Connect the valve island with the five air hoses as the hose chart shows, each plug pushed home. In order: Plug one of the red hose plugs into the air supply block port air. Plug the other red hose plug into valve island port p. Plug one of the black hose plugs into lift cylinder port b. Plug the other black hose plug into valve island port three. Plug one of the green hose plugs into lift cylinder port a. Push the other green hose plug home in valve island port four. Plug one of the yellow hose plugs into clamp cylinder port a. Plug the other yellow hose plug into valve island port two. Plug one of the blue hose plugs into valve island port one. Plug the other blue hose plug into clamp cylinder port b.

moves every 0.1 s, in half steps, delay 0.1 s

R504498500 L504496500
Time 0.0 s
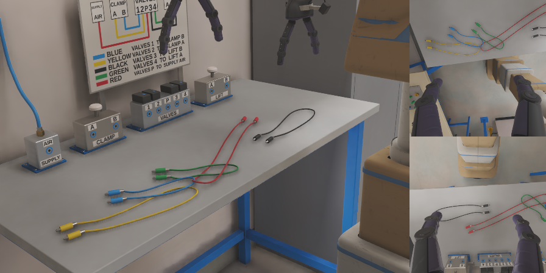C522 R556574581499600502425501434126t500426646i500574647e602494605 L489548511501600501574499567126t500575646i500426647e505465459

hold
hold
hold
hold
L504498500
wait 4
B501501504
B503504514
B505508527
B508512540
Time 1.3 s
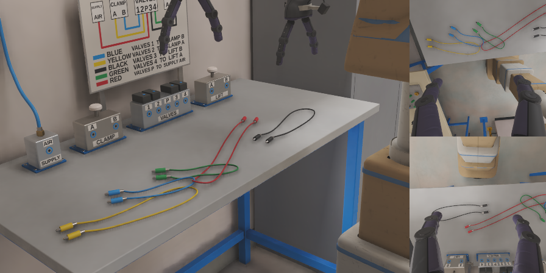C522 R554573580499600502426501432126t500426646i500574647e600494604 L489548509501600501573499568126t500575646i500426647e505465457

B510516551
B512519561
B513521568
B514522574
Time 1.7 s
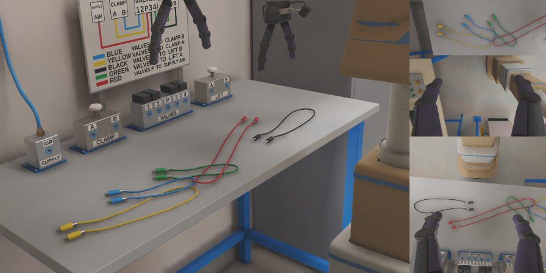C522 R538574569499600502437501422126t500426646i500574647e580494599 L484548489501600501562499578126t500575646i500426647e508465440

B514523577
B514523576
B513522571
B512520566
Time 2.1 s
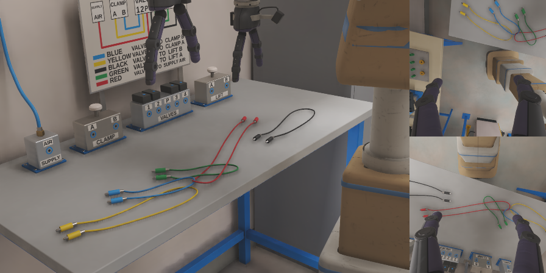C522 R518574548499600502455501410126t500426646i500574647e552494587 L482548458501600501544498590126t500575646i500426647e517465416

B511517555
B509514546
B507510534
B504506519
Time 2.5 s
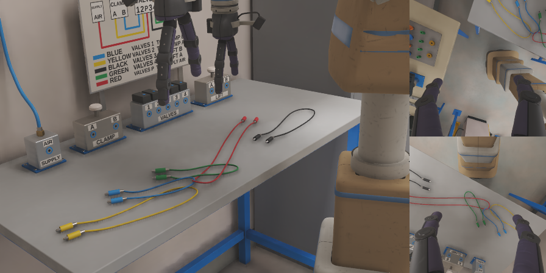C522 R506573529498600501472501404126t500426646i500574647e533494574 L486548434501600501528498596126t500575646i500426647e528465399

hold
hold
hold
hold
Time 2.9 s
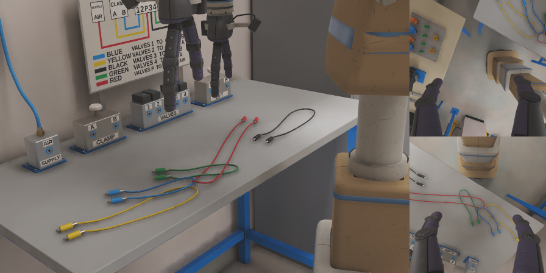C522 R504573525498600501475501403126t500426646i500574647e529494571 L488548430501600501524499597126t500575646i500426647e530465395

hold
hold
hold
hold
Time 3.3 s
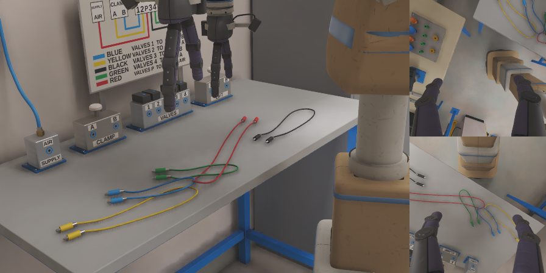C522 R504574525498600501475501403126t500426646i500574647e529494570 L488548429501600501524498597126t500575646i500426647e530465395

R509512531500512500500t500503500i500497500e498500522
R514528563502526500500t500512500i500488500e499496550
R519542591504540500500e503492570
R524548606504546498500t500510499i500489499e507492576
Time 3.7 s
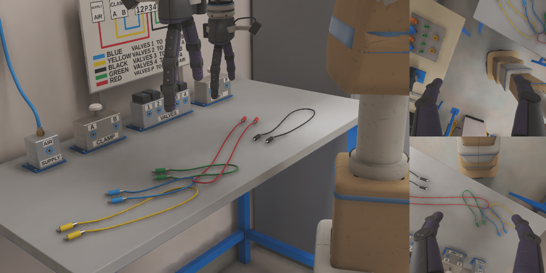C522 R505577531498600502466502406122t500430647i500569647e529494576 L488548430501600501524498597126t500575646i500426647e530465396

R527550612504550496500t500507500i500490500e510506581
R526550610504550496500t500506500i500489500
R524552610504550496500t500505500i500488500
R525552612504550496500t500506500i500489499
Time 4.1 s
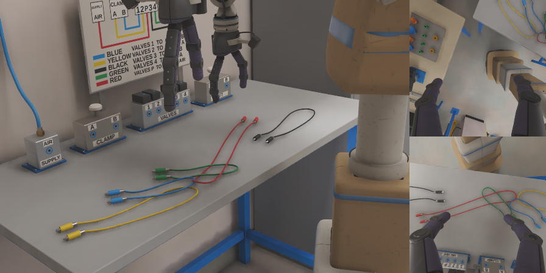C522 R510588554502600505435505424096t500442646i500555647e531495595 L488548430501600501524498597126t500575646i500426647e530465395

R525552616504550496500t500507500i500489494
R523546612504550496500t500508500i500488489e533530573
R523548612504550496500t500508499i500487485e537530569
R523552614504550496500t500508496i500489489e538534565
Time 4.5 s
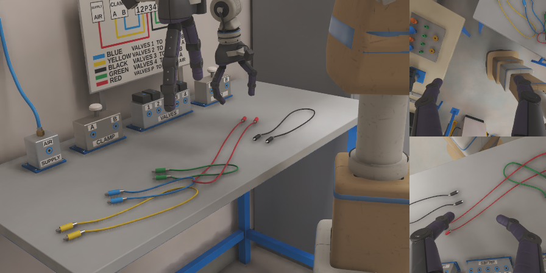C522 R514599578508600506412509454072t500450646i500539641e537503613 L488548430501600501524498597126t500575646i500426647e530465395

R525554614502550496500t500508492i500490494e544544562
R527558616502550496500t500509490i500490499e545544554
R529558616502550496500t500512488i500490500
R527552612502550496500t500510491i500495500
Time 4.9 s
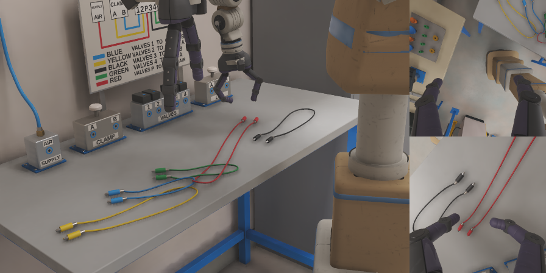C522 R518612603513599503401514490048t500462639i500526631e547512626 L488548430501600501524498597126t500575646i500426647e530465395

R524552610500550496500t500508495i500496500
R520548605500546496500t500505499
R512528565502528498500t500505500
R504506522502510502500t500507500
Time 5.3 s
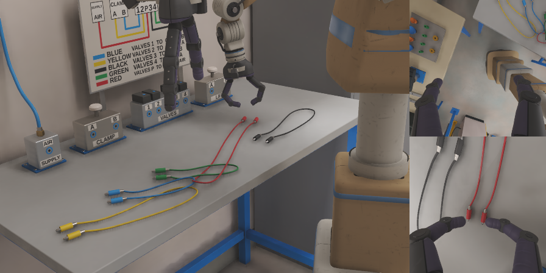C522 R523624627518598497405518526030t500473630i500520631e554520632 L488548430501600501524499597126t500575646i500426647e530465395

Rt500504499i500497499
Rt500506498i500492496
Rt500500499i500498499
Rt500503499i500495498
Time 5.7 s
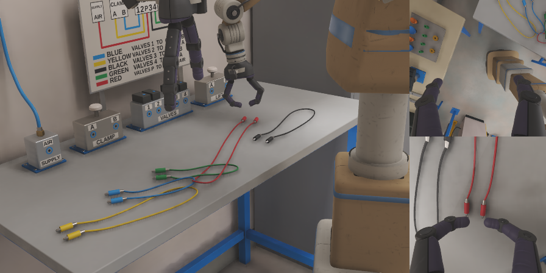C522 R523625630517598497406517530020t500479629i500516630e555521632 L488548430501600501524499597126t500575646i500426647e530465395

R502496498t500500501i500504502
Rt500501501
R504496498
hold
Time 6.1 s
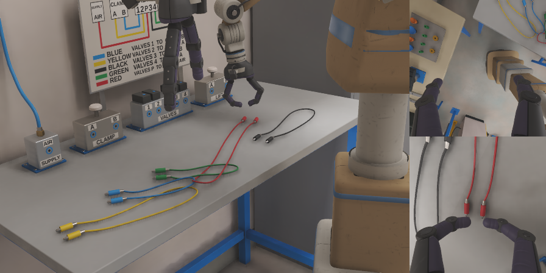C522 R523625629517599497406517530019t500481630i500517630e555521632 L488548430501600501524499597126t500575646i500426647e530465395

hold
hold
R495526494500502500500
R489552491500504500500
R491556493
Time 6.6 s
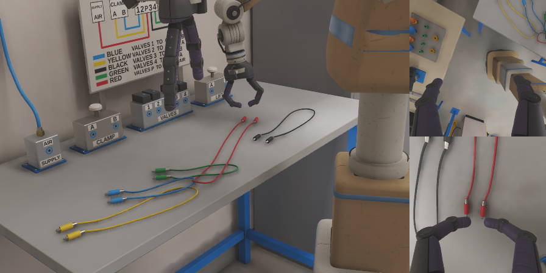C522 R523626629517599497406517531020t500481630i500518631e554522631 L488548430501600501524499597126t500575646i500426647e530465395

R498544498
R502528502
R504512502t500505500i500495500
hold
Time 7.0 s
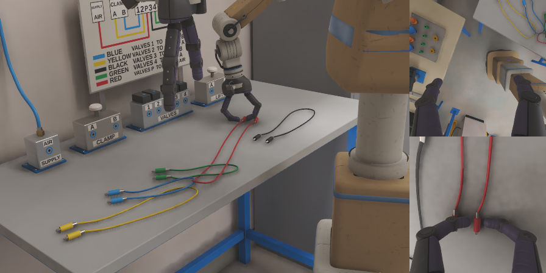C522 R521636628517598496407517532019t500481630i500517629e551530626 L488548430501600501524499597126t500575646i500426647e530465395

Rt500505500
R506500501t500503500i500497502
R508498499t500503500i500497502
Rt500499500i500502502
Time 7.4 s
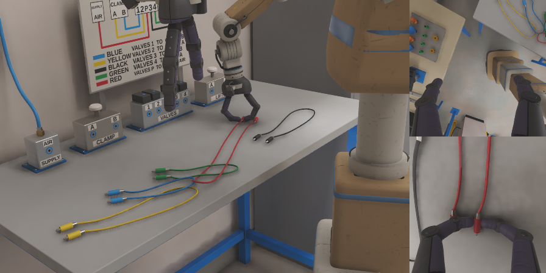C522 R521637629516599497407517532009t500486630i500512629e551530626 L488548430501600501524499597126t500575646i500426647e530465395

R508496499t500503497i500495497
R508494501t500509494i500487492
R504484500t500512492i500481488
R502452498500500502500i500483489e504460520
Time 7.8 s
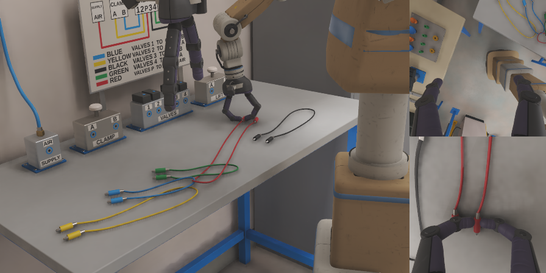C522 R522636629517599497407517532006t500488629i500510629e552530626 L488548430501600501524499597126t500575646i500426647e530465395

R499424488503496506500t500512493i500481488e513440533
R494428456504476518500t500512494
R489446429507458528500
R493468442504468522500
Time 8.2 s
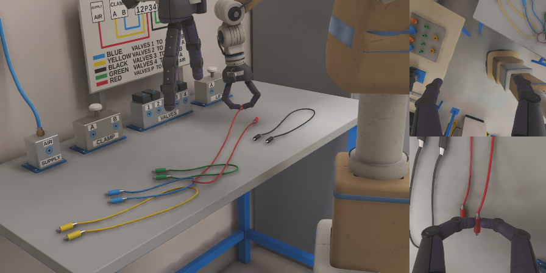C522 R520625625511599500404510525005t500489628i500510629e556520633 L488548430501600501524499597126t500575646i500426647e530465395

R498486476501488508500
R500496496
R500498500498500500500
hold
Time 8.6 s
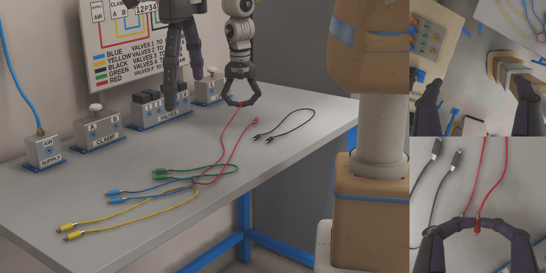C522 R519621617501600503401501511004t500489629i500510630e558517635 L488548430501600501524499597126t500575646i500426647e530465395

R504498500
Ri500480486
B503501504
B509504510
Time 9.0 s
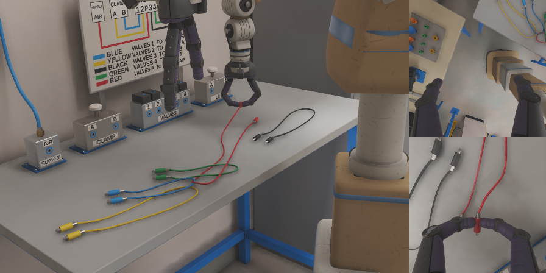C522 R519621617501600502401500511004t500489629i500510630e559517636 L488548430501600501524499597126t500575646i500426647e530465395

B515507516
B521509523
B526511529
B531514535
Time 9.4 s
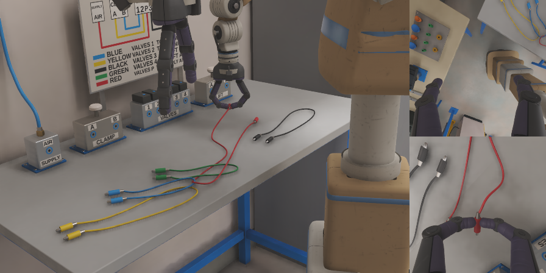C522 R508621613501600502400500507004t500489629i500510630e546517633 L485548425501600501520499598126t500575646i500426647e528465392

B535517539
B539519543
B541519546
B542519547
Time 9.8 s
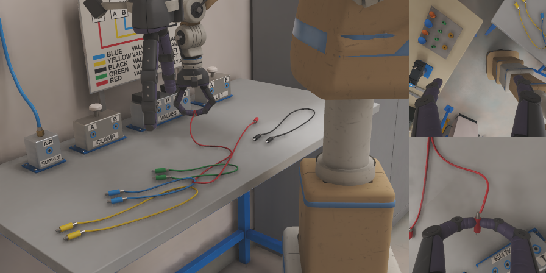C522 R480621600500600502400500495004t500489629i500510630e516517624 L479548410500600501509499600126t500575646i500426647e526465382

B543520548
Rt500510494i500480485 B543521548
B541520546
B539519544
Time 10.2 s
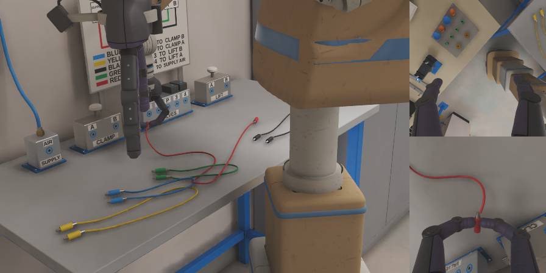C522 R449621579500600502402501481004t500489629i500510630e481517608 L474548391500600501494499600126t500575646i500426647e525465370

B537517541
B532514536
B528513531
B523511526
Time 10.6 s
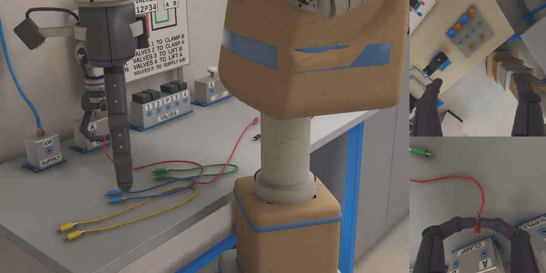C522 R424621557500600502405501469004t500489629i500510630e453517591 L473548373500600502482498598126t500575646i500426647e526465359

B517508519
B511505512
hold
hold
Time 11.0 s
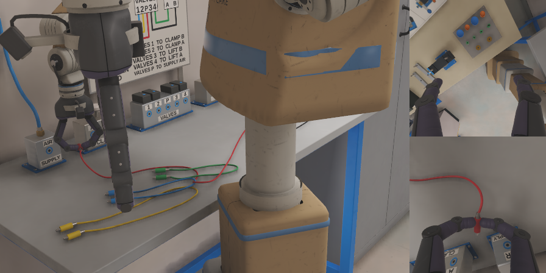C522 R413621545500600502407501463004t500489629i500510630e439517581 L473548365500600502476498597126t500575646i500426647e527465354

hold
Rt500510495i500479484
hold
hold
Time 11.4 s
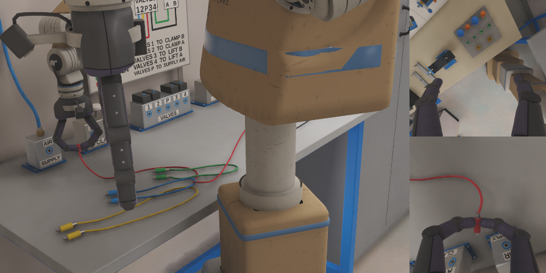C522 R413621546500600502407500463004t500489629i500510630e439517580 L473548365500600501476499597126t500575646i500426647e526465354

hold
hold
hold
hold
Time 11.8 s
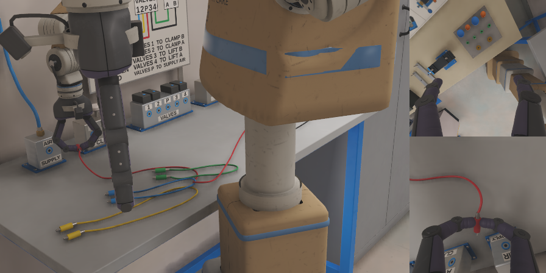C522 R413621545500600502407500463004t500489629i500510630e439517580 L473548365500600501476499597126t500575646i500426647e526465354

R495496488500468500500
R484498479500438500500
R467504489500440500500
R456514506500456500500
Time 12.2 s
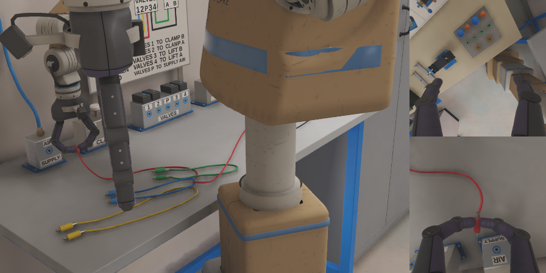C522 R411621543499600502418500443004t500489629i500510630e438517577 L473548365500600501476499597126t500575646i500426647e526465354

R454518520500474502500
R458516526500488502500
R476510518
hold
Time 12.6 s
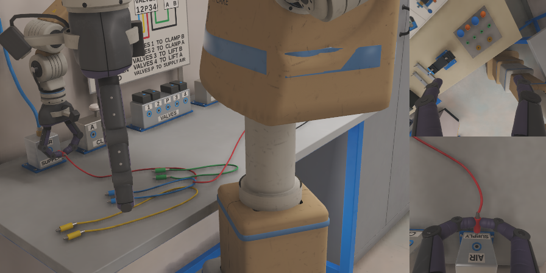C522 R401625546499600502432501426004t500489629i500510630e436519571 L473548365500600501476499597126t500575646i500426647e526465354

R502496502t500510496i500479483
R502496502
hold
R500500504
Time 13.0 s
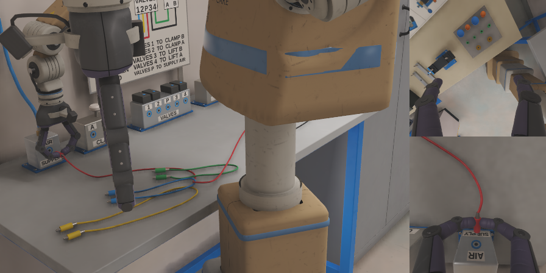C522 R400625547499600502433500426004t500489629i500510630e436520571 L473548365500600501476499597126t500575646i500426647e526465354

R497500508
R486500517
R478498524
R482496520
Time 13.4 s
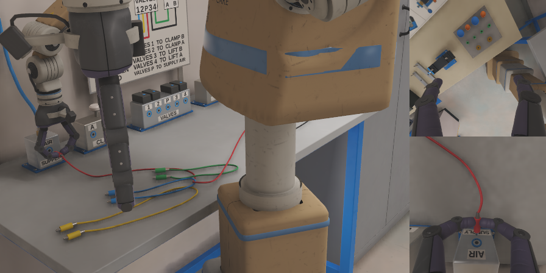C522 R398626549499600502433500426004t500489629i500510630e435520570 L473548365500600501476499597126t500575646i500426647e526465354

R491496513
R497498506
R500498504
hold
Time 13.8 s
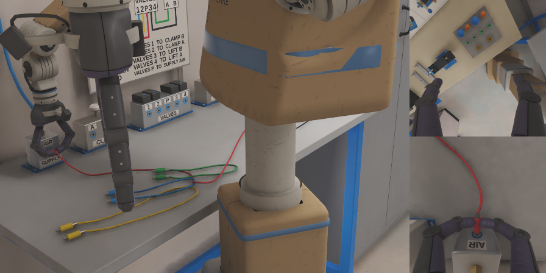C522 R395626551499600502433500426004t500489630i500510630e435521569 L473548365500600501476499597126t500575646i500426647e526465354

hold
R497496506
R493496511
R489496513i500479482
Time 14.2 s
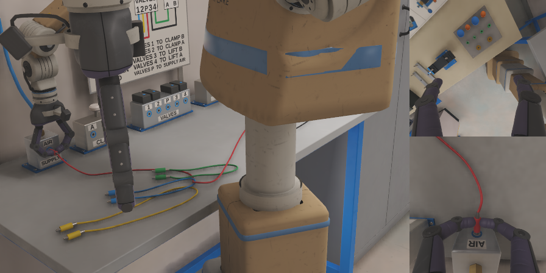C522 R395625552499600502433500426005t500489630i500510630e435521569 L473548365500600501476499597126t500575646i500426647e526465354

R487498515
R488498517
R489500515
hold
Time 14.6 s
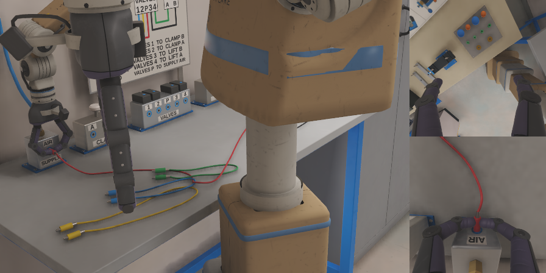C522 R394625553499600502433501426005t500489630i500510629e435522568 L473548365500600501476499597126t500575646i500426647e526465354

R493498513
hold
hold
R501498506
R506498499
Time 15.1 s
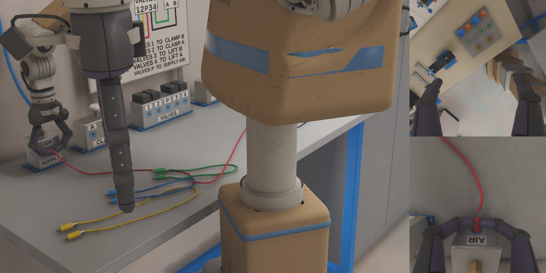C522 R394625553499600502433500426005t500489630i500510629e435522568 L473548365500600502476499597126t500575646i500426647e526465354

R508498499
Rt500507497i500483487
Rt500502499i500493496
R504498502t500499500i500501500
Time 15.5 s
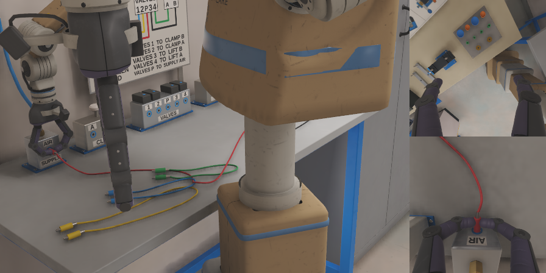C522 R394625553498600502432500426005t500489630i500510629e435521569 L472548365500600501476499597126t500575646i500426647e526465354

R504498502t500497500i500503500
R504496500t500495501i500505500
R504494500t500493501i500507500
R506490499t500495500i500506501
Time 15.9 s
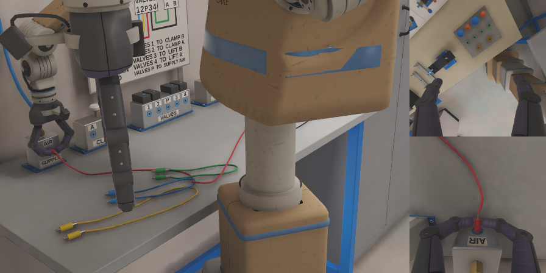C522 R394625553499600502432501426013t500484630i500514630e435521569 L473548365500600501476499597126t500575646i500426647e526465354

R517476492500502500500
R535464483500506500500i500501501
R562466474500512500500
R585476468500520500500
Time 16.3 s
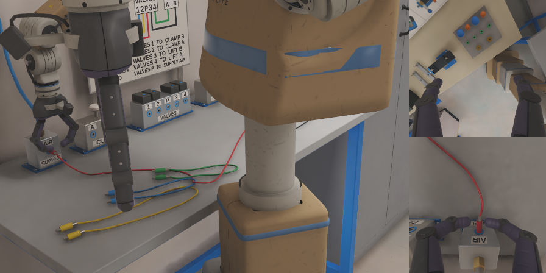C522 R399620550498600502430500428021t500481630i500519631e436518573 L473548365500600501476499597126t500575646i500426647e526465354

R599480461500524500500
R597480459498524498500
R560488474498514498500
R521496492
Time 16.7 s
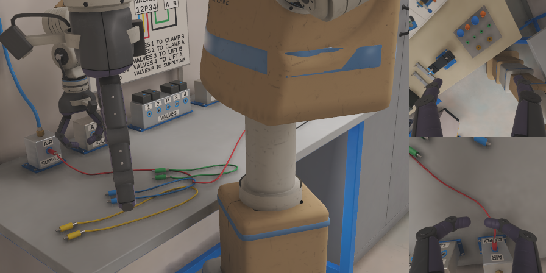C522 R418616542498600502420500440021t500480630i500518631e440516582 L473548365500600501476499597126t500575646i500426647e526465354

hold
hold
hold
hold
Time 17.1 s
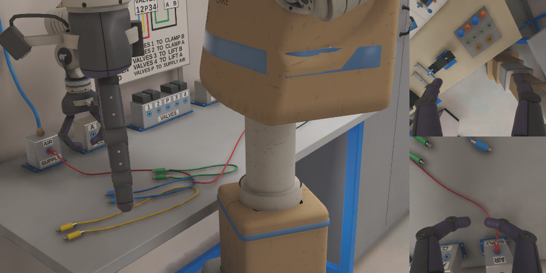C522 R419616542499600502419500441021t500480630i500518631e440516582 L473548365500600501476499597126t500575646i500426647e526465354

hold
R504498504
hold
R502498502
hold
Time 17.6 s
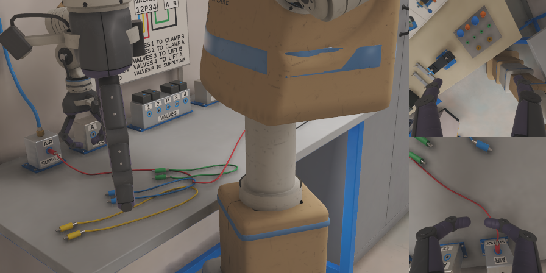C522 R419617542499600502419500441021t500480630i500518631e440516582 L473548365500600501476499597126t500575646i500426647e526465354

hold
B498498496
B493493486
B486485472
B478477457
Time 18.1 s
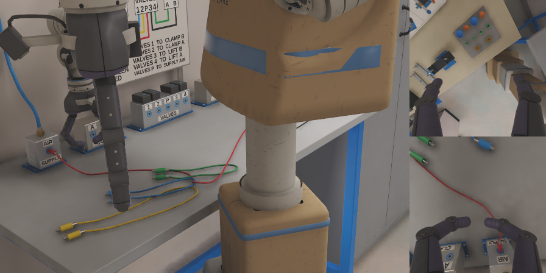C522 R421616545499600502418500442021t500481630i500518631e443516585 L471548367500600502478498597126t500575646i500426647e525465356

B472472445
B467468435
B465465430
B463464428
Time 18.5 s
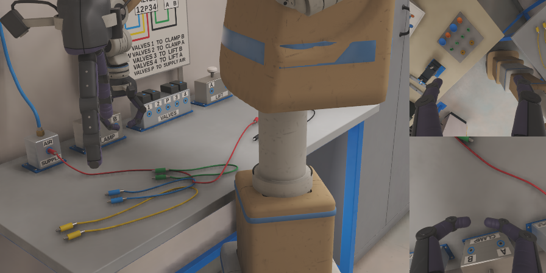C522 R441617575499600502410500456021t500481630i500518631e469516611 L463548392500600501493499600126t500575646i500426647e514465371

B463464429
B466467434
B471470441
B477476454
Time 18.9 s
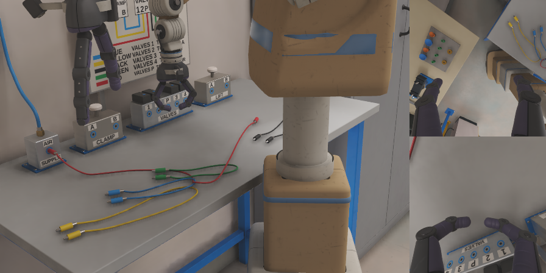C522 R474617608499600502403500475021t500481630i500518631e509516637 L458548424501600501514499599126t500575646i500426647e504465393

B484484469
B492492485
hold
hold
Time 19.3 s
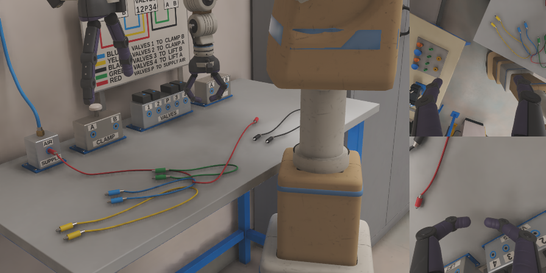C522 R493617621499600502401500485021t500481630i500518631e529516647 L459548440501600501524499597126t500575646i500426647e500465405

hold
hold
hold
hold
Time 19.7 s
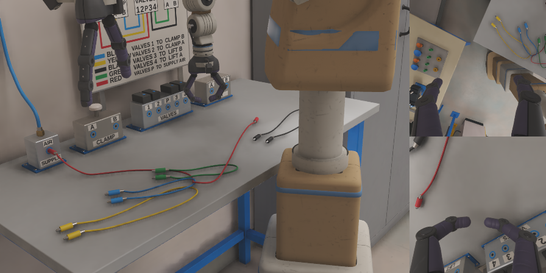C522 R492617621500600502401500485021t500481630i500518631e530516647 L458548439501600501524499597126t500575646i500426647e500465405

hold
R551508505500520500500
R604518512500540500500
R626520516500548500500
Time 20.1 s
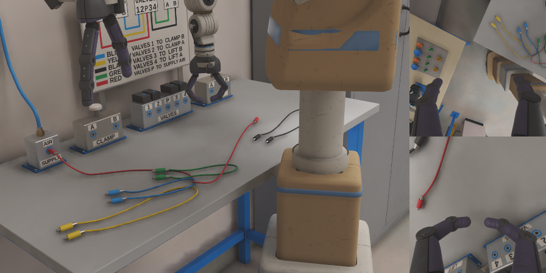C522 R496617621500600502400500491021t500481630i500518631e533517649 L458548439501600501524499597126t500575646i500426647e500465405

R624520516500548500500
R622522515500548500500
R614522513498546500500e592502521
R573514509498530500500
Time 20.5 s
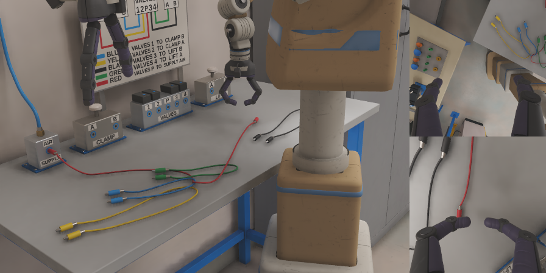C522 R522622625501600502403500526021t500481630i500518631e553520657 L459548439501600501524499597126t500575646i500426647e500465405

R528502503
hold
hold
R500498498
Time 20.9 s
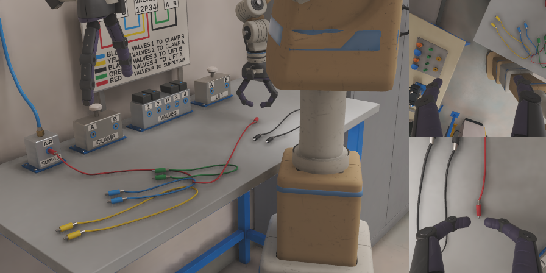C522 R532624626501600502408500539021t500481630i500518631e561520658 L458548439501600501524499597126t500575646i500426647e500465405

hold
R500512496500496500500
R493538493500488500500
R491552493502486500500
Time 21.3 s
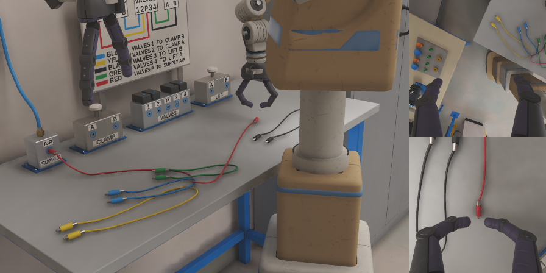C522 R531625626501600501407500538021t500481630i500518631e560520658 L458548439501600501524499597126t500575646i500426647e500465405

R496548498
R500534500
R502522500
R502512498t500506500i500495500
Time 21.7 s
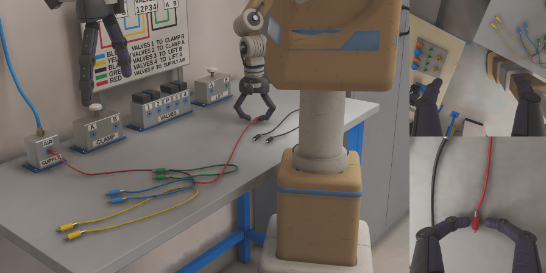C522 R530636625501600502405500532021t500481630i500518631e555526656 L458548439501600501524499597126t500575646i500426647e500465405

R502502500
R502500500t500504501
R502498500t500502501i500496501
Rt500502501i500496501
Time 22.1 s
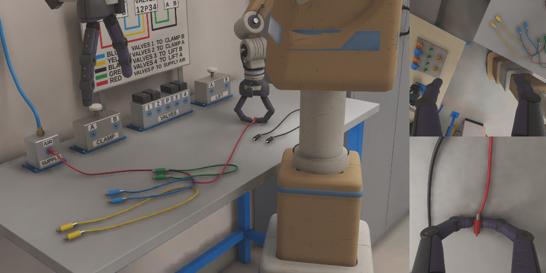C522 R530637625501600502405500532011t500486629i500514630e554527656 L458548439501600501524499597126t500575646i500426647e500465405

R502496500t500503500i500495500
R502494500t500501499i500496498
R502492500t500506495i500489492
R502474500t500511492i500482487
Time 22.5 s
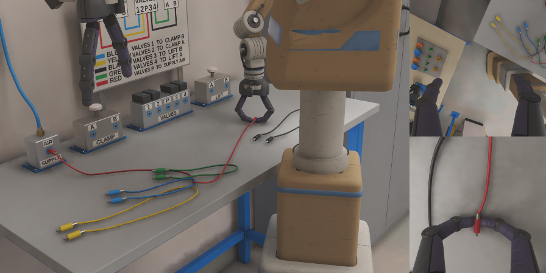C522 R530636625501600502405500532008t500487630i500512631e555527656 L458548439501600501524499597126t500575646i500426647e500465405

R502448500t500512492i500481487
R504432500t500512493
R504430500i500481489e517462510
R504446498t500512493
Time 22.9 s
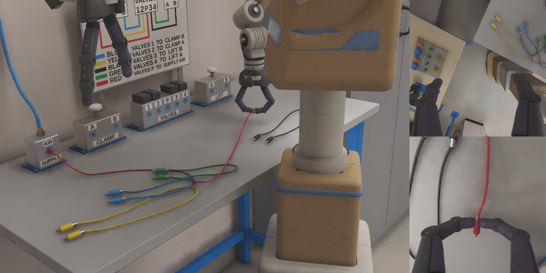C522 R530627625500600502405500532005t500488628i500510629e558522657 L458548439501600501524499597126t500575646i500426647e500465405

R502472500
R502492500
hold
hold
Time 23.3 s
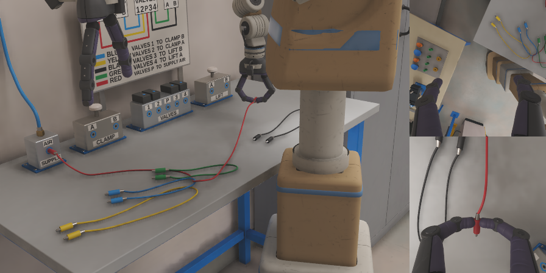C522 R530621625501600502405500532005t500488629i500510629e560518658 L458548439501600501524499597126t500575646i500426647e500465405

R478496498500484500500
R449496497500464500500
R426496499500448500500
R410496500500440500500
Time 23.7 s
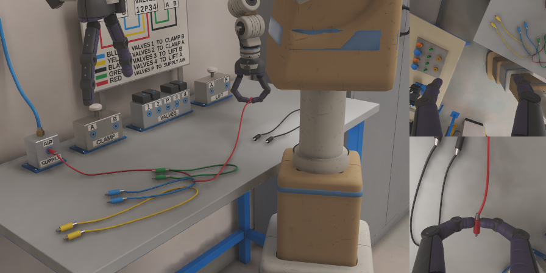C522 R525621625501600502402500520005t500488629i500510629e555518657 L458548439501600501524499597126t500575646i500426647e500465405

R401496499500434500500
R401498497500434500500e414494466
R401498497500434502500
R404496501502438502500
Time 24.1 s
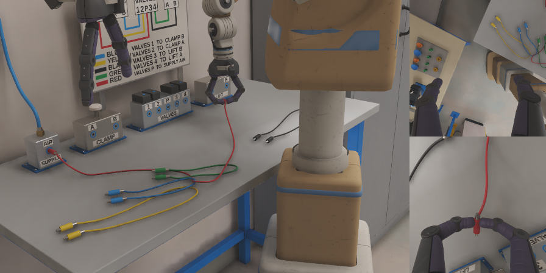C522 R505621625500600502404501474005t500488629i500510629e539518652 L458548439501600501524499597126t500575646i500426647e500465405

R410500502502446502500
R416504504500456502500
R428508507500466502500
R438512508500476502500
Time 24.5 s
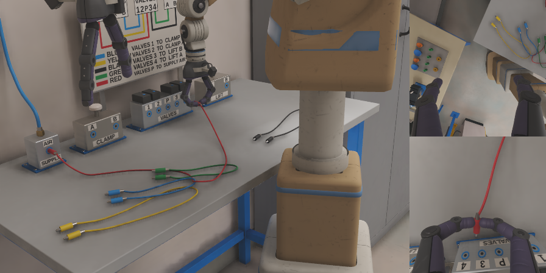C522 R485621625499600502422500438005t500488629i500509629e525518643 L458548439501600501524499597126t500575646i500426647e500465405

R442514505502482502500
R450514505502486502500
R470508503
hold
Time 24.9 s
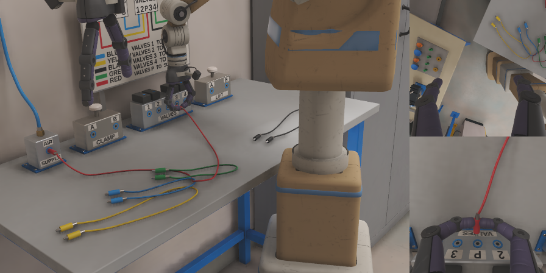C522 R472625627499600502432500427005t500488629i500509629e516522633 L458548439501600501524499597126t500575646i500426647e501465405

hold
hold
hold
hold
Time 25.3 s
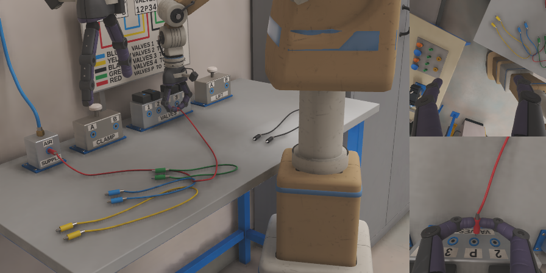C522 R471625627498600502433500426005t500488629i500509629e515522632 L458548439501600501524499597126t500575646i500426647e501465405

R502498502
hold
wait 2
R503500506
R501502510
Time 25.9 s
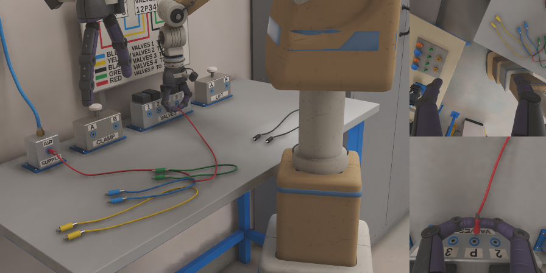C522 R471625627498600502433500426005t500488629i500509629e515522632 L458548439501600501524499597126t500575646i500426647e500465405

R497502512
R491498513
R491496511
R495496509
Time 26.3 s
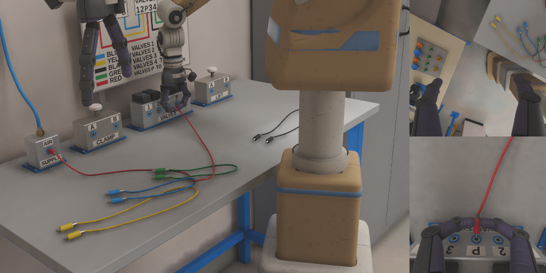C522 R469626630498600502432500426005t500488629i500509630e514523631 L458548439501600501524499597126t500575646i500426647e500465405

R498498504
hold
hold
hold
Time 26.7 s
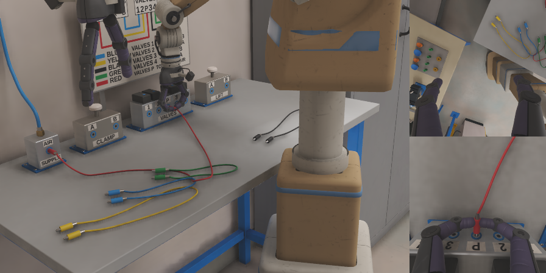C522 R468626630498600502433500426005t500488629i500509630e513524630 L458548439501600501524499597126t500575646i500426647e500465405

R499496506
R493494511
R491496511
R489496513
R489496515
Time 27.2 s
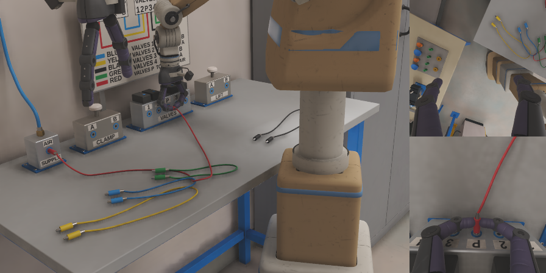C522 R467626631499600502433500426005t500488629i500509630e512524628 L458548439501600501524499597126t500575646i500426647e500465405

R487498515
hold
hold
hold
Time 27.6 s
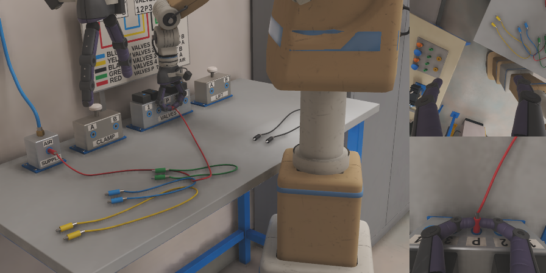C522 R466626632499600502433500426004t500488629i500509629e511525626 L458548439501600501524499597126t500575646i500426647e500465405

R500498504
R506498499
R506498499
Rt500509495i500485491
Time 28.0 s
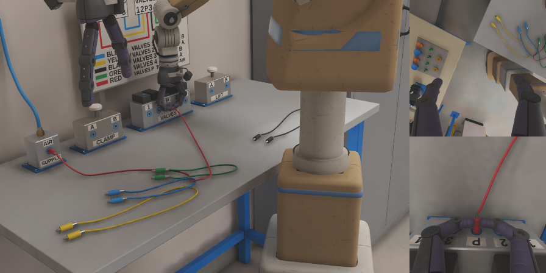C522 R466626632498600502433500426004t500488629i500509629e512525628 L458548439501600501524499597126t500575646i500426647e500465405

Rt500503498i500494497
R502498502t500499500i500501500
R502498502t500497500i500503500
R504494500t500495500i500504500
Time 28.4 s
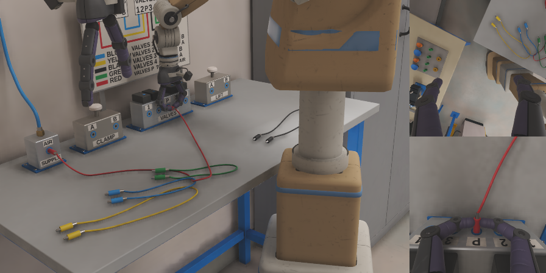C522 R466626632498600502433500426007t500487629i500510630e512524628 L458548439501600501524499597126t500575646i500426647e500465405

R506486497t500493500i500508500
R511478493t500495501
R532470477t500499501i500504501e515466529
R554466459e526464542
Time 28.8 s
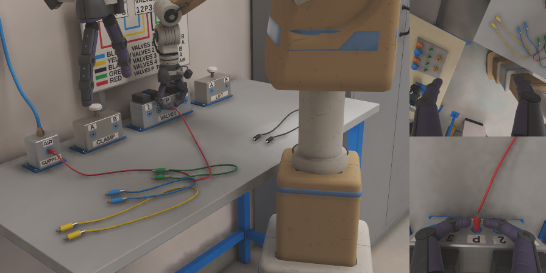C522 R467624631498600502432500426020t500480629i500517630e513522630 L458548439501600501524499597126t500575646i500426647e500465405

R571470441e532472541
R573476439
R548486459
hold
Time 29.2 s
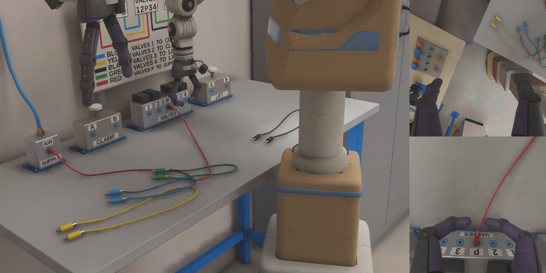C522 R480618621497600503433500426020t500481630i500518631e520516639 L458548439501600501524499597126t500575646i500426647e501465405

hold
hold
R525500488498478500500
R546502474496456502500
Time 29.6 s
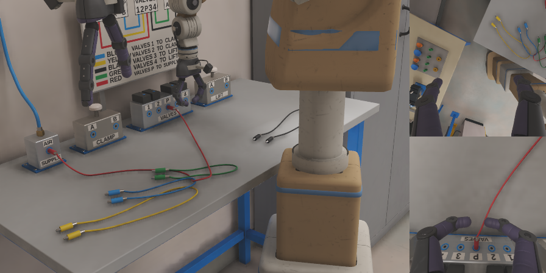C522 R482617619498600502432500426020t500481630i500518631e521515640 L458548439501600501524499597126t500575646i500426647e500465405

R563506464494438503500
R574510457492426503500
R580512452492420501500
R582510452492418501500
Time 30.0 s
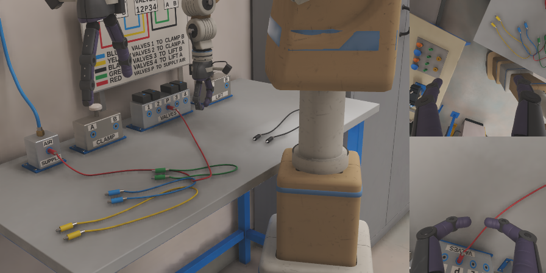C522 R494619612496600497470496405020t500481630i500518631e526516644 L458548439501600501524499597126t500575646i500426647e500465405

R582508454492420499500
R580506456492420499500
R578508457492420497500
R578508453493418495500e493530491
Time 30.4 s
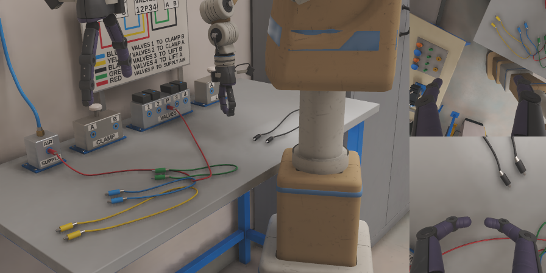C522 R512621602500600491529491405020t500481630i500518631e529518646 L458548439501600501524499597126t500575646i500426647e500465405

R578510453493418495500e488538483
R572508459493424495500
R548504475496452496500
R517500490500484498500
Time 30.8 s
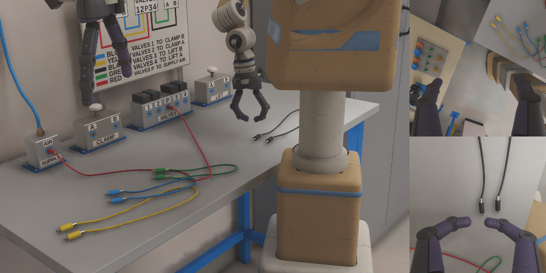C522 R528624593510599489577485438020t500481630i500518631e527524643 L458548439501600501524499597126t500575646i500426647e500465405

hold
R500498502500500500500
hold
hold
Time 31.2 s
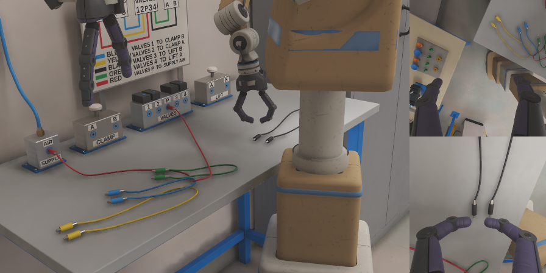C522 R530624591511599489582485444020t500481630i500518631e525525642 L458548439501600501524499597126t500575646i500426647e500465405

R506526503
R511552505
R511556505
R506542503
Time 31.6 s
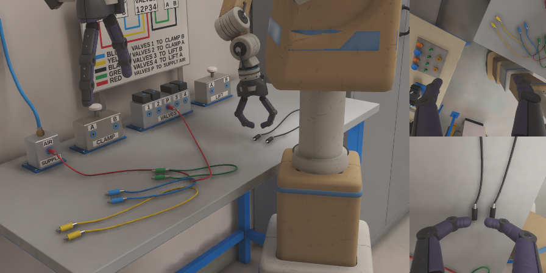C522 R531630592512599489582484444020t500481630i500518631e527529642 L458548439501600501524499597126t500575646i500426647e500465405

R502528502
R502518500t500506500i500495500
hold
Rt500503502i500495500
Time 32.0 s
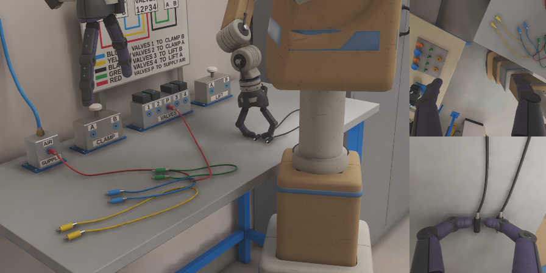C522 R531637593511599489582485444017t500484628i500518631e528533641 L458548439501600501524499597126t500575646i500426647e500465405

R506502499t500502502i500495500
R506500499i500495500
Rt500497501i500499500
R504498502t500502498i500492495
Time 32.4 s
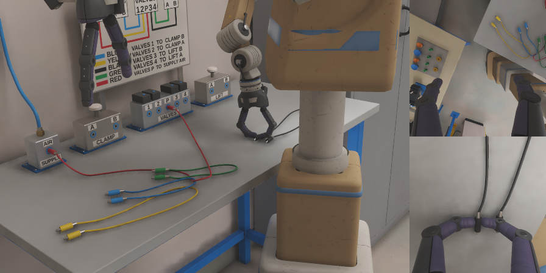C522 R531636592511599489582485444008t500488629i500512631e528533641 L458548439501600501524499597126t500575646i500426647e500465405

R502494502t500507495i500485490
R502488500t500512492i500481486
R502466500i500484489
R502442500t500513493i500482489
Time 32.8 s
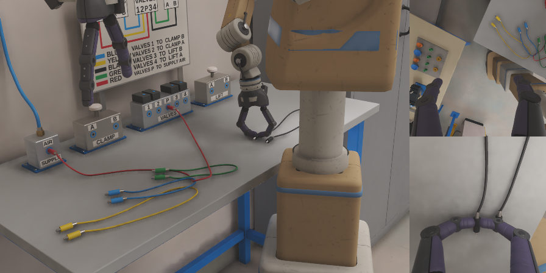C522 R531635592511599489582485444005t500488628i500509629e528533641 L458548439501600501524499597126t500575646i500426647e500465405

R502432500
R502436500
R504460500i500481488
hold
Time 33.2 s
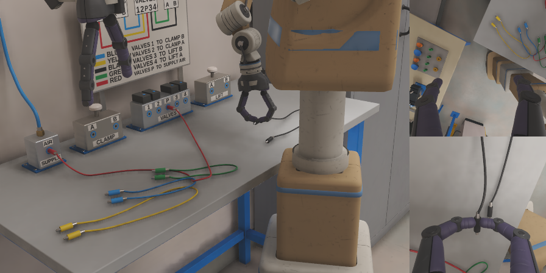C522 R531623592511599489582485444004t500489629i500510630e527525644 L458548439501600501524499597126t500575646i500426647e500465405

R502496502
hold
R502498504500502500500
R500498526502516502500
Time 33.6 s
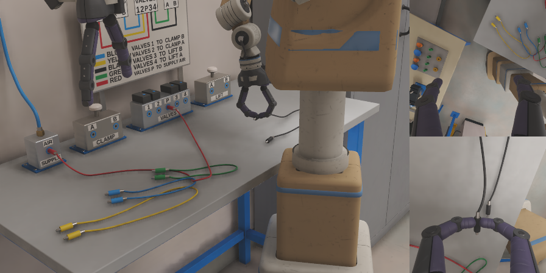C522 R531621592511599489582485444004t500489629i500510630e527524644 L458548439501600501524499597126t500575646i500426647e500465405

R497498557502532502500
R496498585502550504500
R493496601505562506500
R492496609507564505500
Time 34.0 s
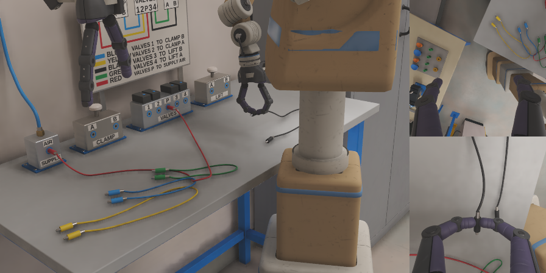C522 R530621603508599489567486427004t500489629i500510630e539521652 L458548439501600501524498597126t500575646i500426647e500465405

R492496611506566503500
R492498611506566501500
R492498607508566501500
R494496605508566501500
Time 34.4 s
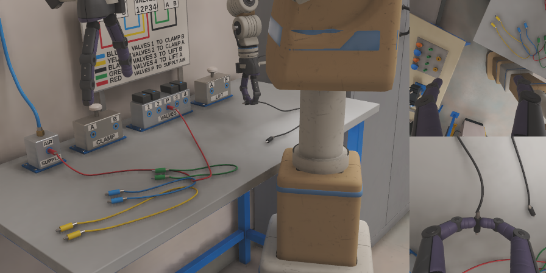C522 R528621627500600491525491404004t500489629i500510630e559517658 L458548439501600501524499597126t500575646i500426647e500465405

R494496607508568501500
R494498605508564499500
R492498605508564499500
R491502597506556497500e480498500
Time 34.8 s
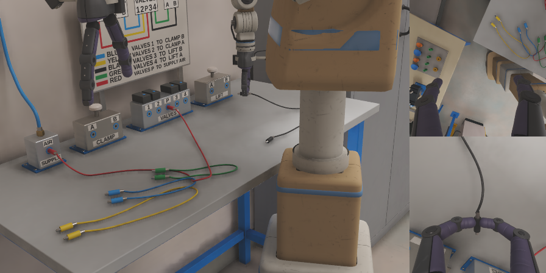C522 R526621650497600497476496403004t500489629i500510630e567516659 L458548439501600501524499597126t500575646i500426647e500465405

R490506589506548497500
R486508582506538499500
R486512570504528500500
R484514566502522500500
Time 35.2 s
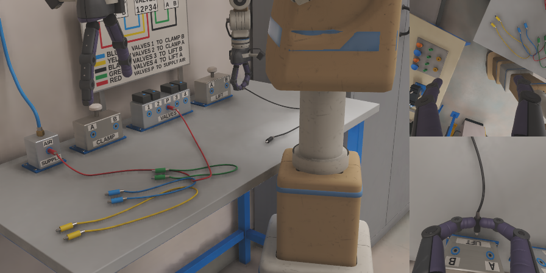C522 R523623670498600501442499418004t500489629i500510630e562516659 L458548440501600501524499597126t500575646i500426647e500465405

R485514558502518500500
R493508533
R499500510
hold
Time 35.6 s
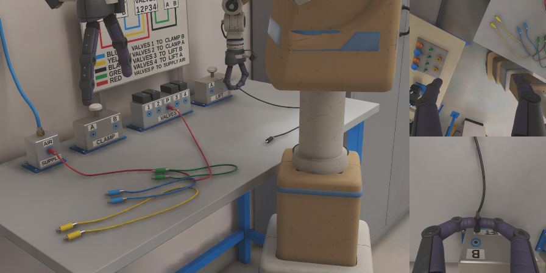C522 R520626682499600501432500426004t500489629i500510630e554520657 L458548440501600501524499597126t500575646i500426647e500465405

hold
hold
hold
R500496496
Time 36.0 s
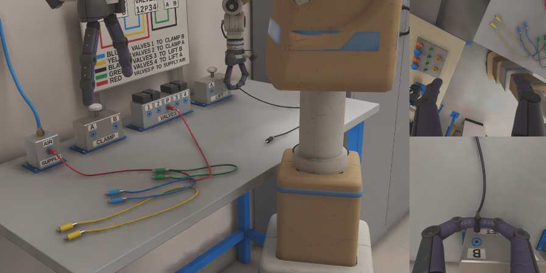C522 R520626682498600502432500426004t500489629i500510630e554520657 L458548439501600501524499597126t500575646i500426647e500465405

hold
R502496496
hold
Rt500512491i500482489
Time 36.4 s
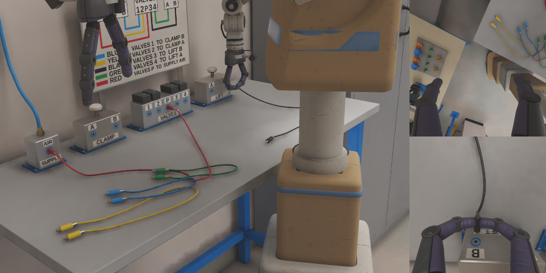C522 R520626681498600502432500426004t500489629i500510630e554520657 L458548439501600501524499597126t500575646i500426647e500465405

hold
R498496502
R491494511
R489494513
R489496511
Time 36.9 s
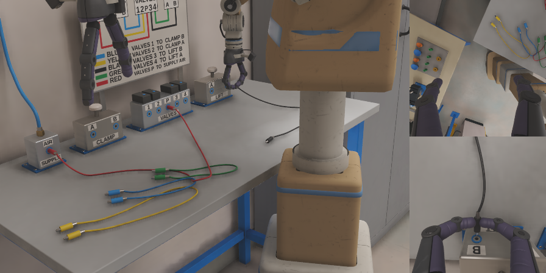C522 R518625683498600502432500426004t500489629i500510630e553520657 L458548439501600501524499597126t500575646i500426647e500465405

R494498505
R498496500
hold
hold
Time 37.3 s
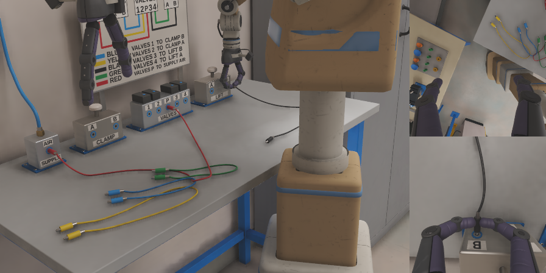C522 R517625684499600502432500426004t500489629i500510630e550521656 L458548440501600501524499597126t500575646i500426647e500465405

hold
R496496502
R491494507
R487494509
R485494509
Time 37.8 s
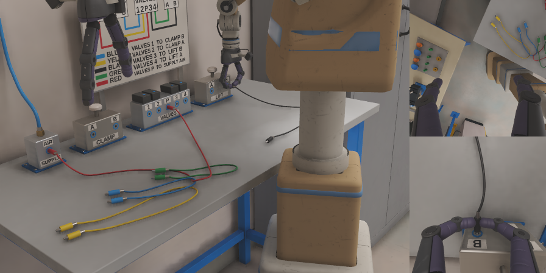C522 R516625685499600502433500426004t500489629i500510630e548522655 L458548439501600501524499597126t500575646i500426647e500465405

R485494511
R485496511
R489496509
hold
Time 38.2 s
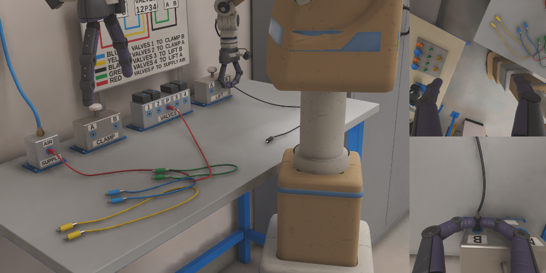C522 R515625686499600501432501426005t500489629i500510630e545523654 L458548439501600501524499597126t500575646i500426647e500465405

hold
R498494500
R504494496
R505494493
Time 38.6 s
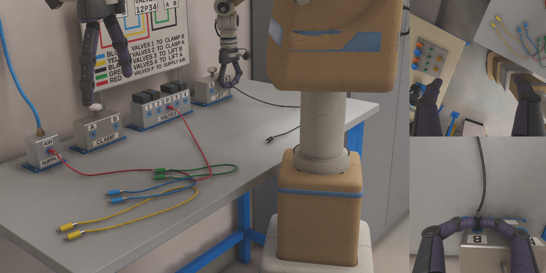C522 R515625686499600502432501426005t500489629i500510630e546523654 L458548439501600501524499597126t500575646i500426647e500465405

Rt500510493i500486492
R502494496t500503498i500495498
Rt500499500i500501500
R502494496t500497500i500503500
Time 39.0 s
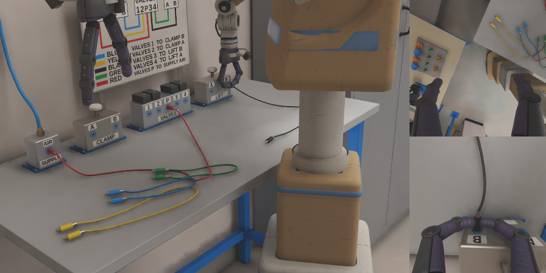C522 R515625686498600502432500426005t500489629i500510630e547522655 L458548440501600501524499597126t500575646i500426647e500465405

R504494496t500495500i500505500
R505486493t500492500i500508500
R509478489t500495501i500506500
R530470473
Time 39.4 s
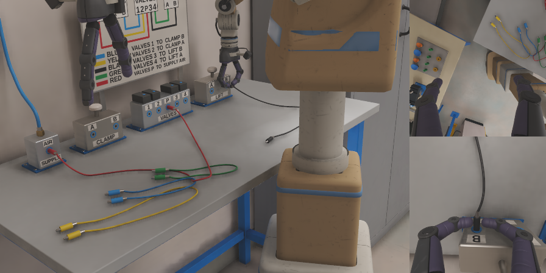C522 R515624685498600502433500426015t500483629i500515631e548521655 L458548440501600501524499597126t500575646i500426647e500465405

R552466453
R568466437
R570472433
R548482451
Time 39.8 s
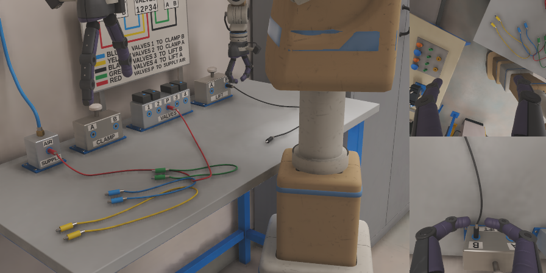C522 R525618677498600503432501426021t500480630i500519630e565515659 L458548439501600501524499597126t500575646i500426647e500465405

hold
hold
hold
B499500500
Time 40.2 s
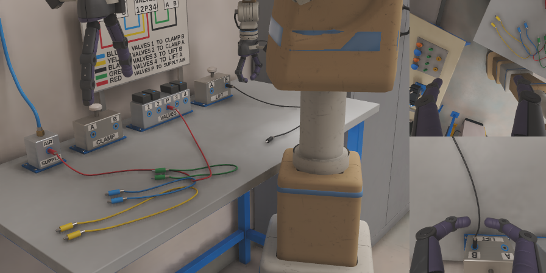C522 R530616671498600502432501426021t500480630i500519630e572514659 L458548439501600501524499597126t500575646i500426647e500465405

B492505500
B481512500
B473518500
B474517500
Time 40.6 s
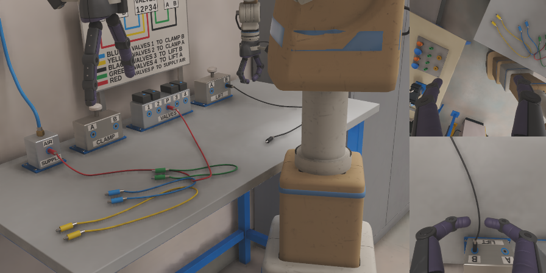C522 R533617669499600502432500426021t500480630i500519630e576514656 L461548437501600501524499597126t500575646i500426647e504466401

B481512500
hold
hold
hold
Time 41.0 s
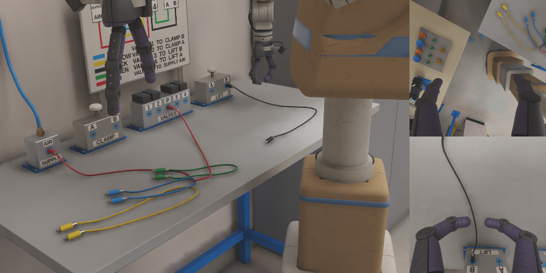C522 R541615660498600502432500426021t500480630i500519631e581514649 L469548428500600502524498597126t500575646i500426647e510465395

hold
hold
hold
hold
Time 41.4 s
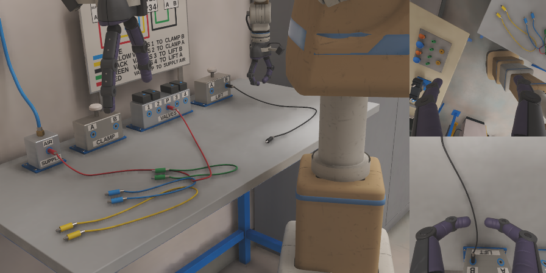C522 R540616661499600502432500426021t500480630i500519630e582514649 L468548430501600501524499597126t500575646i500426647e510465395

hold
hold
hold
R503498468500480500500
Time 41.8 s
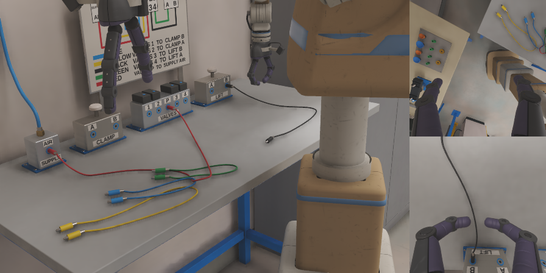C522 R540616661499600502432500426021t500480630i500519631e582514649 L468548430501600501524499597126t500575646i500426647e510465395

R502502432500458500500
R501506401500438500500
R501508383500424500500
R500510375500420500500
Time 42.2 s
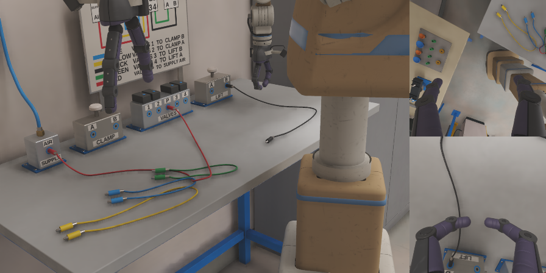C522 R540617649498600502456501410021t500480630i500519630e582514649 L468548430501600501524499597126t500575646i500426647e510465395

R498510376500420500500
R498510374498418500500e433512496
R500510375498418500500
R498510374498418500500
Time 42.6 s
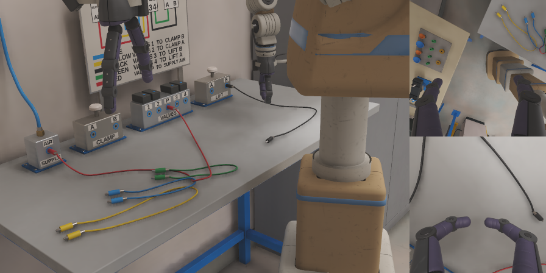C522 R540620623498600501514501401021t500480630i500519631e573517649 L468548430501600501524499597126t500575646i500426647e510465395

R500510371500420500500
R498508370500418500500
R499506380498424500500
R501502422498452500500e416522444
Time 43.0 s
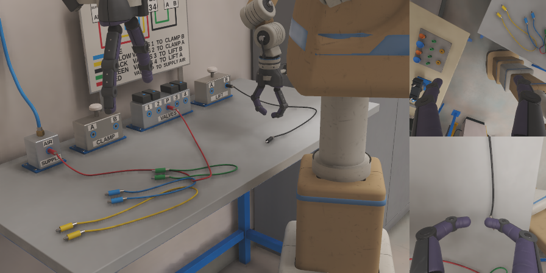C522 R539623596498600500568501427021t500480630i500519631e549525641 L468548429501600501524499597126t500575646i500426647e510465395

R501500472500484500500e466506475
R502498498e494498497
hold
hold
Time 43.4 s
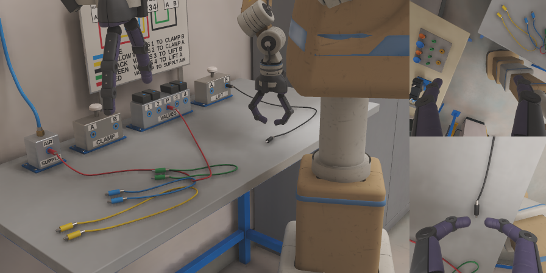C522 R539623586498600499583501444021t500480630i500519631e538528633 L468548429501600501524499597126t500575646i500426647e510465395

hold
hold
hold
R500500502
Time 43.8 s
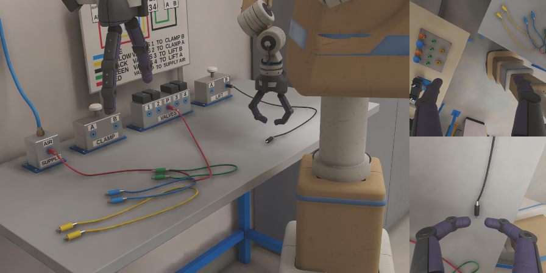C522 R539623586498600499582501443021t500480630i500519631e538528634 L468548429501600501524499597126t500575646i500426647e510465395

hold
R502498500
hold
hold
R502526502500498500500
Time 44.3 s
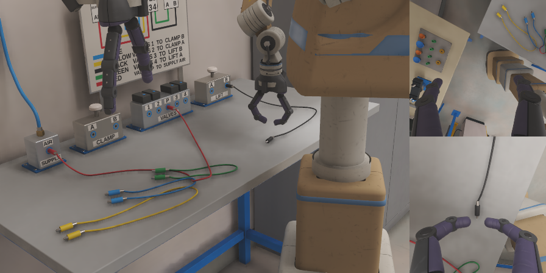C522 R539623586498600499582501443021t500480630i500519631e538528634 L468548429501600501524499597126t500575646i500426647e510465395

R500554504
R502558504
R502546500
R502530500
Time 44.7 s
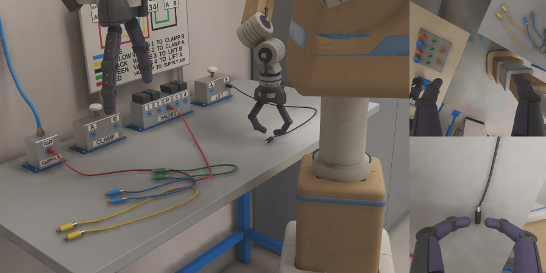C522 R539633587498600499583501444021t500480630i500519631e540534633 L468548429501600501524499597126t500575646i500426647e510465395

R502518500t500507500i500495500
hold
hold
Ri500496501
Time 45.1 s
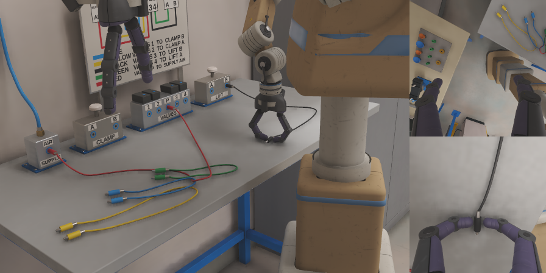C522 R539637587498600499583501444013t500486629i500515630e541537632 L468548429501600501524499597126t500575646i500426647e510465395

R502500500t500502501i500496501
R502498502t500499499i500498499
R502496502t500504496i500491494
R502494502t500509493i500484489
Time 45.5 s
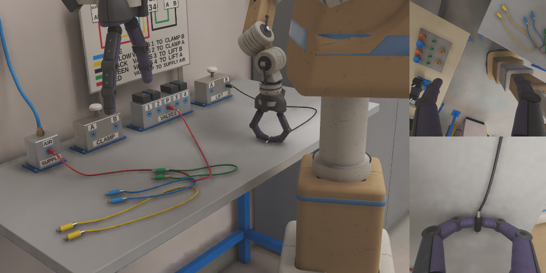C522 R539637587498600498583501444009t500487630i500513630e541536633 L468548429501600501524499597126t500575646i500426647e510465395

R502486500t500511493i500482489
R500462498t500512494
R500440498
R502430502i500483491e482452506
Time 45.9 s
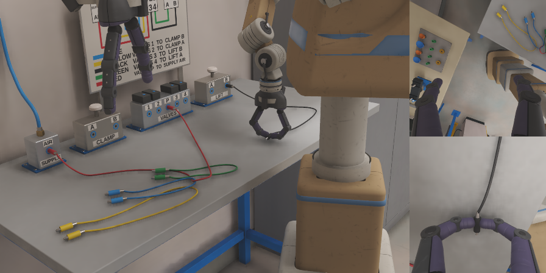C522 R538633587498600498583501444005t500488628i500510628e541534633 L468548429501600501524499597126t500575646i500426647e510465395

R504432504t500512493
R504456504
hold
hold
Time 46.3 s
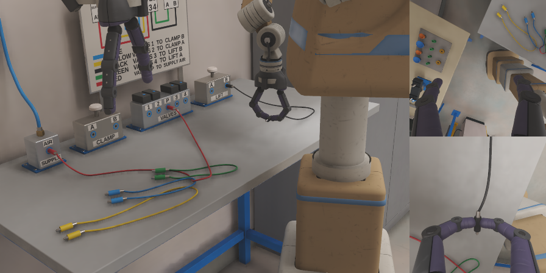C522 R539621587498600498583501444005t500489629i500510629e538526635 L468548429501600501524499597126t500575646i500426647e510465395

R502498500
Ri500482488
B506502500
B516504500
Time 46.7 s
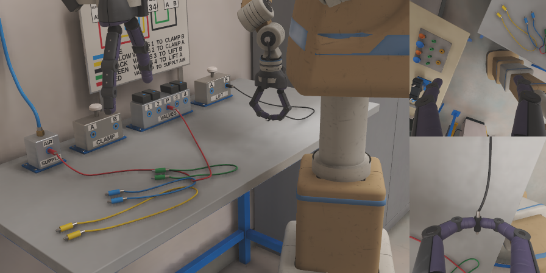C522 R539621587498600499583501444005t500489629i500510629e538526634 L468548429501600501524499597126t500575646i500426647e510465395

B525506500
B531508500
B530508500
B525507499
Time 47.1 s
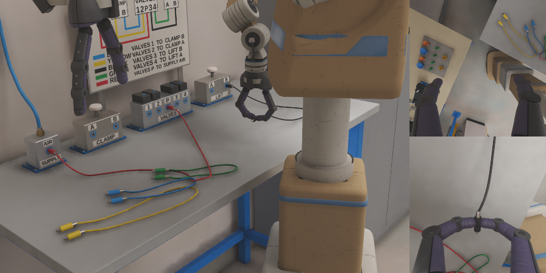C522 R527621587498600498583501444005t500489629i500510629e528526634 L456548429501600501524499597126t500575646i500426647e499465395

B516504499
hold
hold
hold
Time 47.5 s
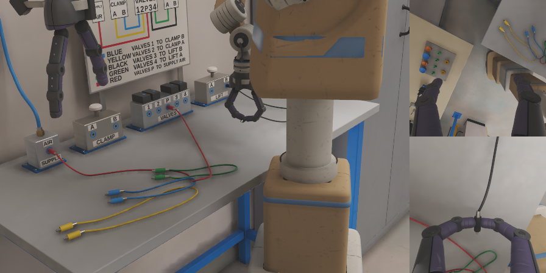C522 R522621587498600499583501444005t500489629i500510629e521526634 L450548429501600501524499597126t500575646i500426647e493465394

hold
hold
hold
hold
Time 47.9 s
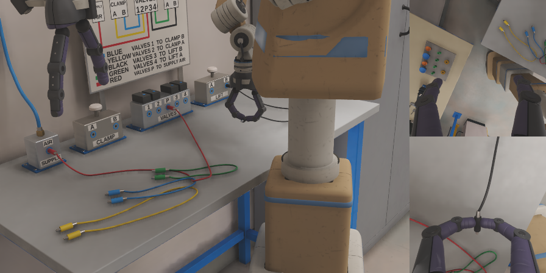C522 R521621587498600499583501444005t500489629i500510629e521526634 L450548429501600501524499597126t500575646i500426647e492465395

hold
hold
hold
R498498504500504500500
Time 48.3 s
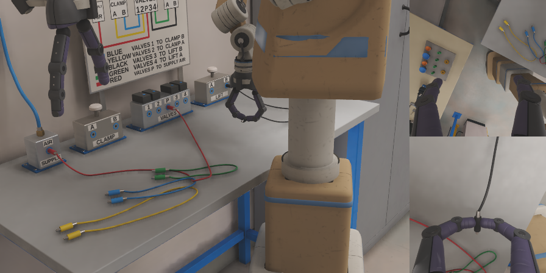C522 R522621587498600499583501444005t500489629i500510629e521526634 L450548429501600501524499597126t500575646i500426647e492465395

R484498520498522498500
R468498539496544496500
R451498559493566495500
R436496572491584495500
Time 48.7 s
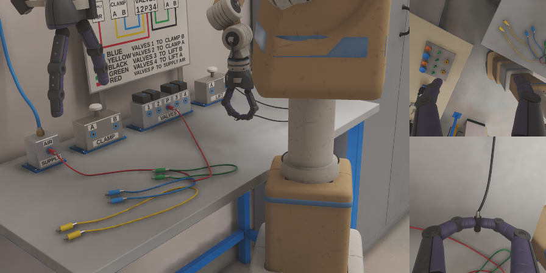C522 R517621592500600497568498426005t500489629i500510629e525524637 L450548429501600501524499597126t500575646i500426647e492465395

R435496578490588497500
R439496576490588497500
R435494578490590499500e523486512
R435494576490588501500
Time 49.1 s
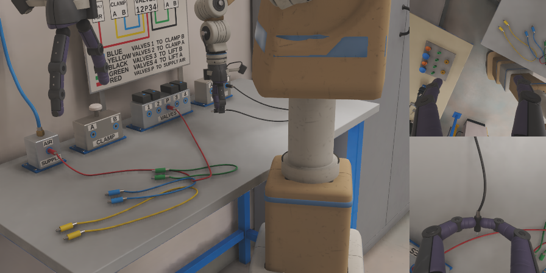C522 R502620608499599489508490401004t500489629i500510629e535520643 L450548429501600501524499597126t500575646i500426647e492465395

R433496577490584503500
R439502574492576505500
R448508567494560505500
R454514563496548502500
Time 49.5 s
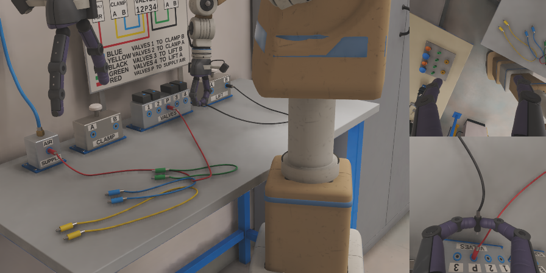C522 R487621624490598486451483414004t500489629i500510629e537520644 L450548429501600501524499597126t500575646i500426647e492465395

R459518554500534502500
R464520546502524502500
R478512526502512502500
hold
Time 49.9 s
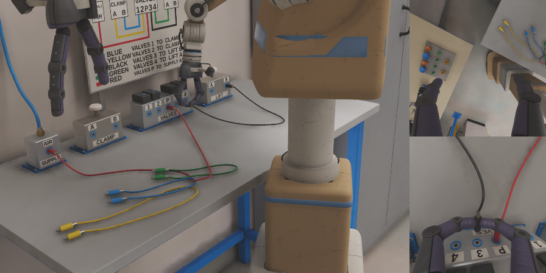C522 R478625635486598487433481428004t500489629i500510629e533524641 L450548429501600501524499597126t500575646i500426647e492465395

hold
hold
hold
hold
R496500498
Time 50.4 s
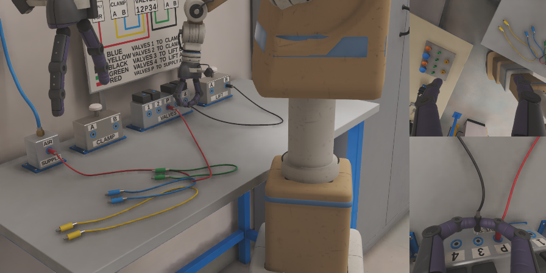C522 R478625636485598488433481428004t500489629i500510629e532524641 L450548429501600501524499597126t500575646i500426647e493465395

R492500501
R486498505
R485496509
R485496511
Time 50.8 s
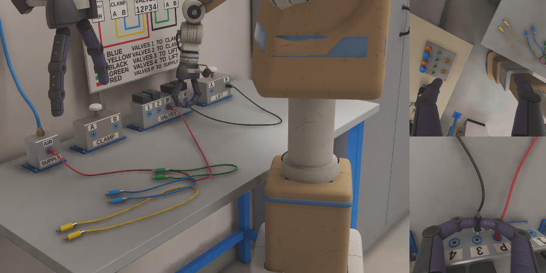C522 R476626636486598488433481428004t500489629i500510629e530525640 L450548429501600501524499597126t500575646i500426647e492465395

R489496509
hold
hold
hold
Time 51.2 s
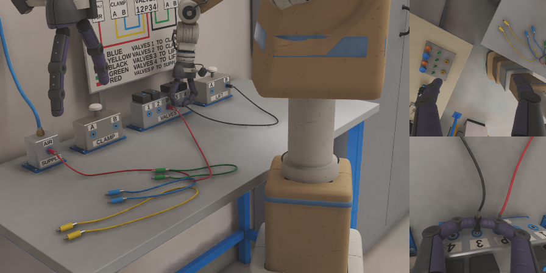C522 R474626638486598488433481428004t500489629i500510629e527525638 L450548429501600501524499597126t500575646i500426647e492465395

hold
R494496505
R491496509
R487494511
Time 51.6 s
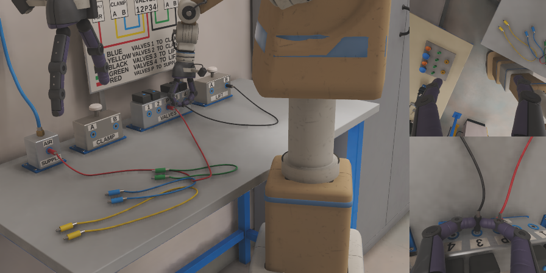C522 R473626639486598488433481428004t500489629i500510629e527525638 L450548429501600501524499597126t500575646i500426647e492465395

R485494511
R483496512
R483498512
hold
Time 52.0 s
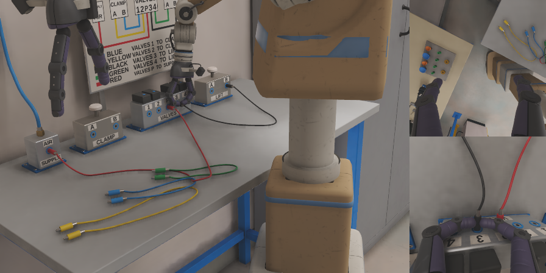C522 R472626640486598488433482428004t500489629i500510629e524526636 L451548429501600501524499597126t500575646i500426647e492465395

R489496507
hold
hold
R496496502
R500496498
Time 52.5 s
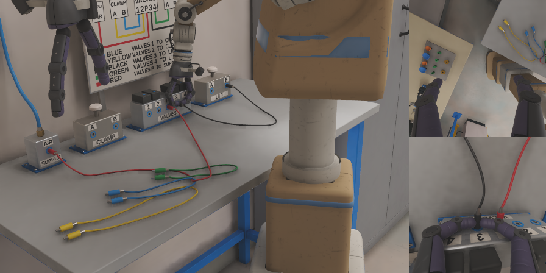C522 R472626641486598488433482428004t500489628i500510629e523526635 L451548429501600501524499597126t500575646i500426647e492465395

hold
R500496498t500508495i500486491
Rt500503498i500495497
R498496500t500499500i500501500
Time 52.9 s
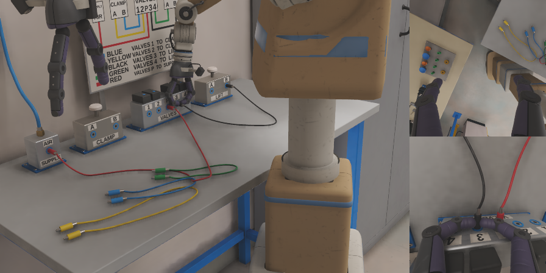C522 R472626640486598488433481428005t500489629i500510629e524526636 L450548430501600501524499597126t500575646i500426647e492465395

Rt500497500i500503500
R500496500t500495500i500505500
R502492498t500494501i500507501
R506484495t500494502
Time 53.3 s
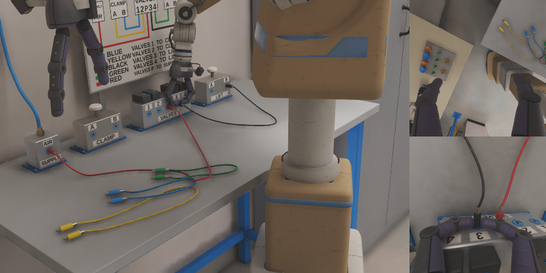C522 R471625641485598488433481428011t500485629i500513629e524526636 L450548429501600501524499597126t500575646i500426647e492465395

R517472486502500498500t500496501
R530466473506500495500t500499500
R542470460509500491500
R553476449513500487500t500501500e513476511
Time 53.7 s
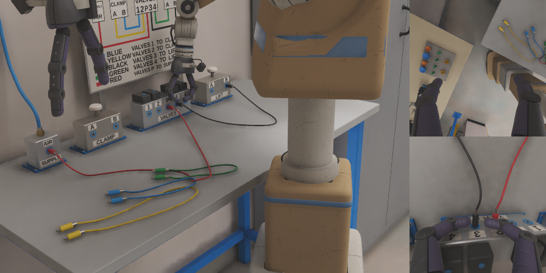C522 R474621638487599490433484428022t500480630i500518630e528522639 L450548429501600501524499597126t500575646i500426647e493465395

R559480444515500485500
R559484448515500485500
R539490468509500489500
R515494489
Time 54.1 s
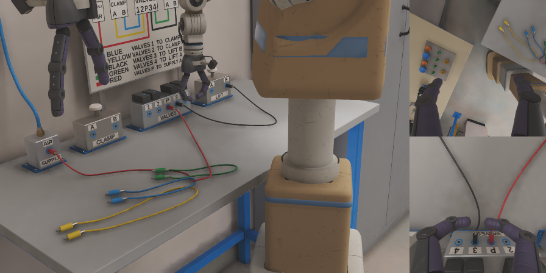C522 R486617627496600501432498427021t500481630i500518630e531519642 L450548429501600501524499597126t500575646i500426647e492465395

R504496498500500498500
hold
B500501500
B498508500
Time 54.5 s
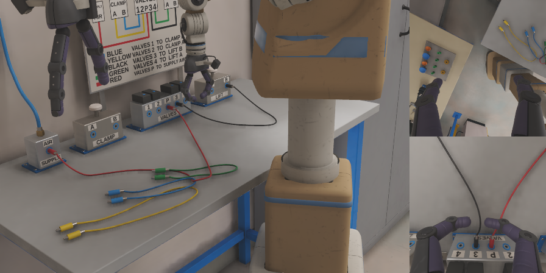C522 R488616626498600502432500427021t500481630i500518630e531518642 L450548429501600501524499597126t500575646i500426647e492465395

R502498498 B494521500
B491533499
B490537499
B490534499
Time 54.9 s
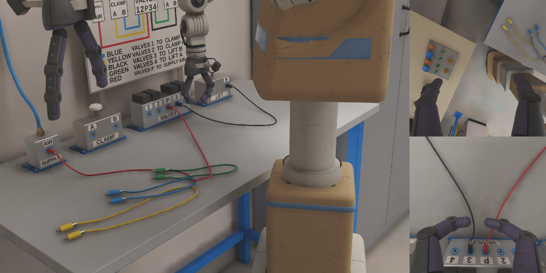C522 R488617619498600502431500427021t500481630i500518630e531518633 L451548422501600501524499597126t500575646i500426647e493466386

B493523500
hold
hold
hold
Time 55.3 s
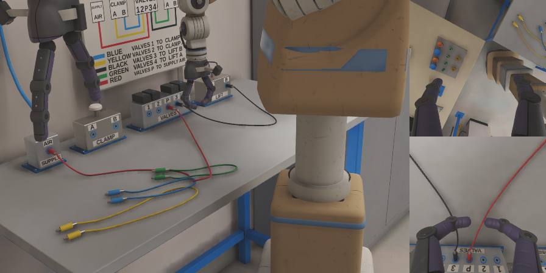C522 R488616606498600502431501427021t500481630i500518630e532519623 L451548409501600502524498597126t500575646i500426647e493465377

hold
hold
hold
hold
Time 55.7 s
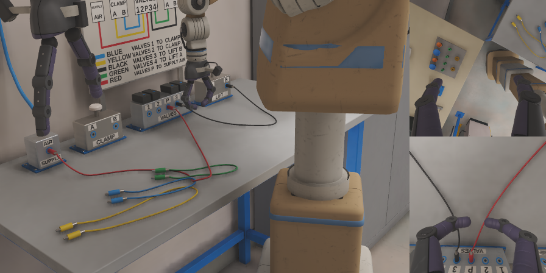C522 R488617608498600502432500427021t500481630i500518630e532518623 L451548411501600501524499597126t500575646i500426647e493465376

hold
R493502472502492500500
R484504441502482498500
R476506416504476496500
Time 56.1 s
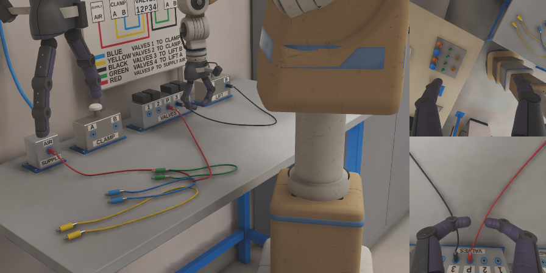C522 R488617605499600502433501426021t500481630i500518630e530519622 L451548411501600501524499597126t500575646i500426647e493465376

R473508400506470495500
R470510396506468497500
R468508397506468497500
R468508395506468497500e422510415
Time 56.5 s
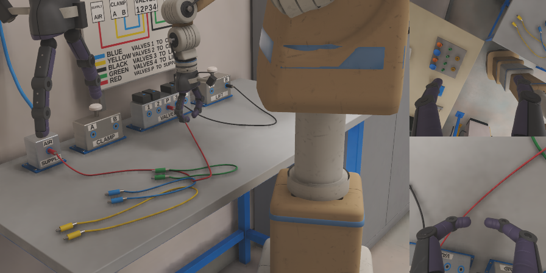C522 R482619586501600506450505414021t500481630i500518630e516522612 L451548411501600501524499597126t500575646i500426647e493465376

R472508392508466497500e427510404
R472506390508466499500e434508398
R472506392506468499500
R470508394506468499500
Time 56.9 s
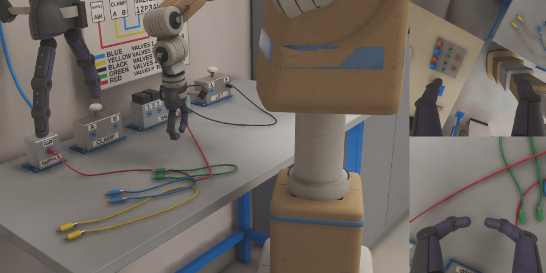C522 R475621563500599511473511404021t500481630i500518630e501524592 L451548411501600501524499597126t500575646i500426647e493465376

R468508393506468499500
R468506395506468501500
R471506402506470501500
R482502439504480502500
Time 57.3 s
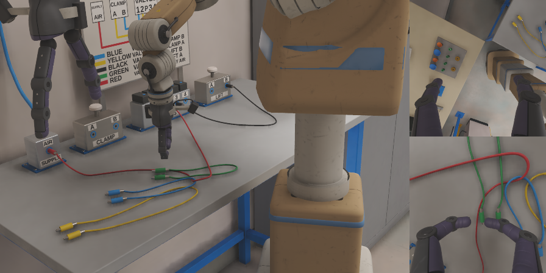C522 R468624540499599516496516401021t500481630i500518630e493527567 L451548410501600501524499597126t500575646i500426647e493465376

hold
hold
hold
R502498502
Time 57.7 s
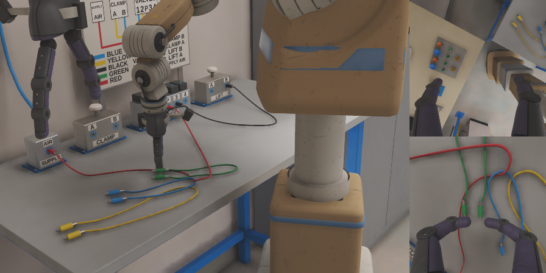C522 R465624532497598517505518402021t500481630i500518630e492528557 L451548411501600501524499597126t500575646i500426647e493465377

hold
R504512500500498500500
R506536501498492500500
R506550503498492500500
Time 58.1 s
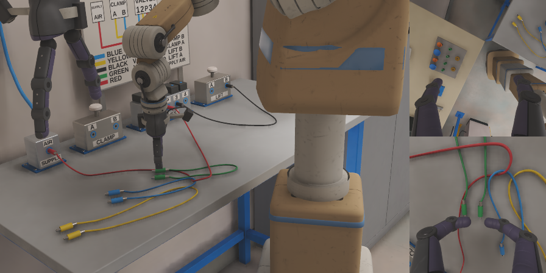C522 R465625532497598517505517402021t500481630i500518630e493528556 L451548410501600501524499597126t500575646i500426647e493465376

R504548504
R502536502
R502524500
R502512498t500505500i500496500
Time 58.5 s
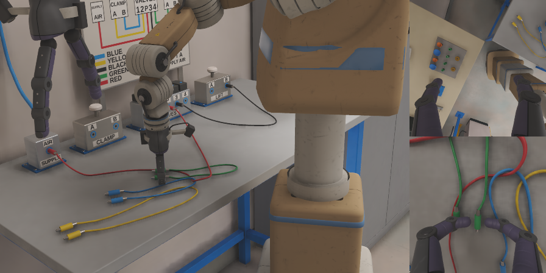C522 R465636532496599516509517402021t500481630i500518630e495535553 L451548411501600501524499597126t500575646i500426647e493465376

R502504502i500497502
R502500504
Rt500503500i500498502
R501498506t500503500i500497502
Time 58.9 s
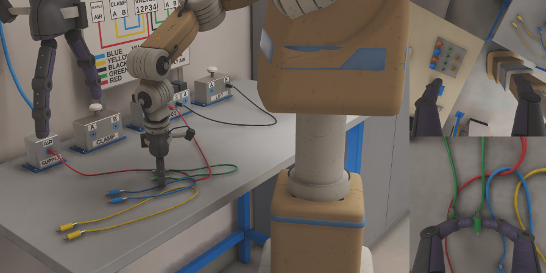C522 R465637531496599516509516402012t500485630i500514629e495536553 L451548410501600501524499597126t500575646i500426647e493465377

Rt500504500
R503494506t500504500i500496501
R505492506t500504497i500493497
R504478504t500509494i500484491
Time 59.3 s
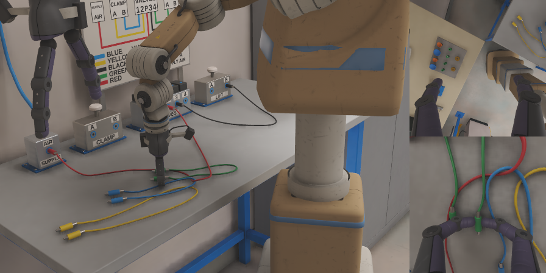C522 R465636532496599516509516402008t500488631i500513631e495535553 L451548410501600501524499597126t500575646i500426647e493465377

R502450504t500514490i500478485
R504432502t500513491e486452517
R504424502
R504442502
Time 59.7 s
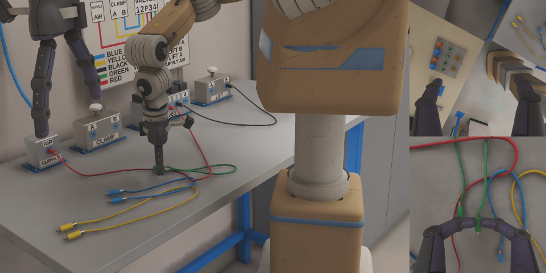C522 R465627532495599516509517402004t500490629i500511630e493529557 L451548411501600501524499597126t500575646i500426647e493465376

R504470502
hold
hold
hold
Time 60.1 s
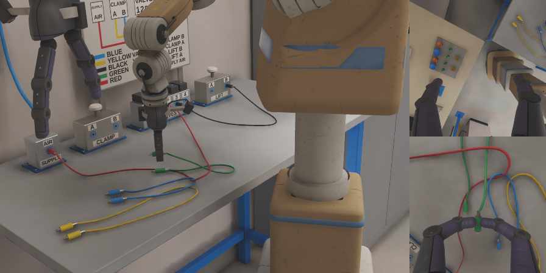C522 R465620532496599516509517402004t500490629i500511630e492525559 L451548411501600501524499597126t500575646i500426647e493465376

hold
hold
R504496502
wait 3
B501496500
B505484500
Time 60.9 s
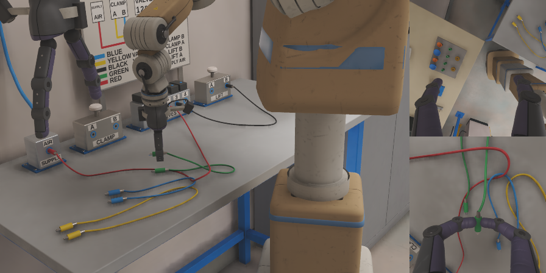C522 R465620532496599516509517402004t500490629i500511630e492524559 L451548411501600501524499597126t500575646i500426647e493465376

R505498506 B509470500
B512460501
B511462501
B508472500
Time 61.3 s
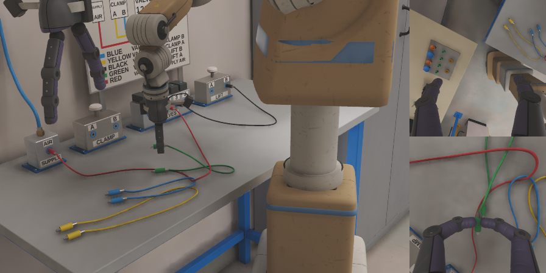C522 R465620546496599516509516402004t500490629i500511630e491525571 L450548425501600501524499597126t500575646i500426647e492465389

B504486499
hold
hold
hold
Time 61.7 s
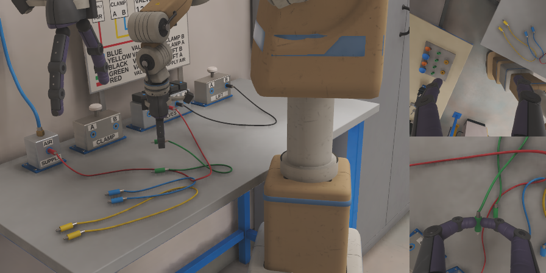C522 R465620551496599516509517402004t500490629i500511630e491524578 L450548429501600501524498597126t500575646i500426647e492466395

hold
hold
hold
hold
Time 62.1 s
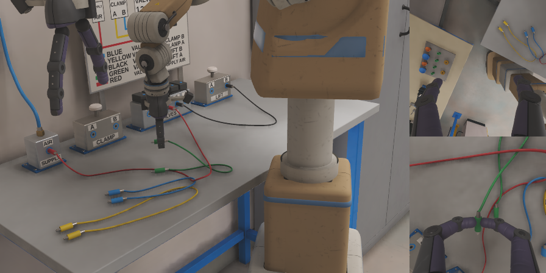C522 R465620552496599516509517402004t500490629i500511630e491524578 L450548430501600501524499597126t500575646i500426647e492465396

hold
hold
hold
R515498529498506500500
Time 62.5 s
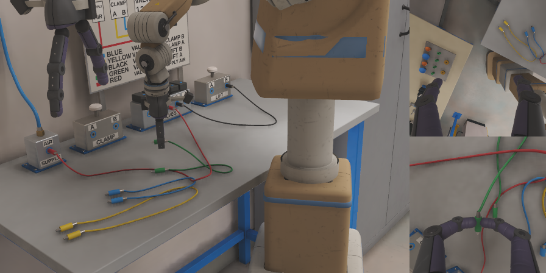C522 R465620551496599516509517402004t500490629i500511630e491524578 L450548430501600501524498597126t500575646i500426647e492465396

R527496556498512500500e504486562
R540498581496516500500e508482586
R549498592496520498500
R549498596494522499500
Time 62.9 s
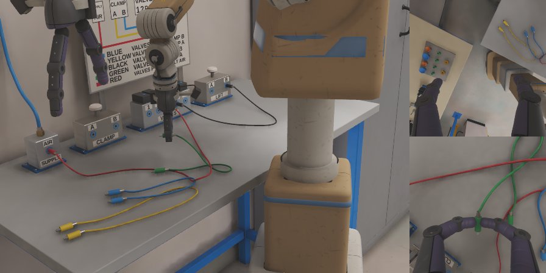C522 R471620563497599515500515401004t500490629i500511630e492522590 L450548430501600501524499597126t500575646i500426647e492465396

R548498600494522499500
R546500600496520500500
R546500602496522500500
R548500604496522500500
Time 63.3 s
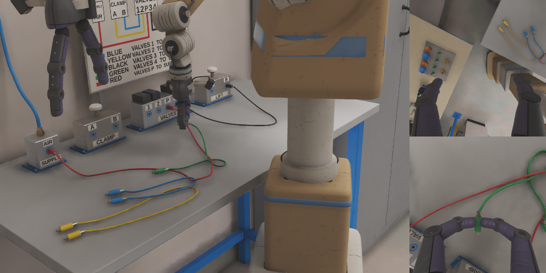C522 R480620585499599511484511402004t500490629i500511630e500522613 L450548430501600501524498597126t500575646i500426647e492465395

R546498600496522500500
R546498600496522500500
R546496600496522500500
R548498602496522500500
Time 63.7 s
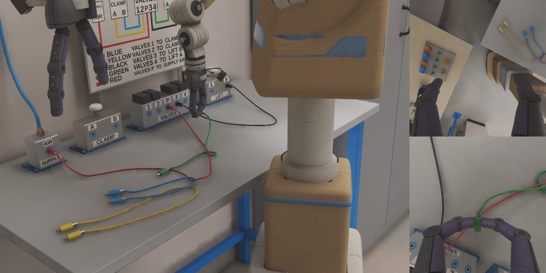C522 R490621606500600508468508406004t500490629i500511630e516520632 L450548430501600501524498597126t500575646i500426647e492465395

R548498602496522500500
R552498604496522500500
R550498600496520502500
R548498602496522502500e575486527
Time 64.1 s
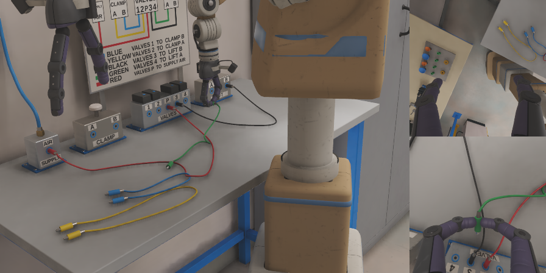C522 R500621628500600505453504412004t500490629i500511630e534519643 L450548430501600501524499597126t500575646i500426647e492465395

R543498598498522502500e556488517
R537500595498520502500
R526504586498518502500
R514510581500516502500
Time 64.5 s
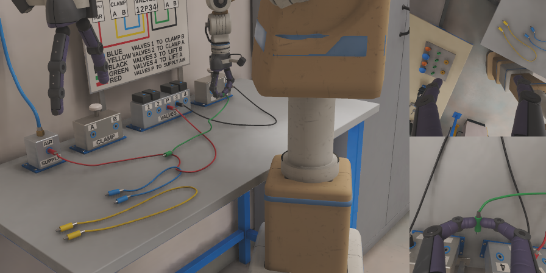C522 R508621649499600502440501420004t500490629i500511630e548516648 L450548430501600501524499597126t500575646i500426647e492465396

R499512572500512502500
R492514565500510500500
R487514557502510500500
R493508533
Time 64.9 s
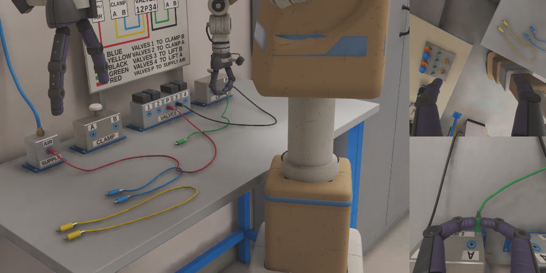C522 R507625665499600501433500426004t500490629i500511630e546519647 L450548430501600501524499597126t500575646i500426647e492465396

R499500510
hold
R502496498
hold
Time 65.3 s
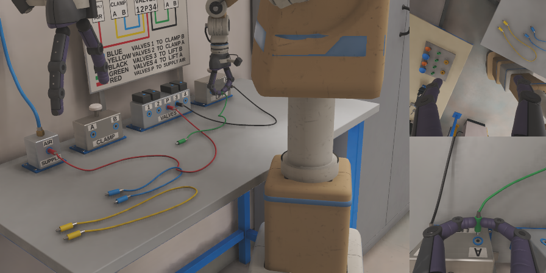C522 R506626667499600502432501427004t500490629i500511630e543521646 L450548430501600501524499597126t500575646i500426647e492465395

R492496503
R487496509
R487498509
R491498507
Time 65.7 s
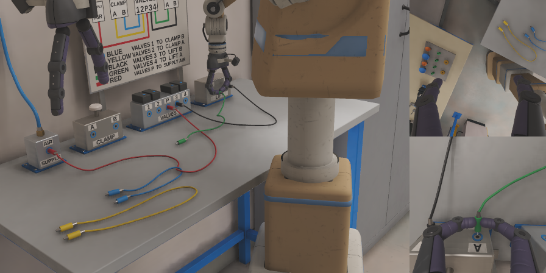C522 R504625669499600502432501427004t500490629i500511630e541521645 L450548430501600501524499597126t500575646i500426647e492465396

R496496504
hold
R500496498500502502500
hold
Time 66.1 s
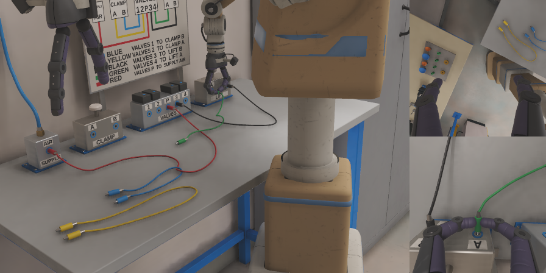C522 R503626670499600502432501427004t500490629i500511630e539522645 L450548430501600501524499597126t500575646i500426647e492465395

R502496500500500500500
hold
hold
R496496502
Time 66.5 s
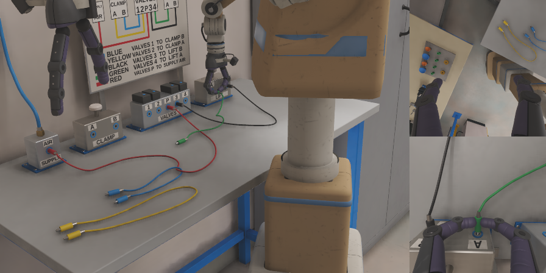C522 R503625670499600502431500427004t500490629i500511630e539522645 L450548430501600501524499597126t500575646i500426647e492465396

R493496507
R491496511
R489496511
R487496511
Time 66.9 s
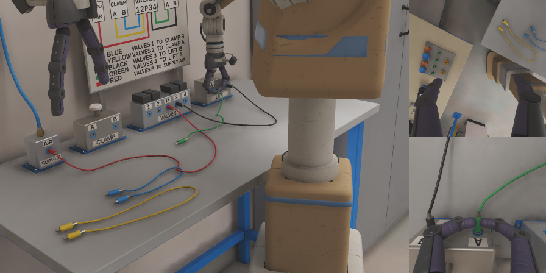C522 R502625671499600502431500427004t500490629i500511630e537523644 L450548430501600501524499597126t500575646i500426647e492465396

R487496513
R491496509
hold
R493496509
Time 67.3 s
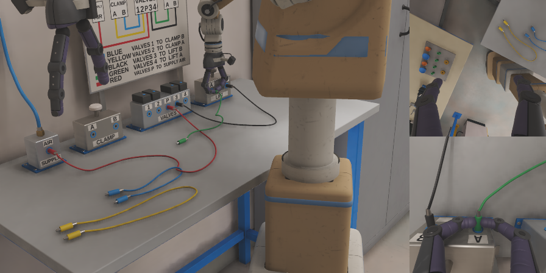C522 R501625672499600502431501427004t500490629i500511630e535524643 L450548430501600501524499597126t500575646i500426647e492465396

hold
hold
R500496502
R504496498
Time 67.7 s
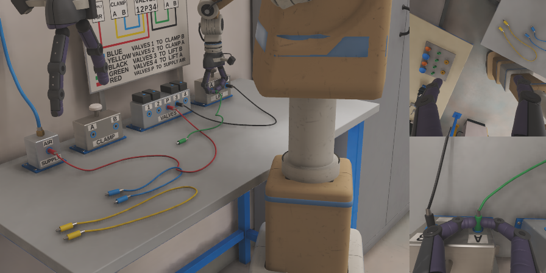C522 R501625672499600502431501427004t500490629i500511630e534524643 L450548430501600501524499597126t500575646i500426647e492465396

R506496497
Rt500510494i500484490
Rt500503498i500494497
R502494498t500499500i500501500
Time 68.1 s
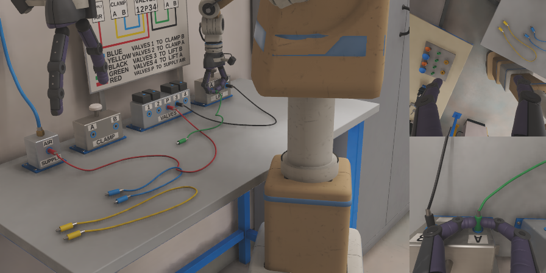C522 R501625672499600502431500427004t500490629i500511630e537523644 L450548430501600501524499597126t500575646i500426647e492465396

Rt500497500i500503500
R504496498t500495500i500505500
R504492496t500491501i500507500
R505486493t500494500i500505500
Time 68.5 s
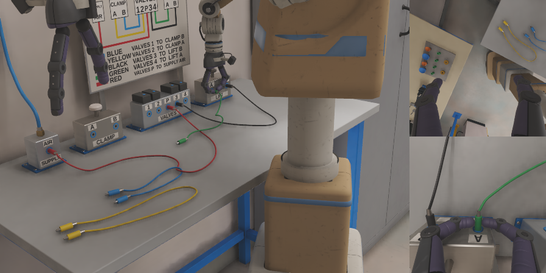C522 R502625672499600502431501427012t500486629i500515630e537523644 L450548430501600501524499597126t500575646i500426647e492465396

R515474485t500497500
R528466473
R542466460
R553474449
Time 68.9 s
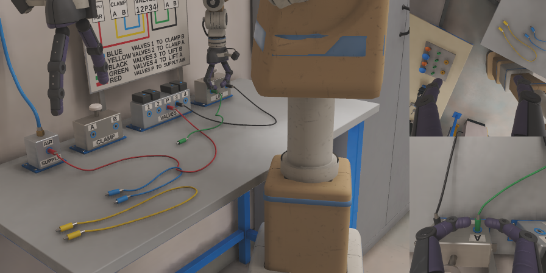C522 R505620668498600502431501427021t500481630i500519630e543519647 L450548430501600501524499597126t500575646i500426647e492465395

R559480444
R555482447
R537488466
R515494487
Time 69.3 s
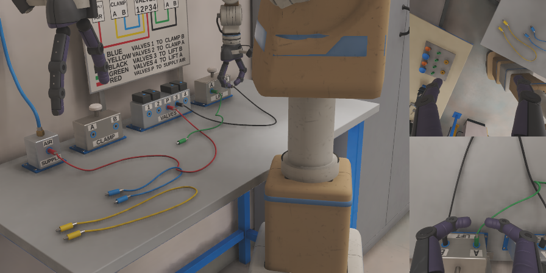C522 R517616657498600503431501427021t500481630i500519630e559515649 L450548430501600501524499597126t500575646i500426647e492465396

hold
hold
hold
hold
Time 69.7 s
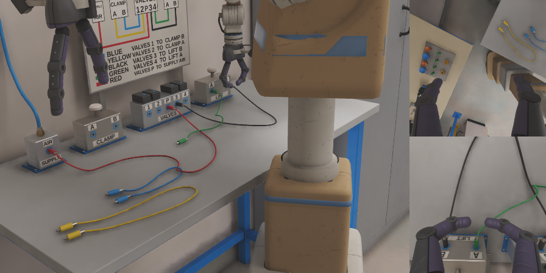C522 R517616657499600502431501427021t500481630i500519630e561515650 L450548430501600501524499597126t500575646i500426647e492465396

hold
R502496496
hold
hold
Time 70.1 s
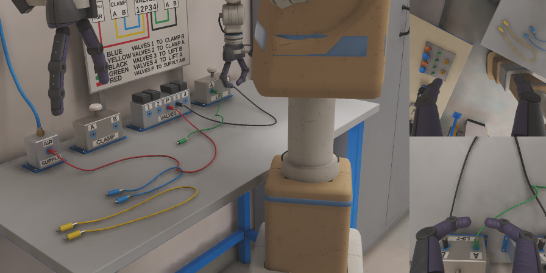C522 R517616656499600502431500427021t500481630i500519630e561515650 L450548430501600501524499597126t500575646i500426647e492465396

hold
R488500475500482500500
R471504450500462500500e462498500
R457506428500446500500
R446504415500436500500
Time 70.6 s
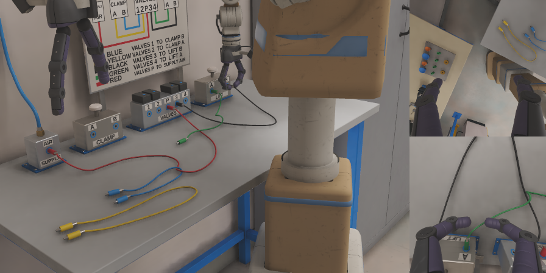C522 R514617651499600502442500419021t500481630i500519630e557514649 L450548430501600501524499597126t500575646i500426647e492465396

R445506407500430500500
R445508403500430500500
R445508401500430500500
R447506405498430500500
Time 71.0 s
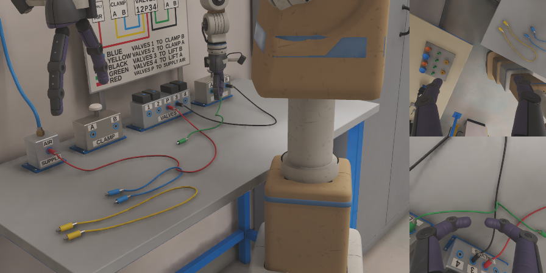C522 R502619633498600501488501401021t500481630i500519630e542516647 L450548430501600501524499597126t500575646i500426647e492465396

R445506407498428502500e414504460
R445506409500430502500
R443506407500430500500
R445508407500430500500
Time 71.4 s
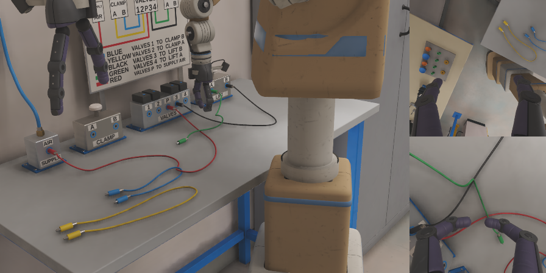C522 R490621613498600500540501409021t500481630i500519630e524517638 L450548430501600501524499597126t500575646i500426647e492465396

R445510407498430500500
R450508412498436502500
R471502444500460502500
R492498481
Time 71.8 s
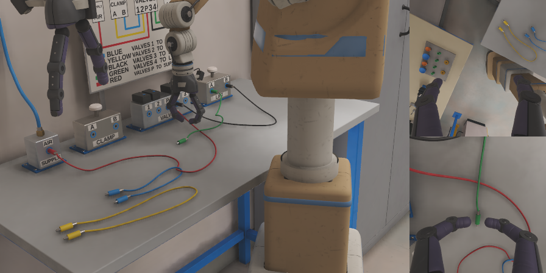C522 R478623593499600498580500440021t500481630i500519630e507520623 L450548430501600501524499597126t500575646i500426647e492465395

hold
R502498504
R502504502500504500500
R500528500500520500500
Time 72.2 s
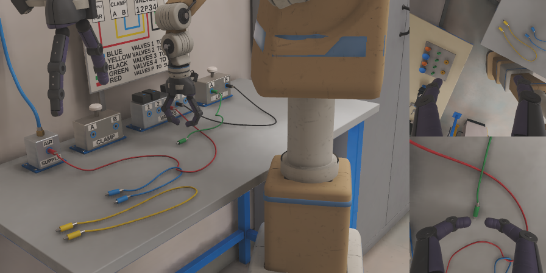C522 R477623591498600498584501445021t500481630i500519630e506520621 L450548430501600501524499597126t500575646i500426647e492465395

R500554500500534500500e496540482
R502556502500526502500i500499500e496538482
R502546502500510502500
R502530502
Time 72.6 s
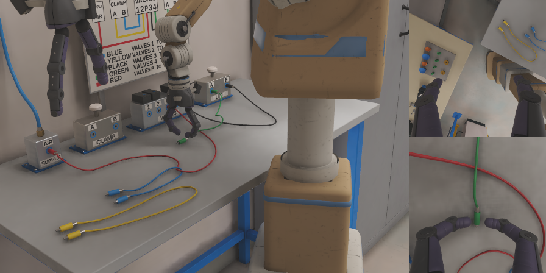C522 R477633590498600499573500432021t500481630i500519630e505526618 L450548430501600501524499597126t500575646i500426647e492465395

R502516502t500505500i500495500
R502504500
hold
Rt500502501i500496501
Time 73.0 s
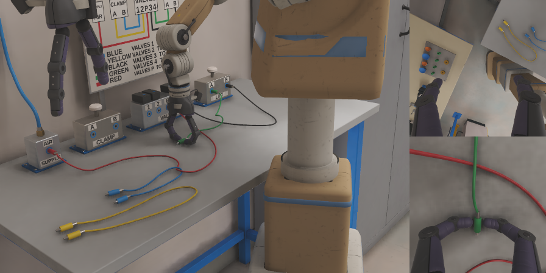C522 R476637590498600499573501431014t500485629i500515630e505529617 L450548430501600501524499597126t500575646i500426647e492465395

R502500502t500502501i500496501
R502498502t500502501
R504496500t500500499i500497499
R504494500t500505496i500490494
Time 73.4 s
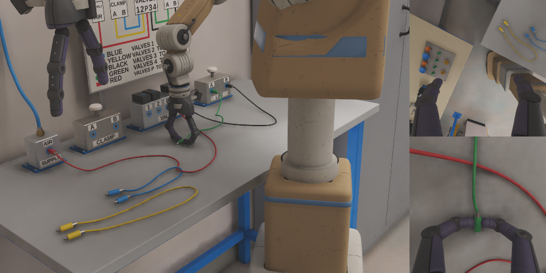C522 R476637590498600499573501431009t500487630i500512630e505529617 L450548430501600501524499597126t500575646i500426647e492465396

R502486500t500510492i500483488
R502462502t500511493i500482488
R502440502t500513494i500482489
R504430502t500512494
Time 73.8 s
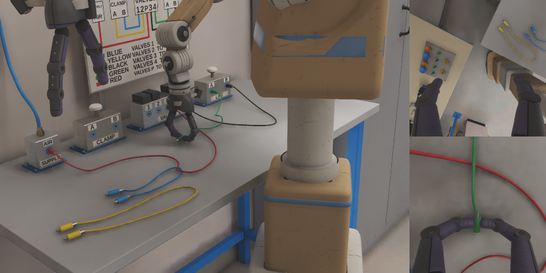C522 R476633590498600499573501431005t500488628i500510628e505527618 L450548430501600501524499597126t500575646i500426647e492465395

R502432500
R502456502i500481488
hold
hold
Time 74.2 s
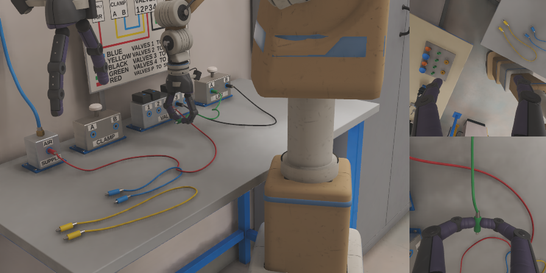C522 R476621590497600499573501432005t500489629i500510629e506519622 L450548430501600501524499597126t500575646i500426647e492465395

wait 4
R502498502
hold
hold
hold
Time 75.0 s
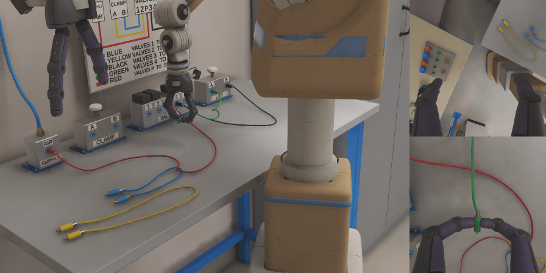C522 R476621591498600499573501431005t500489629i500510629e506519622 L450548430501600501524499597126t500575646i500426647e492465395

R508496519498522498500
R516496541494546497500
R522498562491566495500
R525500574489578495500
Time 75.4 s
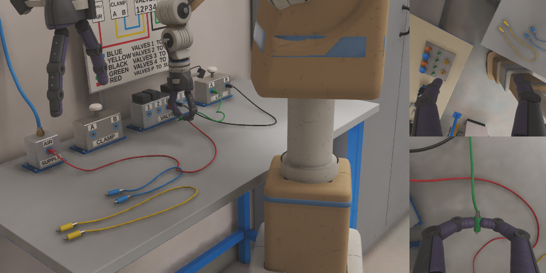C522 R478621596499600496556498417005t500489629i500510629e509519625 L450548430501600501524498597126t500575646i500426647e492465395

R528500580490584497500e561502553
R530498580488586497500e565498550
R525496578488584499500
R526498582490584501500
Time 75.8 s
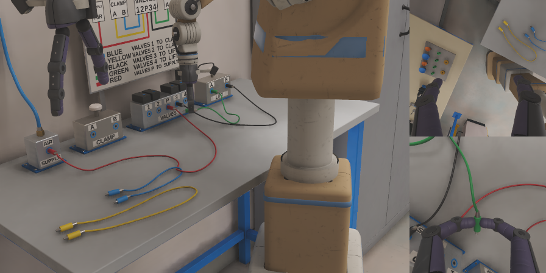C522 R483621612498599489497489401005t500489629i500510629e522520637 L450548430501600501524499597126t500575646i500426647e492465395

R520500585490578503500
R514504581492568505500
R505508574494552503500
R496512565498534502500
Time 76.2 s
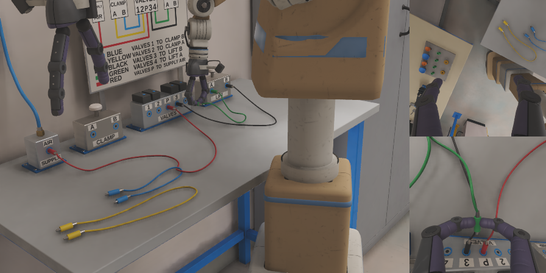C522 R486622630489598486446482418005t500489629i500510629e536521644 L450548430501600501524499597126t500575646i500426647e492465395

R490516561500524502500
R487518555502518502500
R491510535502510502500
hold
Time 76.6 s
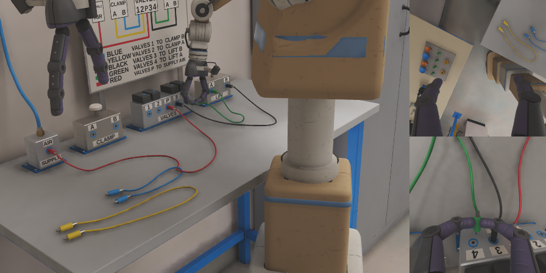C522 R483626642486598487433481428004t500489629i500510629e536524643 L450548430501600501524499597126t500575646i500426647e492465396

hold
hold
hold
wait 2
R500496496
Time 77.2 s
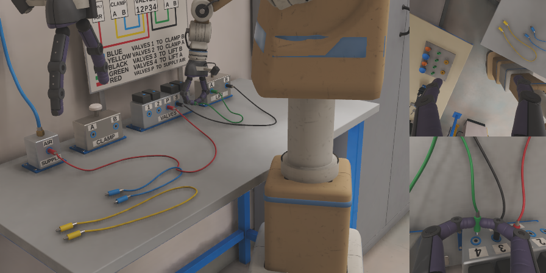C522 R483626643485598488433481428004t500489629i500510629e536524643 L450548430501600501524499597126t500575646i500426647e492465396

hold
R502496498
hold
hold
R502498504
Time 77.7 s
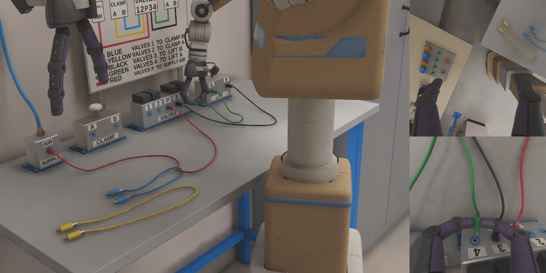C522 R483626643485598488433481428004t500489629i500510629e536524643 L450548430501600501524499597126t500575646i500426647e492465396

R501500508
R497500510
R493498511
R491496509
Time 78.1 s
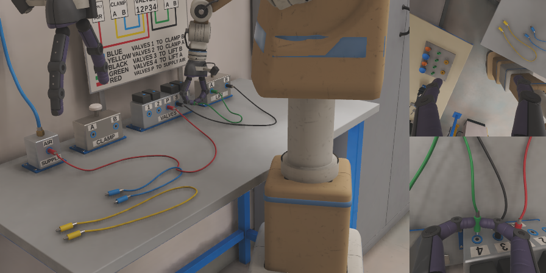C522 R483626644485598488433481428004t500489629i500510629e535525643 L450548430501600501524499597126t500575646i500426647e492465396

R493496509
R496496504
hold
hold
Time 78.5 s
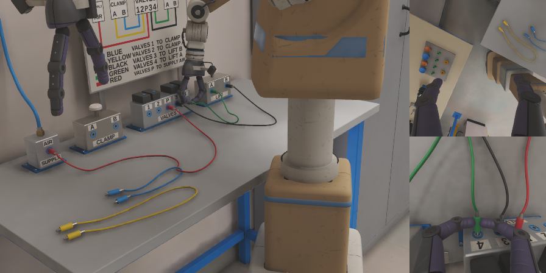C522 R481626646485598488433481428005t500489629i500510629e533525642 L450548430501600501524499597126t500575646i500426647e492465396

hold
hold
R498496502
R497496506
R493496509
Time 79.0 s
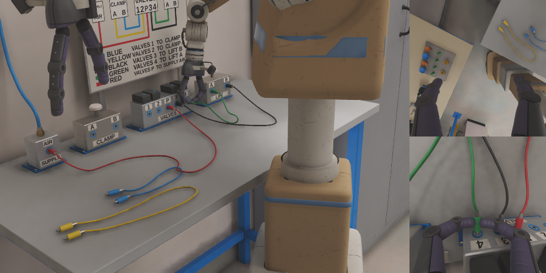C522 R480626646486598488433481428005t500489629i500510629e532525641 L450548430501600501524499597126t500575646i500426647e492465396

R491496511
R489496511
R487496513
R487498513
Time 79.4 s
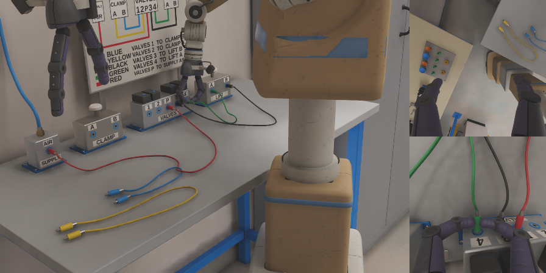C522 R479626647486598488433481428005t500489629i500510629e531526640 L450548430501600501524499597126t500575646i500426647e492465396

hold
hold
R500498504500502500500
R504496498
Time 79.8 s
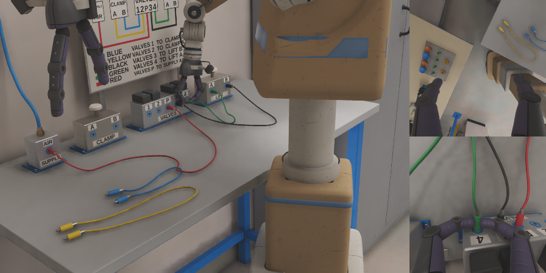C522 R479626647486598488433482428004t500489628i500510629e529526640 L450548430501600501524499597126t500575646i500426647e492465396

R506498497
Rt500509495i500485491
R504498500t500503498i500494497
R502498500t500499500i500501500
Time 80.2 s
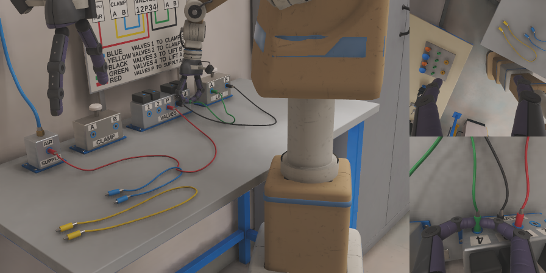C522 R479626647486598488432481429005t500489629i500510629e531525641 L450548430501600501524499597126t500575646i500426647e492465396

Rt500497500i500503500
R504498498t500495500i500505500
R506494497t500493501i500507501
R508488495t500495501i500506501
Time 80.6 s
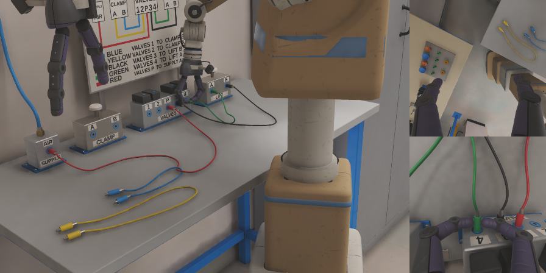C522 R479626647486598488432482429013t500484629i500514630e531526641 L450548430501600501524499597126t500575646i500426647e492465396

R513472485502498500500t500498501
R521460468504494498500i500501500
R533464441509486493500e515468513
R544474415515480487500
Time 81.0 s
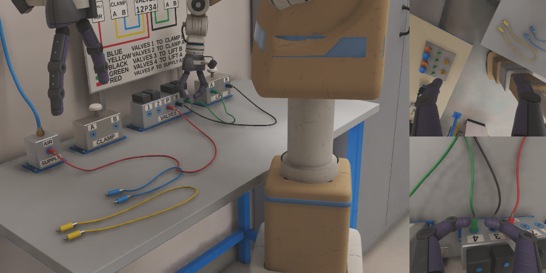C522 R482620643487599490434484426021t500481630i500518630e535522643 L450548430501600501524499597126t500575646i500426647e492465395

R549480403517476484500
R546484409517476486500
R529488445511486491500
R512494481
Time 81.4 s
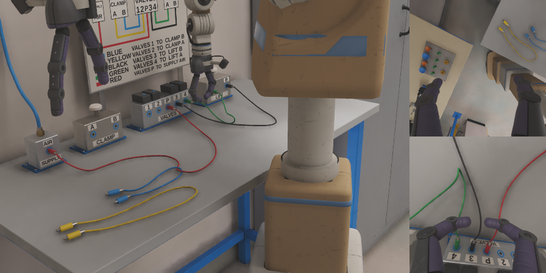C522 R492617624497600501447500415021t500481630i500518630e535518644 L450548430501600501524499597126t500575646i500426647e492465396

hold
hold
R502498498
R502498500498500500500
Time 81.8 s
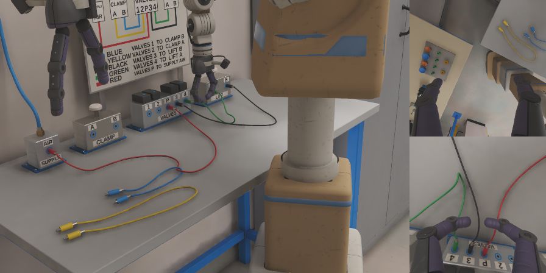C522 R493617624498600502447501415021t500481630i500518630e534518643 L450548430501600501524499597126t500575646i500426647e492465396

R494500517494504503500
R486504540491510507500
R478508560487516509500
R473508573485520511500
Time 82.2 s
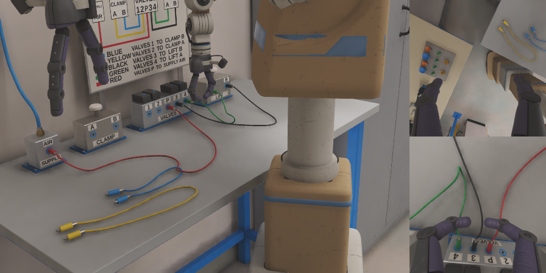C522 R490618629496600497443495418021t500481630i500518630e535519644 L450548430501600501524499597126t500575646i500426647e492465395

R469508573487520513500
R470510565489516511500
R478516544493510509500
R486522521
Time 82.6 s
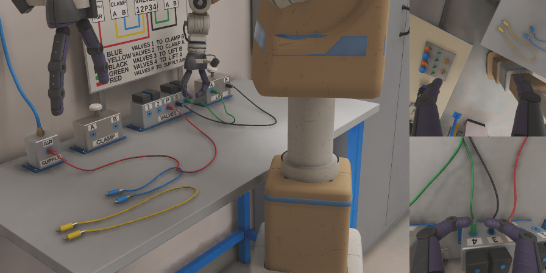C522 R483620643487598488434483427021t500481630i500518630e536521644 L450548430501600501524499597126t500575646i500426647e492465395

R493524511500502502500
R497520506
R498512504
hold
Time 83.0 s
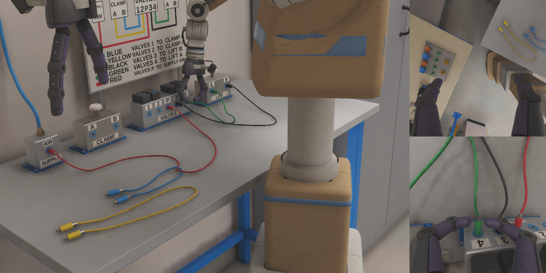C522 R481626646486598487433481428021t500481630i500518630e533524642 L450548430501600501524499597126t500575646i500426647e492465395

R502496498
hold
R500496498
R494496501
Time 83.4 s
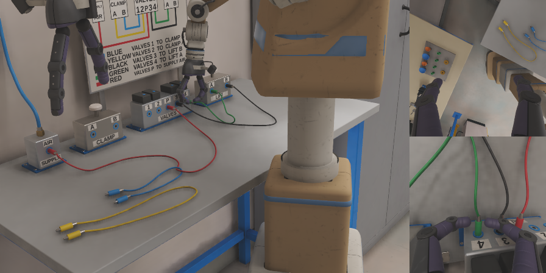C522 R481626646486598488433481428021t500481630i500518630e533525642 L450548430501600501524499597126t500575646i500426647e492465395

R490496503
hold
hold
R502498498
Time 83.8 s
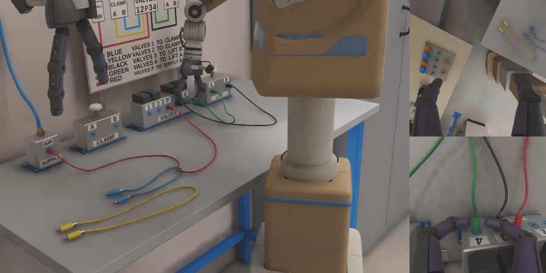C522 R479626647486598488433481428021t500481630i500518630e531525641 L450548430501600501524499597126t500575646i500426647e492465395

Rt500505500i500495500
hold
Rt500505500i500495500
Rt500498500i500495500
Ri500495500
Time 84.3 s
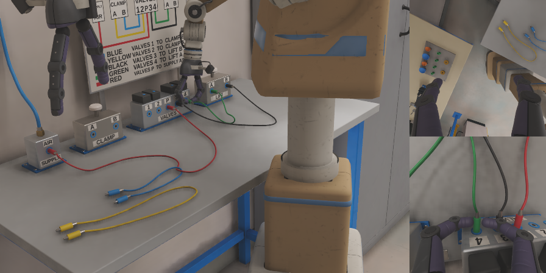C522 R479626647486598488433481428011t500486630i500514630e531525640 L450548430501600501524499597126t500575646i500426647e492465395

Ri500495500
Rt500501500i500499500
Rt500506497i500493495
Rt500511494i500486490
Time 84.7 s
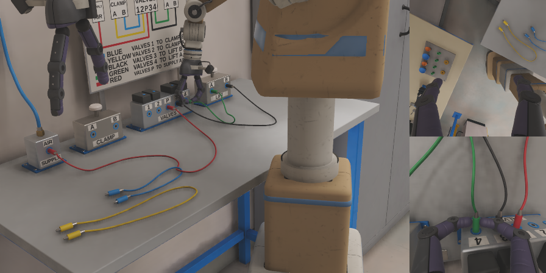C522 R479626646486598488433481428010t500484630i500510631e531525640 L450548430501600501524499597126t500575646i500426647e492465395

Rt500513492i500481486
Ri500482488
Rt500513493i500481488
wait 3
R502496500
R500494500
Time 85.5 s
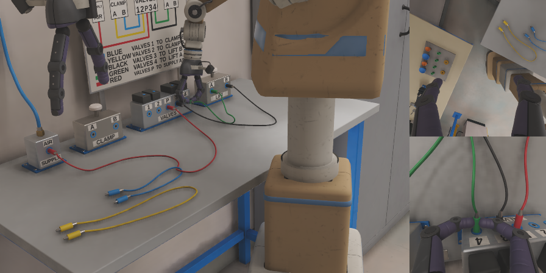C522 R479626647486598488433481428005t500487629i500509629e531525640 L450548430501600501524499597126t500575646i500426647e492465395

R496494502
R494496505
R493496507
R491496507
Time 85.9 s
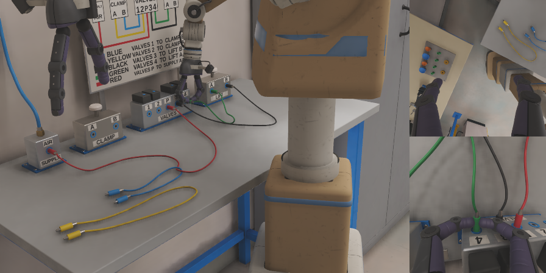C522 R479626647486598487433482428005t500487629i500509629e530525640 L450548430501600501524499597126t500575646i500426647e492465395

R489496509
R489496511
hold
hold
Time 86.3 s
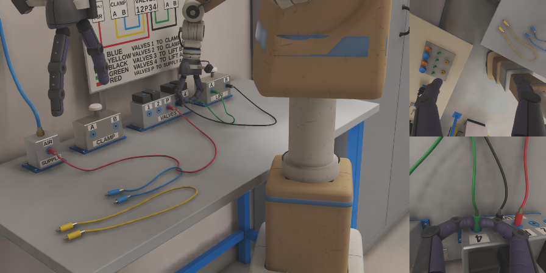C522 R479625647487598487433482428004t500488629i500509630e528526639 L450548430501600501524499597126t500575646i500426647e492465396

hold
R496498502
R502498498
hold
R502498498t500509495i500485490
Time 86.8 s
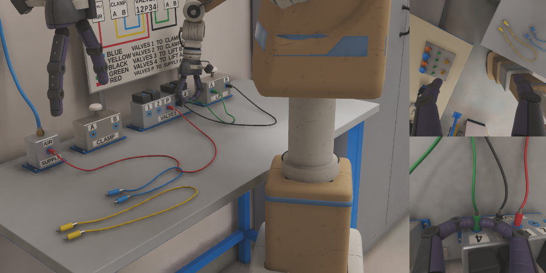C522 R479625647486598488433482428004t500488629i500509630e529526640 L450548430501600501524499597126t500575646i500426647e492465396

R500498498t500503498i500494497
Rt500499500i500501500
Rt500497500i500503500
R502498498t500495500i500505500
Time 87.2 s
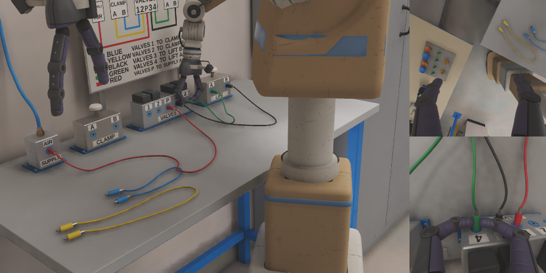C522 R479625647486598488433482428007t500486629i500510630e530525640 L450548430501600501524499597126t500575646i500426647e492465396

R504494498t500493501i500509501
R506488495t500494501
R513474485502498500500t500499501
R523464470504494498500i500502500
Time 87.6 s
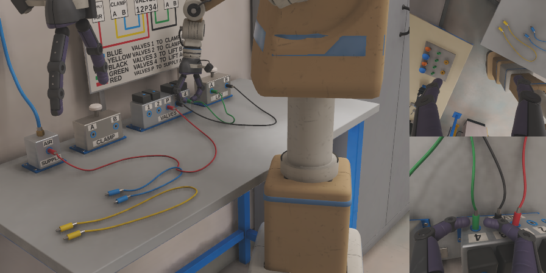C522 R479624647486598488433482428022t500479630i500518631e530525641 L450548430501600501524499597126t500575646i500426647e492465395

R537466440509488491500
R548474415515480487500e507476507
R551480403517476486500e494482501
R549482405517478486500e481492494
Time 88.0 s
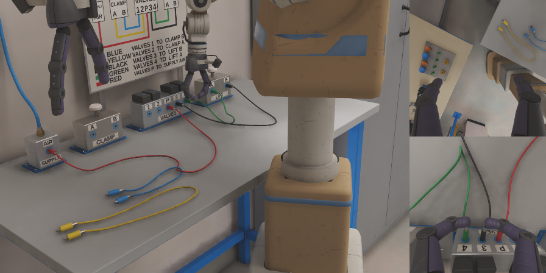C522 R487618633493600495441492420021t500481630i500519631e536520644 L450548430501600501524499597126t500575646i500426647e492465395

R533488441511486491500e479498492
hold
hold
hold
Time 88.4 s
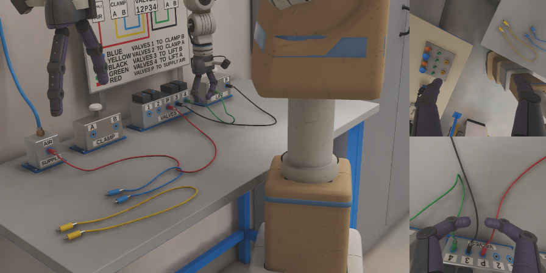C522 R493617623498600502447501415021t500481630i500519631e534518643 L450548430501600501524499597126t500575646i500426647e492465396

hold
R502498498 B500500501
B502504508
B505510521
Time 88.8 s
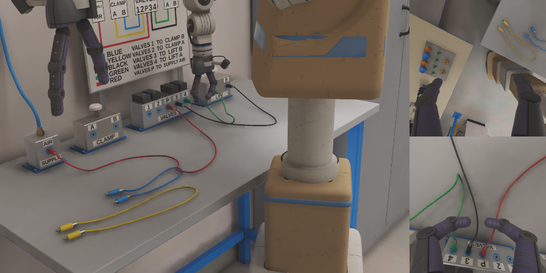C522 R492617623498600501448500415021t500481630i500519631e533518643 L450548430501600501524499597126t500575646i500426647e492465395

B507518535
B509524548
B512530559
B513534567
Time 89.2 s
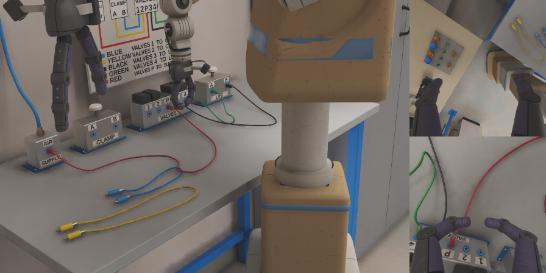C522 R474617608498600501458500409021t500481630i500519631e516518635 L455548411501600501512499599126t500575646i500426647e499466384

B513537572
B514538575
B514537572
B513533566
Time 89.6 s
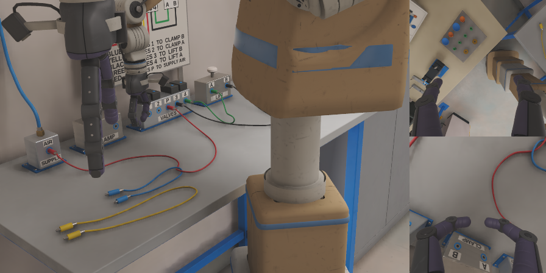C522 R446617575498600501478500402021t500481630i500519631e482518611 L469548379500600501491499600126t500575646i500426647e517465362

B511530558
B509524546
B506516532
B503508517
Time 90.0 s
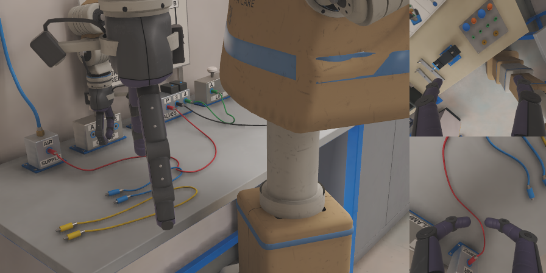C522 R430616547498600501494501400021t500481630i500519631e458518586 L483548356500600502476498597126t500575646i500426647e536465347

hold
hold
hold
hold
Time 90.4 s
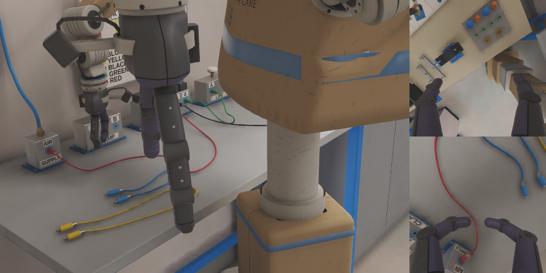C522 R429617545498600500495500400021t500481630i500519631e454518582 L485548355500600501474499597126t500575646i500426647e539465345

hold
hold
hold
R502498496500498500500
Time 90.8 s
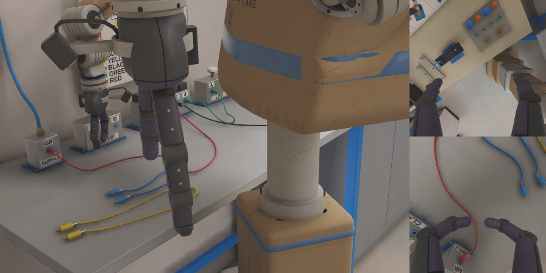C522 R428617544498600501495500400021t500481630i500519631e454518582 L485548355500600501474499597126t500575646i500426647e539465345

R501500472502492500500
R502502440504484500500
R497506406506476501500
R493508386508472501500
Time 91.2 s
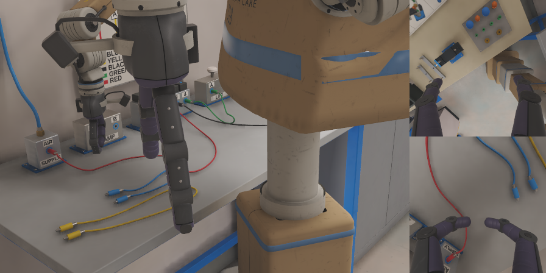C522 R428617536498600502504502400021t500481630i500519631e451519576 L485548355500600501474499597126t500575646i500426647e538465345

R494508376508468501500
R499506378506468501500e466510373
R499506380506468503500e478506368
R497508378506468503500
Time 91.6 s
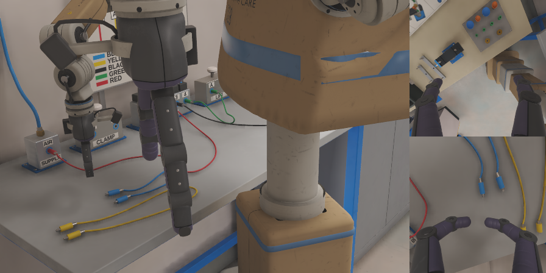C522 R427620509496600507527508404021t500481630i500519631e441523552 L485548355500600501474499597126t500575646i500426647e539465345

R499508380506468503500
R499508378507468505500
R499508382507468505500
R500508390505470506500
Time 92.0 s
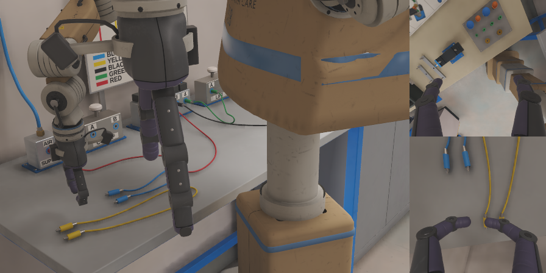C522 R426622483492599511549514414021t500481630i500519631e442525522 L485548355500600501474499597126t500575646i500426647e539465345

R500504434502482504500
R502500478
hold
R501498506498500502500
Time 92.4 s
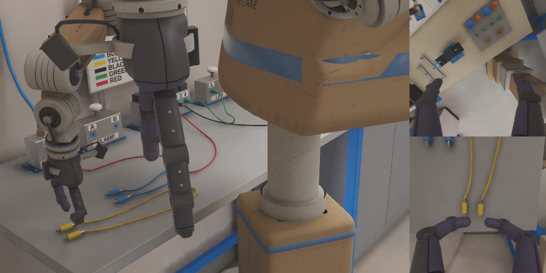C522 R426623471489599512558516420021t500481630i500519631e450527503 L485548355500600501474499597126t500575646i500426647e539465346

hold
hold
hold
hold
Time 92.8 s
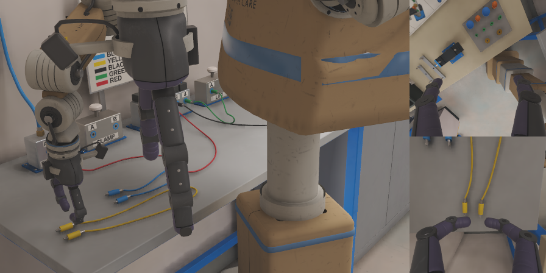C522 R426623471488599512557516420021t500481630i500519631e450527504 L485548355500600502474499597126t500575646i500426647e539465345

R503496506
R503496508
hold
hold
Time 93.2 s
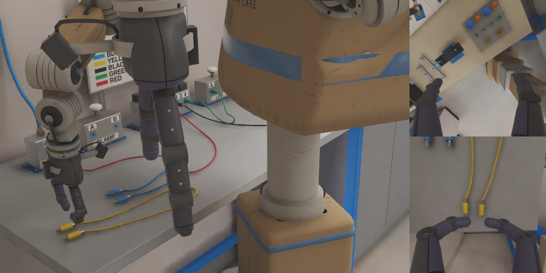C522 R426623471488599512557516420021t500481630i500519631e449527505 L485548355500600501474499597126t500575646i500426647e539465345

hold
R507528505
R509556507500502500500
R509560505
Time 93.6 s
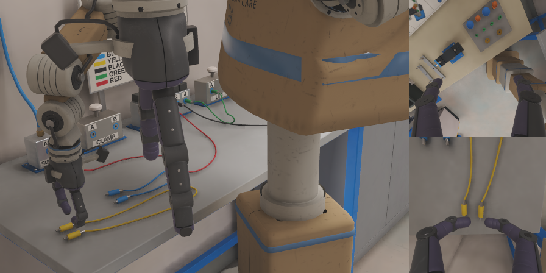C522 R426628471489599512557516420021t500481630i500519631e450528504 L485548355500600501474499597126t500575646i500426647e539465345

R504546504
R504530504
R504518504t500505500i500495500
Ri500496501
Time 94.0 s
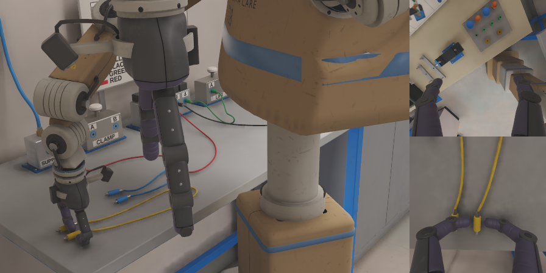C522 R427637471489599512557516419020t500481630i500517629e455536500 L485548355500600501474499597126t500575646i500426647e539465345

hold
R505502508t500503500i500497502
Rt500503500
R503500508t500503500i500498502
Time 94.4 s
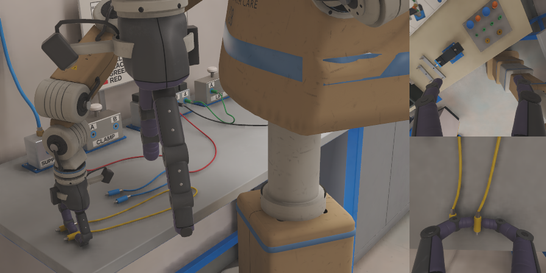C522 R427637471489599512557516419010t500486630i500512628e455537500 L485548355500600501474499597126t500575646i500426647e538465346

R503496508t500501499i500499501
R503494508t500505496i500491496
R503486508t500510493i500484490
R503462506t500511492i500482488
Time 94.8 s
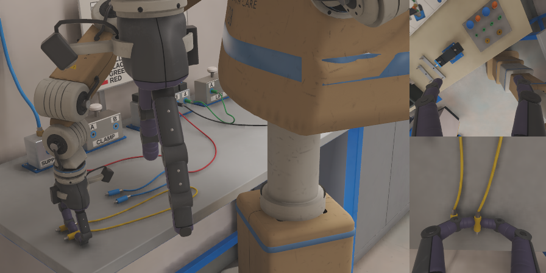C522 R427636472489599512557516419006t500488629i500511629e455536501 L485548355500600501474499597126t500575646i500426647e538465346

R503438506t500513493i500482489
R505428506i500482488
R504432504i500481488e481452510
R504458504
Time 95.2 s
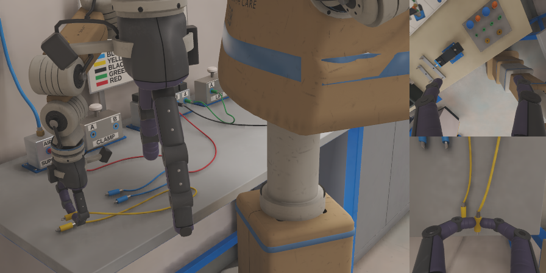C522 R427624472488599512557516419004t500489629i500511629e449529506 L485548355500600502474499597126t500575646i500426647e539465345

Ri500480487
R502496504
hold
R503494506500502500500
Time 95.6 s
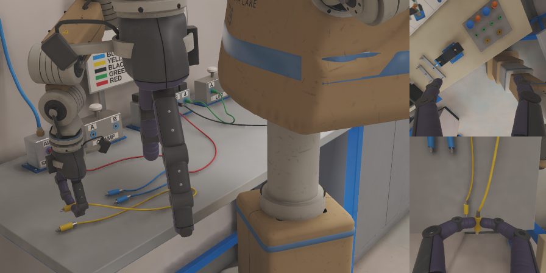C522 R427621472488599512557516419004t500489629i500511630e448525506 L485548355500600502474499597126t500575646i500426647e539465345

R506482524500508500500
R508468545498518500500e474474549
R513454569496526498500e464454570
R516446583496532496500e468444583
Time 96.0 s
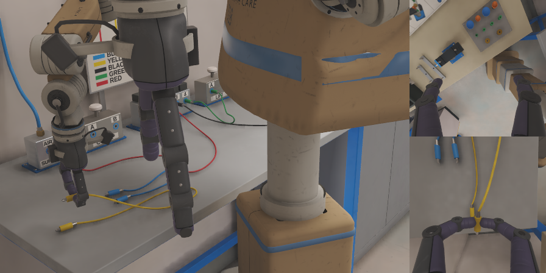C522 R428616478489599512549516414004t500489629i500510630e445522512 L485548355500600502474498597126t500575646i500426647e539465345

R518442589496534496500t500511494i500480485e476438587
R519442591498534496500e486448592
R519442591498536496500e493466599 Le496500500
R517446595496538496500e502474606
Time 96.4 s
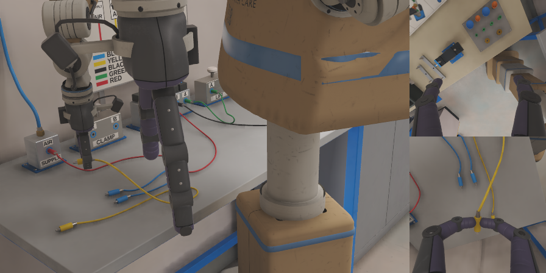C522 R431605496493599511527512404004t500489629i500510630e439510531 L485548355500600502474498597126t500575646i500426647e539465345

R513460599496538496500
R510476602496540496500
R502496602496540498500
R496510605496540498500
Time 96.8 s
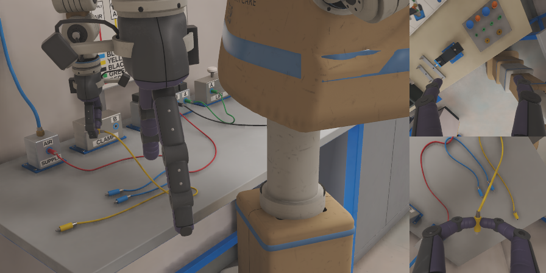C522 R433598517497600508498508400004t500489629i500510630e441506555 L485548355500600502474498597126t500575646i500426647e539465345

R493528599496538500500
R491542593496536500500
R490552589496534500500
R488556587496534502500
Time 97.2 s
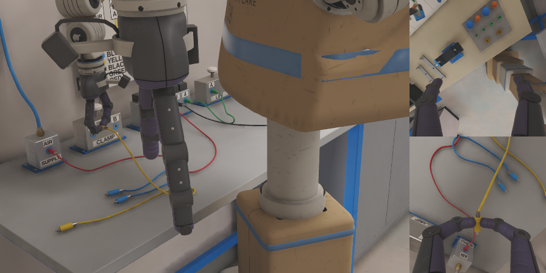C522 R431605537500600505471505404004t500489629i500510630e449510575 L485548355500600502474499597126t500575646i500426647e539465345

R488556585496534502500
R488552584496532504500
R487544578498528504500e523514526
R487538576498526502500t500510495i500479484e518510518
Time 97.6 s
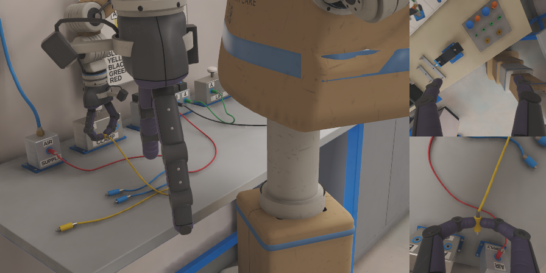C522 R428617555500600503448502414004t500489629i500510630e457516585 L485548355500600501474499597126t500575646i500426647e538465345

R486528568498522502500
R488522563500520502500
R488518561500516502500
R487514557500514502500
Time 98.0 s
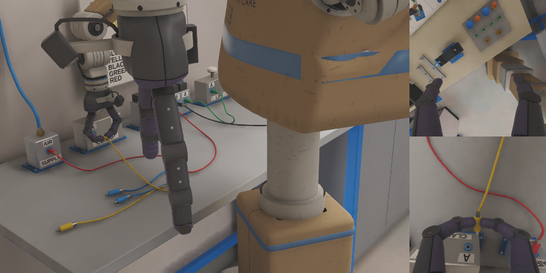C522 R424624569499600502435501424004t500489629i500510630e460518589 L485548355500600501474499597126t500575646i500426647e538465345

R493508535500508502500
hold
hold
R502496498
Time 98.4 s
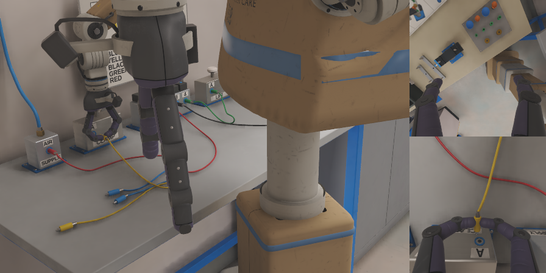C522 R423626576499600502432500427004t500489629i500510630e461520590 L485548355500600501474499597126t500575646i500426647e538465345

hold
R496496498
R490496497i500479483
R486494503
R489494509
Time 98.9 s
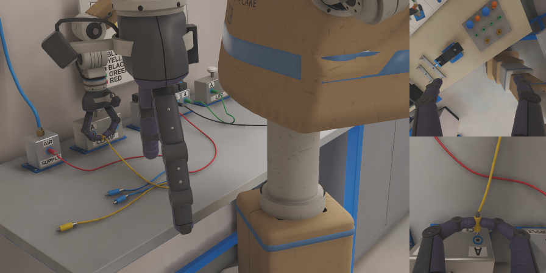C522 R421626575499600502432500427004t500489629i500510630e461520589 L485548355500600501474499597126t500575646i500426647e538465345

R491496511
R493498509
hold
R498496502
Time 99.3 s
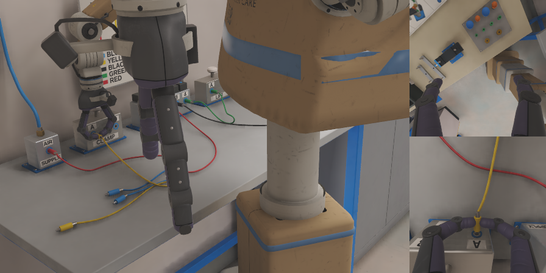C522 R419626577499600502432500427004t500489629i500510630e459520588 L485548355500600501474499597126t500575646i500426647e538465345

hold
hold
R496496504
R493496507t500510496i500479482
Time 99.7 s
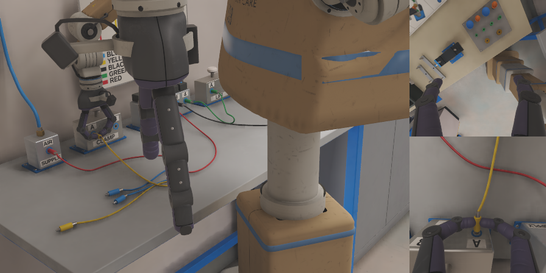C522 R418625578499600502432501427004t500489629i500510630e459520587 L485548355500600501474499597126t500575646i500426647e538465345

R489496511
R487498513
R485498513
R485498515
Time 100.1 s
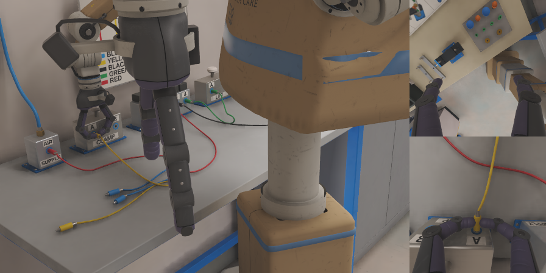C522 R417625578499600502432501427005t500489630i500510629e458521586 L485548355500600501474499597126t500575646i500426647e538465345

hold
R489498511500502502500
hold
Rt500513491i500482488
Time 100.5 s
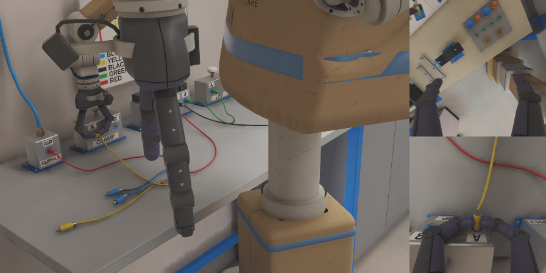C522 R416625579499600502432501427005t500488630i500510629e458521586 L485548355500600502474499597126t500575646i500426647e538465345

R493498509
R496498502
R502496498
R504496496
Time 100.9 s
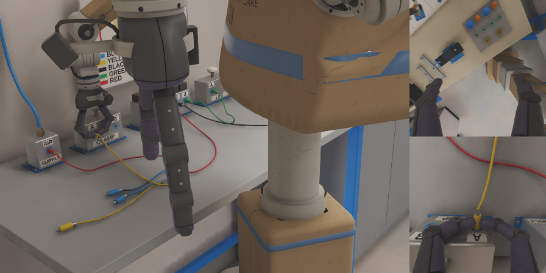C522 R416625579499600502431501427004t500489629i500510630e458521586 L485548355500600501474499597126t500575646i500426647e538465346

Rt500509494i500485490
R502496498t500503498i500494497
R500496498t500499500i500501500
Rt500497500i500503500
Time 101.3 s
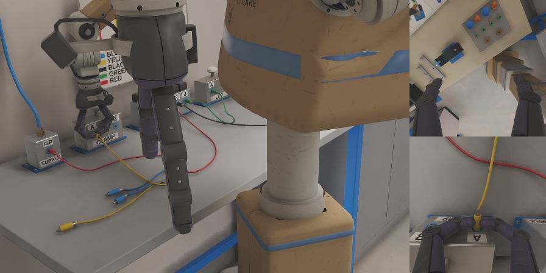C522 R417625579498600502431500427005t500488629i500510630e459521587 L485548355500600501474499597126t500575646i500426647e538465345

R502496498t500495500i500505500
R504492498t500493501i500508500
R508484497t500493501i500506501
R515474489t500498500
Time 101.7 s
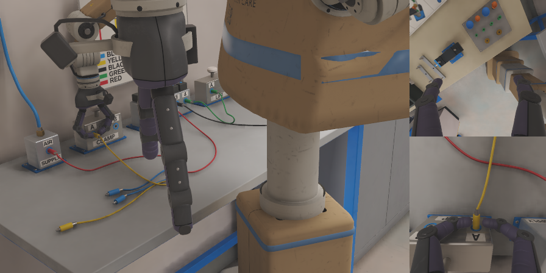C522 R416625579498600502431500427018t500481630i500516630e459520587 L485548355500600501474499597126t500575646i500426647e538465345

R526466475
R542470460
R556478451e518484518
R559480446e511486513
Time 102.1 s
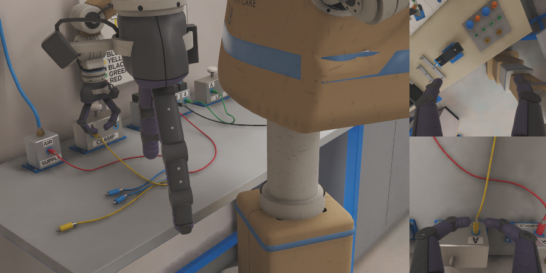C522 R423619573498600502431500427021t500481630i500518631e462517591 L485548355500600501474499597126t500575646i500426647e539465345

R558482450
R537488468
hold
hold
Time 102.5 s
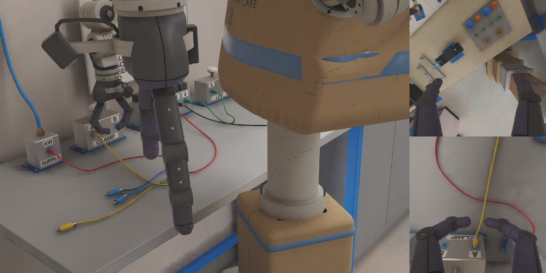C522 R432616564498600502431500427021t500481630i500518631e465515594 L485548355500600501474499597126t500575646i500426647e538465346

hold
hold
hold
R504498498
R502498496
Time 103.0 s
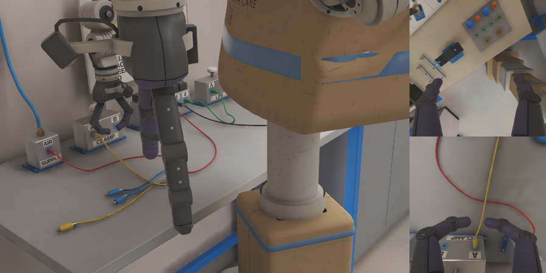C522 R432616564499600502431500427021t500481630i500518631e465515594 L485548355500600501474499597126t500575646i500426647e538465345

hold
hold
hold
R499498470500486500500
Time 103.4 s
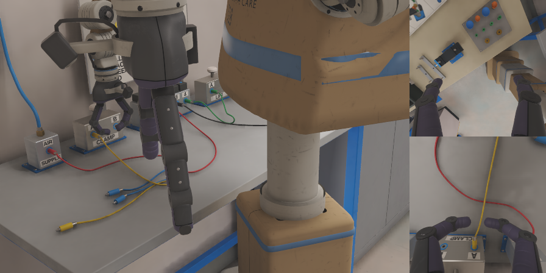C522 R432617564499600502431500427021t500481630i500518631e465515593 L485548355500600501474499597126t500575646i500426647e539465345

R494500438500470500500
R487504409500456500500
R483506387500448500500
R482508375500444500500
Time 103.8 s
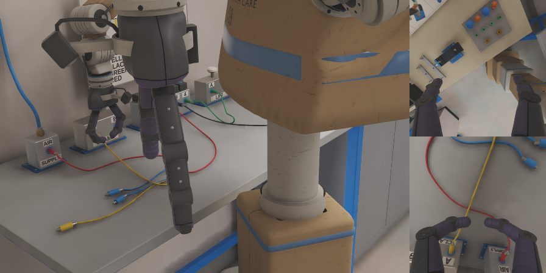C522 R430618549498600501451500413021t500481630i500518631e458516587 L485548355500600501474499597126t500575646i500426647e538465346

R484510375500444500500e438510397
R486510377500444500500e445510389
R487510379500444502500e458510389
R485510381498444502500e467512387
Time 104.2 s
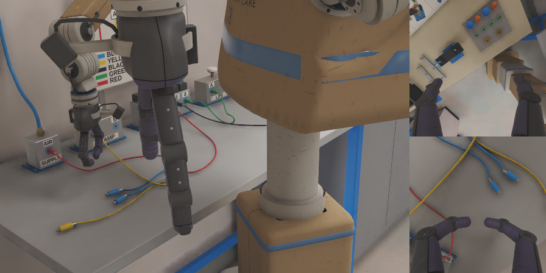C522 R426620522498600501491501400021t500481630i500518631e445519565 L485548355500600501474499597126t500575646i500426647e539465345

R483506385498444500500e477508384
R483506381500442500500
R485506381500444502500
R483506379498444502500
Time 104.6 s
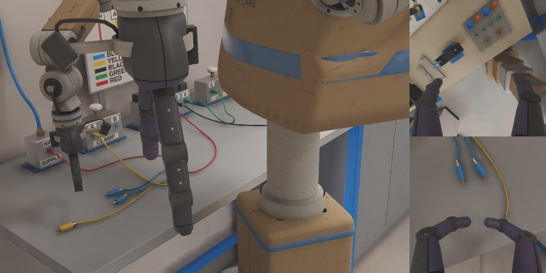C522 R423623497498600500533501406021t500481630i500518631e440521540 L485548355500600501474499597126t500575646i500426647e539465345

R481506385498446500500
R489504431498468502500
R498498480498490502500
R500498504
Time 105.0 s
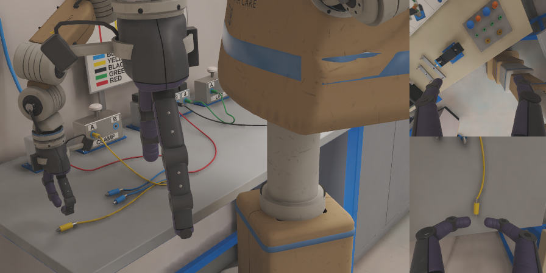C522 R420624477498600499560500420021t500481630i500518631e444523516 L485548354500600502474499597126t500575646i500426647e539465345

hold
hold
hold
hold
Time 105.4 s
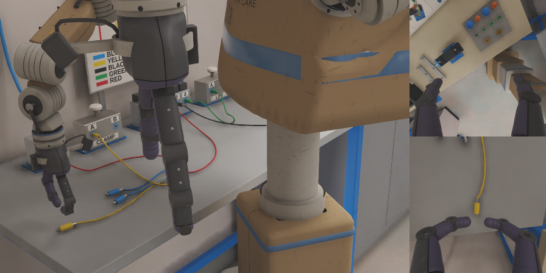C522 R419624478498600499560500420021t500481630i500518631e444524516 L485548355500600501474499597126t500575646i500426647e539465345

R503496506
hold
hold
hold
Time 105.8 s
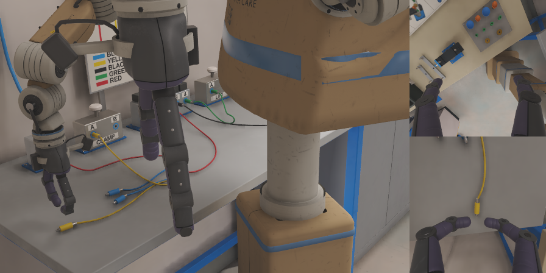C522 R419624478498600499560500420021t500481630i500518631e444523516 L485548355500600501474499597126t500575646i500426647e539465345

hold
R511526509
R517552514500502500500
R513554511
R505542506500502502500
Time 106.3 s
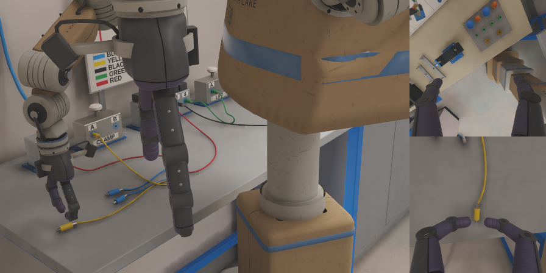C522 R421630479498600499559500419021t500481630i500518631e444527516 L485548355500600502474499597126t500575646i500426647e539465345

R502528502
R502516504t500506500i500495500
R500504504
hold
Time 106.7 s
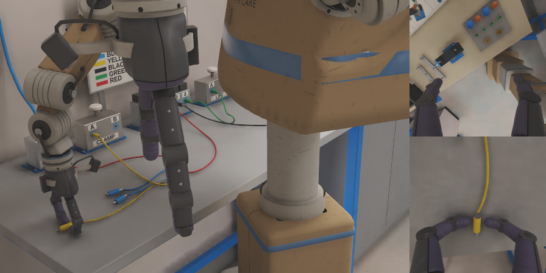C522 R421637480498600499559501419019t500482630i500517630e447533514 L485548355500600501474499597126t500575646i500426647e539465345

R502498504t500503501i500496501
Ri500496501
R504496504t500498500i500500501
R504496504t500502497i500493496
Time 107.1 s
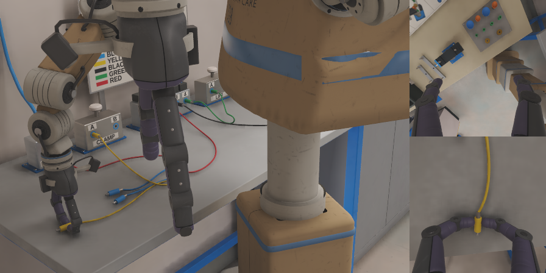C522 R421637480498600499559501419009t500487630i500513631e447533514 L485548355500600501474499597126t500575646i500426647e538465345

R502492504t500508494i500486491
R502486504t500513492i500481487
R502472504i500483489
R504456504t500513493i500482489
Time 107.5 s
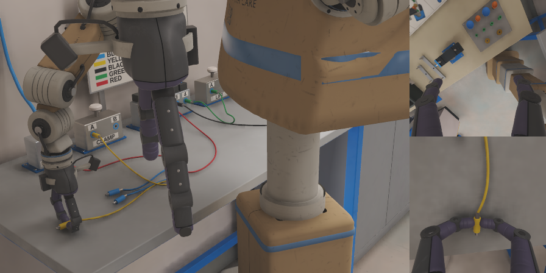C522 R421636480498600499559501419005t500488628i500510629e446532515 L485548355500600501474499597126t500575646i500426647e539465345

R504440504e483454514
R504426504
R504420504
R502416504
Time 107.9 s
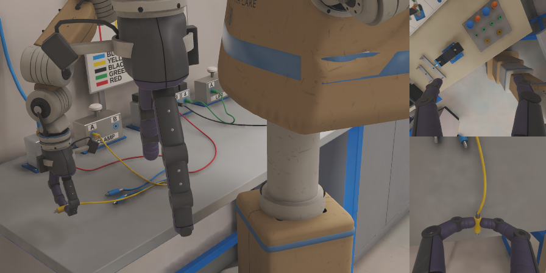C522 R421624480497600499559501419005t500489629i500510629e442522519 L485548355500600502474499597126t500575646i500426647e539465345

R500418504
R500422502
R502420504
R506426503
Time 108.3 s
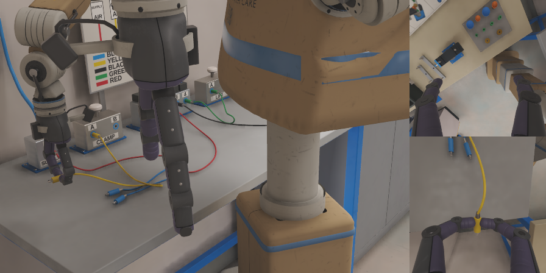C522 R421607480497600499558501419005t500489629i500510629e440511524 L485548355500600502474499597126t500575646i500426647e539465345

R504452504
hold
hold
hold
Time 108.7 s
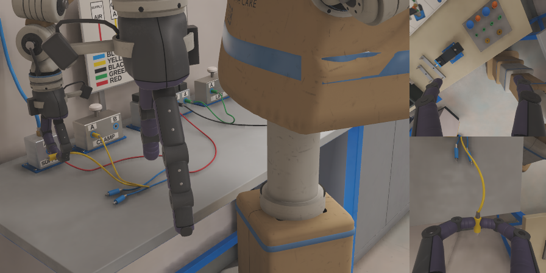C522 R421597480497600499559501419005t500489629i500510629e440505526 L485548355500600501474499597126t500575646i500426647e539465345

hold
hold
B499499496
B495497482
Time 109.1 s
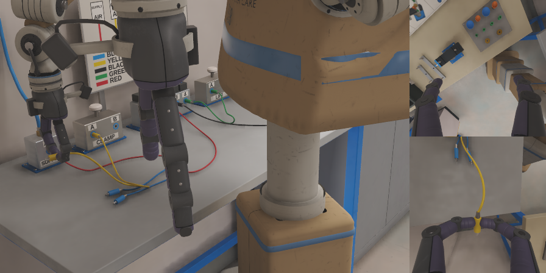C522 R421597480498600499559501419005t500489629i500510629e440505525 L485548355500600501474499597126t500575646i500426647e539465345

B490493464
B487490450
B484489441
B484489441
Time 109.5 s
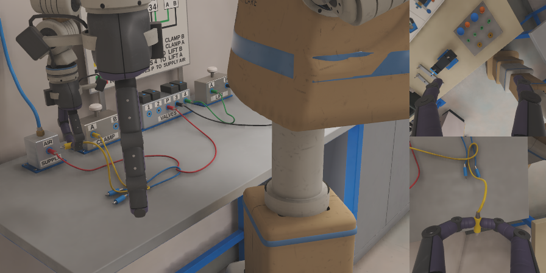C522 R427597498497600500549501413005t500489629i500510629e448505538 L475548366500600501485499599126t500575646i500426647e530465349

B486490449
B490493462
B495497481
hold
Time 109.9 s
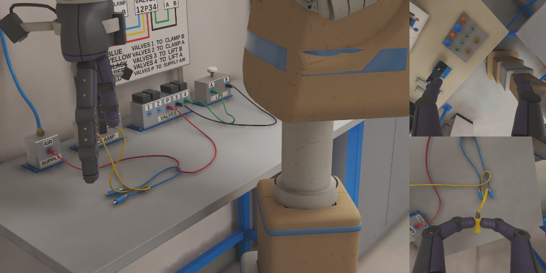C522 R436597517497600500537501407005t500489629i500510629e464505555 L466548380500600501499499600126t500575646i500426647e516465357

hold
hold
hold
hold
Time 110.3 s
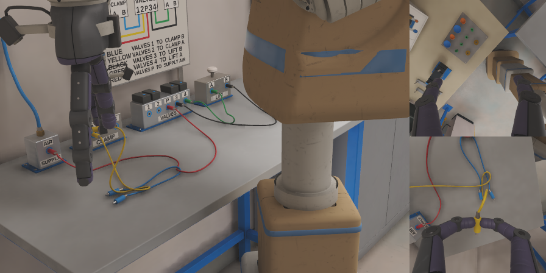C522 R436597517498600500536501407005t500489629i500510629e465505556 L466548379500600502499498600126t500575646i500426647e515465357

hold
hold
R515498527502508500500
R529500556502518502500
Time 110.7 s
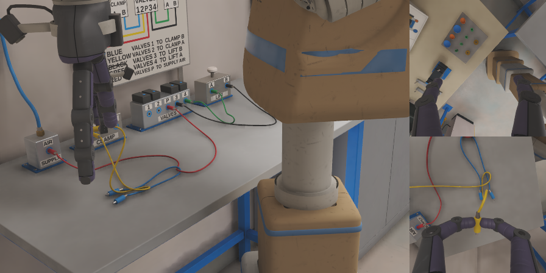C522 R436597517497600500536501407005t500489629i500510629e465505556 L466548379500600501499499600126t500575646i500426647e515465357

R540502581504526502500
R545504596506532501500e519496577
R548506602506534501500e525484578
R548506604506534499500e529488576
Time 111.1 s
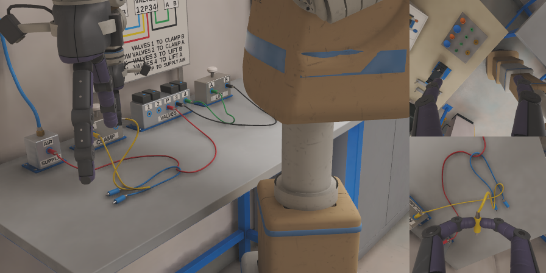C522 R444598535496600504516505401005t500489629i500510629e468505571 L466548380500600501499499600126t500575646i500426647e515465357

R546510604506534499500
R546516604506534499500
R546522602506534497500
R543524598506532497500
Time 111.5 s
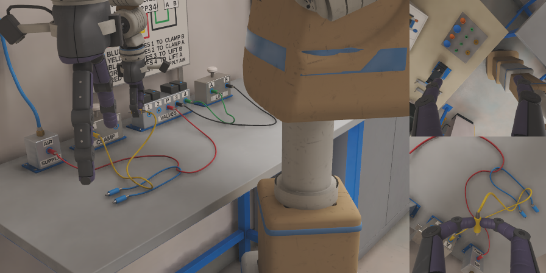C522 R453602557498600509491509401005t500489629i500510629e476504588 L466548380500600502499498600126t500575646i500426647e515465357

R541528599508532497500
R537530599508532497500
R535536599506532497500
R531538594506532499500
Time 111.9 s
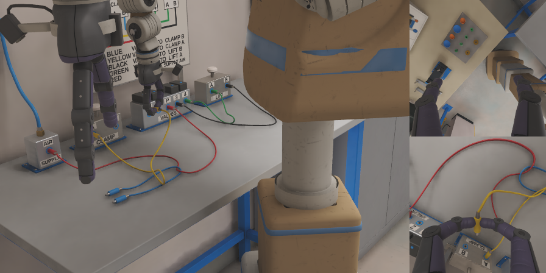C522 R461608578503599514467514406005t500489629i500510629e486509601 L466548380500600501499499600126t500575646i500426647e515465357

R529540592506530499500
R527542594506530497500
R521538590506528497500
R514534585504524500500
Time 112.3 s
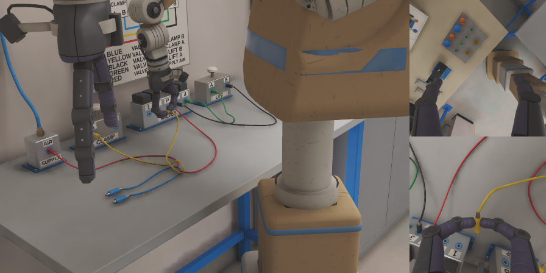C522 R467618598508598516447518417005t500489629i500510629e494514609 L466548380500600501499499600126t500575646i500426647e515465357

R505526576502520500500
R499522572502518500500
R492520565502514502500
R489516557502512502500
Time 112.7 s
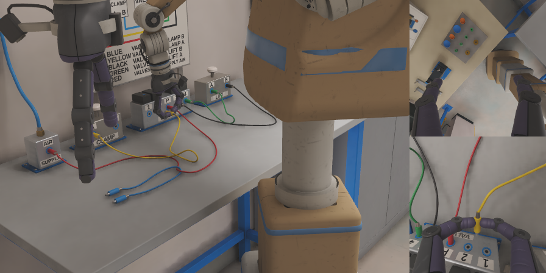C522 R467624615511598516436519426004t500489629i500510629e497518610 L466548380500600501499499600126t500575646i500426647e515465357

R493508535
hold
hold
R502496498
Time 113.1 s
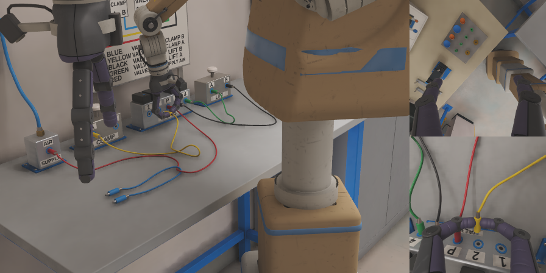C522 R465626621512598516433520428004t500489629i500510629e496520609 L466548380500600501499499600126t500575646i500426647e515465357

R500496498
R496494498500502500500
R490492499
R486494505
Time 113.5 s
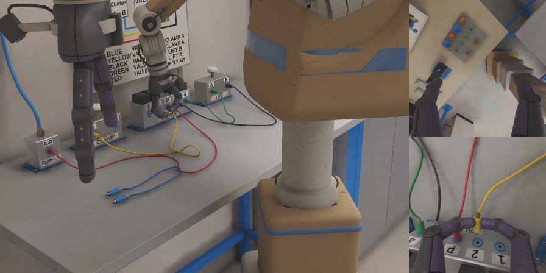C522 R464626621512598516432520429004t500489629i500510629e495520608 L466548380500600501499499600126t500575646i500426647e515465357

R485496513
R487498513
R489496509
hold
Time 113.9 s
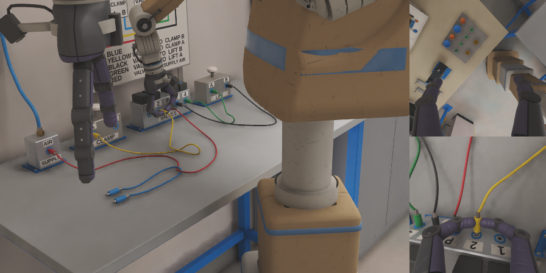C522 R461626624512598516432520429004t500489629i500510629e492521606 L466548380500600501499499600126t500575646i500426647e515465357

hold
hold
R500498502
R498498504
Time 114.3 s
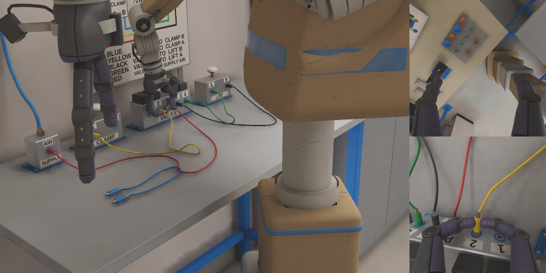C522 R461626624512598516432520429004t500489629i500510630e492521605 L466548380500600501499499600126t500575646i500426647e515465357

R497496506
R493496511
R489496513
R487496513
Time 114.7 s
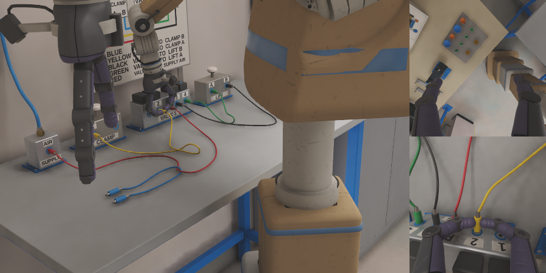C522 R460626625512598516432520429004t500489629i500510630e491522605 L466548380500600501499499600126t500575646i500426647e515465357

R487498513
R489498513
R489496511
hold
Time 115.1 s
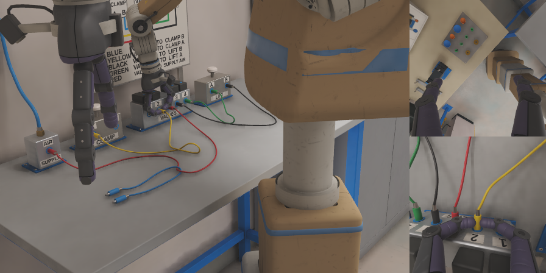C522 R459626626512598516432520429004t500489629i500510630e489523603 L466548379500600501499499600126t500575646i500426647e515465357

hold
R498496504
R502496500
R504496500500500502500
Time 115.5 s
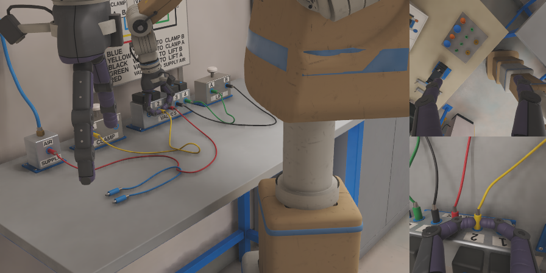C522 R459626626512598516432520429004t500489629i500510630e489523603 L466548380500600501499499600126t500575646i500426647e515465357

Rt500509494i500485491
R502496500t500503498i500494497
R500496502t500499500i500501500
R502496502t500497500i500503500
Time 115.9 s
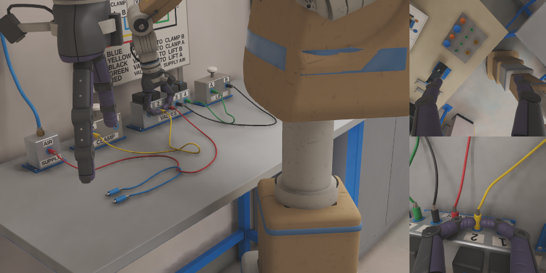C522 R459625626511598516432519429005t500488629i500510630e491522604 L466548380500600501499499600126t500575646i500426647e515465357

R504496500t500495500i500505500
R504492498t500493500i500507500
R506486495t500495501
R515476487498500502500
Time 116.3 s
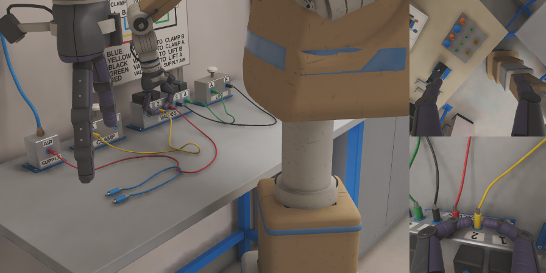C522 R459625626511598516432519429017t500482629i500516630e491522605 L466548380500600501499499600126t500575646i500426647e515465357

R526466475494500505500
R545468464491500507500
R556476455485500511500
R561478448483500516500
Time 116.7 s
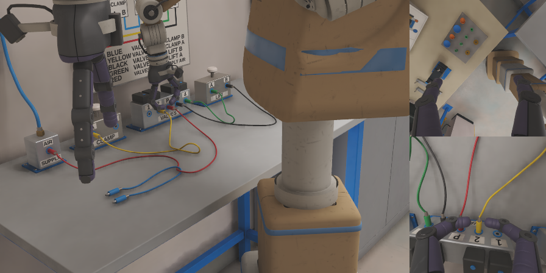C522 R465619620507599512432513428021t500481630i500519630e500516612 L466548380500600501499499600126t500575646i500426647e515465357

R557480448483500516500
R535488467489500509500
R513494487494500503500
hold
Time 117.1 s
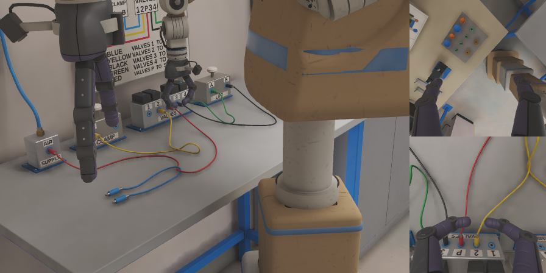C522 R474616611498600503431501427021t500481630i500519630e517514620 L466548380500600501499499600126t500575646i500426647e515465357

hold
R491500469498488500500
R478502436496476502500
R465504407496464502500
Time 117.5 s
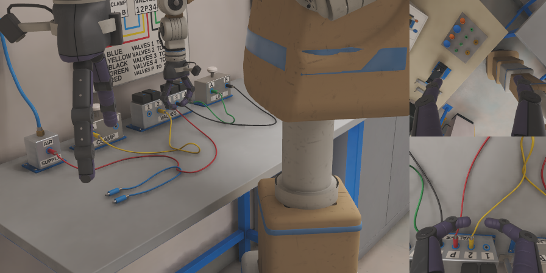C522 R473617607498600501436500424021t500481630i500519630e516514620 L466548380500600501499499600126t500575646i500426647e515465357

R455506388496456502500
R455506382494454503500
R457504382492452503500
R463504381492452503500
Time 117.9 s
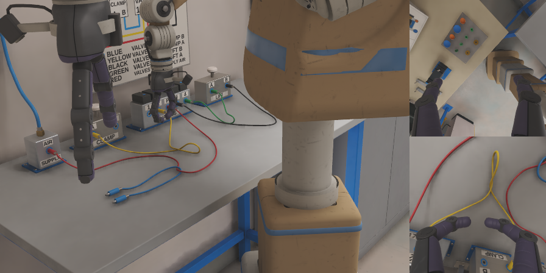C522 R463618584497600497463496407021t500481630i500519630e502516613 L466548380500600501499499600126t500575646i500426647e515465357

R465506383494454503500e422508439
R461506383494454503500
R457506384494452501500
R457508382492454499500
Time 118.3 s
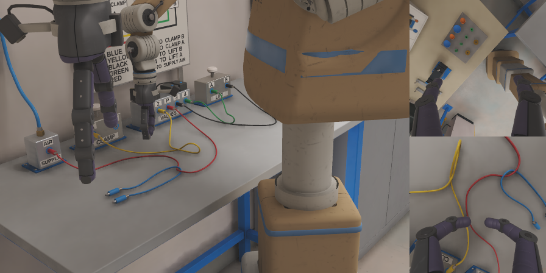C522 R455620559497600492498491400021t500481630i500519630e486519601 L466548380500600501499499600126t500575646i500426647e515466357

R459510381492454499500
R457508380494452501500
R457504384494454501500e451506380
R455504384494454499500
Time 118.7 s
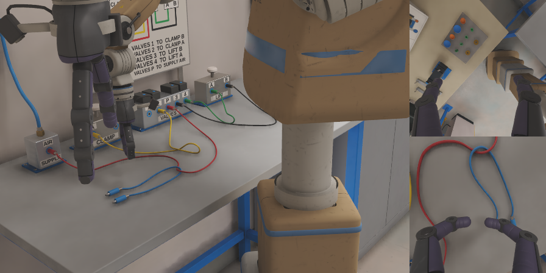C522 R445623533503599487532486406021t500481630i500519630e472522580 L466548380500600501499499600126t500575646i500426647e515465357

R456504392494456499500
R474502434496472500500
R492498479
hold
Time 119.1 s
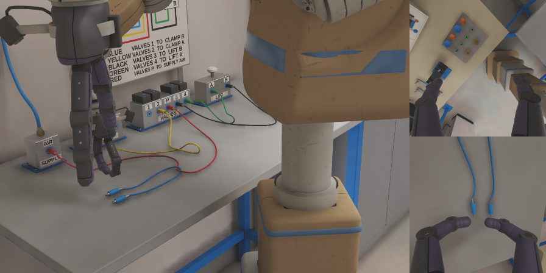C522 R438624515508598485555483418021t500481630i500519630e466524554 L466548379500600501499499600126t500575646i500426647e515465357

hold
hold
hold
R511526505502484502500
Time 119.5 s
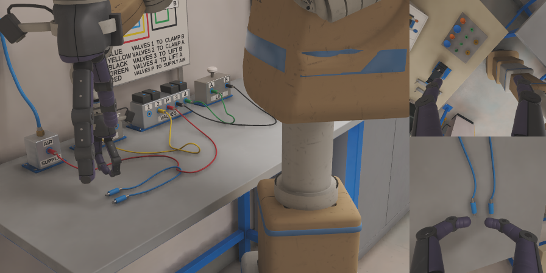C522 R438624515508598484554483418021t500481630i500519630e466524554 L466548380500600501499499600126t500575646i500426647e515465357

R517552512504470504500
R513556513502478504500
R509546507
R504530504
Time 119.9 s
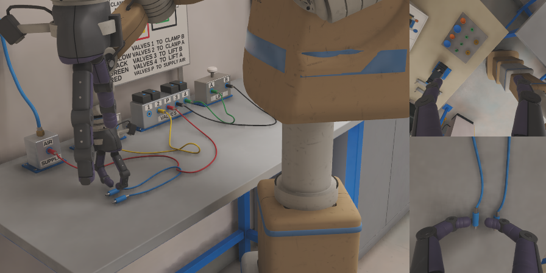C522 R440634516508599487566485426021t500481630i500519630e467529551 L466548379500600501499499600126t500575646i500426647e515465357

R504516502t500507500i500495500
Rt500505501
hold
R506502499t500501502i500495500
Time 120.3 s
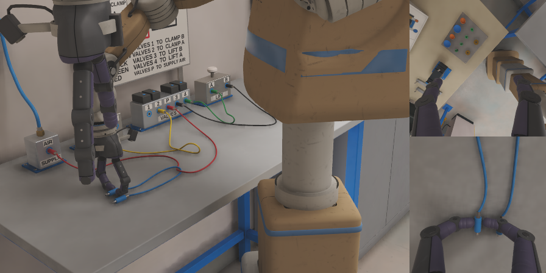C522 R440637517507599488566486426011t500487628i500515630e468532549 L466548379500600501499499600126t500575646i500426647e515465357

R506500499500500498500t500501502
R506498501i500495500
R506496501t500501499i500493496
R506492501t500506496i500486491
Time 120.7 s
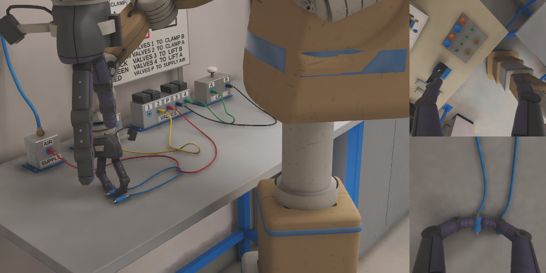C522 R440636517508599488566486426008t500488629i500512631e468532548 L466548379500600501499499600126t500575646i500426647e515465357

R504486504t500511492i500481486
R504462504i500484489
R506438503t500513493i500482489
R504428502t500513493
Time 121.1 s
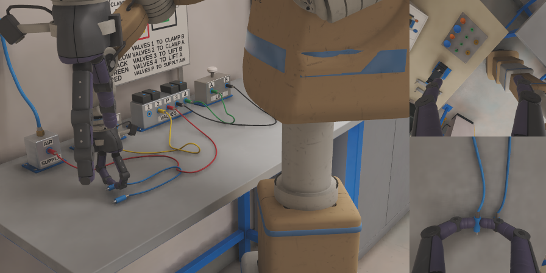C522 R440631517508599488566486426005t500488628i500510629e467530551 L466548379500600501499499600126t500575646i500426647e515465357

R504430502
R504456502t500512492i500481487
hold
hold
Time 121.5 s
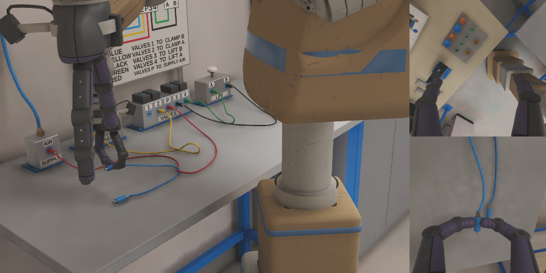C522 R440620517508599488566486426005t500489629i500510630e466521557 L466548379500600501499499600126t500575646i500426647e515465357

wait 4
R502498504
hold
hold
hold
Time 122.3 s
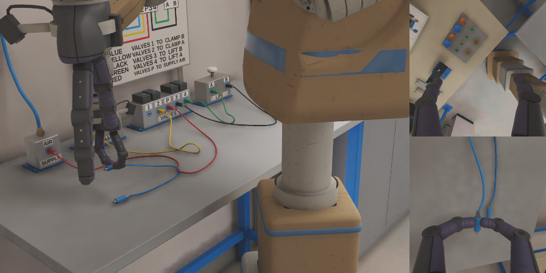C522 R440620517508599488566485426005t500489629i500510630e466521556 L466548379500600501499499600126t500575646i500426647e515465357

R513496529502512502500e500492524
R522496558505526506500
R528498586507538505500
R529500598509544505500
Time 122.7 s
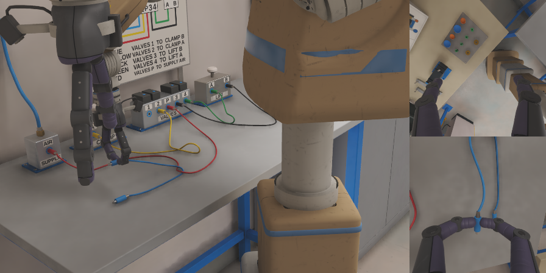C522 R443620524504599489556489418005t500489629i500510630e467519563 L466548379500600502499498600126t500575646i500426647e515465357

R530498606511548505500
R530498604512548503500
R530500602512550503500
R530500604512550503500e534494561
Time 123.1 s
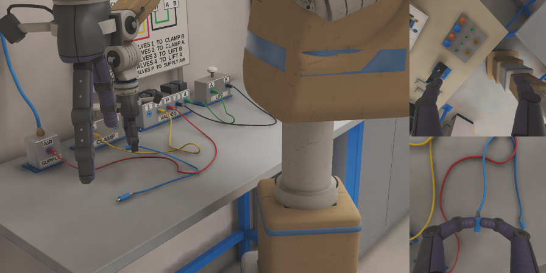C522 R448620546498600497524498403004t500489629i500510630e473519582 L466548380500600501499499600126t500575646i500426647e515465357

R532500603512548501500
R532500601512548499500t500512491i500481488
R530498606514548499500
R530498608514548497500
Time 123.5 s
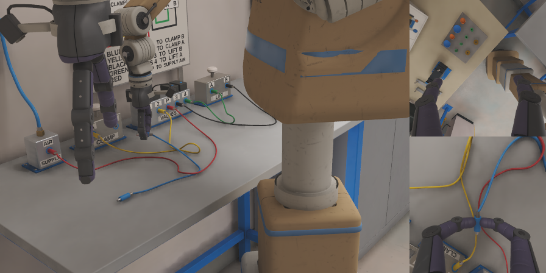C522 R454621569498600507488506401005t500489629i500510630e481518595 L466548380500600501499499600126t500575646i500426647e515465357

R530498604512548495500
R527500600512548495500e527496526
R519500593512542497500e518496516
R510502589510538497500e513502511
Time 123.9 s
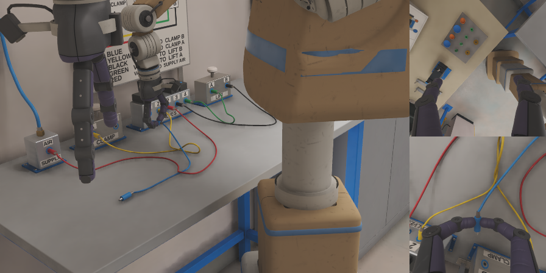C522 R460621591505599515454515412004t500489629i500510630e489518604 L466548380500600501499499600126t500575646i500426647e515465357

R503508580506530497500e506508503
R495512573502524498500
R490514567502520500500
R491514559502516500500
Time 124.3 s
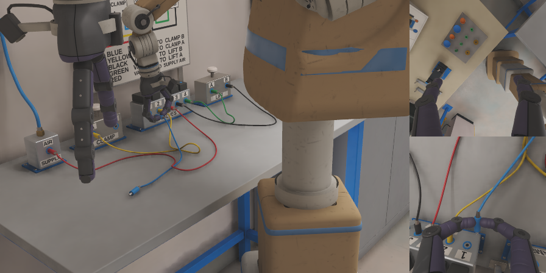C522 R459624608511598516437519425004t500489629i500510630e491519605 L466548380500600501499499600126t500575646i500426647e515465357

R495508537502510502500
hold
hold
R502496498
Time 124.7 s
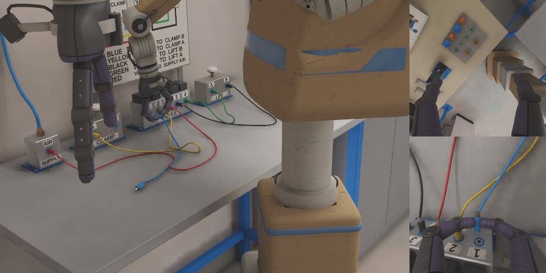C522 R458626614511598516432519429004t500489629i500510630e490521604 L466548380500600501499499600126t500575646i500426647e515465357

hold
hold
R498496498
R492496497
R488494503
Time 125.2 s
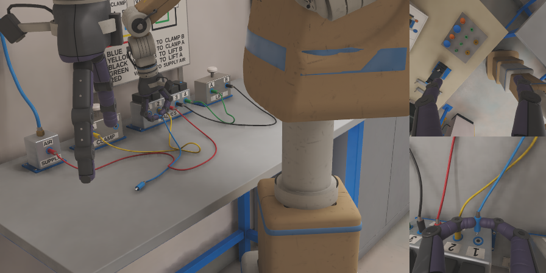C522 R457626614511598516432519429004t500489629i500510630e490521604 L466548380500600501499499600126t500575646i500426647e515465357

R489496507
R489496509
R493496509
R499496506
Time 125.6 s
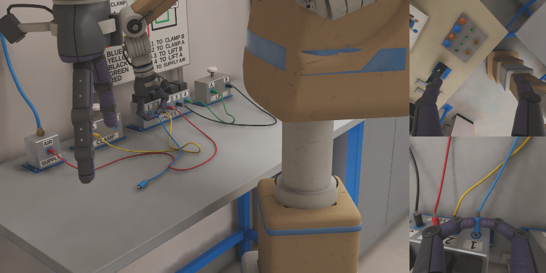C522 R454625616511598516432519429004t500489629i500510630e488522602 L466548380500600501499499600126t500575646i500426647e515465357

hold
hold
R496496504
R493496509
R491496511
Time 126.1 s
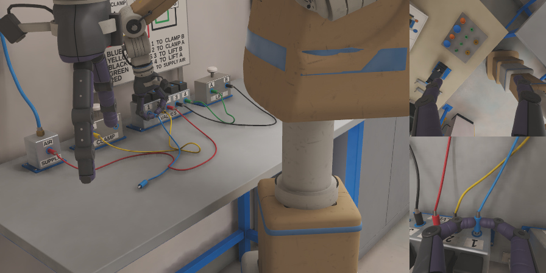C522 R454625617511598516432519429004t500489629i500510630e487523601 L466548380500600501499499600126t500575646i500426647e515465357

R489496513i500482489
R489496513
R489496513
R491496511
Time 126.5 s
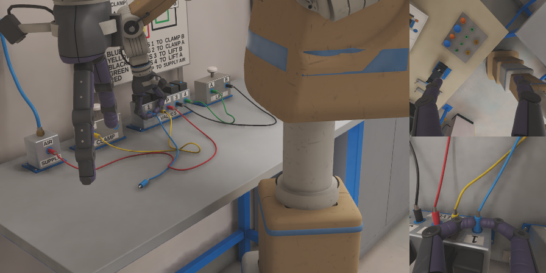C522 R453625618511598516433519429004t500489629i500510630e486524599 L466548379500600501499499600126t500575646i500426647e515465357

hold
hold
hold
R500496502
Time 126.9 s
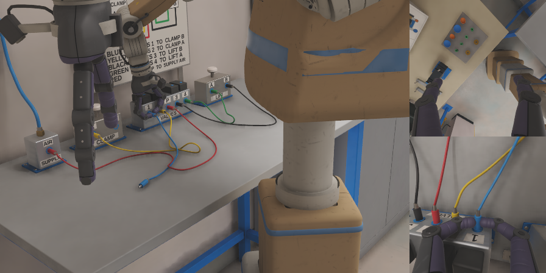C522 R452625618512598516433520429005t500489629i500510630e485524598 L466548379500600501499499600126t500575646i500426647e515465357

R506496497
R506496495
Rt500510493i500486492
R504496498t500503498i500495498
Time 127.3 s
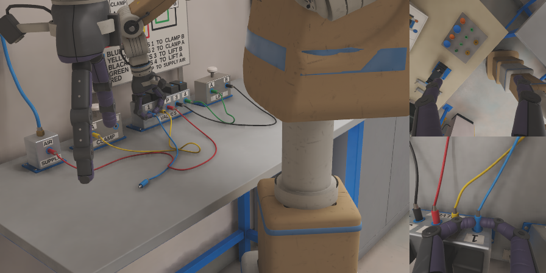C522 R452625618511598516433519429004t500489629i500510630e486523600 L465548380500600501499499600126t500575646i500426647e515465357

Rt500499500i500501500
Rt500497500i500503500
R504494498t500495500i500505500
R506490497t500492501i500508500
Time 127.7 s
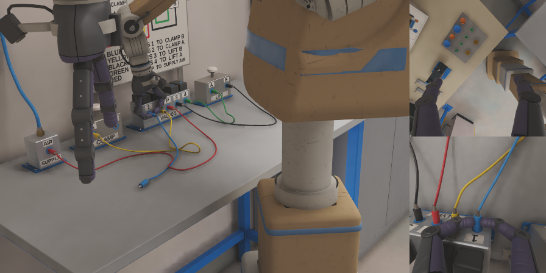C522 R452625618511598516432519429008t500487629i500512631e486523600 L466548380500600501499499600126t500575646i500426647e515465357

R508486497t500494501i500506500
R517476490498500500500t500497501
R526466479496500502500i500501500
R541468464491500509500t500501500
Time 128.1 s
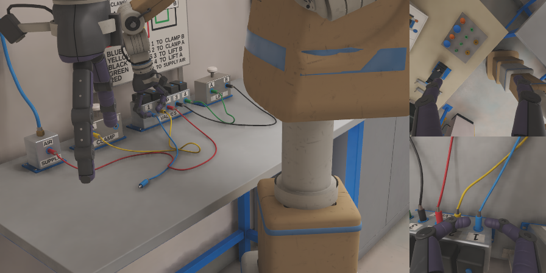C522 R454623617511598516432519429022t500480630i500519631e488521603 L466548380500600501499499600126t500575646i500426647e515465357

R554474451485500513500
R563476446481500516500
R560478450483500514500
R539486466489500509500
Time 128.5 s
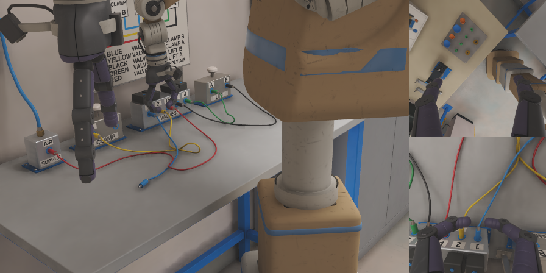C522 R464617608502600507432507427021t500481630i500519631e504515614 L466548380500600501499499600126t500575646i500426647e515465357

R515494485494500503500
hold
hold
hold
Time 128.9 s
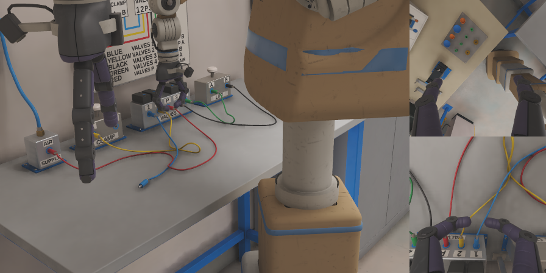C522 R468615603498600502431501427021t500481630i500519631e510515618 L466548380500600501499499600126t500575646i500426647e515465357

hold
hold
R504496498
hold
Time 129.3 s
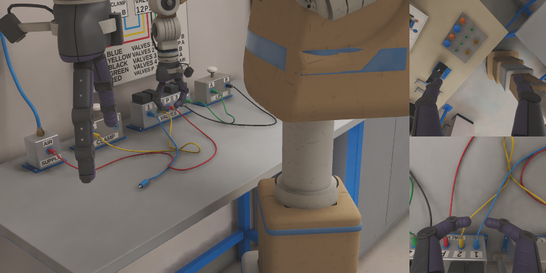C522 R469616603499600502431501427021t500481630i500519631e511515618 L466548380500600501499499600126t500575646i500426647e515465357

hold
hold
R495502470500480500500
R490506441500460500500e458502482
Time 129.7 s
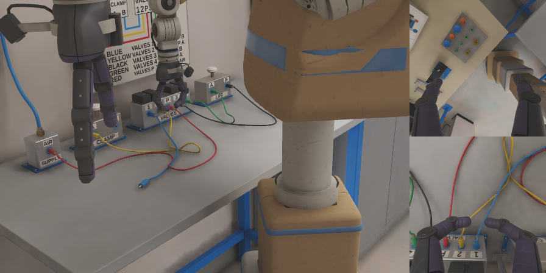C522 R469615603499600502432501426021t500481630i500519631e511515618 L466548380500600501499499600126t500575646i500426647e515465357

R486508411500440500500e441500471
R482506395500428500500
R483508387500422500500
R483508385500422500500
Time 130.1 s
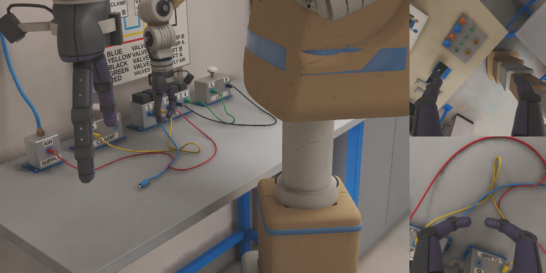C522 R465618583498600502473501404021t500481630i500519631e500515612 L466548380500600501499499600126t500575646i500426647e515465357

R483508383498422500500
R485508387498424500500e425506427
R485506385500422500500e426504417
R484506389500424500500
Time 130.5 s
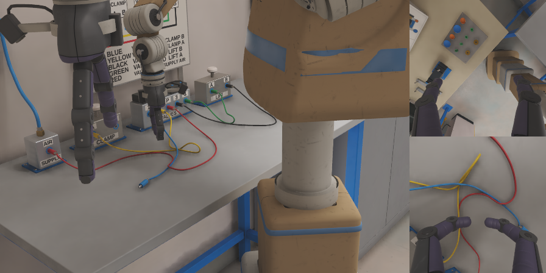C522 R462620559498600500530501405021t500481630i500519631e484518599 L466548380500600501499499600126t500575646i500426647e515465357

R481508387500422500500
R482510389500422500500
R484510391498422500500
R487506401498430502500
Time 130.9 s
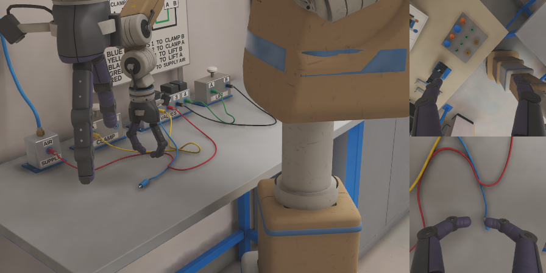C522 R457623535499600499578500437021t500481630i500519631e471520578 L466548380500600501499499600126t500575646i500426647e515465357

R494502438498456502500
hold
R502498502
R500498504500500500500
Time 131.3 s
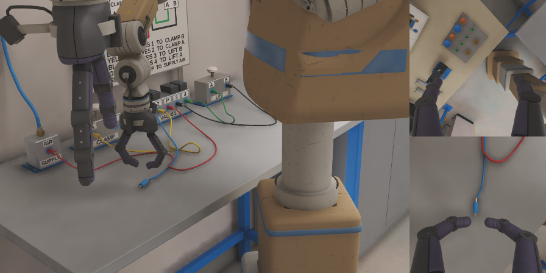C522 R456624524499600498592501461021t500481630i500519631e467521565 L466548379500600501499499600126t500575646i500426647e515465357

hold
hold
hold
hold
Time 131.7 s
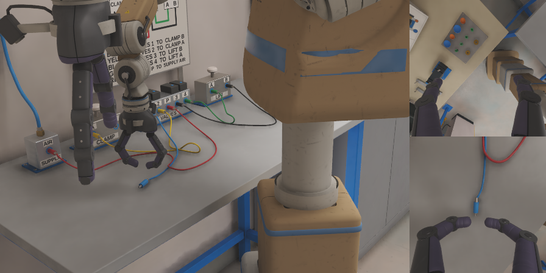C522 R456624524499600498592500461021t500481630i500519631e467521565 L466548379500600501499499600126t500575646i500426647e515465357

R503498506
R501498506
hold
hold
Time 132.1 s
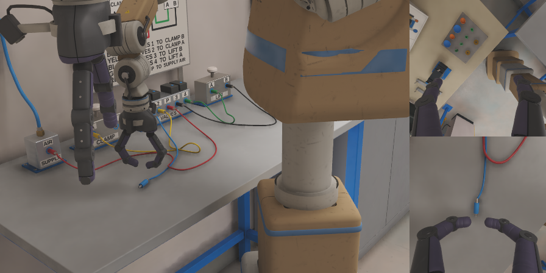C522 R455624524499600498592500461021t500481630i500519631e467521565 L466548380500600501499499600126t500575646i500426647e515465357

hold
R505526510500504500500e502514496
R508552517500508500500e506532497
R505556514e508538495
R503546506e507534493
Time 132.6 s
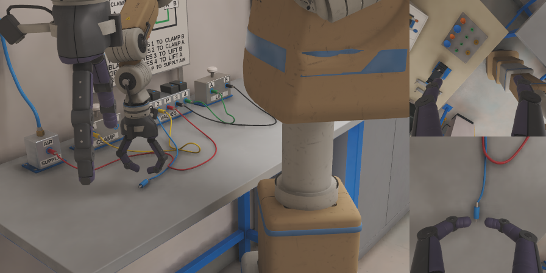C522 R456629526499600499591500458021t500481630i500519631e468524565 L466548379500600501499499600126t500575646i500426647e515465357

R502530502e503522488
R502518502t500505500i500495500
hold
R502500502
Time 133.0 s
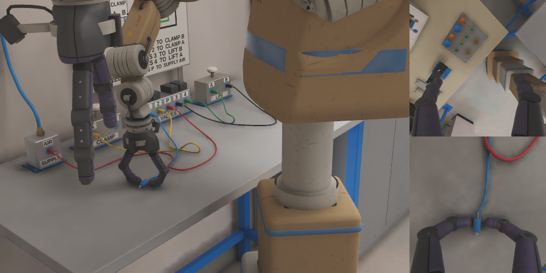C522 R456637526499600499591500458019t500482630i500518630e468529563 L466548379500600501499499600126t500575646i500426647e515465357

R502498502t500502500i500496500
R502496502t500502501i500496501
Rt500503500i500496500
R502494502t500499500i500499500
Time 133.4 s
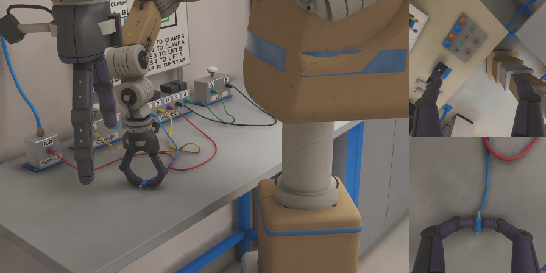C522 R456637526499600498591500458010t500487630i500513630e468529563 L466548379500600501499499600126t500575646i500426647e515465357

R502492502t500503497i500492495
R500486502t500509494i500485490
R500464500t500513491i500481486
R500442500t500512492i500483488
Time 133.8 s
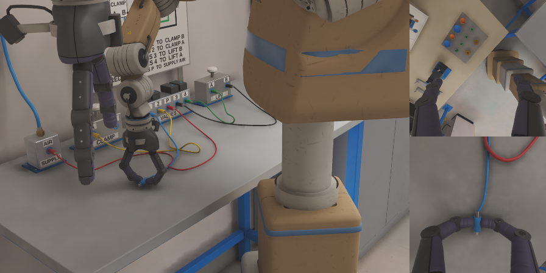C522 R456635526499600498590500457006t500487629i500510629e468528563 L466548379500600501499499600126t500575646i500426647e515465357

R500430500t500513492i500482489
R502436500500500500500t500512493
R502460502
Ri500481489
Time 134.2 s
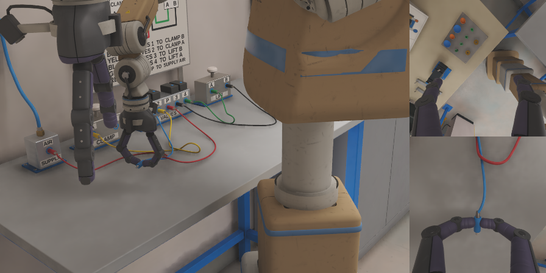C522 R455623526498600498591501457005t500489629i500510629e467520567 L466548379500600501499499600126t500575646i500426647e515465357

hold
hold
hold
R496496522500522500500
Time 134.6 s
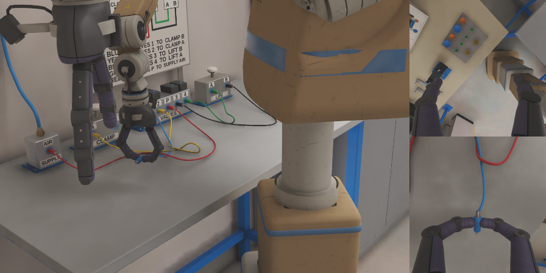C522 R455621526498600498590501457005t500488629i500510629e467519567 L466548379500600501499499600126t500575646i500426647e515465357

R488496545500546500500
R480498566500566500500
R477498578500578500500
R476498587500586500500e523500556
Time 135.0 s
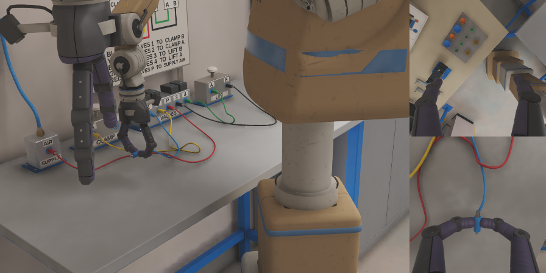C522 R452621536498600499569501427005t500488629i500510629e469519574 L466548379500600501499499600126t500575646i500426647e515465357

R476496587500586502500
R474496585500586502500
R476498585500586500500
R476498583500586500500
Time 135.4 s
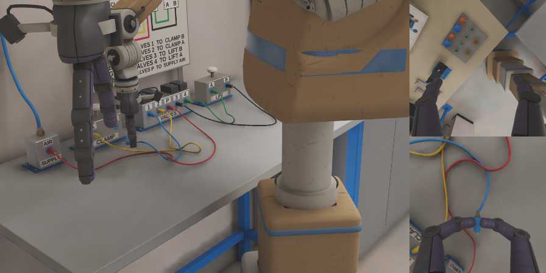C522 R446621554498600500511501401005t500488629i500510629e475520586 L466548380500600501499499600126t500575646i500426647e515465357

R476498585500584502500
R476502587500576502500
R478506582500564500500
R481510574500548500500
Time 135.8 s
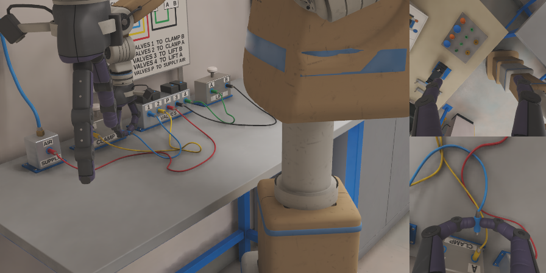C522 R440621572498600501454500411005t500488629i500510629e480522593 L466548380500600501499499600126t500575646i500426647e515465357

R482514570500534502500
R486516566502524502500
R489514559502518502500
R493508537
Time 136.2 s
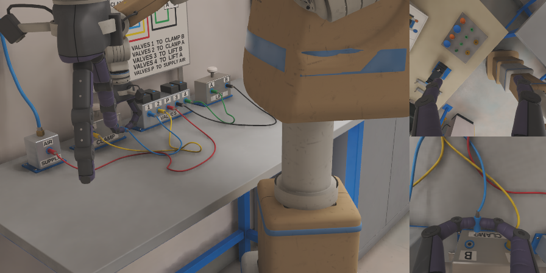C522 R436625586499600502433501425005t500489629i500510629e481525593 L466548380500600501499499600126t500575646i500426647e515465357

hold
hold
hold
R504496500500502500500
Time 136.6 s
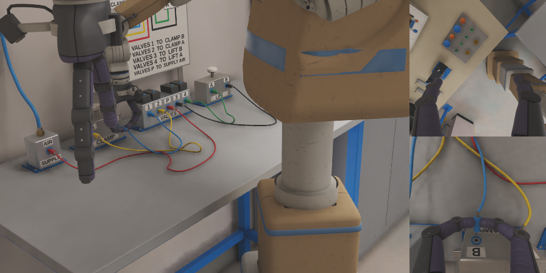C522 R435626590498600502432500427005t500489629i500510629e481526593 L466548380500600501499499600126t500575646i500426647e515465357

hold
R497498506
R491498511
R491498511
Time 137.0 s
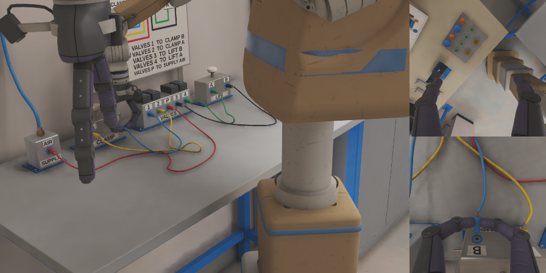C522 R434626591498600502431500428005t500489629i500510629e480526592 L466548380500600501499499600126t500575646i500426647e515465357

R493496511
R497496506
hold
R502496500
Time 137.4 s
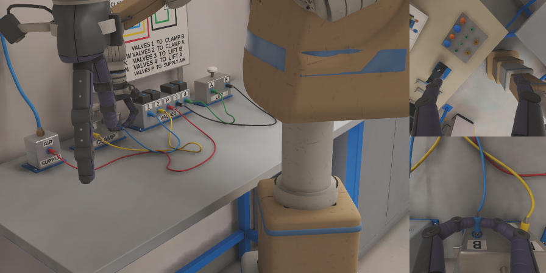C522 R432626592498600502431500428005t500489629i500510629e479527589 L466548380500600501499499600126t500575646i500426647e515465357

hold
R502496502
R498496504
R495496509
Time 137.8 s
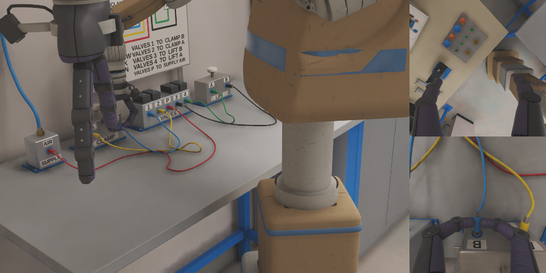C522 R432626592498600502431500428005t500489629i500510629e478527589 L466548380500600501499499600126t500575646i500426647e515465357

R491496511
R489496513
R489496515
R491496513
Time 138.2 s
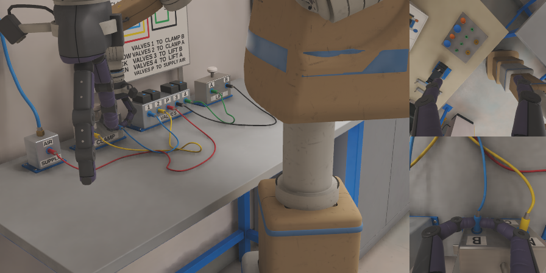C522 R430626594499600502431501428005t500488629i500510629e477528586 L466548379500600501499499600126t500575646i500426647e515465357

R493496511
hold
hold
hold
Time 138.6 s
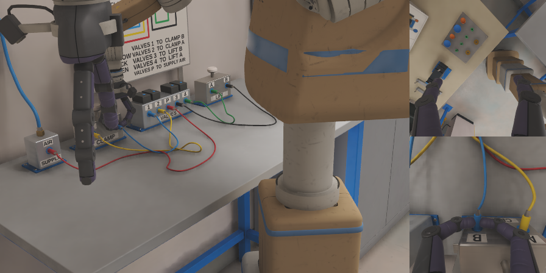C522 R430626594499600502431501428005t500489629i500510630e476529583 L466548379500600501499499600126t500575646i500426647e515465357

R502498504
R506498499
R506498499
Rt500509495i500485491
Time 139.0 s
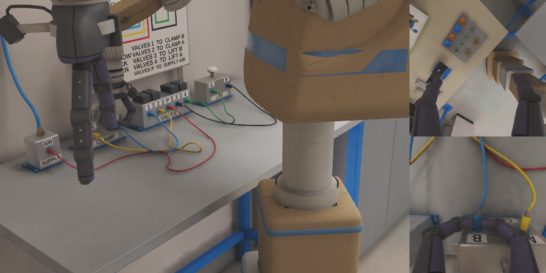C522 R430626594498600502431501428005t500489629i500510630e477528586 L466548380500600501499499600126t500575646i500426647e515465357

Rt500503498i500494497
Rt500499500i500501500
Rt500497500i500503500
R506498499t500495500i500505500
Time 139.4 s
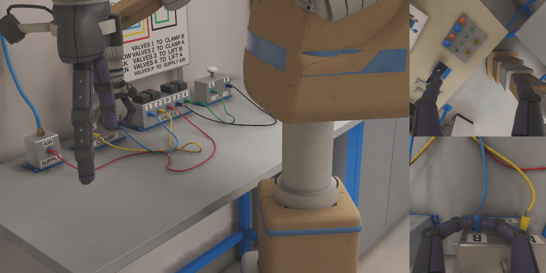C522 R430625594498600502431500428007t500487629i500511630e477528586 L466548380500600501499499600126t500575646i500426647e515465357

R506494499t500492501i500508500
R508488497t500494501i500507500
R515474489t500498501
R528462479t500497500i500504500
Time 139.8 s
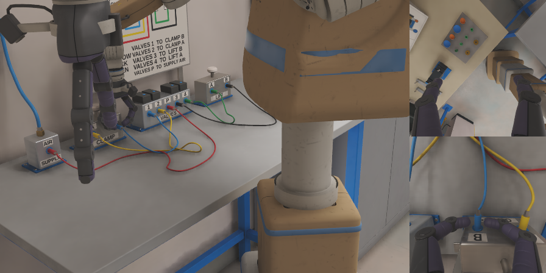C522 R431624594498600502431501428022t500480630i500518630e477527588 L466548380500600501499499600126t500575646i500426647e515465357

R549454461t500498500e531462555
R565450446t500495500i500505500e535462553
R573448439
R570448435t500495500i500505500
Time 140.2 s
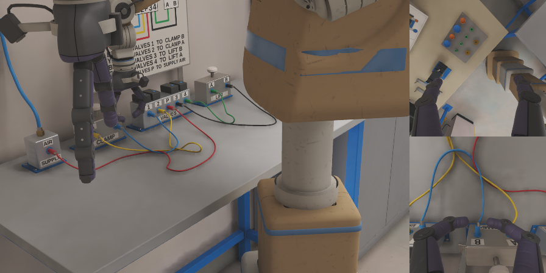C522 R441615585497600503431500428030t500476630i500523630e485519600 L466548380500600501499499600126t500575646i500426647e515465357

R568450433t500496500i500505500
R563458440
R541474462
hold
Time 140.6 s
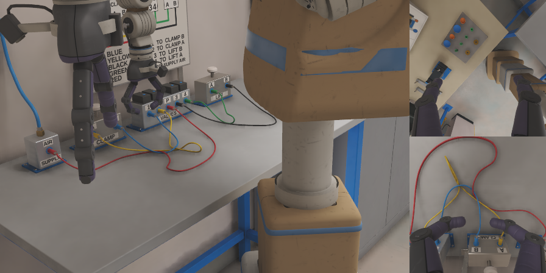C522 R454605572497600503431500427039t500472630i500528630e491515605 L466548380500600501499499600126t500575646i500426647e515465357

R504498498
hold
R504498500
hold
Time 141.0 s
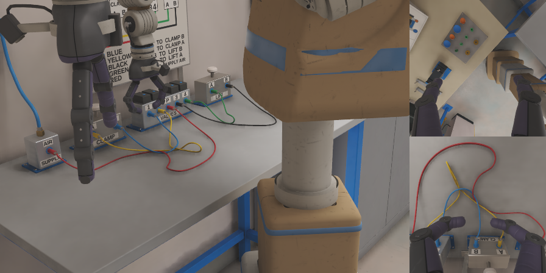C522 R455605571498600502431500428040t500472630i500528630e490515605 L466548380500600501499499600126t500575646i500426647e515465357

hold
hold
hold
hold
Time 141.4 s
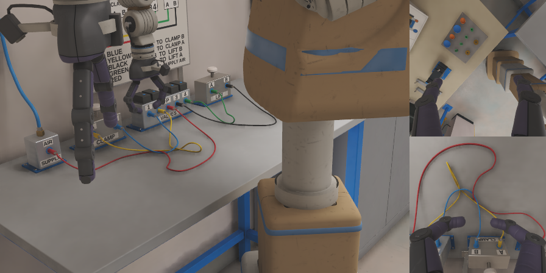C522 R455605571498600502431500428040t500472630i500528630e491515605 L466548380500600501499499600126t500575646i500426647e515465357

hold
hold
hold
hold
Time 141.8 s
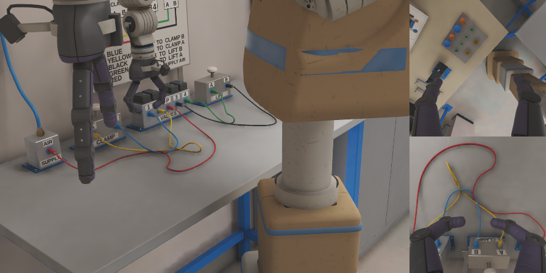C522 R455605571498600502431500428040t500472630i500528630e491515605 L466548380500600501499499600126t500575646i500426647e515465357

done
